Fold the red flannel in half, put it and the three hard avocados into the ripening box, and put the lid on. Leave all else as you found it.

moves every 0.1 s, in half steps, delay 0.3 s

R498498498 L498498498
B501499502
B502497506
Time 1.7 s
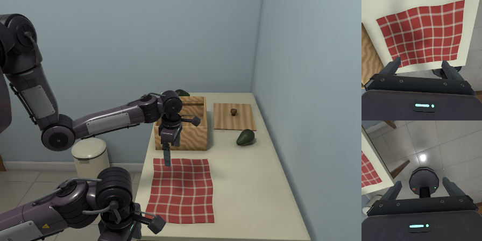C531 R470653348500600500474500403110e385617321 L493664458500600500474500403110e407618429

B504494512
R496500498 B507491518
B509488524
L498498498 B511485530
B514482536
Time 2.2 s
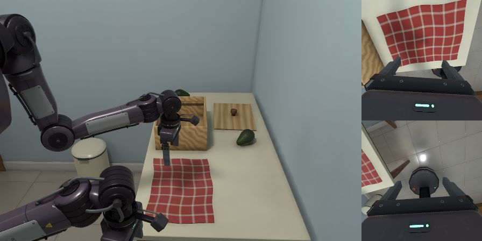C531 R472653348500600500477500403110e387617320 L491664459500600500476500403110e407618428

B516479542
B518477547
B520475551
B522472556
B523470561
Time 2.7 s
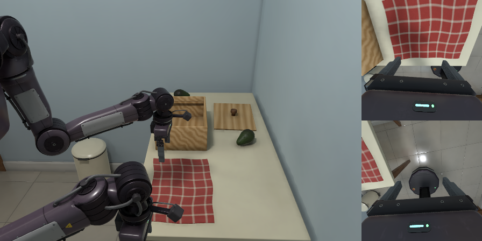C531 R479653352500600500490500401110e398617313 L484664465500600500490500401110e404618423

B525469565
B527467568
B529465572
B530464576
B531463578
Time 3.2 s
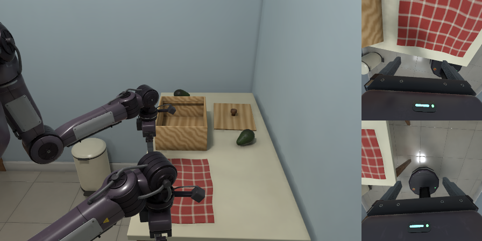C531 R491653361500600500513500401110e420617305 L469664472500600500513500401110e402618413

B531461580
B532461581
B533460583
B534460584
B534460584
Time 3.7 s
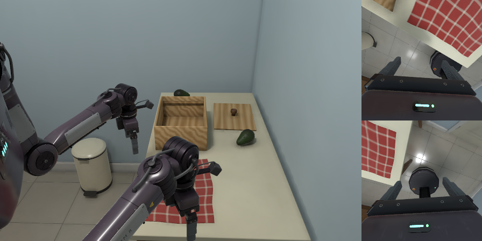C531 R502653376500600500541500409110e450617301 L450664475500600500541500409110e402618400

B534460584
B533459585
B533460583
B532461581
B532462580
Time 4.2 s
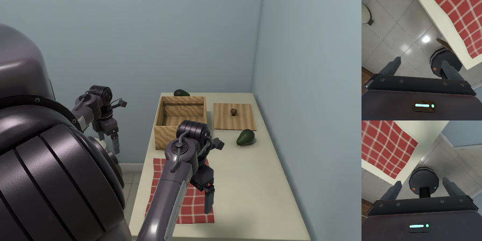C531 R509653395500600500568500427110e483617308 L428664473500600500568500427110e406618386

B531463578
B530464575
B528465573
B527466570
B525468565
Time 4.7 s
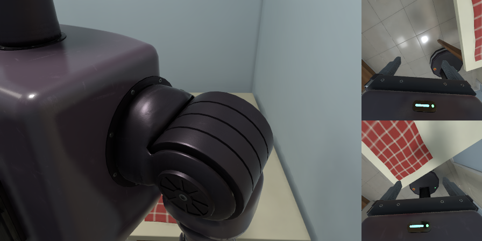C531 R510653415500600500587500451110e512617324 L408664464500600500587500451110e414618375

B524471561
B522473556
B520474552
B518477547
B516480542
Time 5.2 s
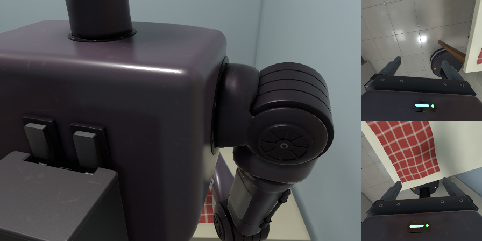C531 R506653430500600500597500474110e531617343 L395664452500600500597500474110e424618367

B513482536
B511484531
B509487525
B507491519
B505494513
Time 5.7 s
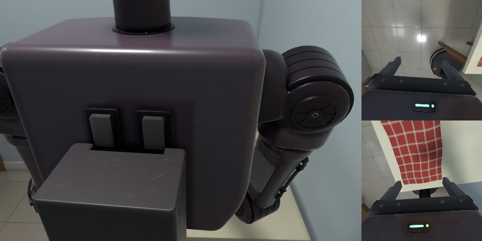C531 R501653439500600500600500490110e541617359 L388664443500600500600500490110e431618364

B503497507
hold
hold
hold
hold
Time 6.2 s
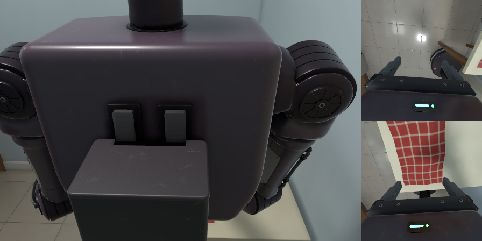C531 R499653442500600500600500496110e544617365 L386664440500600500600500496110e434618363

hold
hold
hold
hold
R504500502500506500500 L512498503500506500500
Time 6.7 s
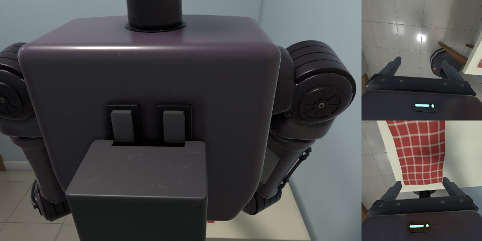C531 R499653442500600500600500496110e544617365 L386664440500600500600500496110e433618363

R508500508500510500495 L522496509500510500495
R511502513500514500500 L531496516500514500500
R513502517500518500491 L537498518500518500491
R513502521502522500500 L543498520500522500500
R515504521502524500493 L549496525500524500487
R517504523500526500500 L555496527500528500500
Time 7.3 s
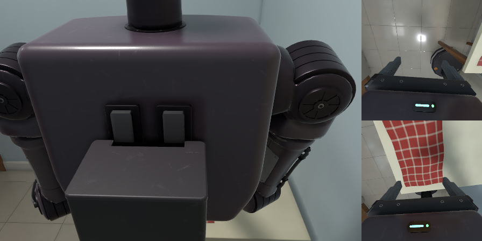C531 R500653444500600499599500489110e543616367 L390664443500600500599500489110e434618364

R518504527500530500495 L558496529502530500495
R518504529500532500500 L560496531502530500500
R518506531500532500494 L564496534500532500494
R518506531502534500500 L566496534500534500500
R520506533502536500494 L568496536500536500494
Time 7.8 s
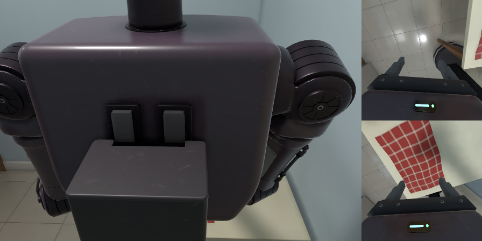C531 R504655451500600500594500465091e543615371 L403664450500600500594500465091e436618366

R522506533500536500500 L570496538500536498500
R524504533500536500494 L572496538502538498494
R522504533502538500500 L572496538502538500500
R522504533502538500494 L574496538500538500494
R522506535502538500500 L574494538500536500500
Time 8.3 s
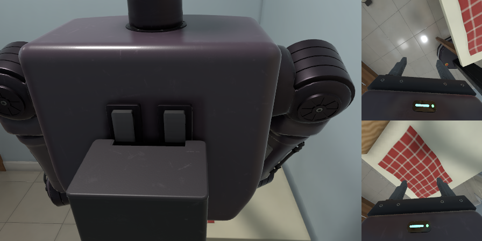C531 R509657461500600499577499436079e542612378 L421663460500600500577500437079e438617372

R520506535500536500494 L572496538500536500494
R520506533500536500500 L570496536502536500500
R520504531502534500495 L568494536502534498495
R520504529502532500500 L566494534500534498500
R518504527500532500496 L562494532500532500496
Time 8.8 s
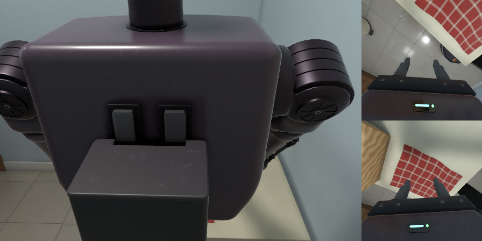C531 R515659471500600500550500413061e540608385 L441663472500600499550500413062e440613382

R517504525500530500500 L558496529502530500500
R515502523502528500496 L555496527502528500496
R515502521502526500500 L551496523500524500500
R513502519500522500500 L543496520500522498500
R511502517500518500500 L537496516500520498500
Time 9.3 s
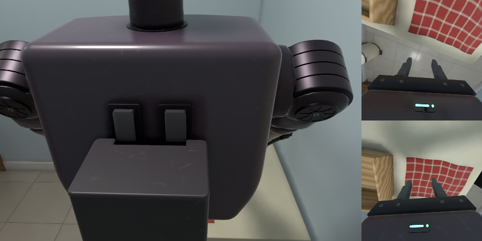C531 R520661480500600499521500402052e537602393 L459662482500600500520500402053e444607393

R509500515502516500496 L531498514502518500497
R508500508502512500500 L526498509502512500500
R506498504500508500500 L518496505500508500500
R504498500 L510496503
R502498496500502498500
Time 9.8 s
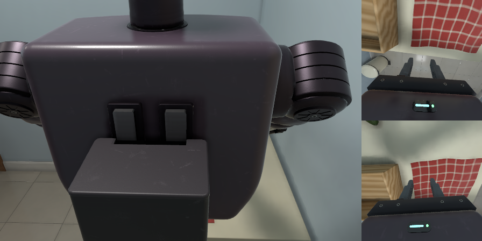C531 R523662486500600500500500400045e536596398 L470662488500600500500500400046e447600401

hold
hold
hold
hold
R504496496 L500496494
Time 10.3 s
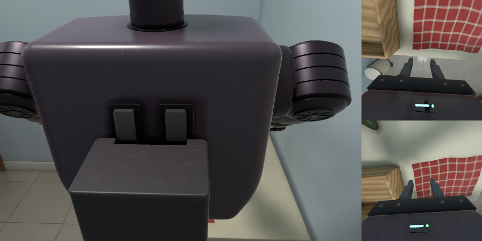C531 R524662487500600500496500400044e535595400 L472662489500600500496500400046e448598403

R504496494
R504496492 L500496494
hold
hold
hold
R500498498 L500500498
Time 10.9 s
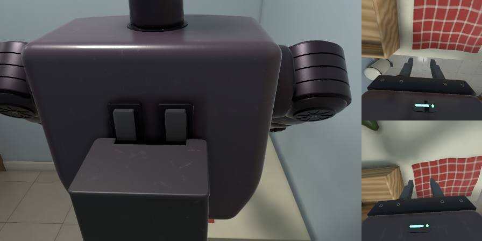C531 R524662487500600500496500400044e536595399 L472662489500600500496500400046e448599402

R500506496e500502506 L500508496e502504506
R500520496e500518506 L500520496e502518506
R502536496e500530506 L502534496e500530508
R502544498e498534508 L500544498e499534510
R502554496e496534508 L500554498e497534510
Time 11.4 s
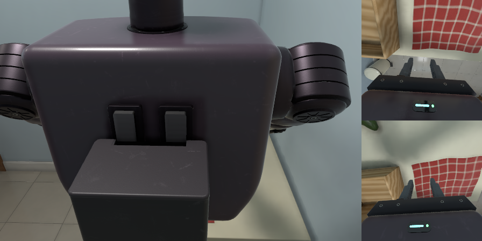C531 R524663487500600500496500400044e536596399 L472663489500600500496500400046e448600402

R500548496e496534506 L500548498e500534508
R500538496e498534506 L500538496e500534506
R500534496e500534506 L500534494e500534506
R502540494e500534506 L500538494e500534508
R502538496e498534506 L500540496e500534508
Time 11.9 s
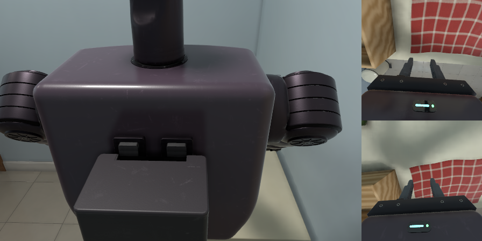C531 R524677487500600500496500400044e536607399 L472676489500600500496500400046e448611403

R502540498e498534508 L500540498e500534508
R500540498e498534506 L500540498e500536508
R500540496e498536506 L500538498e500536506
R500530496e500538504 L500532496e502536506
R502518496e502530504 L500520496e502530506
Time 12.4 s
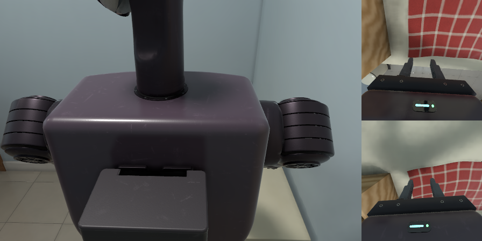C531 R524688487500600500496500400044e536619399 L472688489500600500496500400046e448622403

Re500510506
hold
R500498496
L500500496
hold
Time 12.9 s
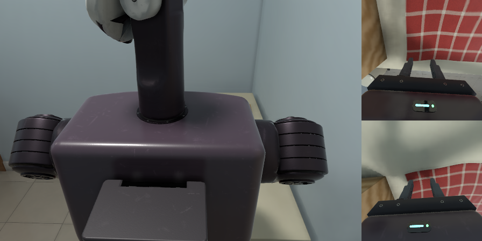C531 R524694487500600500496500400044e536628399 L472694489500600500496500400046e448632402

R502500498 L500502500
R504508506 L502508506
R505514512 L501516512
R505516514 L499520514
R503518510 L497520512
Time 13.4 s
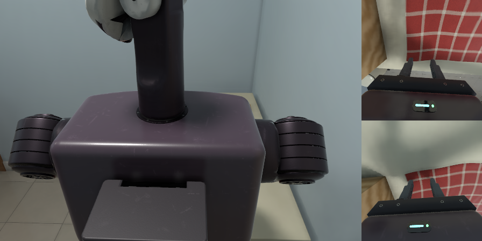C531 R524695487500600500496500400044e536628399 L472694489500600500496500400046e448631403

R500514504 L500516504
R500510498 L500512498
R500508494 L500508496
R502506494 L500506494
R502504496 L500506494
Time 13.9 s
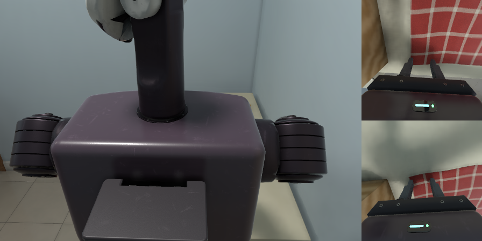C531 R525700491500600500496500400044e535622404 L472700493500600500496500400046e448626407

R502502496 L500504494500500500497
R502502494 L500504494500500500496
L500504496500500500509
L500504494500500500490
L500504494500500500503
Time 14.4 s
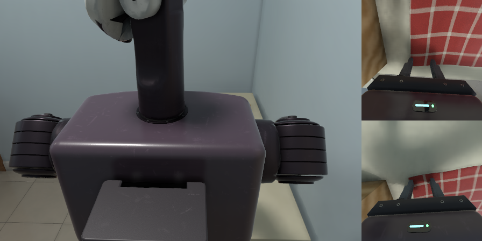C531 R525701491500600500496500400044e535621405 L472701493500600500496500400046e448626408

hold
hold
hold
hold
hold
hold
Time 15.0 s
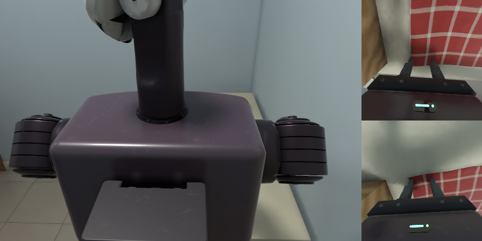C531 R525701491500600500496500400044e535621405 L472701493500600501496501400045e448626408

R502504494500500500493 L500506494498500500493
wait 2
R502504496500500500504
R502504494500500500506
R502504494498500500514
hold
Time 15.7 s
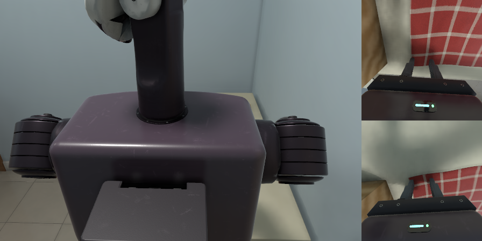C531 R525701491500600501496501400038e535621405 L472701493500600500496500400039e448625409

hold
R502504494500500500500
R502504492500500500493 L498506494500500500492
hold
L498506494500500500492
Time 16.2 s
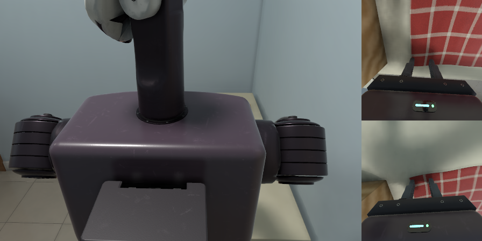C531 R525701491500600500496500400040e535620406 L472701493500600500496500400039e448625409

hold
hold
hold
R500504492498500500492 L500506494498500500491
hold
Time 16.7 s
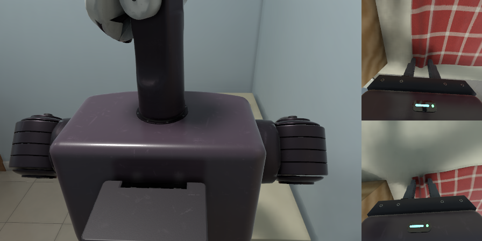C531 R525701491500600501496501400031e535621405 L472701493500600501496501400032e448626408

hold
R502504492500500500500
R502504492500500500493 L498506494500500500493
hold
hold
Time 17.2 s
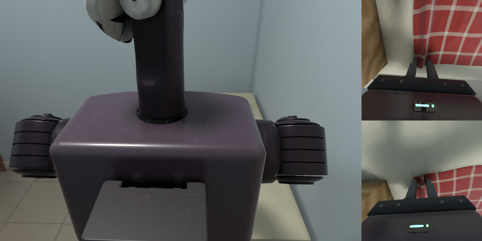C531 R525701491500600500496500400024e535621405 L472701493500600500496500400024e448625409

R502504492498500500492 L498506494500500500492
hold
hold
hold
R500504492500500500497 L498506492498500500496
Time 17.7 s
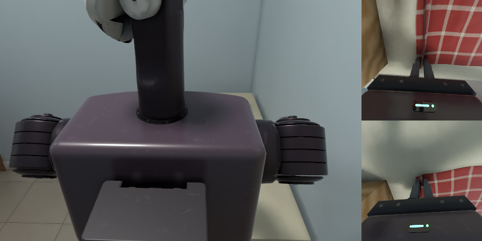C531 R525701491500600501496501400010e535621405 L472701493500600501496501400010e448625408

hold
hold
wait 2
R502504492498500500490
hold
hold
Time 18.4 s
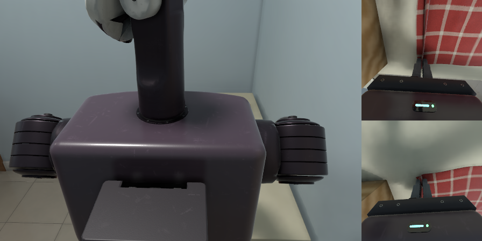C531 R525701491500600501496501400006e535621405 L472701493500600500496500400004e448625408

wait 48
R503498490500500500500 L500496494502500500500
R503490490502500500500 L500488494
R503480490504500498500 L500480492504500498500
R503472488506500498500 L501472490506500498500
R503468486506500500500 L501470486508500500500
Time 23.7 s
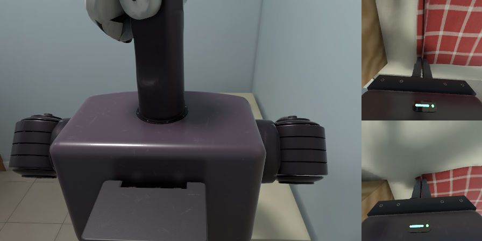C531 R525701491500600501496501400003e535622404 L472701493500600501496501400004e448626408

R503468486506500500500 L501468488508500500500
R503468484508500498500 L501468486508500500500
R503468482508502498500 L501466482508500500500
R503466476508502500500 L501464476508500500500
R503462474510500501500 L502464472508500498500
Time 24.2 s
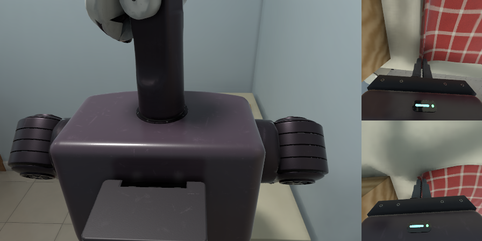C531 R525694489500600506496506400003e536629398 L472694491501600507496507400004e447633401

R504464468510500499500 L502464468510500499500
R502466466510500499500 L502466464510500501500
R500470460510500499500 L500470460510500501500
R501472456510500499500 L498472458510500501500
R501474452510500501500 L499476452510500501500
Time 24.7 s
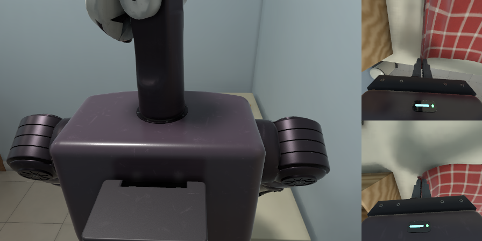C531 R525685483500599515496515401003e541638389 L473685485501599516496516401004e447640391

R501478448510500501500 L501478450510500499500
R499484444510500499500 L501482446510500499500
R499488444512500499500 L501486444512500501500
R499492444512500501500 L499494444512500501500
R499496442510500501500 L499498442510500499500
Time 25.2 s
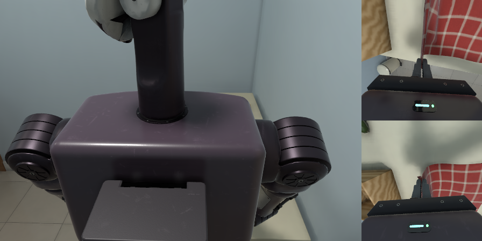C531 R525677471501597525496525403003e552645378 L473678473502597525496525403004e445647377

R499502444510500499500 L499504442510500499500
R501508446510500499500 L499508444510500501500
R501512448512500499500 L499512448510500501500
R499514450512500501500 L499514450512500499500
R499518452510500501500 L499520454512500499500
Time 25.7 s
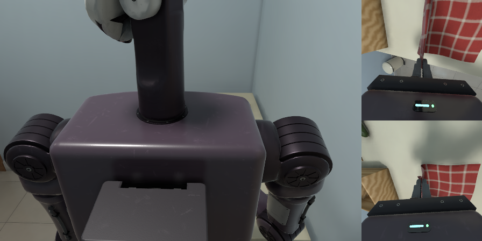C531 R525676455501593536496536407003e564648366 L473676457502593536496536407004e436651361

R501522454510500499500 L501522456510500499500
R500526460510500499500 L500524462508500500500
R500526464510500499500 L502526464508502500500
R500526468510500499500 L502528468510502499500
R502528470510500499500 L500530470508500498500
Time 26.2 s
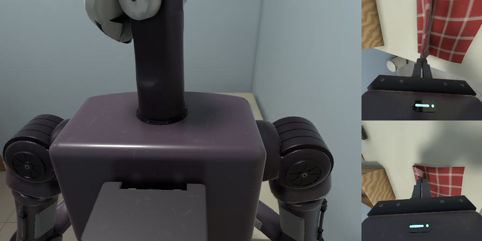C531 R525681442501589545496545411003e570650351 L473681444502589546497546411004e413647354

R501528474508500500500 L499528474506500498500
R501526478508500500500 L503528478506500500500
R501524484508500500500 L505526482508500500500
R503524488508500500500 L503524484
R501520488506500500500 L499522486504500500500
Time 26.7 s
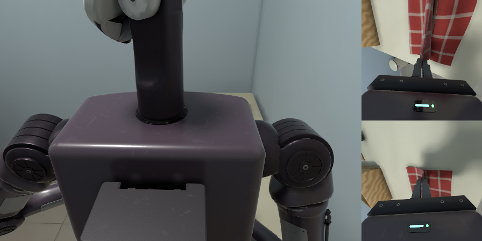C531 R525688434502585552497552415003e566649332 L473688436503585552497552415004e392633366

R501516490504500500500 L499518488504500500500
R500508494 L500510494504502500500
R500502496502500500500
L500500498500500500500
hold
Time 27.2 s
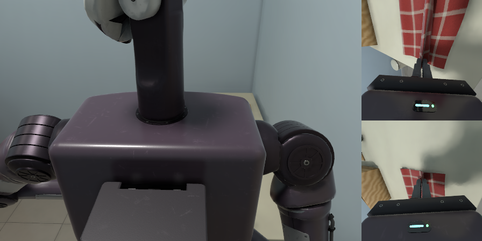C531 R525694431502582557497557418003e565647324 L473695433502582557497557418004e388625378

hold
hold
hold
R502500502
L502500498
hold
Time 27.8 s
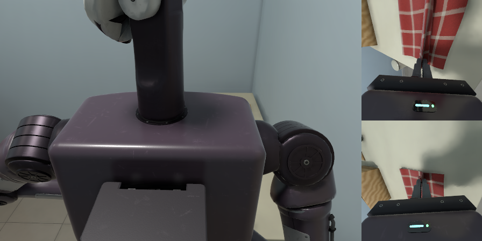C531 R525695430502582557497558418003e565647323 L473695433503582557497557418004e388624379

hold
hold
R500488502 L500486502
R502474506 L502472506
R501462512 L501462510
R503454514e506508536 L503456514
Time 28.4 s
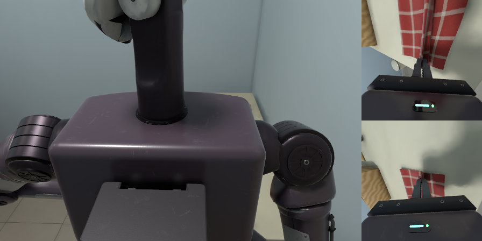C531 R525695431502582557497558418003e565647323 L473695433503582557497557418004e388624379

R503450518e509510549 L501450516
R503448520e509510559 L503446518
R501448520e508508567 L503446520
R501450520e510504575 L501450522
R501454520e515500585 L501452522
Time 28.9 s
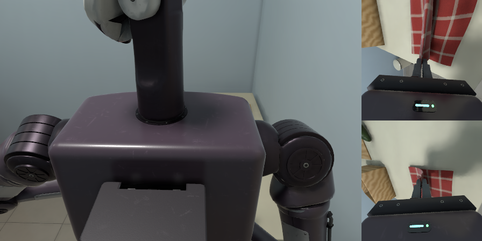C531 R525685435502582558497558418003e566649331 L473685437503582557497557418004e388627373

R499454522e540488604 L501454522
R499454524e585458631 L503454524502500500500
R505458526e589444619 L503456526
R510458527500500498500e558456579 L502456528
R505454526502500500500e524474543 L502454528504500500500
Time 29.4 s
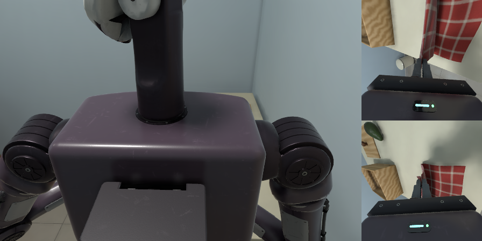C531 R525671441502581558497558419003e572649352 L473672443503582557497557418004e398639361

R500452528504500500500e507486526 L500452530
R498452530e497494518 L498454532504498500500
R498454532504500500500e489500513 L500458532
R500458532e483504511 L502458532504500500500
R502460532504500500500 L502458530
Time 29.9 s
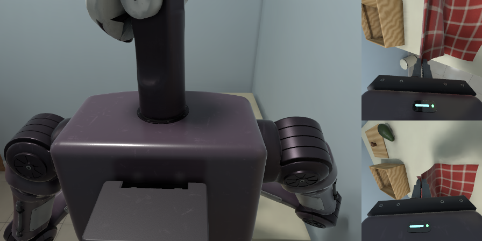C531 R526660449503581559497559419003e586638373 L474660451503581559496559419004e412646359

R500460530 L500462528
R500462528 L502464528502500500500
R500466528504500500500 L502468528504500500500
R500470528 L500470528
R500470528 L500470528
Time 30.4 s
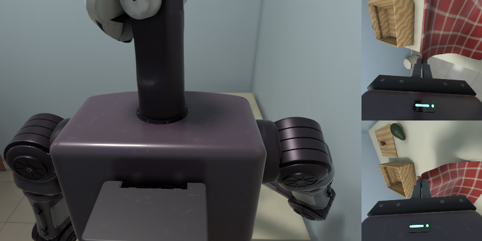C531 R526649458503579561497561421003e584637378 L474649460503580560497560420004e425649365

R500470528502500500500 L500470530502500500500
R500472528 L500472530
R500472528502500500500 L500472530502500500500
R500472530 L500472528504500500500
R500472530504500500500 L500472528
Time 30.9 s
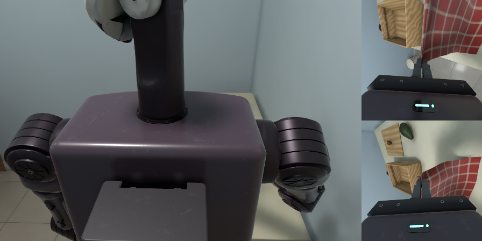C531 R527640467503578562497562422003e579636384 L474641469503579562496562421004e432648373

R500474528 L500474530
R502474528 L500474528
R501476526 L501476526502500500500
R501478522502500500500 L501480524
R501480520 L501482522
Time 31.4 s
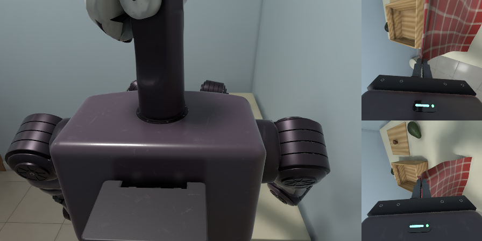C531 R527634476502577563497563423003e573635389 L474634478503578563496563422004e437646381

R501482518 L501484518502500500500
R501486516502500498500 L499486514
R501488510 L499488510
R500492506502500500500 L500492506
L500496504
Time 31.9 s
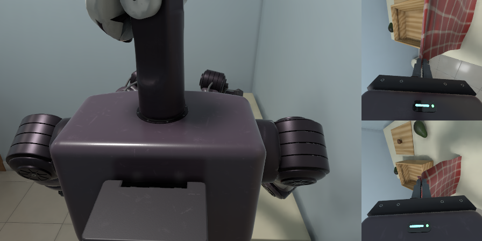C531 R527628483502577564497564423003e568633393 L475629485503577564496564423004e440643388

R500498498
hold
L500498496
hold
hold
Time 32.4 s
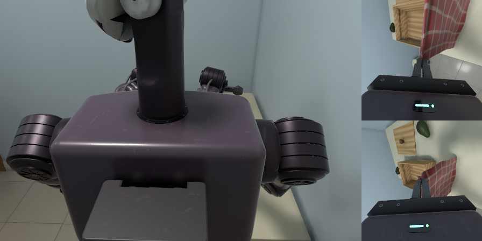C531 R527627485503576564497565424003e566633394 L475627487503577564496564423004e441641390

R498496496
L498498498
hold
hold
hold
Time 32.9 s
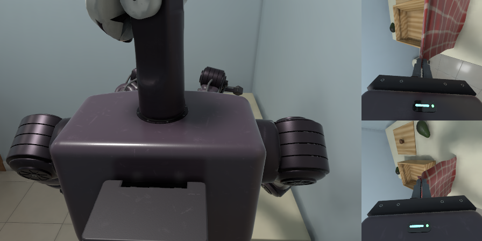C531 R527627485503576564497564424003e566633394 L475627487503577564496564423004e441641390

hold
hold
hold
hold
hold
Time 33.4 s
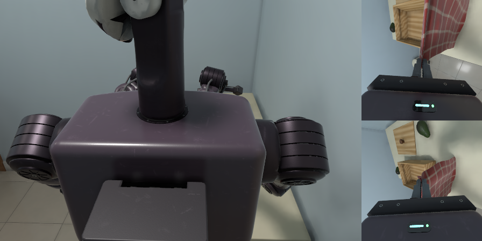C531 R527627485503576564497565424003e566633394 L475627487503577564496564423004e441641390

hold
hold
hold
hold
hold
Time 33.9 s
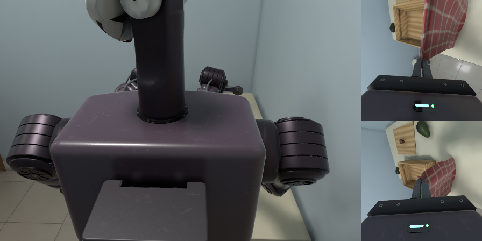C531 R527627485503576564497564424003e566633394 L475627487503577564496564423004e441641390

hold
hold
hold
R498498492 L500498492
R499498486 L499496488
R499496482498500500500 L499496484
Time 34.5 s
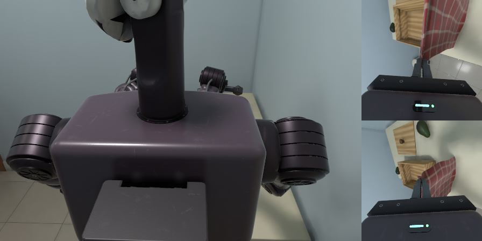C531 R527627485503576564497564424003e566633394 L475627487503577564496564423004e441641390

R499496480 L499496480498500500500
R499496478498500500500 L499498478
R499498476496500500500 L499498476498500500500
R499498476 L499498474496500500500
R499496476498500500500 L499498476
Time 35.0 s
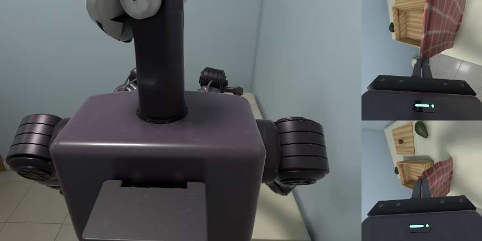C531 R527626481503577564497564423003e569632394 L474627483503577563496564423004e442642388

R499500476496500500500 L499502476496500500500
R499504476496500502500 L499506476
R497512474496500502500 L499512476496498500500
R497516474496500500500 L497518476494498502500
R497522474494500500500 L497522474494500502500
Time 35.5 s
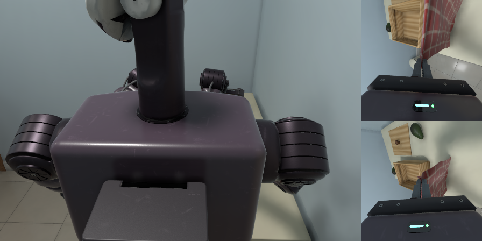C531 R527627475503579561497561421003e574631394 L474627477503579561496561421004e444644385

R497526474492500500500 L499526474494502500500
R500530472492500500500 L500530472494500500500
R500532472494500500500 L498532472492500500500
R500534472494500502500 L498534472492500502500
R500534472492500502500 L500536470492500502500
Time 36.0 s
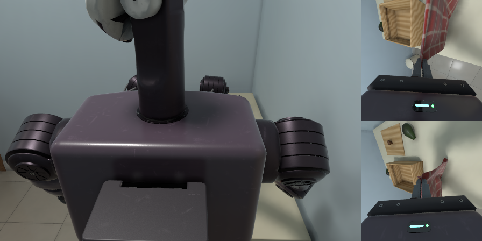C531 R526633469502583556497556417003e577632391 L474633471503582557496557418004e443646380

R500536470492500500500 L498536470492500500500
R498536470492500500500e507506486 L498536472492500500500
R498534472492500500500 L498534472492500500500
R498530472492500500500 L498532472494500500500
R498530470492500500500 L498530472494500502500
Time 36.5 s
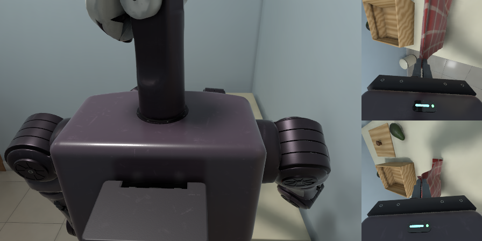C531 R526643461502586551497551414003e579635385 L474643463503586550496551414004e442649372

R498530468492500502500 L498528470492500502500
R498530468492500502500 L498530466492500500500
R498530466492500500500 L498532464492500500500
R498532464492500500500 L498532464492500502500
R498532464492500500500 L498532464492500502500
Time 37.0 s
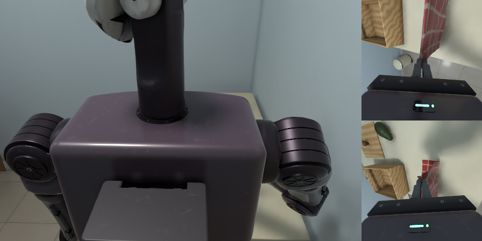C531 R526652453501590544496544410003e581637381 L473652456502590544496544411004e440651364

R498532466492500500500 L498534464492500500500
R498532466492500500500 L498534466490500499500
R498534466492500502500 L498532470490500499500
R500532470492500502500 L500530472492500502500
R499528474490500499500 L499530474492500502500
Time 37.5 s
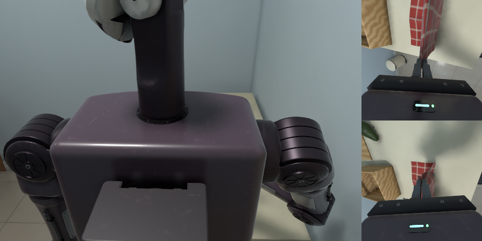C531 R525661445502593537496537407003e583639375 L473661446502593537496538407004e438652355

R499528478490500499500 L497528478490500499500
R499526484490500499500 L499526484490500499500
R499524488490500501500 L501524488492500502500
R500522496490500501500 L500522496490500501500
R500520504490500499500 L500520504490500499500
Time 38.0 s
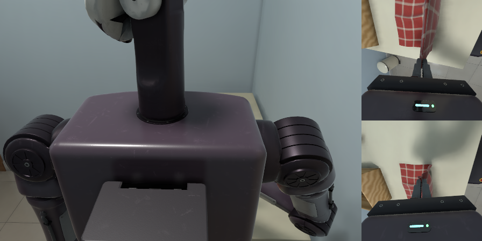C531 R525670438501596529496529404003e582641370 L473670440502596529496529404004e438652349

R499518512490500499500 L501516512490500499500
R501516518490500501500 L501516518490500501500
R501516522490500501500 L501516522490500501500
R501516524490500499500 L501516524490500499500
R501516524490500499500 L499516524490500499500
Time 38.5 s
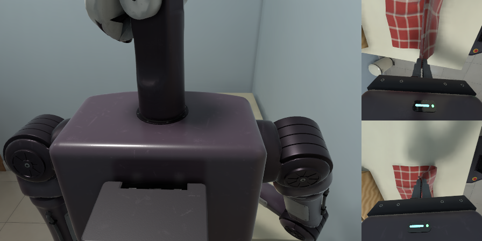C531 R525676439501598519496519402003e577644368 L473676441501598520496520402004e442652350

R501516524492500500500 L501518524490500501500
R499520522494500500500 L501522522492500502500
R501524522494500500500 L501524522494500500500
R501526524494500500500 L501526524494500500500
R501528524494500502500 L501528524494500500500
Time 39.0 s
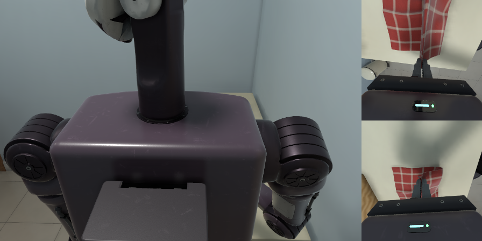C531 R525681446501599510496510401003e568646372 L473681448501600510495510401004e447651359

R501530526494500502500 L501530526494500500500
R501530524494500500500 L501530526494500500500
R501526522496500500500 L501526522496500502500
R501524518496500500500 L501524516496500502500
R501518512 L501518512
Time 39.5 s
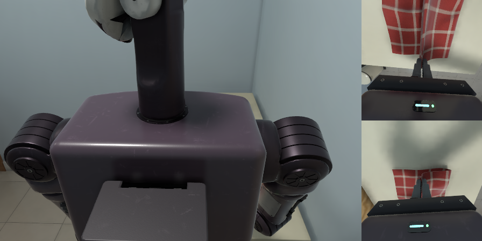C531 R526689453500600503496503400003e557646374 L474689455501600503495503400004e448650367

R500512508498500500500 L499512510
R500506504 L500506504
hold
hold
hold
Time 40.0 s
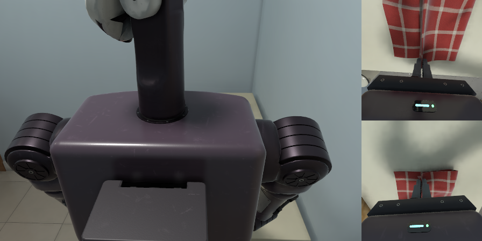C531 R526695458500600500496500400003e549645377 L474695460500600500495500400004e448648373

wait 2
R502498504 L502498504
R505498512 L505500512
R509500519 L509500521
R511500521 L511500523
R511502521 L511500523
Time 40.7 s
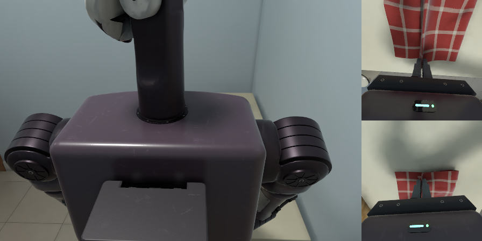C531 R526695459500600500496500400003e548645378 L474695461500600501495501400004e448648374

R509502519 L509502521
R505502512 L507502516
R504504508 L503504510
R504504502 L502506502
R502506498 L500508498
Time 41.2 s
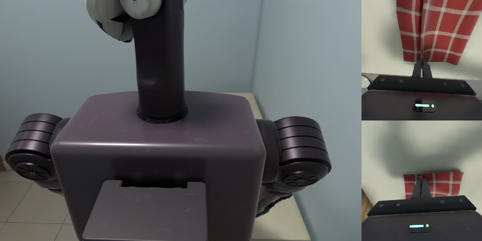C531 R529696465500600500496500400003e545643381 L477696467500600500495500400004e449645381

R500510496 L500510496
R500512494 L500512494
R502512494 L500512494
R502510494 L500510494
R500508496 L500510496
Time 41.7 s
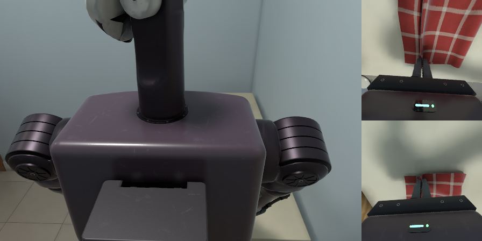C531 R529699465500600500496500400003e543643382 L477699468500600501495501400004e449645382

R500508496500500500515 L500508496500500500506
R500506500500500500507 L500506500
R500504502500500500513 L500506504498500500512
R500504506 L500506506
R500500508500500500507 L500506506500500500515
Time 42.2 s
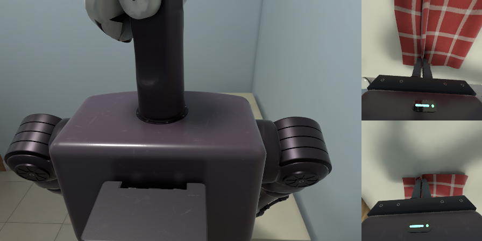C531 R529701465500600500496500400003e542643381 L477700467500600501495501400004e448645382

R502500504 L500502506
R502500504500500500519 L500500504500500500506
R502500506 L500502506
R502500506500500500506 L500502506500500500506
R502502506 L500500506
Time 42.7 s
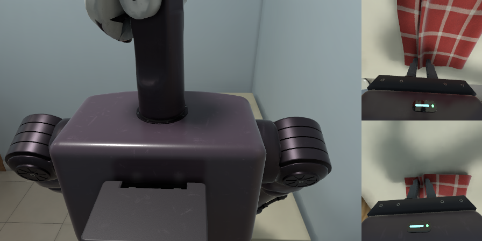C531 R529701466500600500496500400026e541642382 L477701469500600500496500400027e449644383

R500500506500500500506 L500500504502500500506
R500500506 L500502506
R500500506500500500506 L500502506500500500506
R502500506 L500502508
R502502506 L500500506
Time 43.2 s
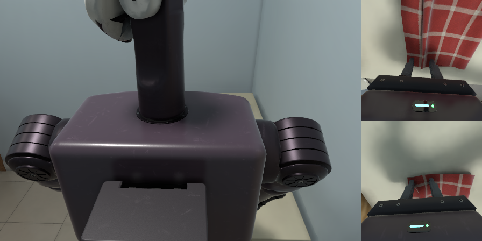C531 R529701468500600500496500400040e540641384 L477701471500600500496500400040e449643385

hold
hold
hold
R500494498 L500496500
R500488498 L500488500
R502480498 L500480498
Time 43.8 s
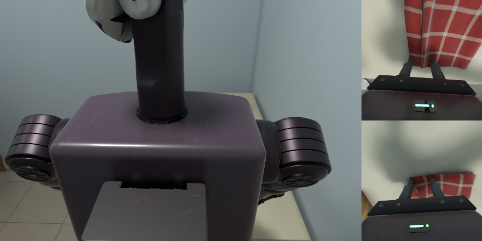C531 R529701470500600500496500400045e540640385 L477701472500600499496499400046e449642387

R500474496 L500474494
R500472494 L500472492
R500472492 L501474490
R501474486 L499476482
R501476474 L497476474
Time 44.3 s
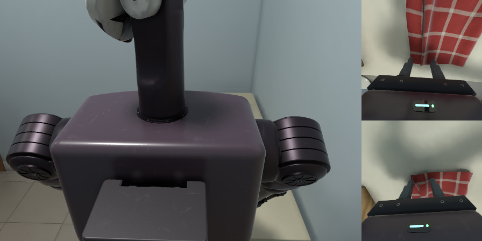C531 R529697470500600500496500400046e542640385 L477697472500600500496500400046e450643386

R499474456 L498474458
R497474444 L499474442
R498476438 L498476436
R500478438e551508479 L497478440500500500500
R499484448 L499484452
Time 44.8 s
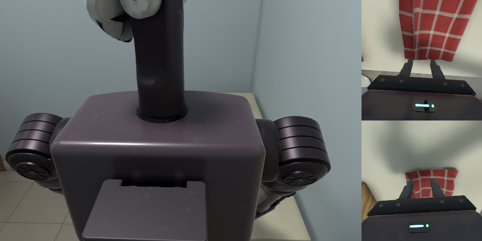C531 R529690463500600500496500400046e549643382 L477690465500600500496500400046e450645380

R498490462 L500490464
R497494480 L499494480
hold
L498500500
hold
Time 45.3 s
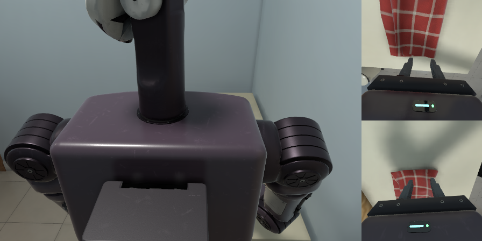C531 R529686449500600500496500400046e562645376 L477686452500600500496500400046e451649368

hold
hold
L504500508500500500503
L507500522500500500494
L508502533
L510506539500500500490
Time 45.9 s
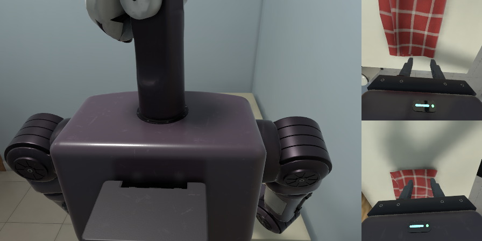C531 R528686449500600500496500400046e562645375 L476686452500600500496500400046e451649367

L510508541
L510506543502500500497
L510508541
L508510537
L506512528
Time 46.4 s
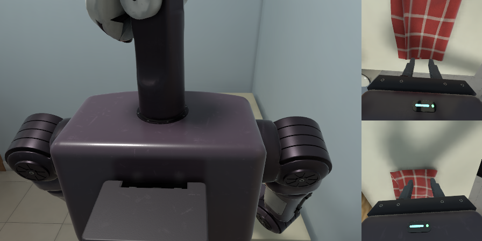C531 R528686449500600500496500400046e562645375 L479687461500600499496499400036e452647376

L503512520
L501516510
L502520506500500500503
L502526504
L500528502
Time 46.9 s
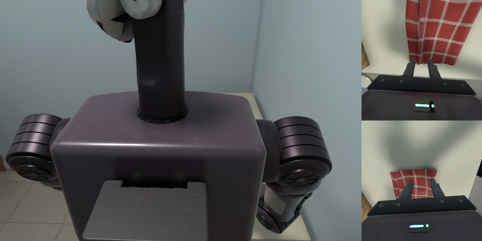C531 R528686449500600500496500400046e562645375 L481691470500600500496500400033e452643385

L500524500
L500516500502500498503
L498508500502500498496
L498502498500500500500
hold
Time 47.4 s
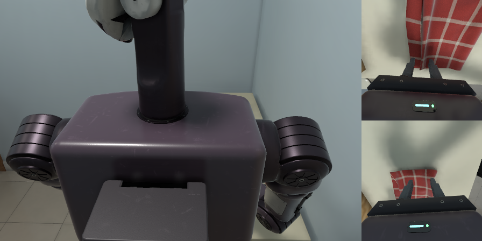C531 R528686449500600500496500400046e562645375 L481698472500600500496500400036e451642387

L500498498500500500468
hold
hold
hold
L500498498502500500500
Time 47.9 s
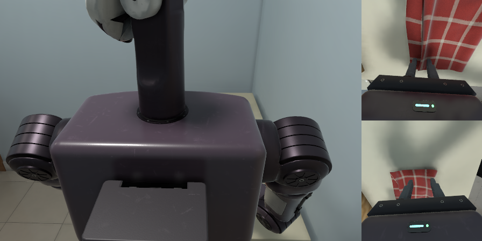C531 R528686449500600500496500400046e562645375 L481699472500600500496500400018e450642387

L500496498508500500500
L498492498514500499500
L498488496520500499500
L498486496526500499500
L498484496528500500500
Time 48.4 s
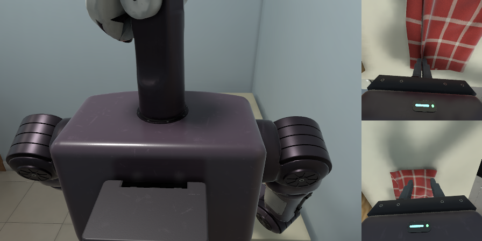C531 R528686449500600500496500400046e562645375 L481699472500600503496503400003e450643386

L500484496530500498500
L500484496530500498500
L500486496526500497500
L500488496520500499500
L500490496514500499500
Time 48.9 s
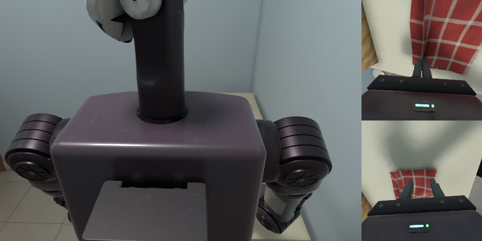C531 R528686449500600500496500400046e562645375 L481695472501596526496526404003e440648377

L500494498508500498500
hold
hold
L500504500
L500508502
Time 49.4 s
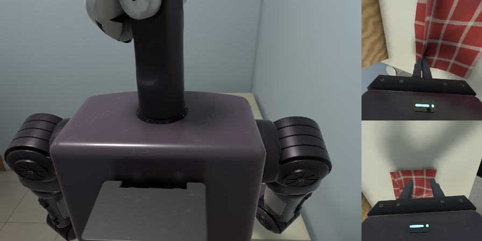C531 R528686449500600500496500400046e562645375 L481693471502591542497542409003e429648373

L500510502498500502500
L500510502496500502500
L500510498494500500500
L500508494492500500500
L500508492490500501500
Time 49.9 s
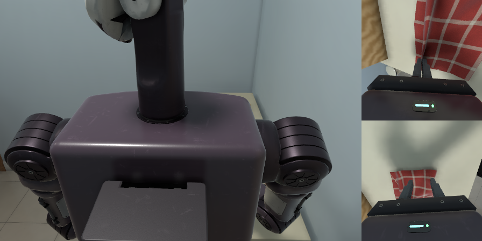C531 R528686449500600500496500400046e562645375 L481694472502591541496542409003e429648374

L498508492488500501500
L499506490484500501500
L501506488482500501500
L501506488482500501500
L499508488482500501500
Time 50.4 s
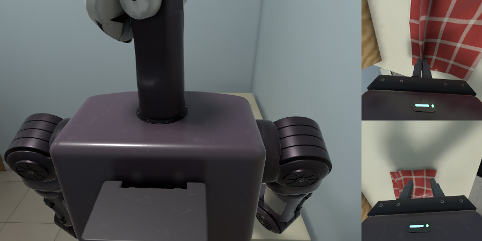C531 R528686449500600500496500400046e562645375 L481697471501594533496533406003e434648375

L499508490482500501500
L499506490480500501500
L501506490478500501500
L501506490480500501500
L499506490484500501500
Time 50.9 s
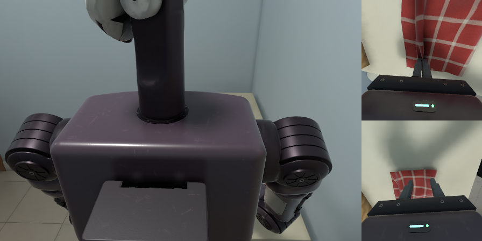C531 R528686449500600500496500400046e562645375 L481700468501599517496517402003e443647377

L499508490488500501500
hold
hold
L498506492
hold
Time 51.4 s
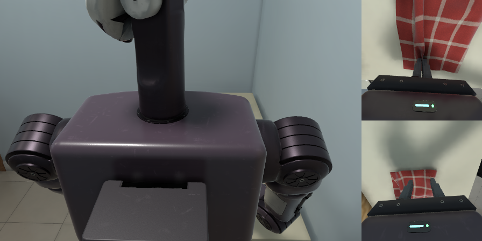C531 R529686449500600500496500400046e562645375 L481700467500600501496501400003e449645382

L498506494498500500515
L498506498498500500507
L498506502498500500512
L498504504
L498504506500498500518
L500500506
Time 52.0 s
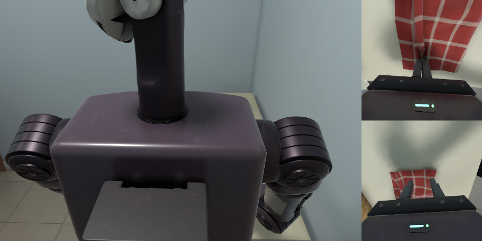C531 R528686449500600500496500400046e562645375 L481700467500600500495500400003e450645382

L500502504502500500518
L500500504
L500500506500500498506
L500500508
L500500506500500500507
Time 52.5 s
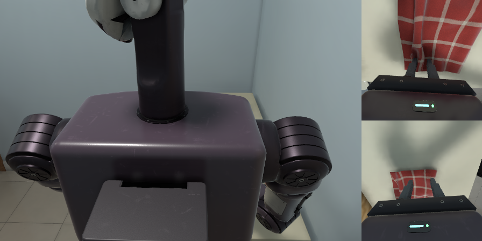C531 R528686449500600500496500400046e562645375 L481701469500600500496500400027e450644384

L500500506
L500500506
hold
L498500502
hold
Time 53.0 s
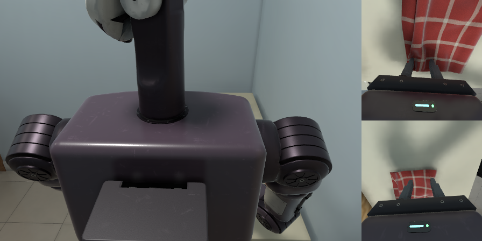C531 R528686449500600500496500400046e562645375 L481701471500600500496500400040e450643386

hold
L498494500
L498486500
L500480498
L500476494
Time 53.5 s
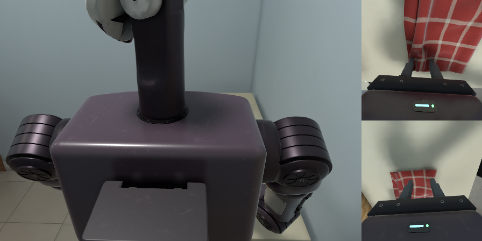C531 R528686449500600500496500400046e562645375 L481701471500600500496500400040e450642387

L500476494
L500478492
L499480482
L496482468500500500505
L493484452
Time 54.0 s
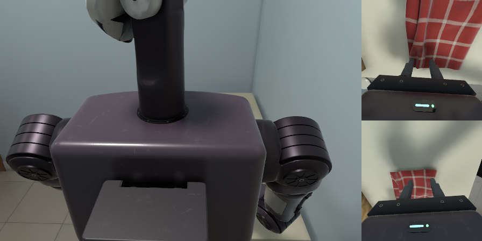C531 R528686449500600500496500400046e562645375 L481696471500600500496500400040e451643386

L491484439500500500504
L490486433
L490488435500500500505
L489492445
L492494459
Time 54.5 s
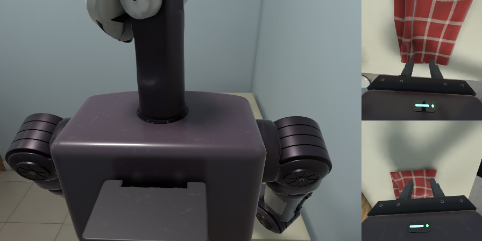C531 R528686449500600500496500400046e562645375 L480691461501600500496500400040e451647376

L497496478
hold
L500500498
hold
hold
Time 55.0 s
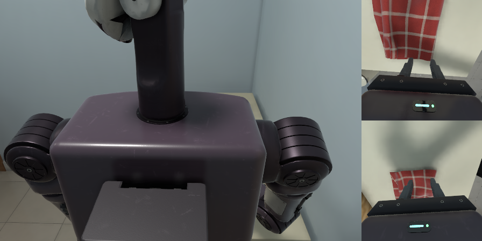C531 R528686449500600500496500400046e562645375 L478689449501600501496501400045e450650365

hold
R499504488502500498503 L498500492502500500503
R497508478504500498497 L499502486504500500497
R498512470506500500500 L501504480504500500500
R496512468506500500495 L501506476506500500496
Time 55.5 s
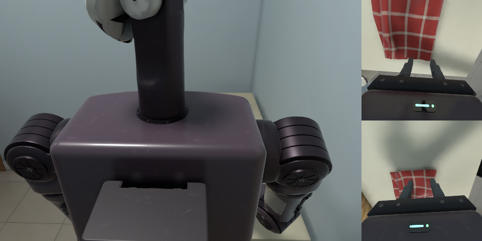C531 R528686449500600500496500400046e562645375 L478690449501600501496501400045e450650365

R496516466506500500505 L499508476506500500500
R496520470506500500490 L499510478504500498500
R497520476504500498500 L499510484504500498500
R497518484 L499510488
R498520492502500500500 L500514492502500500500
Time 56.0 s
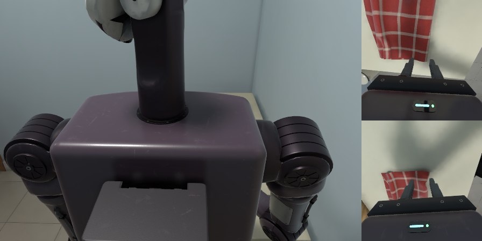C531 R528690441500600505496505400041e565648368 L478691443500600505496505400041e447651359

R498522496 L500518498502500500503
R498522498 L498520498
R500520498 L500522498
R500520498 L500522498500500500496
R500518500 L500520500
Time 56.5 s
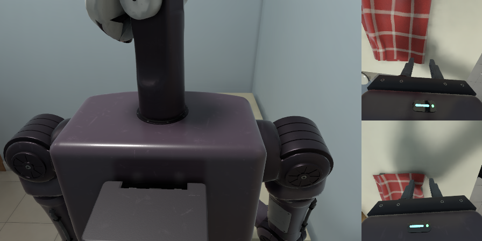C531 R527696438500600507496507400039e562650362 L478696442501600507496507400041e443652356

R498514498500500500504 L500516498
R500510498 L500512498500500500506
hold
R500502498500500500496 L500502498500500500494
L500502500
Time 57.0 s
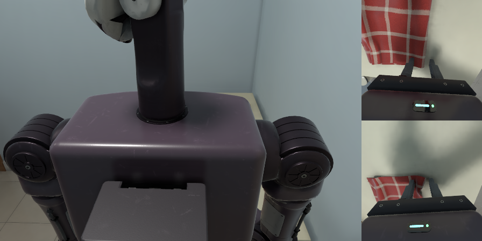C531 R527701439500600507496507400039e556651359 L478701442501600507496507400040e441652356

R502502500500502500488 L500502502500500500495
R502502504
R500500502500500500495 L500502502500500500495
R500500502 L500502502
R500502502500500500494 L500502500500500500495
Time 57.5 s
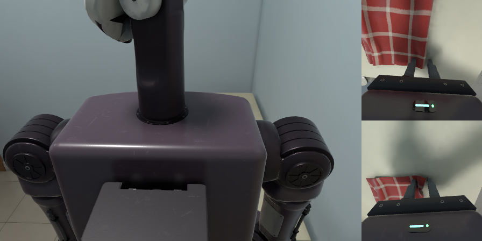C531 R527701439500600507496507400030e555651359 L478701442500600507496507400030e441652357

L500502502
R500502500500500500495 L498502500498500500495
R500502502 L500504500
R500502500500500500496 L500504500500500500495
R500502502
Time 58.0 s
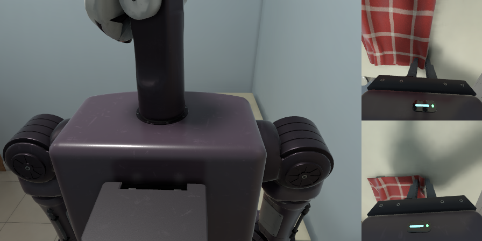C531 R527701439500600507496507400015e555651359 L478701443501600508496508400015e441652357

R500502500500500500497 L498504498498500500497
L498504500
R500502500 L498504500
hold
R500502502 L498504502
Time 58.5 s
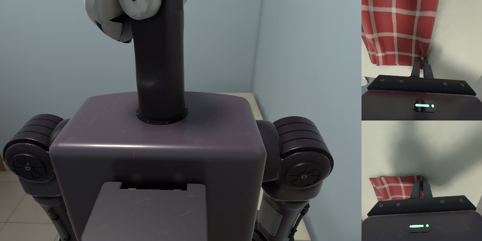C531 R527701440500600508496508400007e554651360 L478701444501600507496507400008e442652358

hold
hold
hold
R500494502 L500496500502500500500
R500486504502500500500 L500486502504500500500
R500476506506500500500 L500476502506500500500
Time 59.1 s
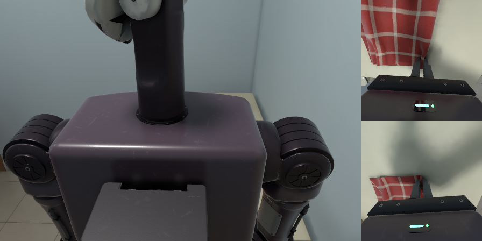C531 R527701441500600508496508400007e554651360 L478701444501600507496507400008e442652359

R500466504508500500500 L500466502508500500500
R498460504508500500500 L500460502508502500500
R498456508508500498500 L500458504508502498500
R499458510508500498500 L502458506508500498500
R500458508508500500500 L502460506508498500500
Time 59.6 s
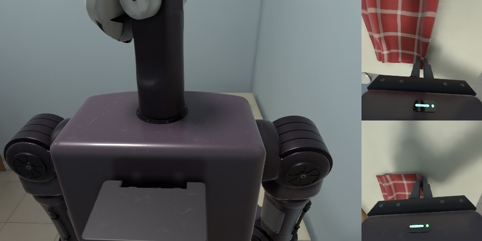C531 R527697442500599511496511401007e558650361 L478697445501599511496511401008e441652358

R498458506508500500500 L500458506508500500500
R500456508510500501500 L500456506510500501500
R499456510510500501500 L502456508510500499500
R499452512510500499500 L501454510510500499500e491500510
R501450514512500499500 L501450512512500499500e489498511
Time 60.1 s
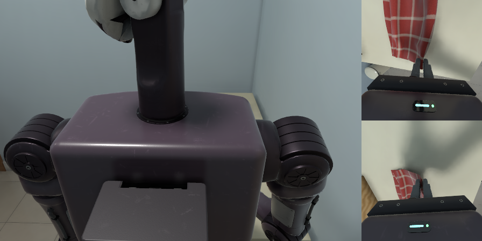C531 R527685445501598519496519402007e567648366 L478685447501598518496518402008e441652357

R501448514512500501500 L499448512514500501500e493498514
R501448512512500501500 L499448512512500501500e497498516
R499448510512500499500 L501450512512500499500e499498516
R499450512512500499500 L501452514512500499500
R501456510510500501495 L499456512510500501500
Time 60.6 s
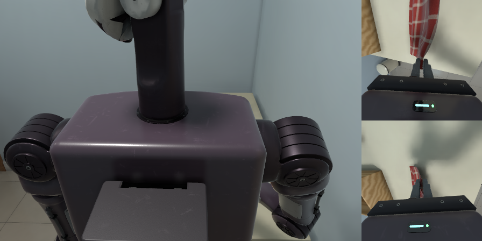C531 R527672449501596529496529404007e574644371 L479672450501596529496529404008e439651359

R502462508510500501500 L499460510510500501500
R500466508510500499500 L500466508510500499500
R498474506 L500472506
R500480502504500500500 L500480504504500500500
L500490502
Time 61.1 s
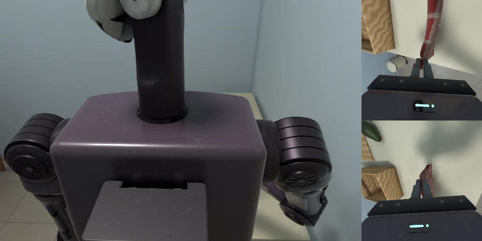C531 R527660452501592539496539408005e579640376 L479660454502592539496539408008e439651363

R500496498
hold
hold
hold
hold
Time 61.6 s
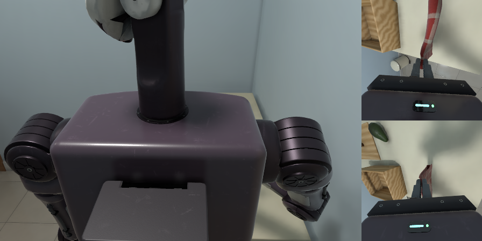C531 R527656453502591542496542409004e581638378 L479656455502591542496542409008e439651365

hold
R500496498 L500496498
R500486498e496490500 L500486498e500488502
R500472498e496474500 L498472498e500472502
R498460498e496462500 L498460496e500460502
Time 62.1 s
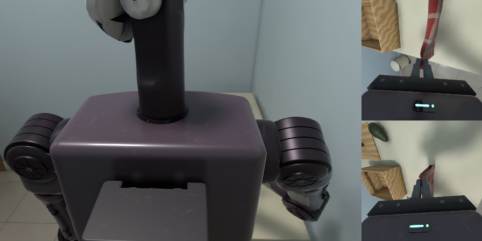C531 R527656453502591542496542409004e581638378 L479656455502591542496542409008e439651365

R498450496e498456504 L500450496e504458504
R498446498e500456506 L500448498e506458506
R500450498e498458504 L500450498e506458504
R500456498e496460502 L500456498e504458502
R498460498e496462500 L498460498e500458502
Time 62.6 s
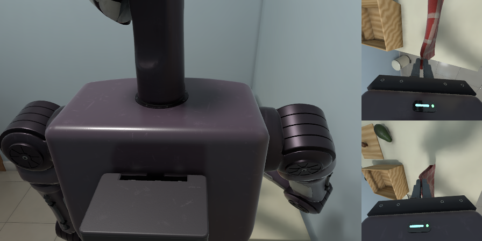C531 R527647453502591542496542409004e581631379 L479647455502591542496542409008e439643365

R498460498e496462500 L498460498e500460502
R498458498e496462500 L500458498e502460502
R500458498e496462500 L500458498e502460502
R500460498e496462500 L500460498e500460502
R500460498e496462500 L498460498e500460502
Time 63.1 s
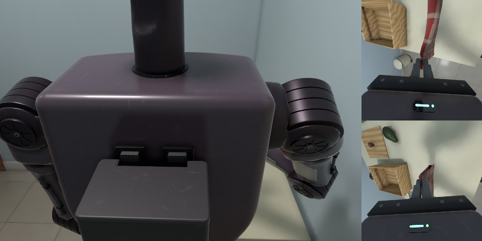C531 R527635453502591542496542409004e581619379 L479635455502591542496542409008e440632365

R498464496e494464498 L498464498e498460500
R498474496e492470492 L498474498e494462498
R498488498
hold
L500500498
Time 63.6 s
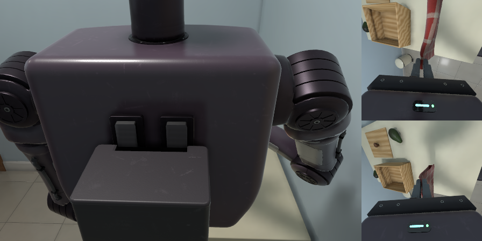C531 R527624453502591542496542409004e581608379 L479624455502591542496542409008e439621365

hold
hold
hold
hold
hold
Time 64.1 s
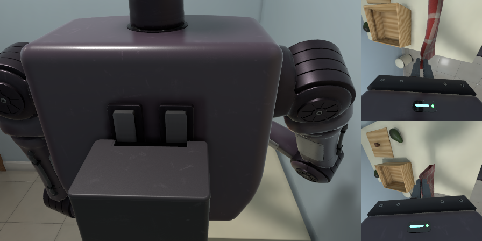C531 R527623453502591542496542409004e581606378 L479624455502591542496542409008e439618365

hold
B499502497
B498505492
B497510485
B495515478
B493520472
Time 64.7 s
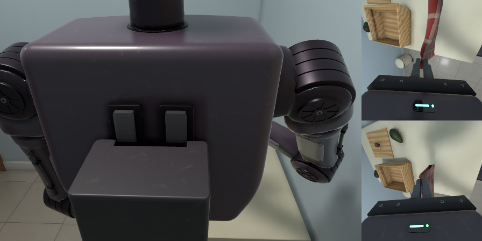C531 R527623453502591542496542409004e581606378 L479623455502591542496542409008e438618365

B492524466
B491528459
B490531453
B488535447
R498498498 B487539442
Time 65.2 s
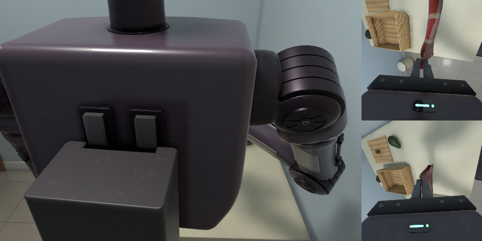C531 R529623447505591542488542410004e575606368 L481623454506591542488542410008e433618367

B487542438
B487545434
B486548429
B485551426
B484553423
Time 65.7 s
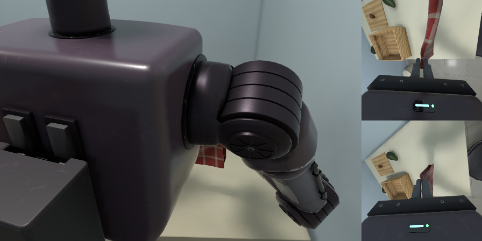C531 R532623433514591540469542415004e561606346 L486623449514591540469542415008e421618375

B484554421
B484555419
B484556418
B484557416
B484557416
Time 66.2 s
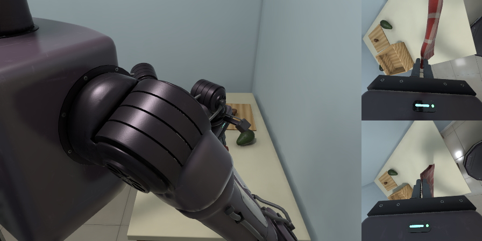C531 R530623413525591534447542427004e533606322 L491623442525591534446542427008e407618389

B484557417
B484556418
B484555419
B484553422
B484552424
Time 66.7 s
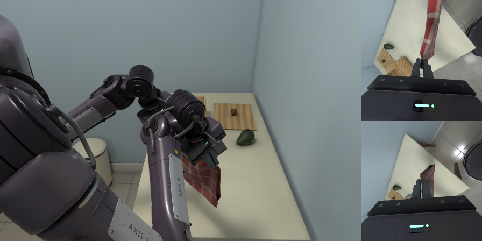C531 R522623393534591525426542447004e496606305 L494623433534591524426542447008e398618409

B485550427
B486547431
B487544435
L500498500500500500495 B487541439
B488538444
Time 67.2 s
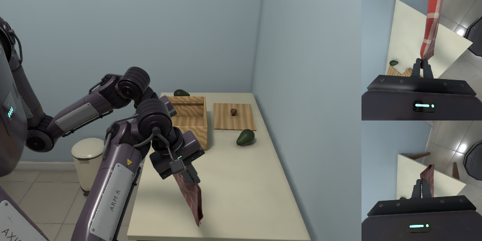C531 R509623378540591513414542471004e458606301 L494623424540591513414542472007e395618429

B489534449
B490530455
B491526461
B493522468
L498500498 B494518474
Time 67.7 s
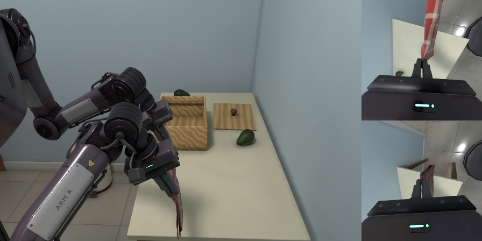C531 R497623369542591504410542491004e430606306 L492623417542591504410542492004e397618444

B495513480
B497509487
B499504494
B500503499
B501506500
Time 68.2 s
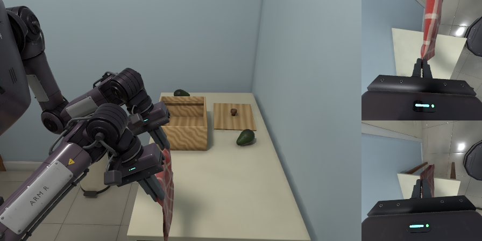C531 R489623366542591499409542502004e415606311 L491623414542591499409542502004e400618452

B502511500
B504517500
B505523500
B506529500
B506534500
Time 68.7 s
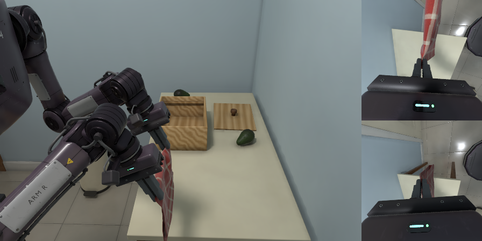C531 R489623366542591499409542503004e415606314 L491623415542591499409542503004e400618455

B507539500
B508543500
B510547500
B510550500
B511554500
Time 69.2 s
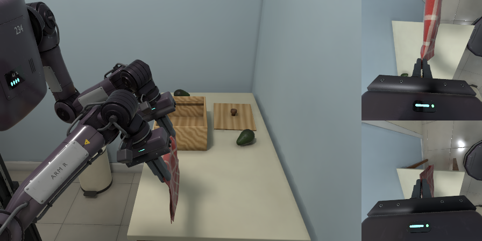C531 R493623384542591499409542503004e419606330 L495623432542591498409542503004e404618472

B511558500
B512560500
B512562500
B513565500
B513566500
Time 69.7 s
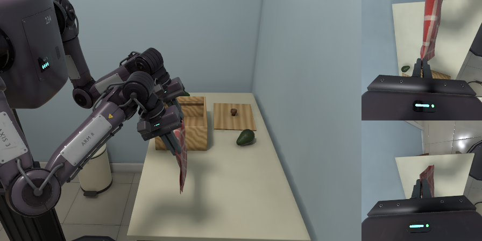C531 R500623412542591499409542503004e425606358 L502623460542591499409542503004e411618500

B513567500
B513567500
B514567500
B514567500
B513566500
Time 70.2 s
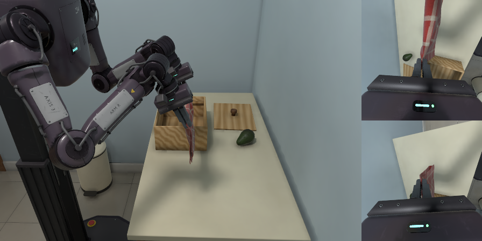C531 R508623448542591499409542503004e434606394 L510623496542591498409542503004e419618536

B512564500
B512562500
B512560500
B511557500
B511554500
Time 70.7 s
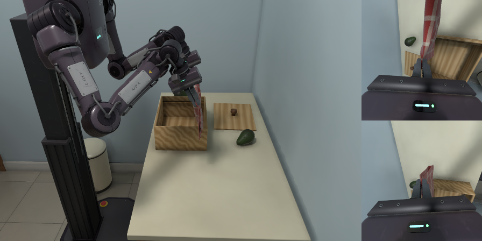C531 R517623484542591499409542503004e442606430 L519623533542591498409542503004e428618572

B510551500
B509547500
B508542500
B508538500
B507533500
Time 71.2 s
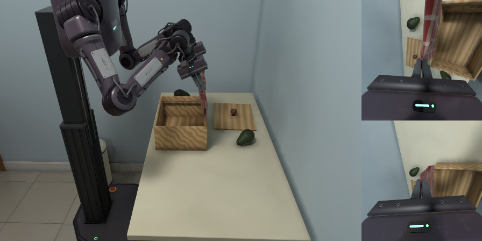C531 R524623515542591498409542503004e450606460 L526623563542591498409542503004e435618602

B506528500
B504523500
B503518500
B502512500
B501506500
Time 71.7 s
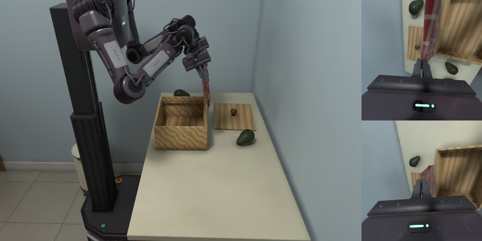C531 R529623535542591498409542503004e455606480 L531623583542591498409542503004e440618622

hold
hold
hold
hold
hold
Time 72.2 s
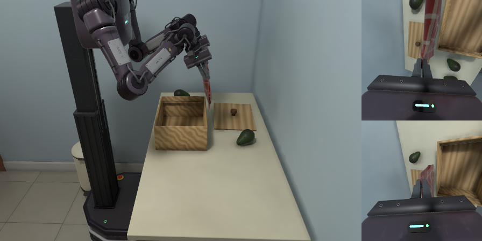C531 R530623540542591498409542503004e456606486 L532623589542591498409542503004e441618628

hold
hold
hold
hold
hold
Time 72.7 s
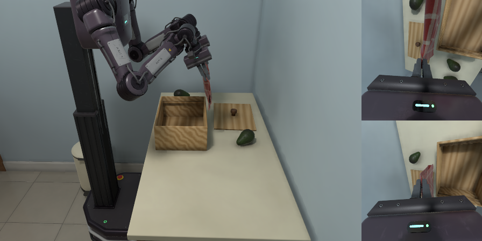C531 R530623540542591499409542503004e456606486 L532623589542591498409542503004e441618628

hold
hold
R492500494 L492500496
R487500487 L489500487
R483502481 L483500479
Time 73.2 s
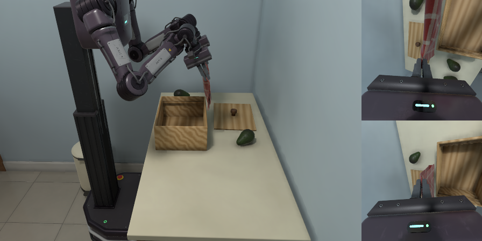C531 R530623540542591499409542503004e456606486 L532623588542591498409542503004e441618628

R481502477 L481502475
R480504473500502502500 L480504473500502502500
R480506473 L480506473
R480508473 L478506473
R479508475 L479506475500500502500
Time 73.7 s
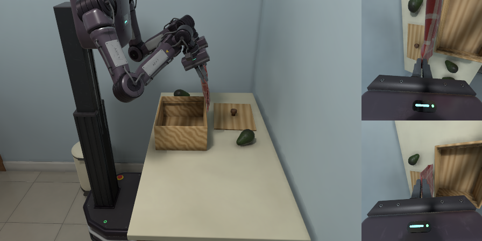C531 R527624536542591499409542503004e452606483 L529624584542591499409542503004e441618629

R479508479500500502500e468510500 L481508477
R483508481e470512504 L483510479500500502500
R487510487500500502500e478510505 L485510487500502502500
R490512491500502502500e488508505 L490510493500502504500
R494514498500502504500e493508510 L494514496500500504500
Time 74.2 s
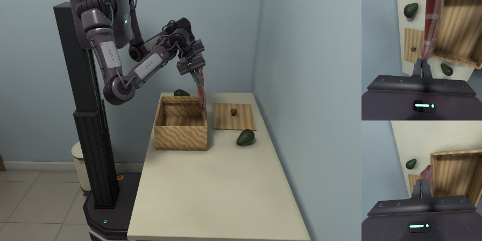C531 R522626529541591499409541504004e444607479 L524626577541591498409541504004e442618630

R496520502500500504500e495508514 L496518500500500504500
R498524502500500506500e495510520 L498524502500500504500
R496530502500500506500e493512524 L496530502500500506500
R496536502500500508500e490514527 L496536504502500508500
R496540502500500508500e490516531 L496540502500500508500
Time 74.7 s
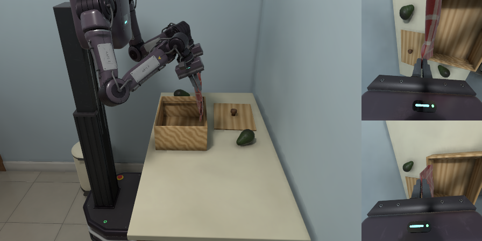C531 R520630526538592499408538504004e440610481 L522630574538593498407538504004e441618629

R496540502500500508500 L496542502500500508500
R494542504501500510500 L496544502501500510500
R496544504501500510500 L494544502499500510500
R496544502499500510500 L494544500499500510500
R494540500499500510500 L496542502501500510500
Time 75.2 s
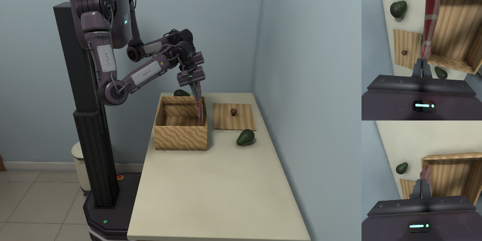C531 R520641526531595499405531504004e437613488 L522640575531595499405531504004e439619629

R494536500499500510500 L496538502501500510500
R492536500500502508500 L492534500499500510500
R488534501500500508500 L488532499500500508500
R480530503501500510500 L482532501500500508500
R476530503501500510500 L476532503499500510500
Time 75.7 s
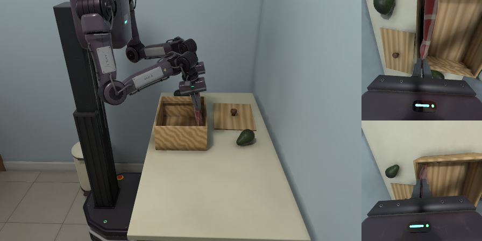C531 R519653526521598499402521504004e434617497 L521652575521598499402521504004e438619627

R474530503500500508500 L474530503501500510500
R476528501500500508500 L474530503502500508500
R476528501500500508500 L474530503500500506500
R476528503500500506500 L474528503500500506500
R474528503500500506500 L474526503500500506500
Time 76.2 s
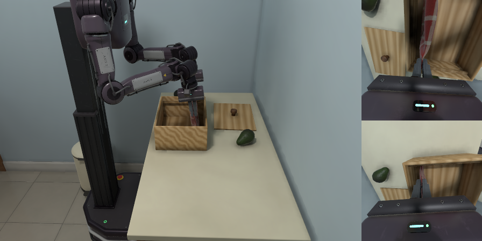C531 R514662527513599500401513504004e431618502 L516662575512599499401512504004e436619625

R472526502500500506500 L472526502500500506500
R472526502500500506500 L470526502500500506500
R470526502502500506500 L472524502500500506500
R470524500 L472524502
R470522502500500504500 L470524502502500504500
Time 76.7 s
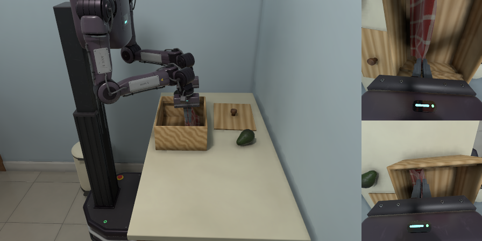C531 R508670527507600499400507504004e426619506 L509670575507600499400507504004e431619626

R470522502 L470522502
R472522500 L472520500500500502500
R472518500500500502500 L474518501500500502500
R472516502 L472518500500500502500
R470518500 L470520500
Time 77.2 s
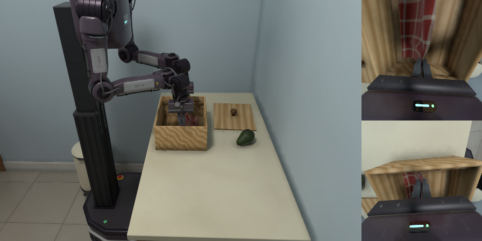C531 R500677527503600500400503504004e419619511 L502677576503600500400503504004e428619628

R470518502500502502500 L468520502500500502500
R470518502 L470518502
R470518500 L470516500
R470516502 L470516502
R472514502 L472514502
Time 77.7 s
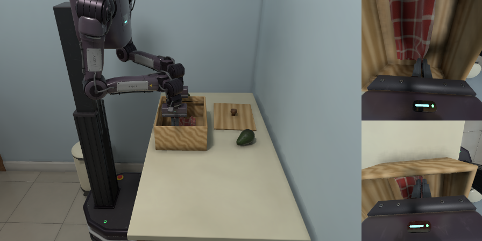C531 R493682528501600500400501504004e411618516 L494682576501600500400501504004e424619632

R474512501 L476512501
R478510501 L478510501500500502500
R484508501 L482508499
R488506499 L488504499
hold
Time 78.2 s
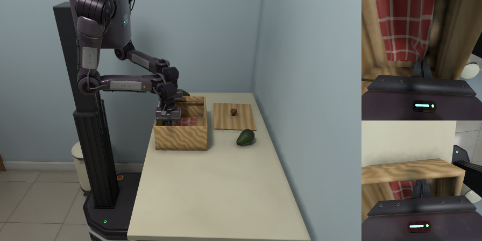C531 R485687528501600500400501504004e404616523 L487686576501600500400501504004e421619636

R496500500500500502500
hold
hold
hold
hold
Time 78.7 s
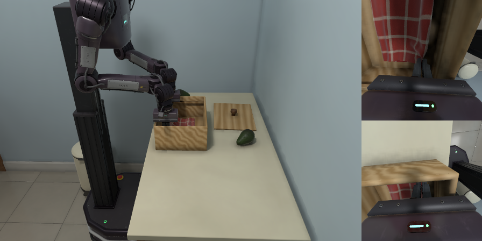C531 R483688528500600500400500504004e401615525 L485688576500600500400500504004e420618637

R496502500 L494502500
R492504500500500500520 L492504502500500500520
L494504502
hold
hold
hold
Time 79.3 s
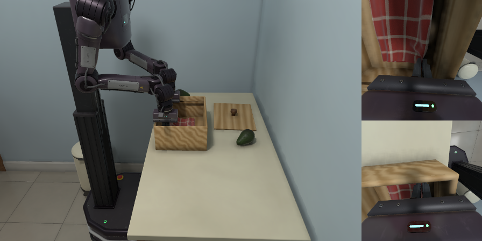C531 R482689528500600500400500504004e401615526 L484688576500600500400500504004e420618637

hold
L498498500
R500490500 L498490500
R500478500 L498478500
R500468500 L500468500
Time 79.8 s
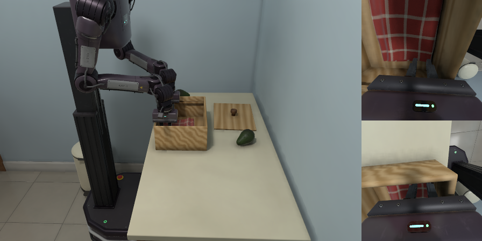C531 R482689528500600500400500504024e401615526 L484689576500600500400500504024e420618637

R500462500 L500464498
R502458500 L500458498
R504458500500500498507 L502456498500500500507
R510456499e520496429 L510454501500500498500
R514452499500498496519e518494437 L516452501500500494519
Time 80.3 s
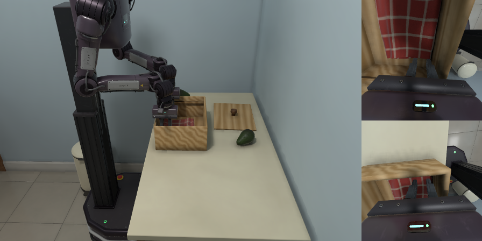C531 R483682528500600500400500504024e403617516 L484682576500600500400500504024e418618636

R520450499500498492500e523496447 L522452499500500492500
R528450502501500490510e528496458 L528454500501500490526
R526458501500500492500 L526460499499500490500
R520470501500500494500 L520470499498500494500
R510484501 L510482501
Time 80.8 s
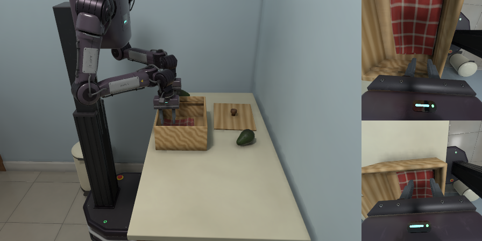C531 R486670528504600499400504504043e409616496 L488670576503600500400503504036e418618634

L502492500500500498500
hold
L498500502
hold
hold
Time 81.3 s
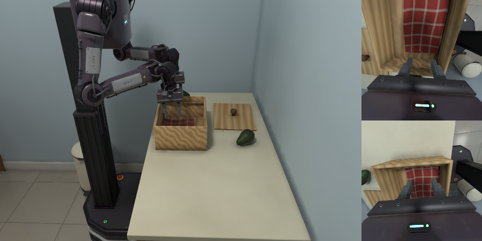C531 R491663527509600500400509504050e414615491 L493663575509600499400509504050e420619634

hold
R500500502
L498500502
hold
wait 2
R506496498498496500505 L500498506500498500505
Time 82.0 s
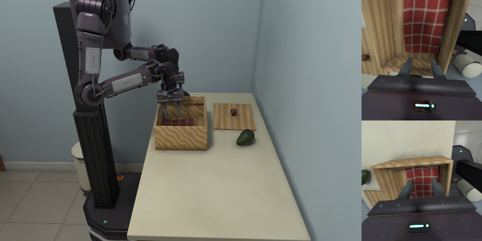C531 R491664528509600500400509504050e414615492 L493663576509600499400509504050e420619634

R516496495498490500506 L499498510500496502504
R526496493496484500500 L499500514500494502500
R532496494494480502510 L499500516500492502506
R539494492494478502500 L499500520500492502500
R543494490494476502505 L501498522500492502505
R545494491494474502500 L501498524500490502500
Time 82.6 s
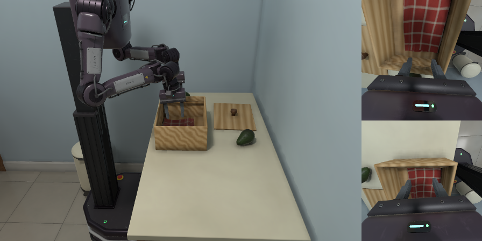C531 R495663527509600498400509497056e417616492 L493663577508600499400508501055e419619634

R547494491494470502506 L501500524500488502508
R549494491492468502500 L499500526500488502500
R551494491492470500504 L500498528500488502503
R551494491494470500500 L502498528500488502500
R549496491494468502504 L502498528500486502504
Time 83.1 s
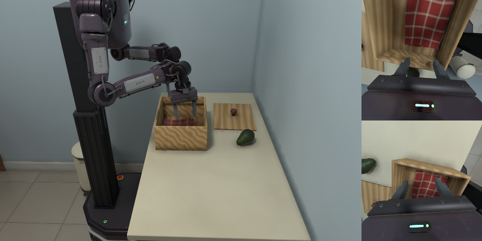C531 R507662524507600494404505472072e426617495 L493663583506600500400506492062e416618633

R544496493494468502500 L500498528500486502500
R542496494494470502503 L500498528500486502503
R538498496494472500500 L500500528500486502500
R538498496496472498504 L500500528500486502503
R538500498496470498500 L501498526500486502500
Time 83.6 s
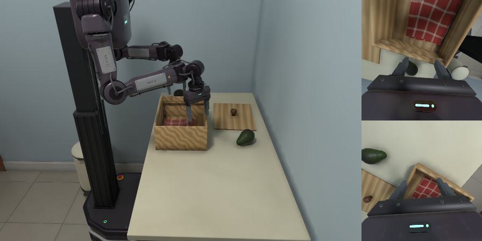C531 R521661522508599490417501445080e435617500 L494663591503600500402503480069e413618632

R538500502496468496503 L503498526500486502503
R538500502496468494500 L503500524500486502500
R538500504496468492503 L503500522500486502500
R540500506496468492500 L503498520500488500500
R538502506496468492503 L503498518500488500505
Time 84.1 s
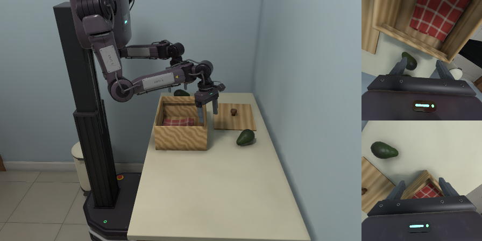C531 R532661521512599489436499423090e441617505 L495663598501600500406501467078e411617630

R538502508499466490500 L503500518500488500500
R538502508499466490500 L503502518500488500500
R538502508498468492500 L503504518500488500500
R538502508498468492504 L503506518500486500504
R536504508499468490500 L503508518500486500500
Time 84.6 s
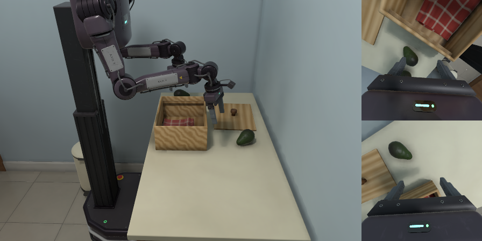C531 R543662523522597491463500407096e443617511 L497663604500600500410500456083e410617629

R534504508499470490500 L503508518500486500503
R534504508500472492500 L501510518500486500500
R534504508500472494500 L503510518502486500500
R532506508500474496500 L503510516502486500500
R534508508500474494500 L503512516500486500504
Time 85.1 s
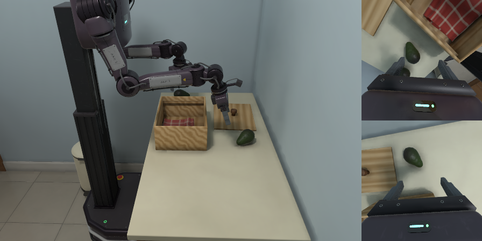C531 R554664525532595498493500400100e446616517 L498665609500600499417500444090e410617628

R533512510500472494500 L503514516500486500500
R533512510500472496500 L503512516500486498500
R533514510502472496500 L503512516500488498500
R533516512502472494500 L501514514500488500504
R533516512502472496500 L501512512500488500500
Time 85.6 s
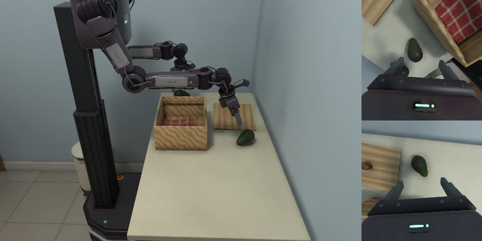C531 R564666527535593507519500402100e453613520 L499669614500600500425500434094e410617629

R531516510502474496500 L501510512500490500500
R529516510502476496500 L501510512500490500500
R526518509500478496500 L501510510500490500500
R522514507500480496500 L502508508500492500500
R516512505502484498500 L500506506500494500505
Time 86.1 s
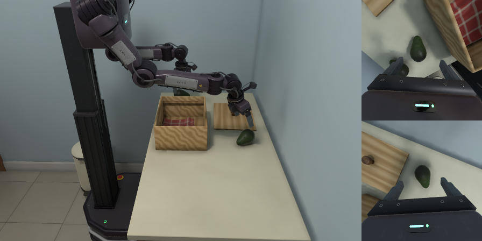C531 R574671530535592518544501410100e465607520 L500672618500600500433500426098e410617628

R512506505502488498500 L500506504500496498500
R508504502500492498500
L498500502500498500497
R498498500
L498500500
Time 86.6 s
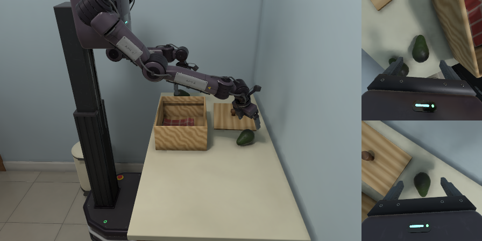C531 R580676533534591525559501419100e475599517 L501675620500600500439500421103e410617628

hold
hold
L498498500
hold
hold
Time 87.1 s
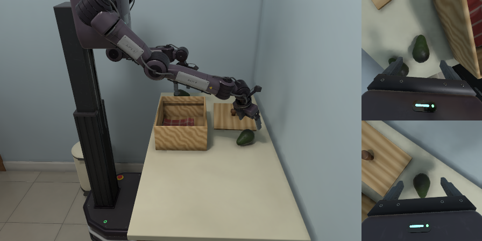C531 R581676533534591525560500420100e476598517 L501675620500600500439500421100e411617628

hold
hold
R496496500
R494496500 L498498498
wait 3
R496502500e508496500 L498502500
R496512500e508508500 L498514500e506516504
R496528500e508524500 L498530500e506532504
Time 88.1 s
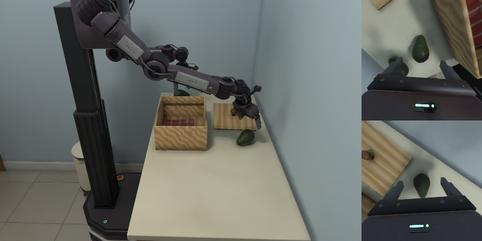C531 R580676533534591525560500420100e476598517 L501675620500600500439500421100e411617628

R498542500e510530499 L498544500e504542500
R498548500e512530499 L498550500e504544500
R498544498e510530499 L498546500e504542500
R496538500e508532498 L498538500e504540500
R496532500e506534498 L498534500e504540500
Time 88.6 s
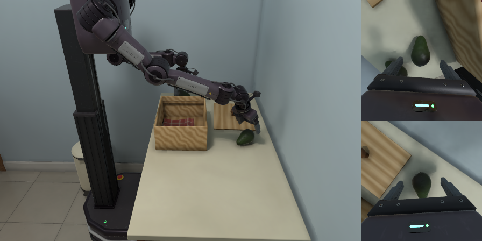C531 R580684533533591526560500420100e476603517 L501683620500600500439500421100e411623629

R496534500e506534500 L496536500e504540500
R496534500e506534500 L498536500e504540498
R496532500e506534500 L498534500e506540498
R498522500e502538500 L498524500e504540498
R498508500e502522500 L498510500e504524498
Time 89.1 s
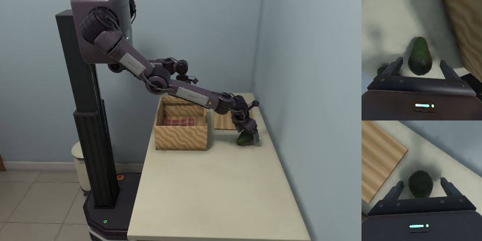C531 R580695533534591526560500420100e477614517 L501694620500600500439500421100e411634629

Re504502500 Le506508500
hold
hold
hold
R496498500500500500493 L498500500500500500493
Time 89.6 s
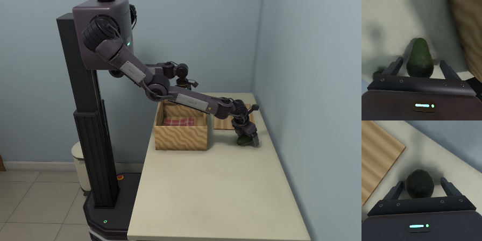C531 R581699533534591525560500420100e476622517 L501698620500600500439500421100e411641629

R496498500
L498498500
L498498500500500500493
L498498500500500500493
R496498500500500500493 L498500500500500500493
L500500500500500500493
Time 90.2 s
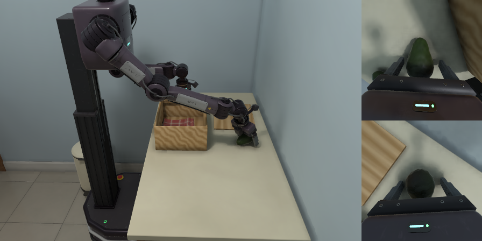C531 R580699533534591525560500420093e476622517 L501698620500600500439500421089e411641629

R496498500500500500493 L500500500500500498493
R498498500 L498498500500500498493
R498498500500500500493 L496498500500500500493
L496500500500500500493
R496498500500500500493 L498500500500500500493
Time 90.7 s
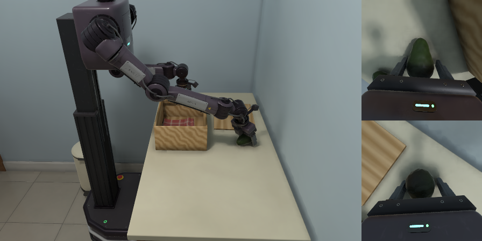C531 R580699533533591525560500420079e476622517 L501699620501600500439500421072e411641629

hold
R496498500500500500493 L498500500502500500493
hold
R496498500500500500493 L498500500500500500500
hold
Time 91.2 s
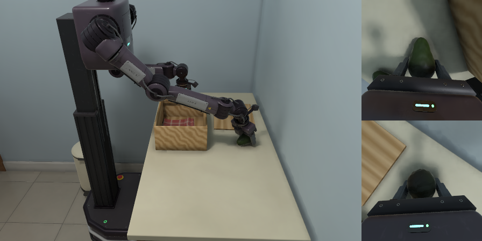C531 R580699533533591525560500420066e476622517 L501698620500600500439500421067e410641629

hold
R498496500 L498498500
R498488500e506484498 L498490500e506492494
R498472500e506468498 L498474500e506476494
R496454500e504458500 L498458500e506464496
R494442500e500458500 L498446500e506460498
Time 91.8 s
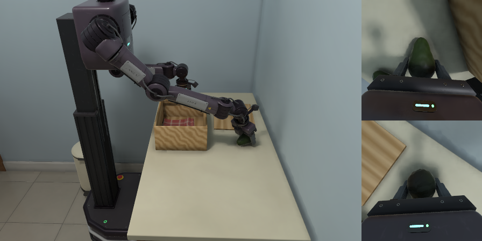C531 R580699533533591525560500420065e476622517 L501698620500600500439500421067e411641629

R496446500e502456500 L498448500e506460498
R498452500e506454498 L498452500e506460498
R498458500e508452498 L498460500e506462500
R498456498e506454498 L498458500e506460500
R496458500e506454498 L498458500e506460500
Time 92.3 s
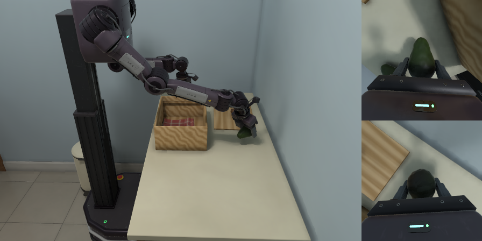C531 R580688533533591525560500420065e475613517 L501688620500600500439500421067e410632628

R496460500e506452498 L498460500e506460498
R496468500e512448497 L498470500e506460498
R496482500e512464497 Le506476500
Re508486498
hold
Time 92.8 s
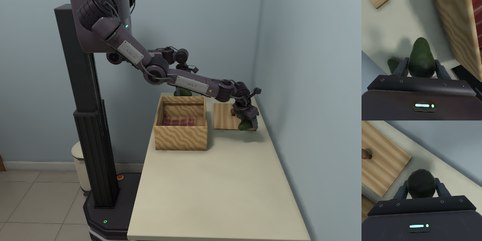C531 R580678533533591525560500420065e475602517 L501677620500600500439500421067e410620629

hold
hold
R488484503 L496496500
R480472505500498500500
R469462508
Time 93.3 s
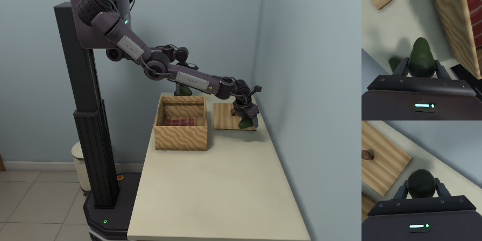C531 R580676533533591525560500420065e476598517 L501675620500600500439500421067e411617629

R461456510500498500500
R455456511500496500500
R451460511502496500500
R449468513502496500500
R447476513500496500500
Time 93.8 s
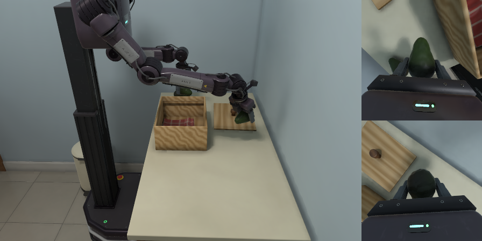C531 R575669534533591526561500421065e467605520 L501675620500600500439500421067e410617629

R445482515500494500500
R441490517500494500500e460518504
R435494522500494502500e460518496
R429494524498492502500e458516500
R424494526498490502500e456512503
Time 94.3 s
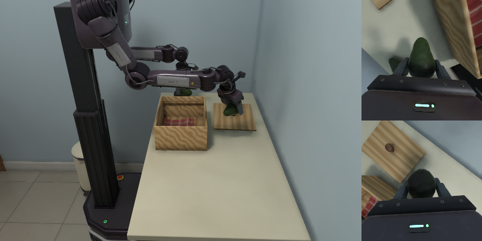C531 R561661538532591527564500424065e454612525 L501675620500600500439500421067e411617629

R422496528498490504500e458510506
R422498526500492504500e460508506
R424498526500492504500e460508506
R429498522498492504500e462506506
R435500520498492504500e464504506
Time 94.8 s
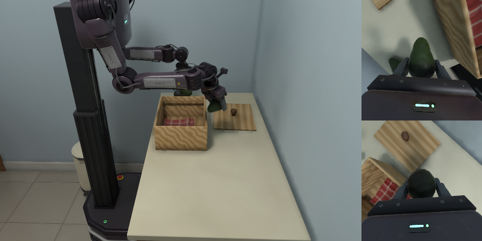C531 R542660545529592528570500428065e440617525 L501675620500600500439500421067e411617629

R439502519498494504500e464502506
R439504517498494504500e459502508
R437506514e454502501
R437508516498496502500
R439512515496496504500
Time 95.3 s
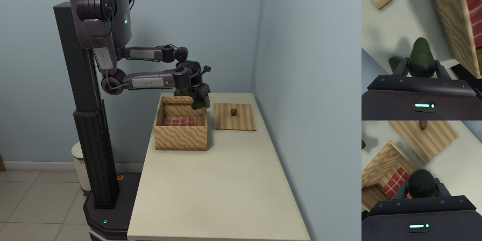C531 R523660551525593527574500433065e428618526 L501675620500600500439500421067e411617629

R443516513496496504500
R449518511498496504500
R453518509498496504500
R463518508496498502500
R472522504496498504500
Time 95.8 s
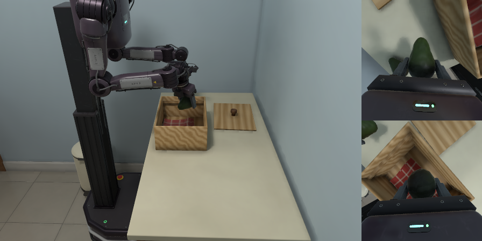C531 R507663555521594525577500436065e416619521 L501675620500600500439500421067e411617629

R482530501496498504500
R486538501496500504500
R488546499494502506500
R490550499494500506500
R492550500494500504500
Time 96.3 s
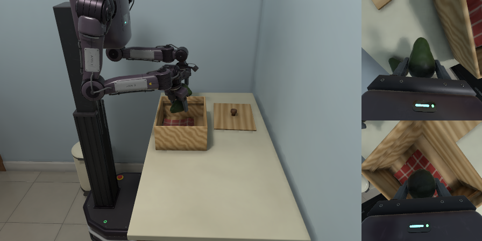C531 R498670557517596522578501438065e412618511 L501675620500600500439500421067e411617629

R494548498496500504500
R496542498
R496538500
R498536500
R498534498
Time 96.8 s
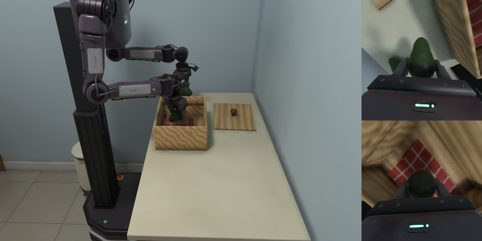C531 R497684557513598517578501437065e417618501 L501675620500600500439500421067e411617629

R498530500
R498526500
R498518498
R498512498
hold
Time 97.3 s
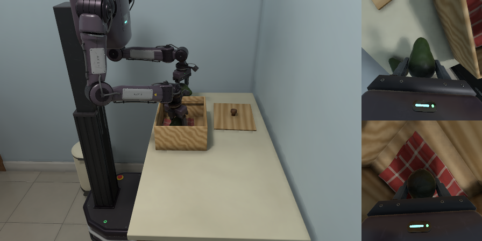C531 R497694557512598517578501437065e421617497 L501675620500600500439500421067e411617629

hold
R496504500498500500519
hold
hold
hold
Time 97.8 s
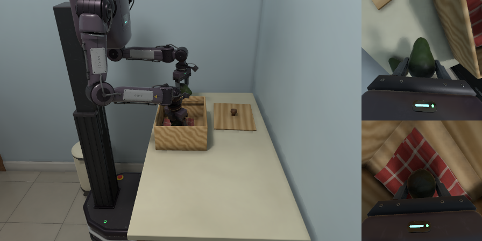C531 R497697556513598517578501437065e422617497 L501675620500600500439500421067e411617629

hold
hold
hold
R498498500
R498496500
R498484500
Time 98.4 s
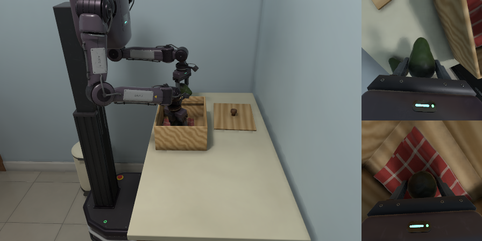C531 R496698556512598516578500437084e422617497 L501675620500600500439500421067e411618629

R498472500
R498458500
R498450502
R498446500
R498442498
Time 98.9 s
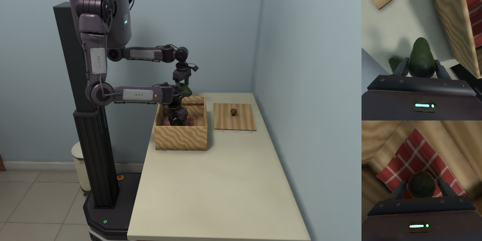C531 R497695556513598516578500437084e421617497 L501675620500600500439500421067e411617629

R498438494502500498500
R499436488504500496500
R497434480506500496500
R497434474506500494500
R497446476506500494500
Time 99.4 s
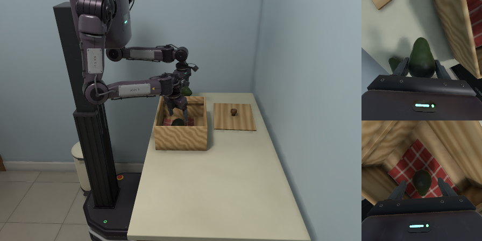C531 R497679556513598517578500437084e415618503 L501675620500600500439500421067e411617629

R497460480504500496500
R497478490502500498500
hold
R498500498
hold
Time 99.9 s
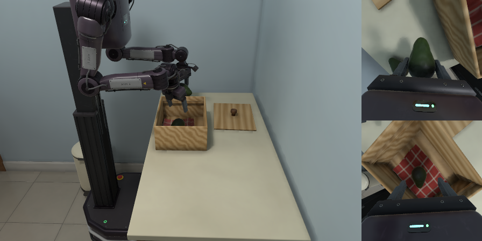C531 R496664550518596523578500437084e406617523 L501675620500600500439500421067e411617629

hold
hold
hold
hold
hold
hold
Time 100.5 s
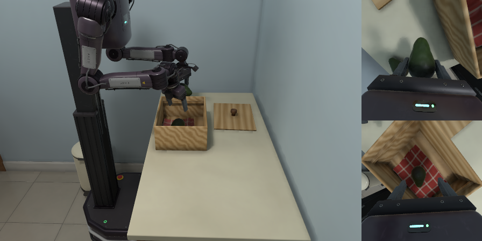C531 R496663550518596523578500437084e406617525 L501675620500600500439500421067e411617629

hold
Re514504501
Re522506495
Re525506489
Re527506486
R500500498e525506481 L498496498
R502498492502504500500e515502485 L498488498500504500500
R505496482502506498500e505502488 L498478498500506500500
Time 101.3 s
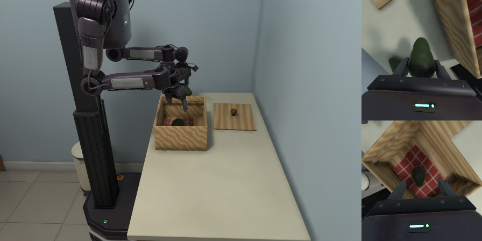C531 R496663550518596523578500437084e409618523 L501675620500600500439500421067e411618629

R507496474502508496500e499502488 L498470496500508500500
R508496468504512496500e497500486 L498466494500512500500
R510494465504512496500e495498484 L500464492500516500500e508500504
R512494461504512496500e495498484 L500464492500516500500
R510494457504514496500e493500482 L501470490500516500500
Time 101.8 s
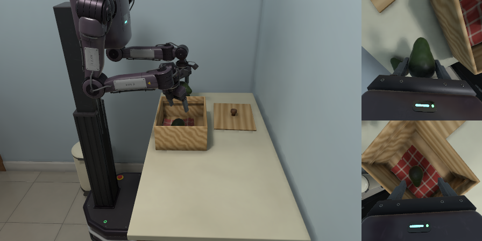C531 R498663546520595523575500434084e412619518 L501671619500600500436500423067e411618628

R511496455504514494500e493500482 L501478488500518500500
R509496452504514494500e493500486 L501484480500520500500
R507494450502512496500e493498488 L501488474500522500500
R505494452502510496500e493496484 L502490464500524500500
R503496454504510494500e492496469 L505494454500526500500
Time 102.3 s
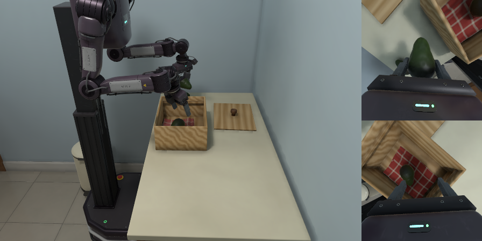C531 R501661535527593524566500425084e410618514 L502663617500600500425500434067e412618629

R498498458504506494500e489496453 L505494442500528500500
R494498460504504496500e489490445 L506494436498528500500
R490498461502502496500e487486445 L506494434498528500500
R488498461502500496500e483484443 L504494436500526500500
R484498461502498496500e481480443 L503494440500522498500
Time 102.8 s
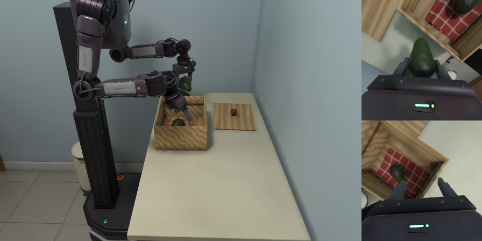C531 R503661523533591525559500419084e407617506 L503661606500600500411500454067e417619628

R482498459502496496500e481474443 L503496444498518498500
R480500459502494496500e479472445 L503498448498516500500
R480500459502494496500e479470447 L503500448500514500500
R480500459504494496500e479466447 L503502446500514500500
R480500459502494496500e481464449 L503502448498512500500
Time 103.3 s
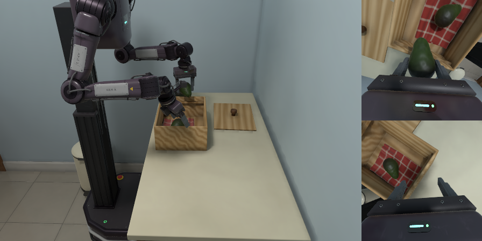C531 R500660511536589527560500420084e401612491 L505661588500600500403500475067e424619626

R480500463502494498500e483466455 L503502450498510500500
R482500467502494498500e486474471 L503504452500510500500
R484500471502494498500 L503504456500510500500
R485500477500494498500 L502504464498508500500
R487500483500496498500 L500502472
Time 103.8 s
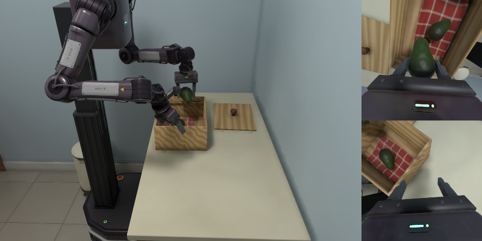C531 R495661500536588532564501424084e395603477 L506662574500600500401500487067e431619622

R491498487500498498500 L499500482498504498500
L498498492500502498500
L498498500500500500500
R498500502
hold
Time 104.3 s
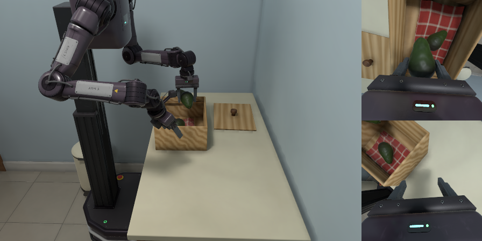C531 R492661493537587534568500426084e393600475 L507663564500600500400500494067e435619619

hold
hold
L498498504
R498498504
hold
hold
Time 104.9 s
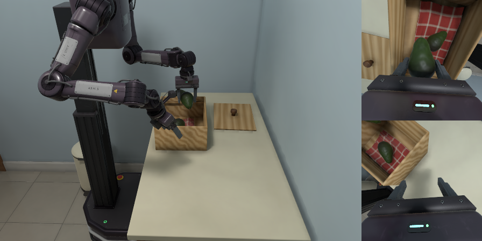C531 R492661493537587534568500426084e392600475 L507663564500600500400500494067e436618618

hold
B500496500
B500487500
B500474500
R498502494 B500463500
B500458500
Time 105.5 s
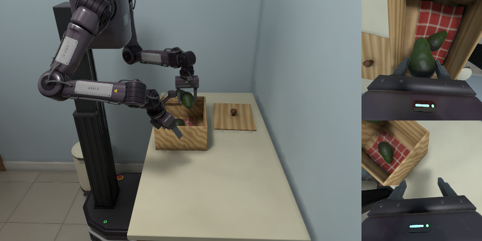C531 R492661493536587534568500426084e392600474 L507663564500600500400500494067e436618618

B500459500
B500466500
B500478500
B500492500
hold
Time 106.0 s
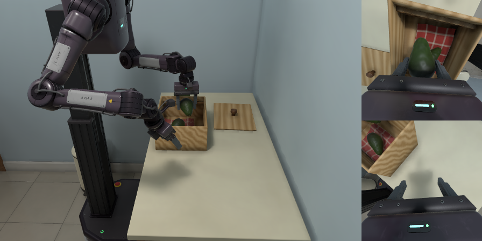C531 R491662473537587534568501426084e392600455 L507663544500600500400500494067e435618599

hold
hold
hold
hold
hold
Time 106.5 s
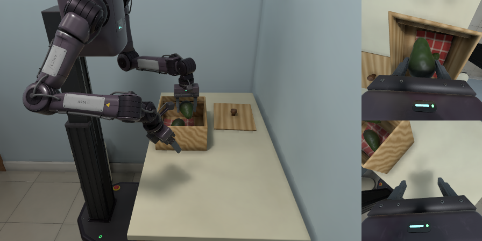C531 R491661470537587534568500426084e392600450 L506663540500600499400500494067e434619594

hold
hold
hold
L498514500
L498532496500498500500
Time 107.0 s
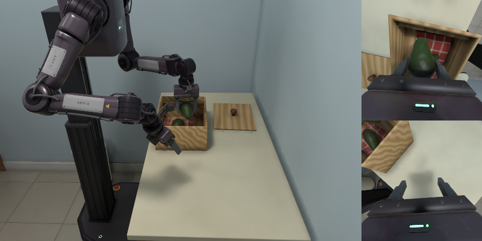C531 R491661468537587534568500426084e392600450 L506663538500600500400500494067e435618594

L498544494500496500500
L498550494500496500500
L496552496
L496548498498498498500
L498544500498498498500
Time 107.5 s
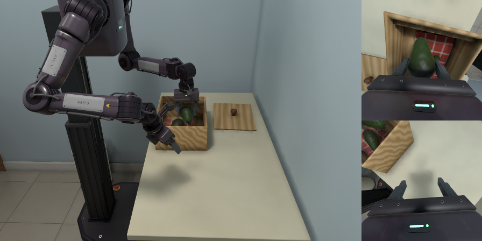C531 R491661468537587534568500426084e392600450 L506670538500600500400500492067e435618594

L498540502
L498536502
L498534502
L498534502
L498532502
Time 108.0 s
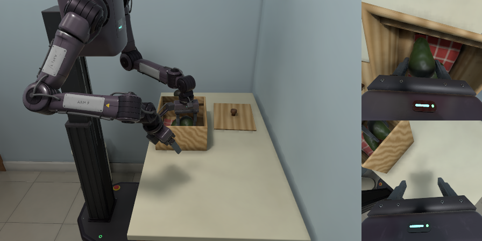C531 R491661468537587534568500426084e392600450 L506683537500600500400500490067e437618595

L498528502
L500524502
L500516502
L498510502500500500517
L498504502
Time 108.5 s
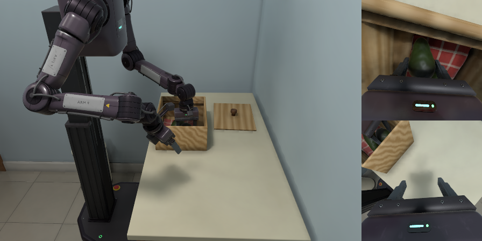C531 R491661468536587534568500426084e392600450 L506693537500600500400500490067e439618595

hold
L498500502
hold
hold
hold
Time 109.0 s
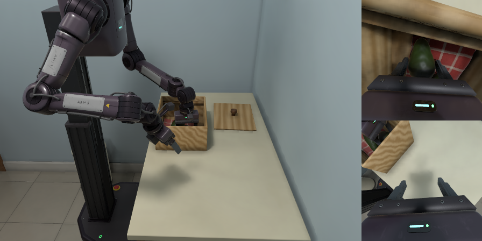C531 R491661468537587534568500426084e392600450 L506696537500600500400500490079e440618595

hold
L498482502
L498466502
L498452502
L498444502
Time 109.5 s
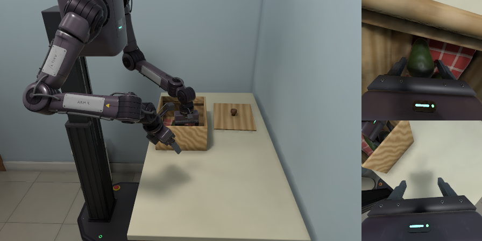C531 R491661468537587534568500426084e392600450 L506696537500600500400500490084e440618595

L498442502
L498444504
L499444510
L499444518500498500500
L497446526
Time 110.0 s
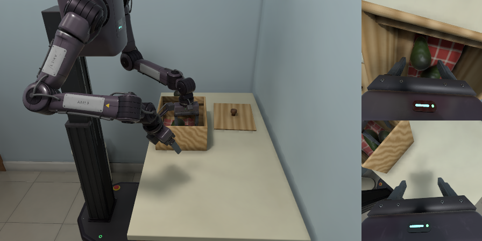C531 R491661468537587534568500426084e392600450 L506683537500600500400500490084e437618595

L496450534500496500505
L498460542
L497472546500496500503
L495486550500492500500
L495496554502490500500
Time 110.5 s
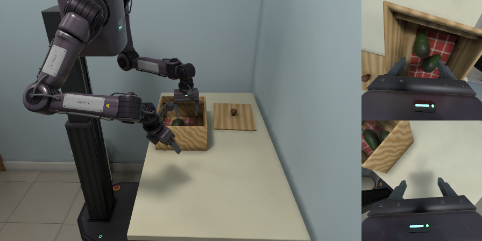C531 R491661468536587534568500426084e392600450 L506668542501600499401501489084e433619596

L494498562500486500500
L494498570500482500505
L492502576500478500500
L491502582500474500508
L493502586500472500500
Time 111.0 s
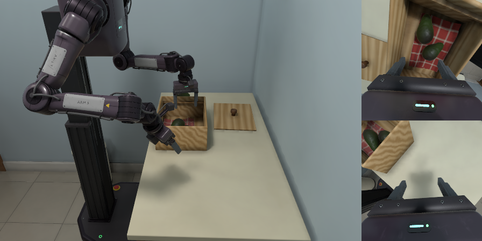C531 R491661468536587534568500426084e392600450 L506665556501600499402501480087e426619600

L493502588500470500511
L491500588502468500500
L491500586502468500500
L491500584500468500500
L489500582500468500500
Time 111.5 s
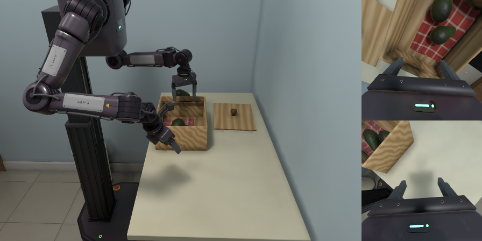C531 R491661468537587534568500426084e392600450 L504665579501600499410500457098e417619602

L490500576500468500500
L492502570500470500505
L492502566502470500500
L490504562502470500500
L491504560500470500500
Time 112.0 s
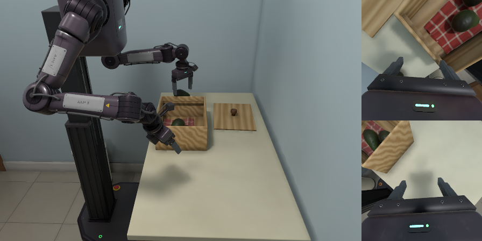C531 R491661468537587534568500426084e392600450 L502665601501600499427500431098e411618600

L491506558500468500505
L493508556502468500497
L493510556502466500500
L493512554500466500500
L493514550500468500500
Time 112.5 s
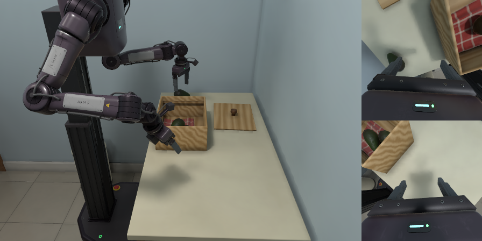C531 R491661468537587534568500426084e392600450 L500667617500600499450500413103e411618598

L493514548500470500500
L493512546500472500500
L494514542500472500500
L496514538502474500500
L496516536502476500500
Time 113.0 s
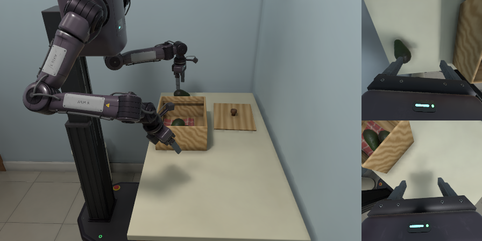C531 R491661469537587534568500426084e392600450 L498670631500600500479500402100e414618598

L496516536500478498500
L496518534500478498500
L496520532500480500500
L498518532500482500500
L498518528500484500500
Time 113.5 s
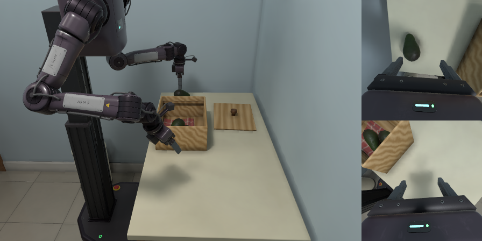C531 R491661469537587534568500426084e392600450 L497675642500600500503500400100e418619598

L499514520500486500500
L497510514500490500500
hold
L498500502
hold
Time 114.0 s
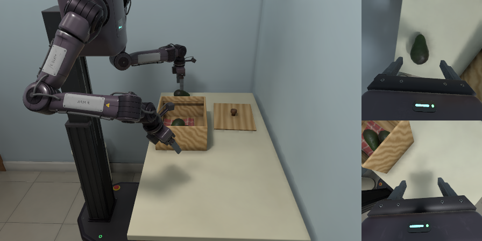C531 R491661469536587534568500426084e392600450 L497680649500600500520500402100e423619599

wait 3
L498500500
hold
hold
L498514500
L498528500
L498540502
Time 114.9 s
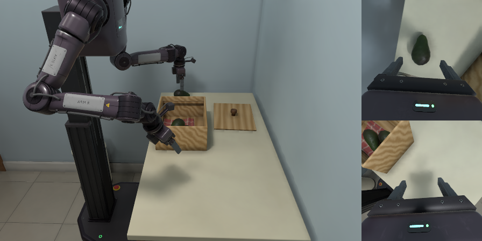C531 R491661469537587534568500426084e392600450 L497680650500600500522500402100e423619599

L496548502
L496550502
L494548502
L496540502
L496528502
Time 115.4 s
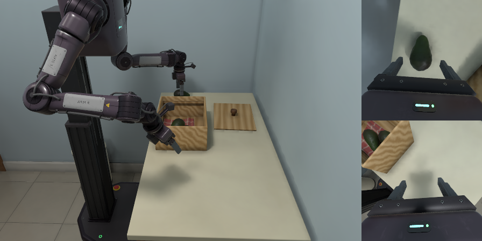C531 R491661469536587534568500426084e392600450 L497690650500600500522500402100e424619598

L498514502
hold
L498498500
L498498500502500500493
hold
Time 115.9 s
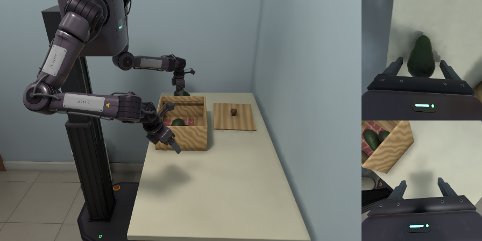C531 R491661469537587534568500426084e392600450 L496699650500600500522500402100e426619598

hold
hold
hold
L498500502498500500493
hold
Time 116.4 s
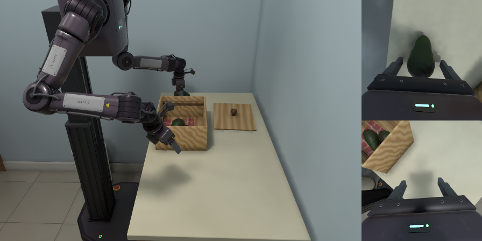C531 R491661469536587534568500426084e392600450 L496698650500600501522501402099e426619599

L498498500500500500493
hold
L498500502500500498493
hold
L498500500500500500493
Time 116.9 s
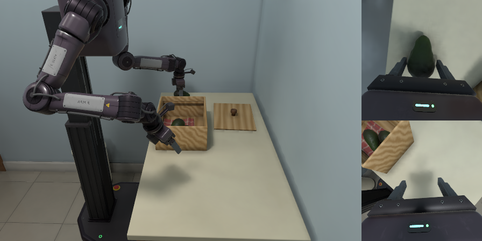C531 R491661469536587534568500426084e392600450 L496698650500600500522500402079e426619598

hold
L498500500500500500493
hold
L498500500500500500493
hold
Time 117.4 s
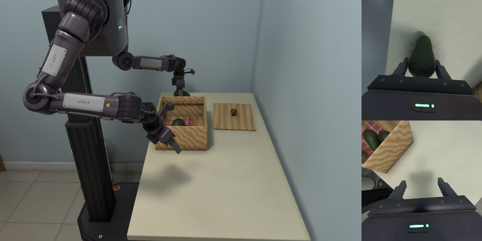C531 R491661469536587534568500426084e392600450 L496698650500600500522500402067e426619598

hold
L498484502500502500500
L498468502500506500500
L500454502500508500500
L498446500500510500500
L498446500500512500500
L500450500500514500500
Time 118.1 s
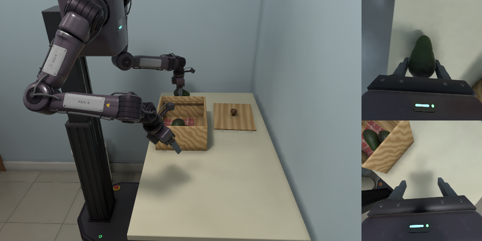C531 R491661469536587534568500426084e392600450 L496695650500600500520500402066e425619598

L500456498500518500500
L500462494500520500500
L501466488500522500500
L501468482500524500500
L503468476498528500500
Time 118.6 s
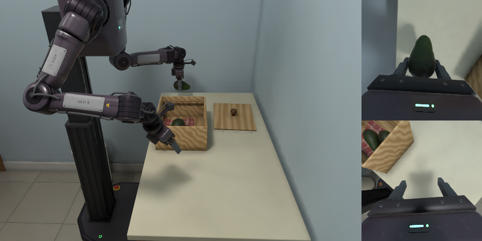C531 R491661469537587534568500426084e392600450 L496682650500600501507501400066e422619599

L504470470498530500500
L504470466500532500500
L504472464500532500500
L504474464500532500500
L506476462500532498500
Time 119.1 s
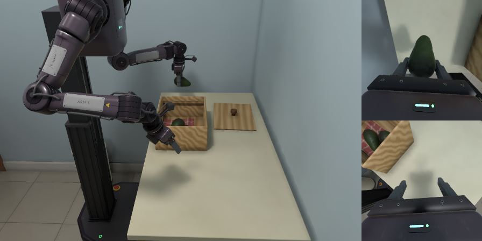C531 R491661469537587534568500426084e392600450 L497673644500600500482500402066e420619598

L506478462498532500500
L506480462498530500500e496500502
L508482460500530500500e494500504
L506486460500530500500e494498502
L507486456500530500500e496498498
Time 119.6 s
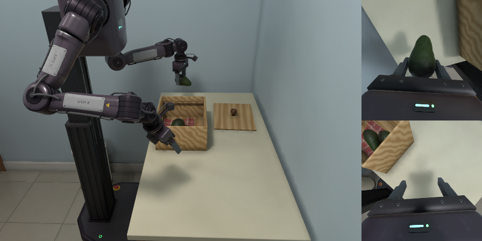C531 R491661469537587534568500426084e392600450 L499667633500600500453500412066e417618596

L507484452500528500500e498500498
L507486448498528500500e498502500
L509488448498530500500
L509490448500528500500
L509490448500526498500
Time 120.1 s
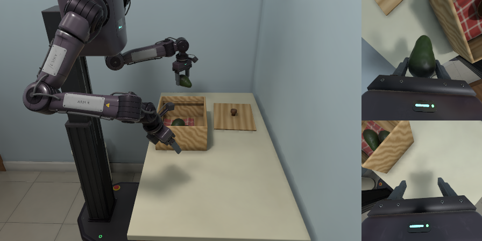C531 R491661469536587534568500426084e392600450 L502663621500600501430501428066e415618597

L507492448498524500500
L505496448498522500500
L505498448500520500500
L505502446500520500500
L505506444498520500500
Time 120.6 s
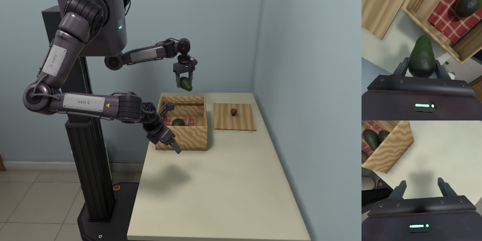C531 R491661468537587534568500426084e392600450 L504660607500600500414500449066e415618598

L505510442498520500500
L505512440498518500500
L505516442500516498500
L503520448500514498500
R498498502 L503520456498512500500
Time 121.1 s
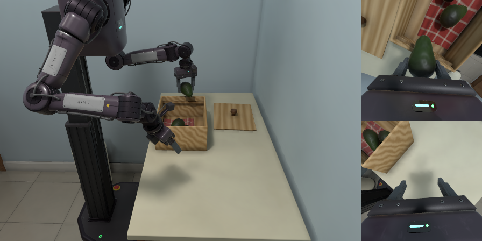C531 R491661468536587534568500426084e392600450 L506662591500600500406500466066e417619599

L502520466498510500500
L499522476
L497528488500502500500
L498534494
L498544496
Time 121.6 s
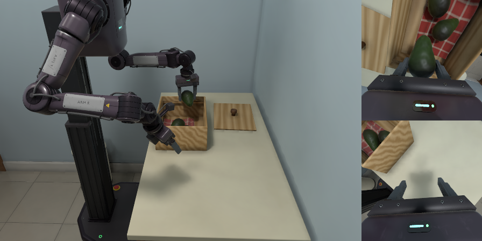C531 R491661468537587534568500426084e392600450 L508668577500600500402500479066e421619601

L498548496
L498546498
L498540500
L498536502
L496534502
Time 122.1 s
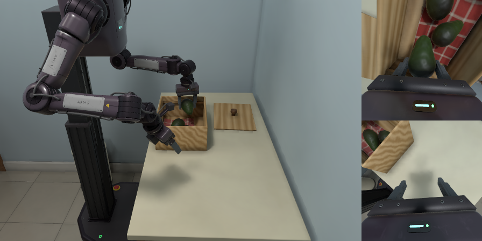C531 R491661468537587534568500426084e392600450 L508679574500600500402500480066e422619603

L498532502
L498530502
L498526502
L498524502
L498518502
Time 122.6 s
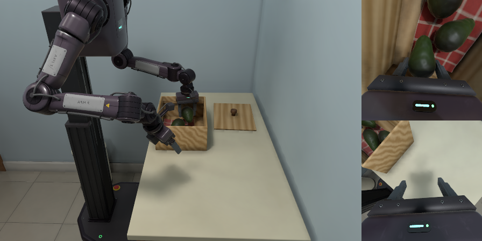C531 R491661468537587534568500426084e392600450 L508690574500600500402500480066e424619605

L498510500
L498504500
hold
hold
L498500502498500500516
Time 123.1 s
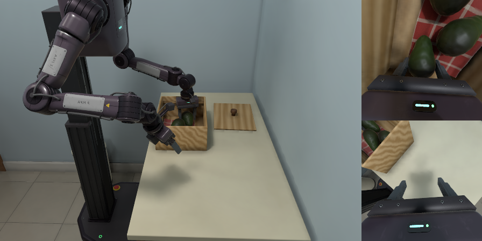C531 R491661468536587534568500426084e392600450 L508696574500600500402500480066e426619606

hold
hold
hold
hold
hold
L498490502
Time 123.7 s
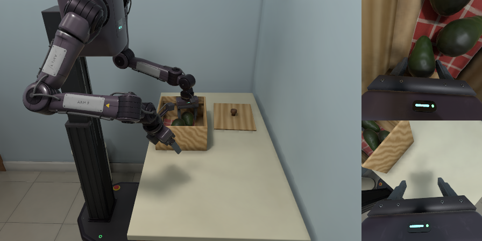C531 R491661468536587534568500426084e392600450 L508696574500600499402500480081e426619606

L498476502
L498462502
L498450502
L500442502
L498442504
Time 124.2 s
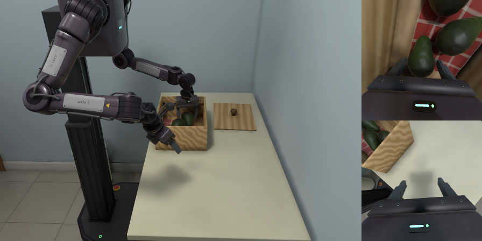C531 R491661468537587534568500426084e392600450 L508694574500600499402500480082e425619605

L500444504
L506446504
L512446505500502500503
L518448505
L518454505500502500500
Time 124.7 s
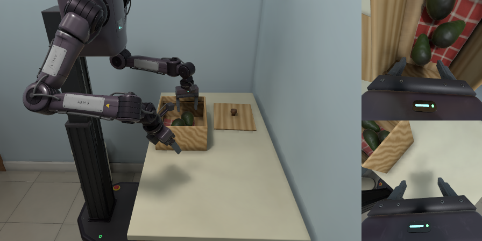C531 R491661468537587534568500426084e392600450 L508679574500600499402500480082e422619603

L514464505
L510478505500502500495
L504490504
hold
L498498502500500500505
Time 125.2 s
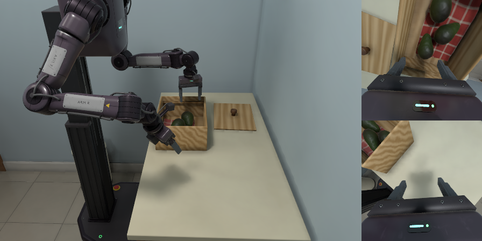C531 R491661468536587534568500426084e392600450 L512666575500600499402500481085e425619599

L498500502500500500514
L498500502
hold
hold
L498498502500500500493
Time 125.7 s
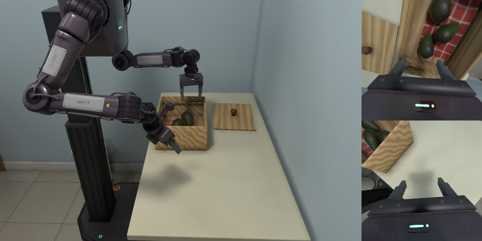C531 R491661468537587534568500426084e392600450 L513665575500600499402500482080e426619598

hold
hold
L498500502
L498500502500500498493
hold
L502498504500500500500
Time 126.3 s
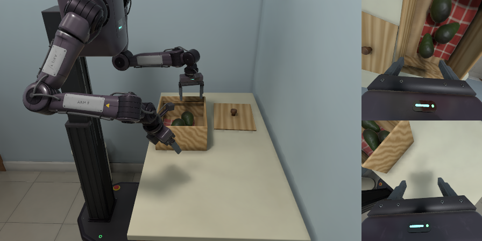C531 R491661468537587534568500426084e392600450 L513665575500600499402500482087e426619598

L520498509
L539500514500500500496
L557500519500502500500
L569500524500502500497
L575500526500502500500
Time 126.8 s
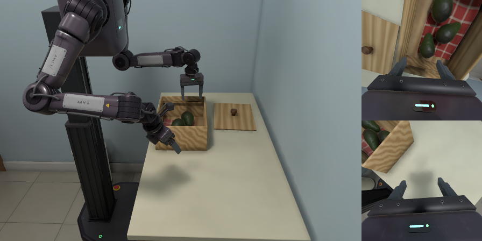C531 R491661468537587534568500426084e392600450 L514665576500600500402500482080e428619598

L577500526500502498500
L579500527500502498500
L577500526500502500497
L571500524
L563502522
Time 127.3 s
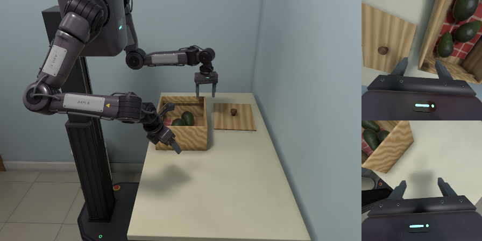C531 R491661468536587534568500426084e392600450 L534665582500600500401500484073e445617597

L557502519
L551502515
L549506513
L547508515
L545510515
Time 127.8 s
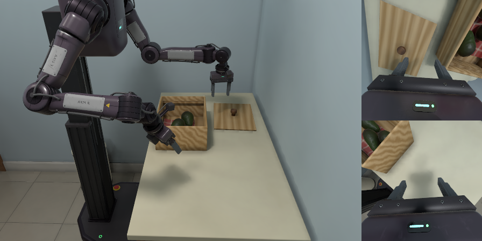C531 R491661468536587534568500426084e391600450 L553666588499600500401499485070e464610599

L543512512
L537512510
L529510510
L520506507
L512502505
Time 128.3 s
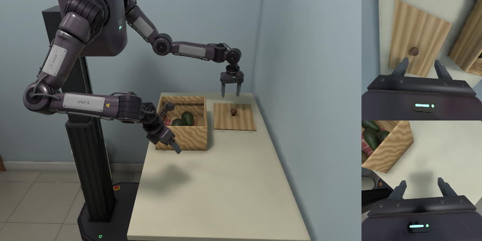C531 R491661468537587534568500426084e391600450 L566669591499600500401499484070e478599601

L504500504
hold
hold
hold
hold
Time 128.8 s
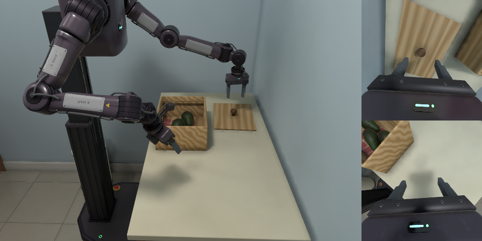C531 R491661468537587534568500426084e391600450 L572672592500600500401500484070e486591601

hold
L494496504
hold
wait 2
R498500502
R498508502e504510498 L496506500e502506496
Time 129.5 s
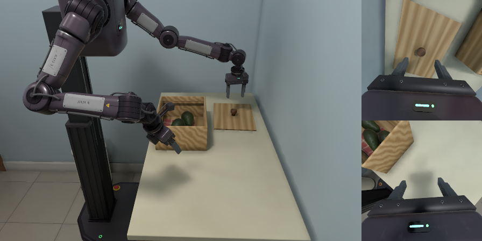C531 R491661468537587534568500426084e391600450 L572671592500600500401500484070e485592601

R498522502e504524498 L496522502e502522496
R498536502e504538498 L496536502e504534498
R498546502e506546500 L498546502e506534500
R498554502e506548502 L498554500e510530499
R498548502e504546500 L498546502e508534500
R498540502e504544498 L496540502e502540500
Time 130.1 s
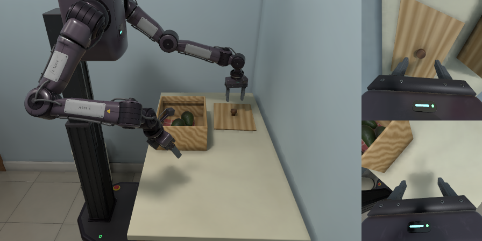C531 R491668468537587534568500426084e391604450 L572678592500600500401500484070e485597601

R498540502e504544498 L496542502e504538500
R498544502e506546498 L496544502e504536500
R498542502e506546498 L498540502e504538500
R498538502e504544498 L496536502e500542500
R498528502e504540496 L496528502e496546502
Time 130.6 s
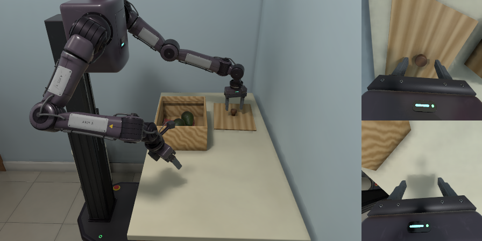C531 R491681468537587534568500426084e391617450 L572691592500600500401500484070e486608601

R498512502e504524496 L496514502e500526500
Le504502500
hold
hold
hold
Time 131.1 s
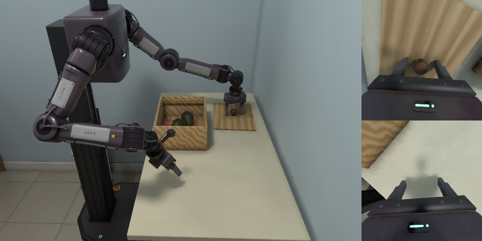C531 R491689468537587534568500426084e391627450 L572699592500600500401500484070e485620601

L500498504500500498488
L500498506500500498460
L498498506498500500460
L498498504498500500460
L498498502500500500460
L496500502500500500460
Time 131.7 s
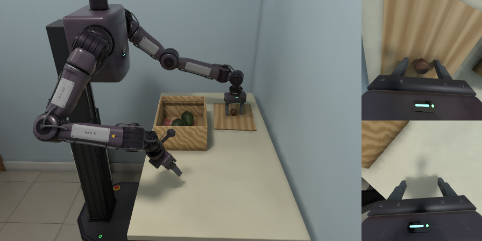C531 R491689468536587534568500426084e391627450 L572699593501600500401501484070e485620601

L496498502500500500464
hold
hold
hold
hold
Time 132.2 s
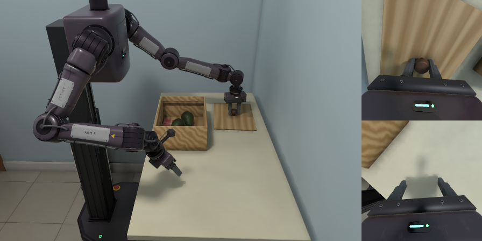C531 R491689468536587534568500426084e391627450 L572699593500600500401500484035e485619601

R498496502 L496494502e506486498
R498486502e504486500 L496484502e506476498
R498470502e504472500 L498468500e506462498
R496456500e504462498 L498454500e504456500
R496446500e506458494 L496442502e500458500
R498448502e506458494 L496444502e500458500
R498456504e506462496 L496452502e504454500
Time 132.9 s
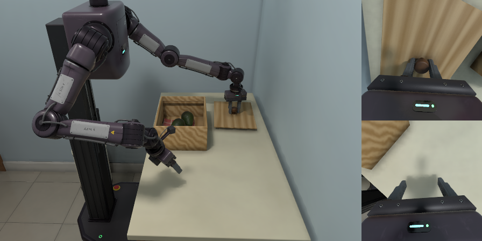C531 R491684469537587534568500426084e391624450 L573695593500600500401500484035e485616601

R498462502e506462498 L498458502e506452500
R498460502e506462498 L498458502e506454500
R498460502e506464498 L496458500e506454500
R498460502e506464500 L496458502e504454500
R498462502e506462500 L496458502e506454498
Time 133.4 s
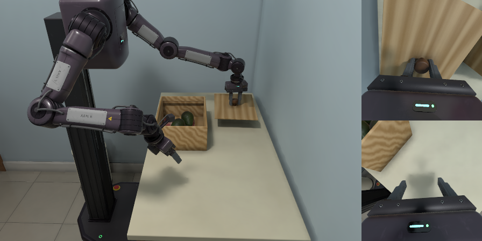C531 R491672468536587534568500426084e391612449 L573682593500600500401500484035e485605601

R498466502e504462500 L496462502e508450498
R498476502e504468502 L496474502e510452499
hold
hold
hold
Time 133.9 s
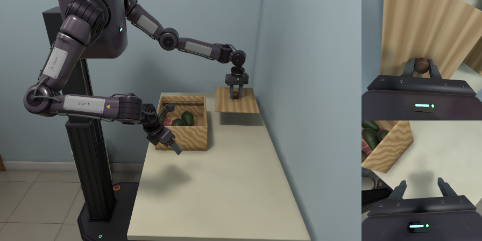C531 R491662468537587534568500426084e391602450 L573672593500600500401500485035e485594601

hold
hold
L494484500
L494472500
L490464497
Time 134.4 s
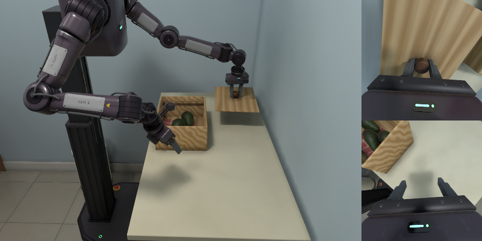C531 R491661468537587534568500426084e391600450 L573672593500600500401500484035e485592601

L486462495
L484468493
L482476493
L478486491
L477494489
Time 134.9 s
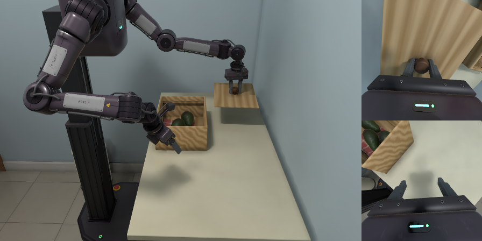C531 R491661468536587534568500426084e391600450 L571664592500600500401500484035e482596601

L467498486
L461496482
R496498502 L453496477
L447496473
L440498471500498500500
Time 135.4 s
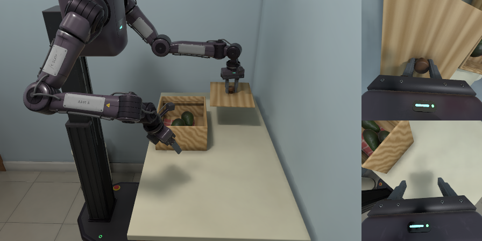C531 R491661468536587534568500426084e391600450 L564662588500600500401500484035e475602599

L438500468
L434500466
L432498466
L430496466500498500500
L430496466
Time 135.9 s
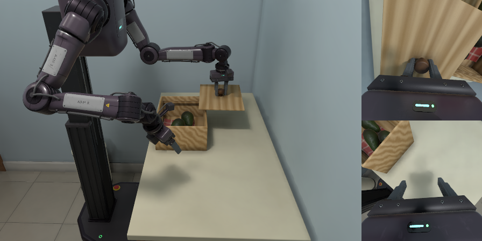C531 R491661468537587534568500426084e391600450 L549662580501600500401501483035e462611596

L430498466500498502500
L430500464
L432500464498498500500
L434500466
L438498470
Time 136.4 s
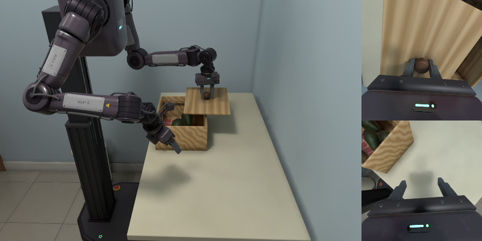C531 R491661468537587534568500426084e391600450 L530662570500600500402500482035e445617595

L441498473500498502500
L447498475
L453498477
L459500482
L465500486
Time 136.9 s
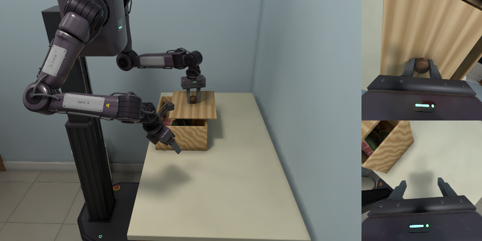C531 R491661468537587534568500426084e392600450 L514662561500600500402500480035e432619596

L473500488
L477502489
L479504489
L480506493
L484504495
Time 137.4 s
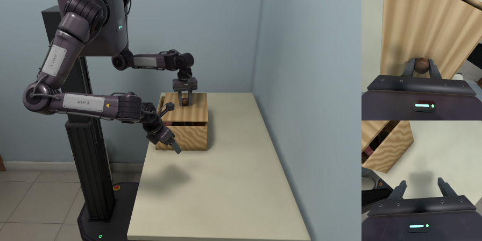C531 R491661468536587534568500426084e392600450 L504663556500600500402500480035e426619599

L490502497
L494500500
hold
hold
hold
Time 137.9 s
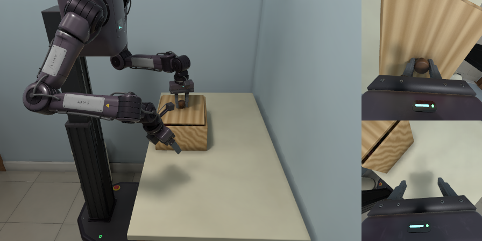C531 R491661468537587534568500426084e392600450 L501665554500600500402500480035e424619600

hold
hold
L502498502
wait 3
L498500502
L498502502
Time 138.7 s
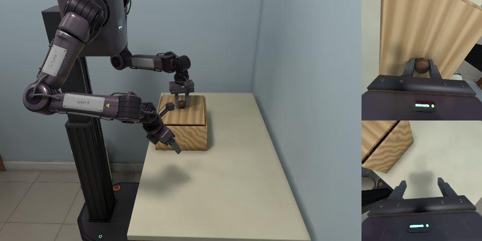C531 R491661468536587534568500426084e392600450 L501665554500600500402500480035e424619600

L498504502
L498504502
L498506502
L498508502
L498510502
L498510502
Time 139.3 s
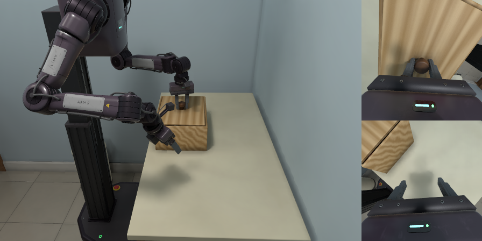C531 R491661468536587534568500426084e392600450 L501667554500600499402500480035e424619600

L498510502
L498510502
L498510502
L498508502
L498506502
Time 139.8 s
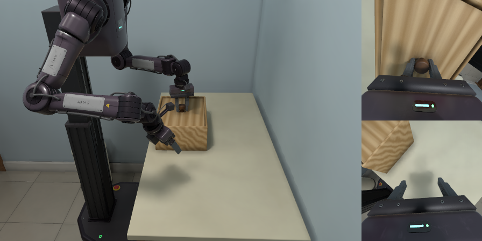C531 R491661468537587534568500426084e392600450 L501670554500600500402500480035e424619601

L498506504
L498504504
hold
hold
L498502504
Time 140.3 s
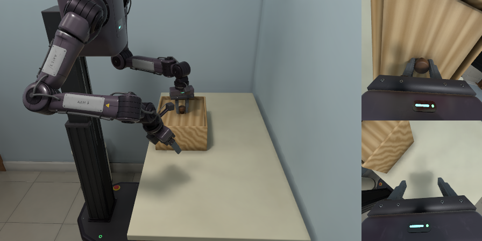C531 R491661468537587534568500426084e392600450 L501672554500600499402500480035e424619602

L498500504500500500535
hold
hold
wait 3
L498496500
L498482502
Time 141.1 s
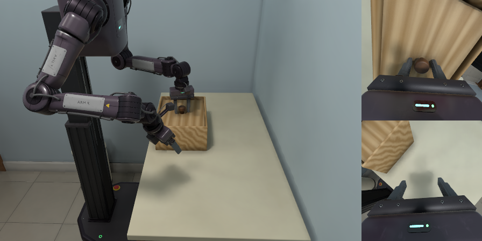C531 R491661468536587534568500426084e392600450 L501672554500600499402500480057e424619602

L500464502
L498452504
L498448506
L498454506
L498464508
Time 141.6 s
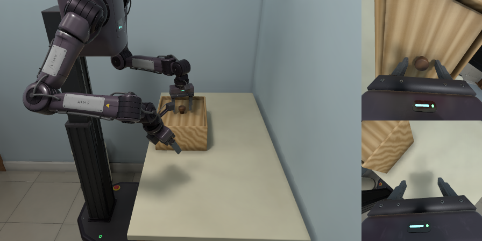C531 R491661468537587534568500426084e392600450 L501668554500600499402500480070e424619601

L497478516500498500500
L497488526500496500500
L496492542500492500500
L493492556500490500500
L492494568500488500500
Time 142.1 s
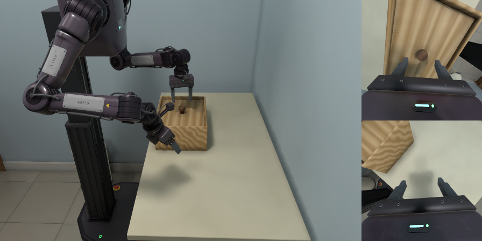C531 R491661468536587534568500426084e392600450 L501658556500600499402500480070e423619599

L492496574502486500500
L494496578502484500500
L494496578500484500500
L492496574500484500500
L492498570500482500500
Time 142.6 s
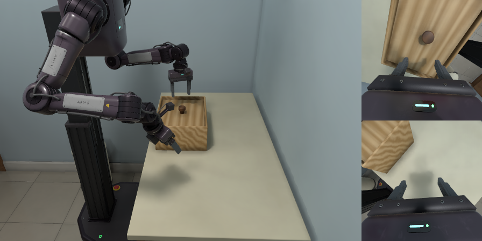C531 R491661468537587534568500426084e392600450 L500656571500600500405500470070e416619601

L492500568500482500500
L490504566500480500500
L490508566502478500500
L490510568502476500500
L490512568500476500500
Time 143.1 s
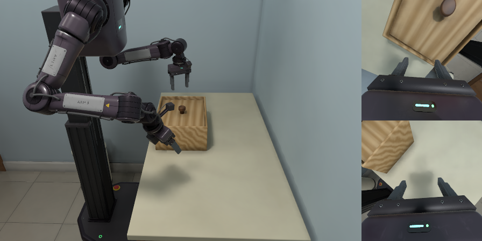C531 R491661468537587534568500426084e392600450 L498656591500600499411500455070e410617599

L490514568500474498500
L490516564502474500500
L493516560502476500500
L493514556500478500500
L493512548500482500500
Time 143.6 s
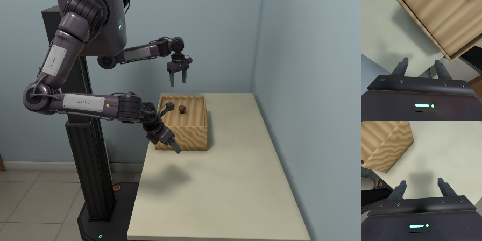C531 R491661468537587534568500426084e392600450 L496659609500600499424500436070e407616596

L496508536500486500500
L497506526500490500500
L497504514502494498500
hold
L498498502500500500500
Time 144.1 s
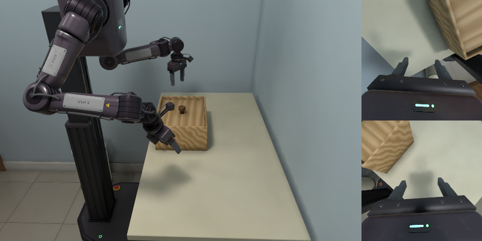C531 R491661468537587534568500426084e392600450 L494662622500600499437500422070e409617595

hold
hold
hold
hold
hold
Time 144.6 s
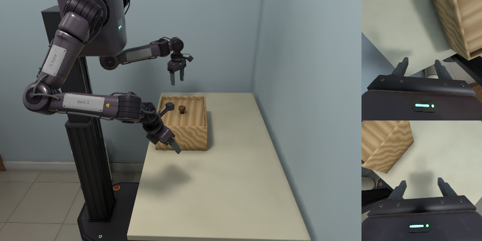C531 R491661468537587534568500426084e392600450 L494663624500600500439500421070e409617595

hold
hold
hold
hold
hold
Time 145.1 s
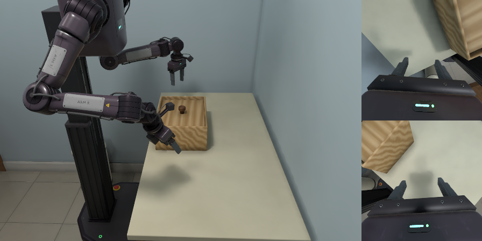C531 R491661468537587534568500426084e392600450 L494663624500600500439500421070e409617595

hold
hold
hold
hold
hold
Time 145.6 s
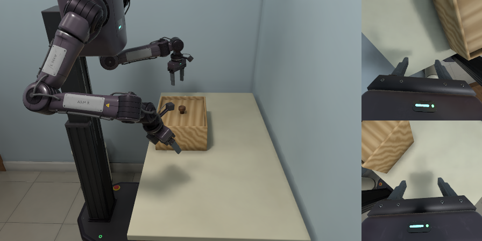C531 R491661468537587534568500426084e392600450 L494663624500600500439500421070e409617595

done
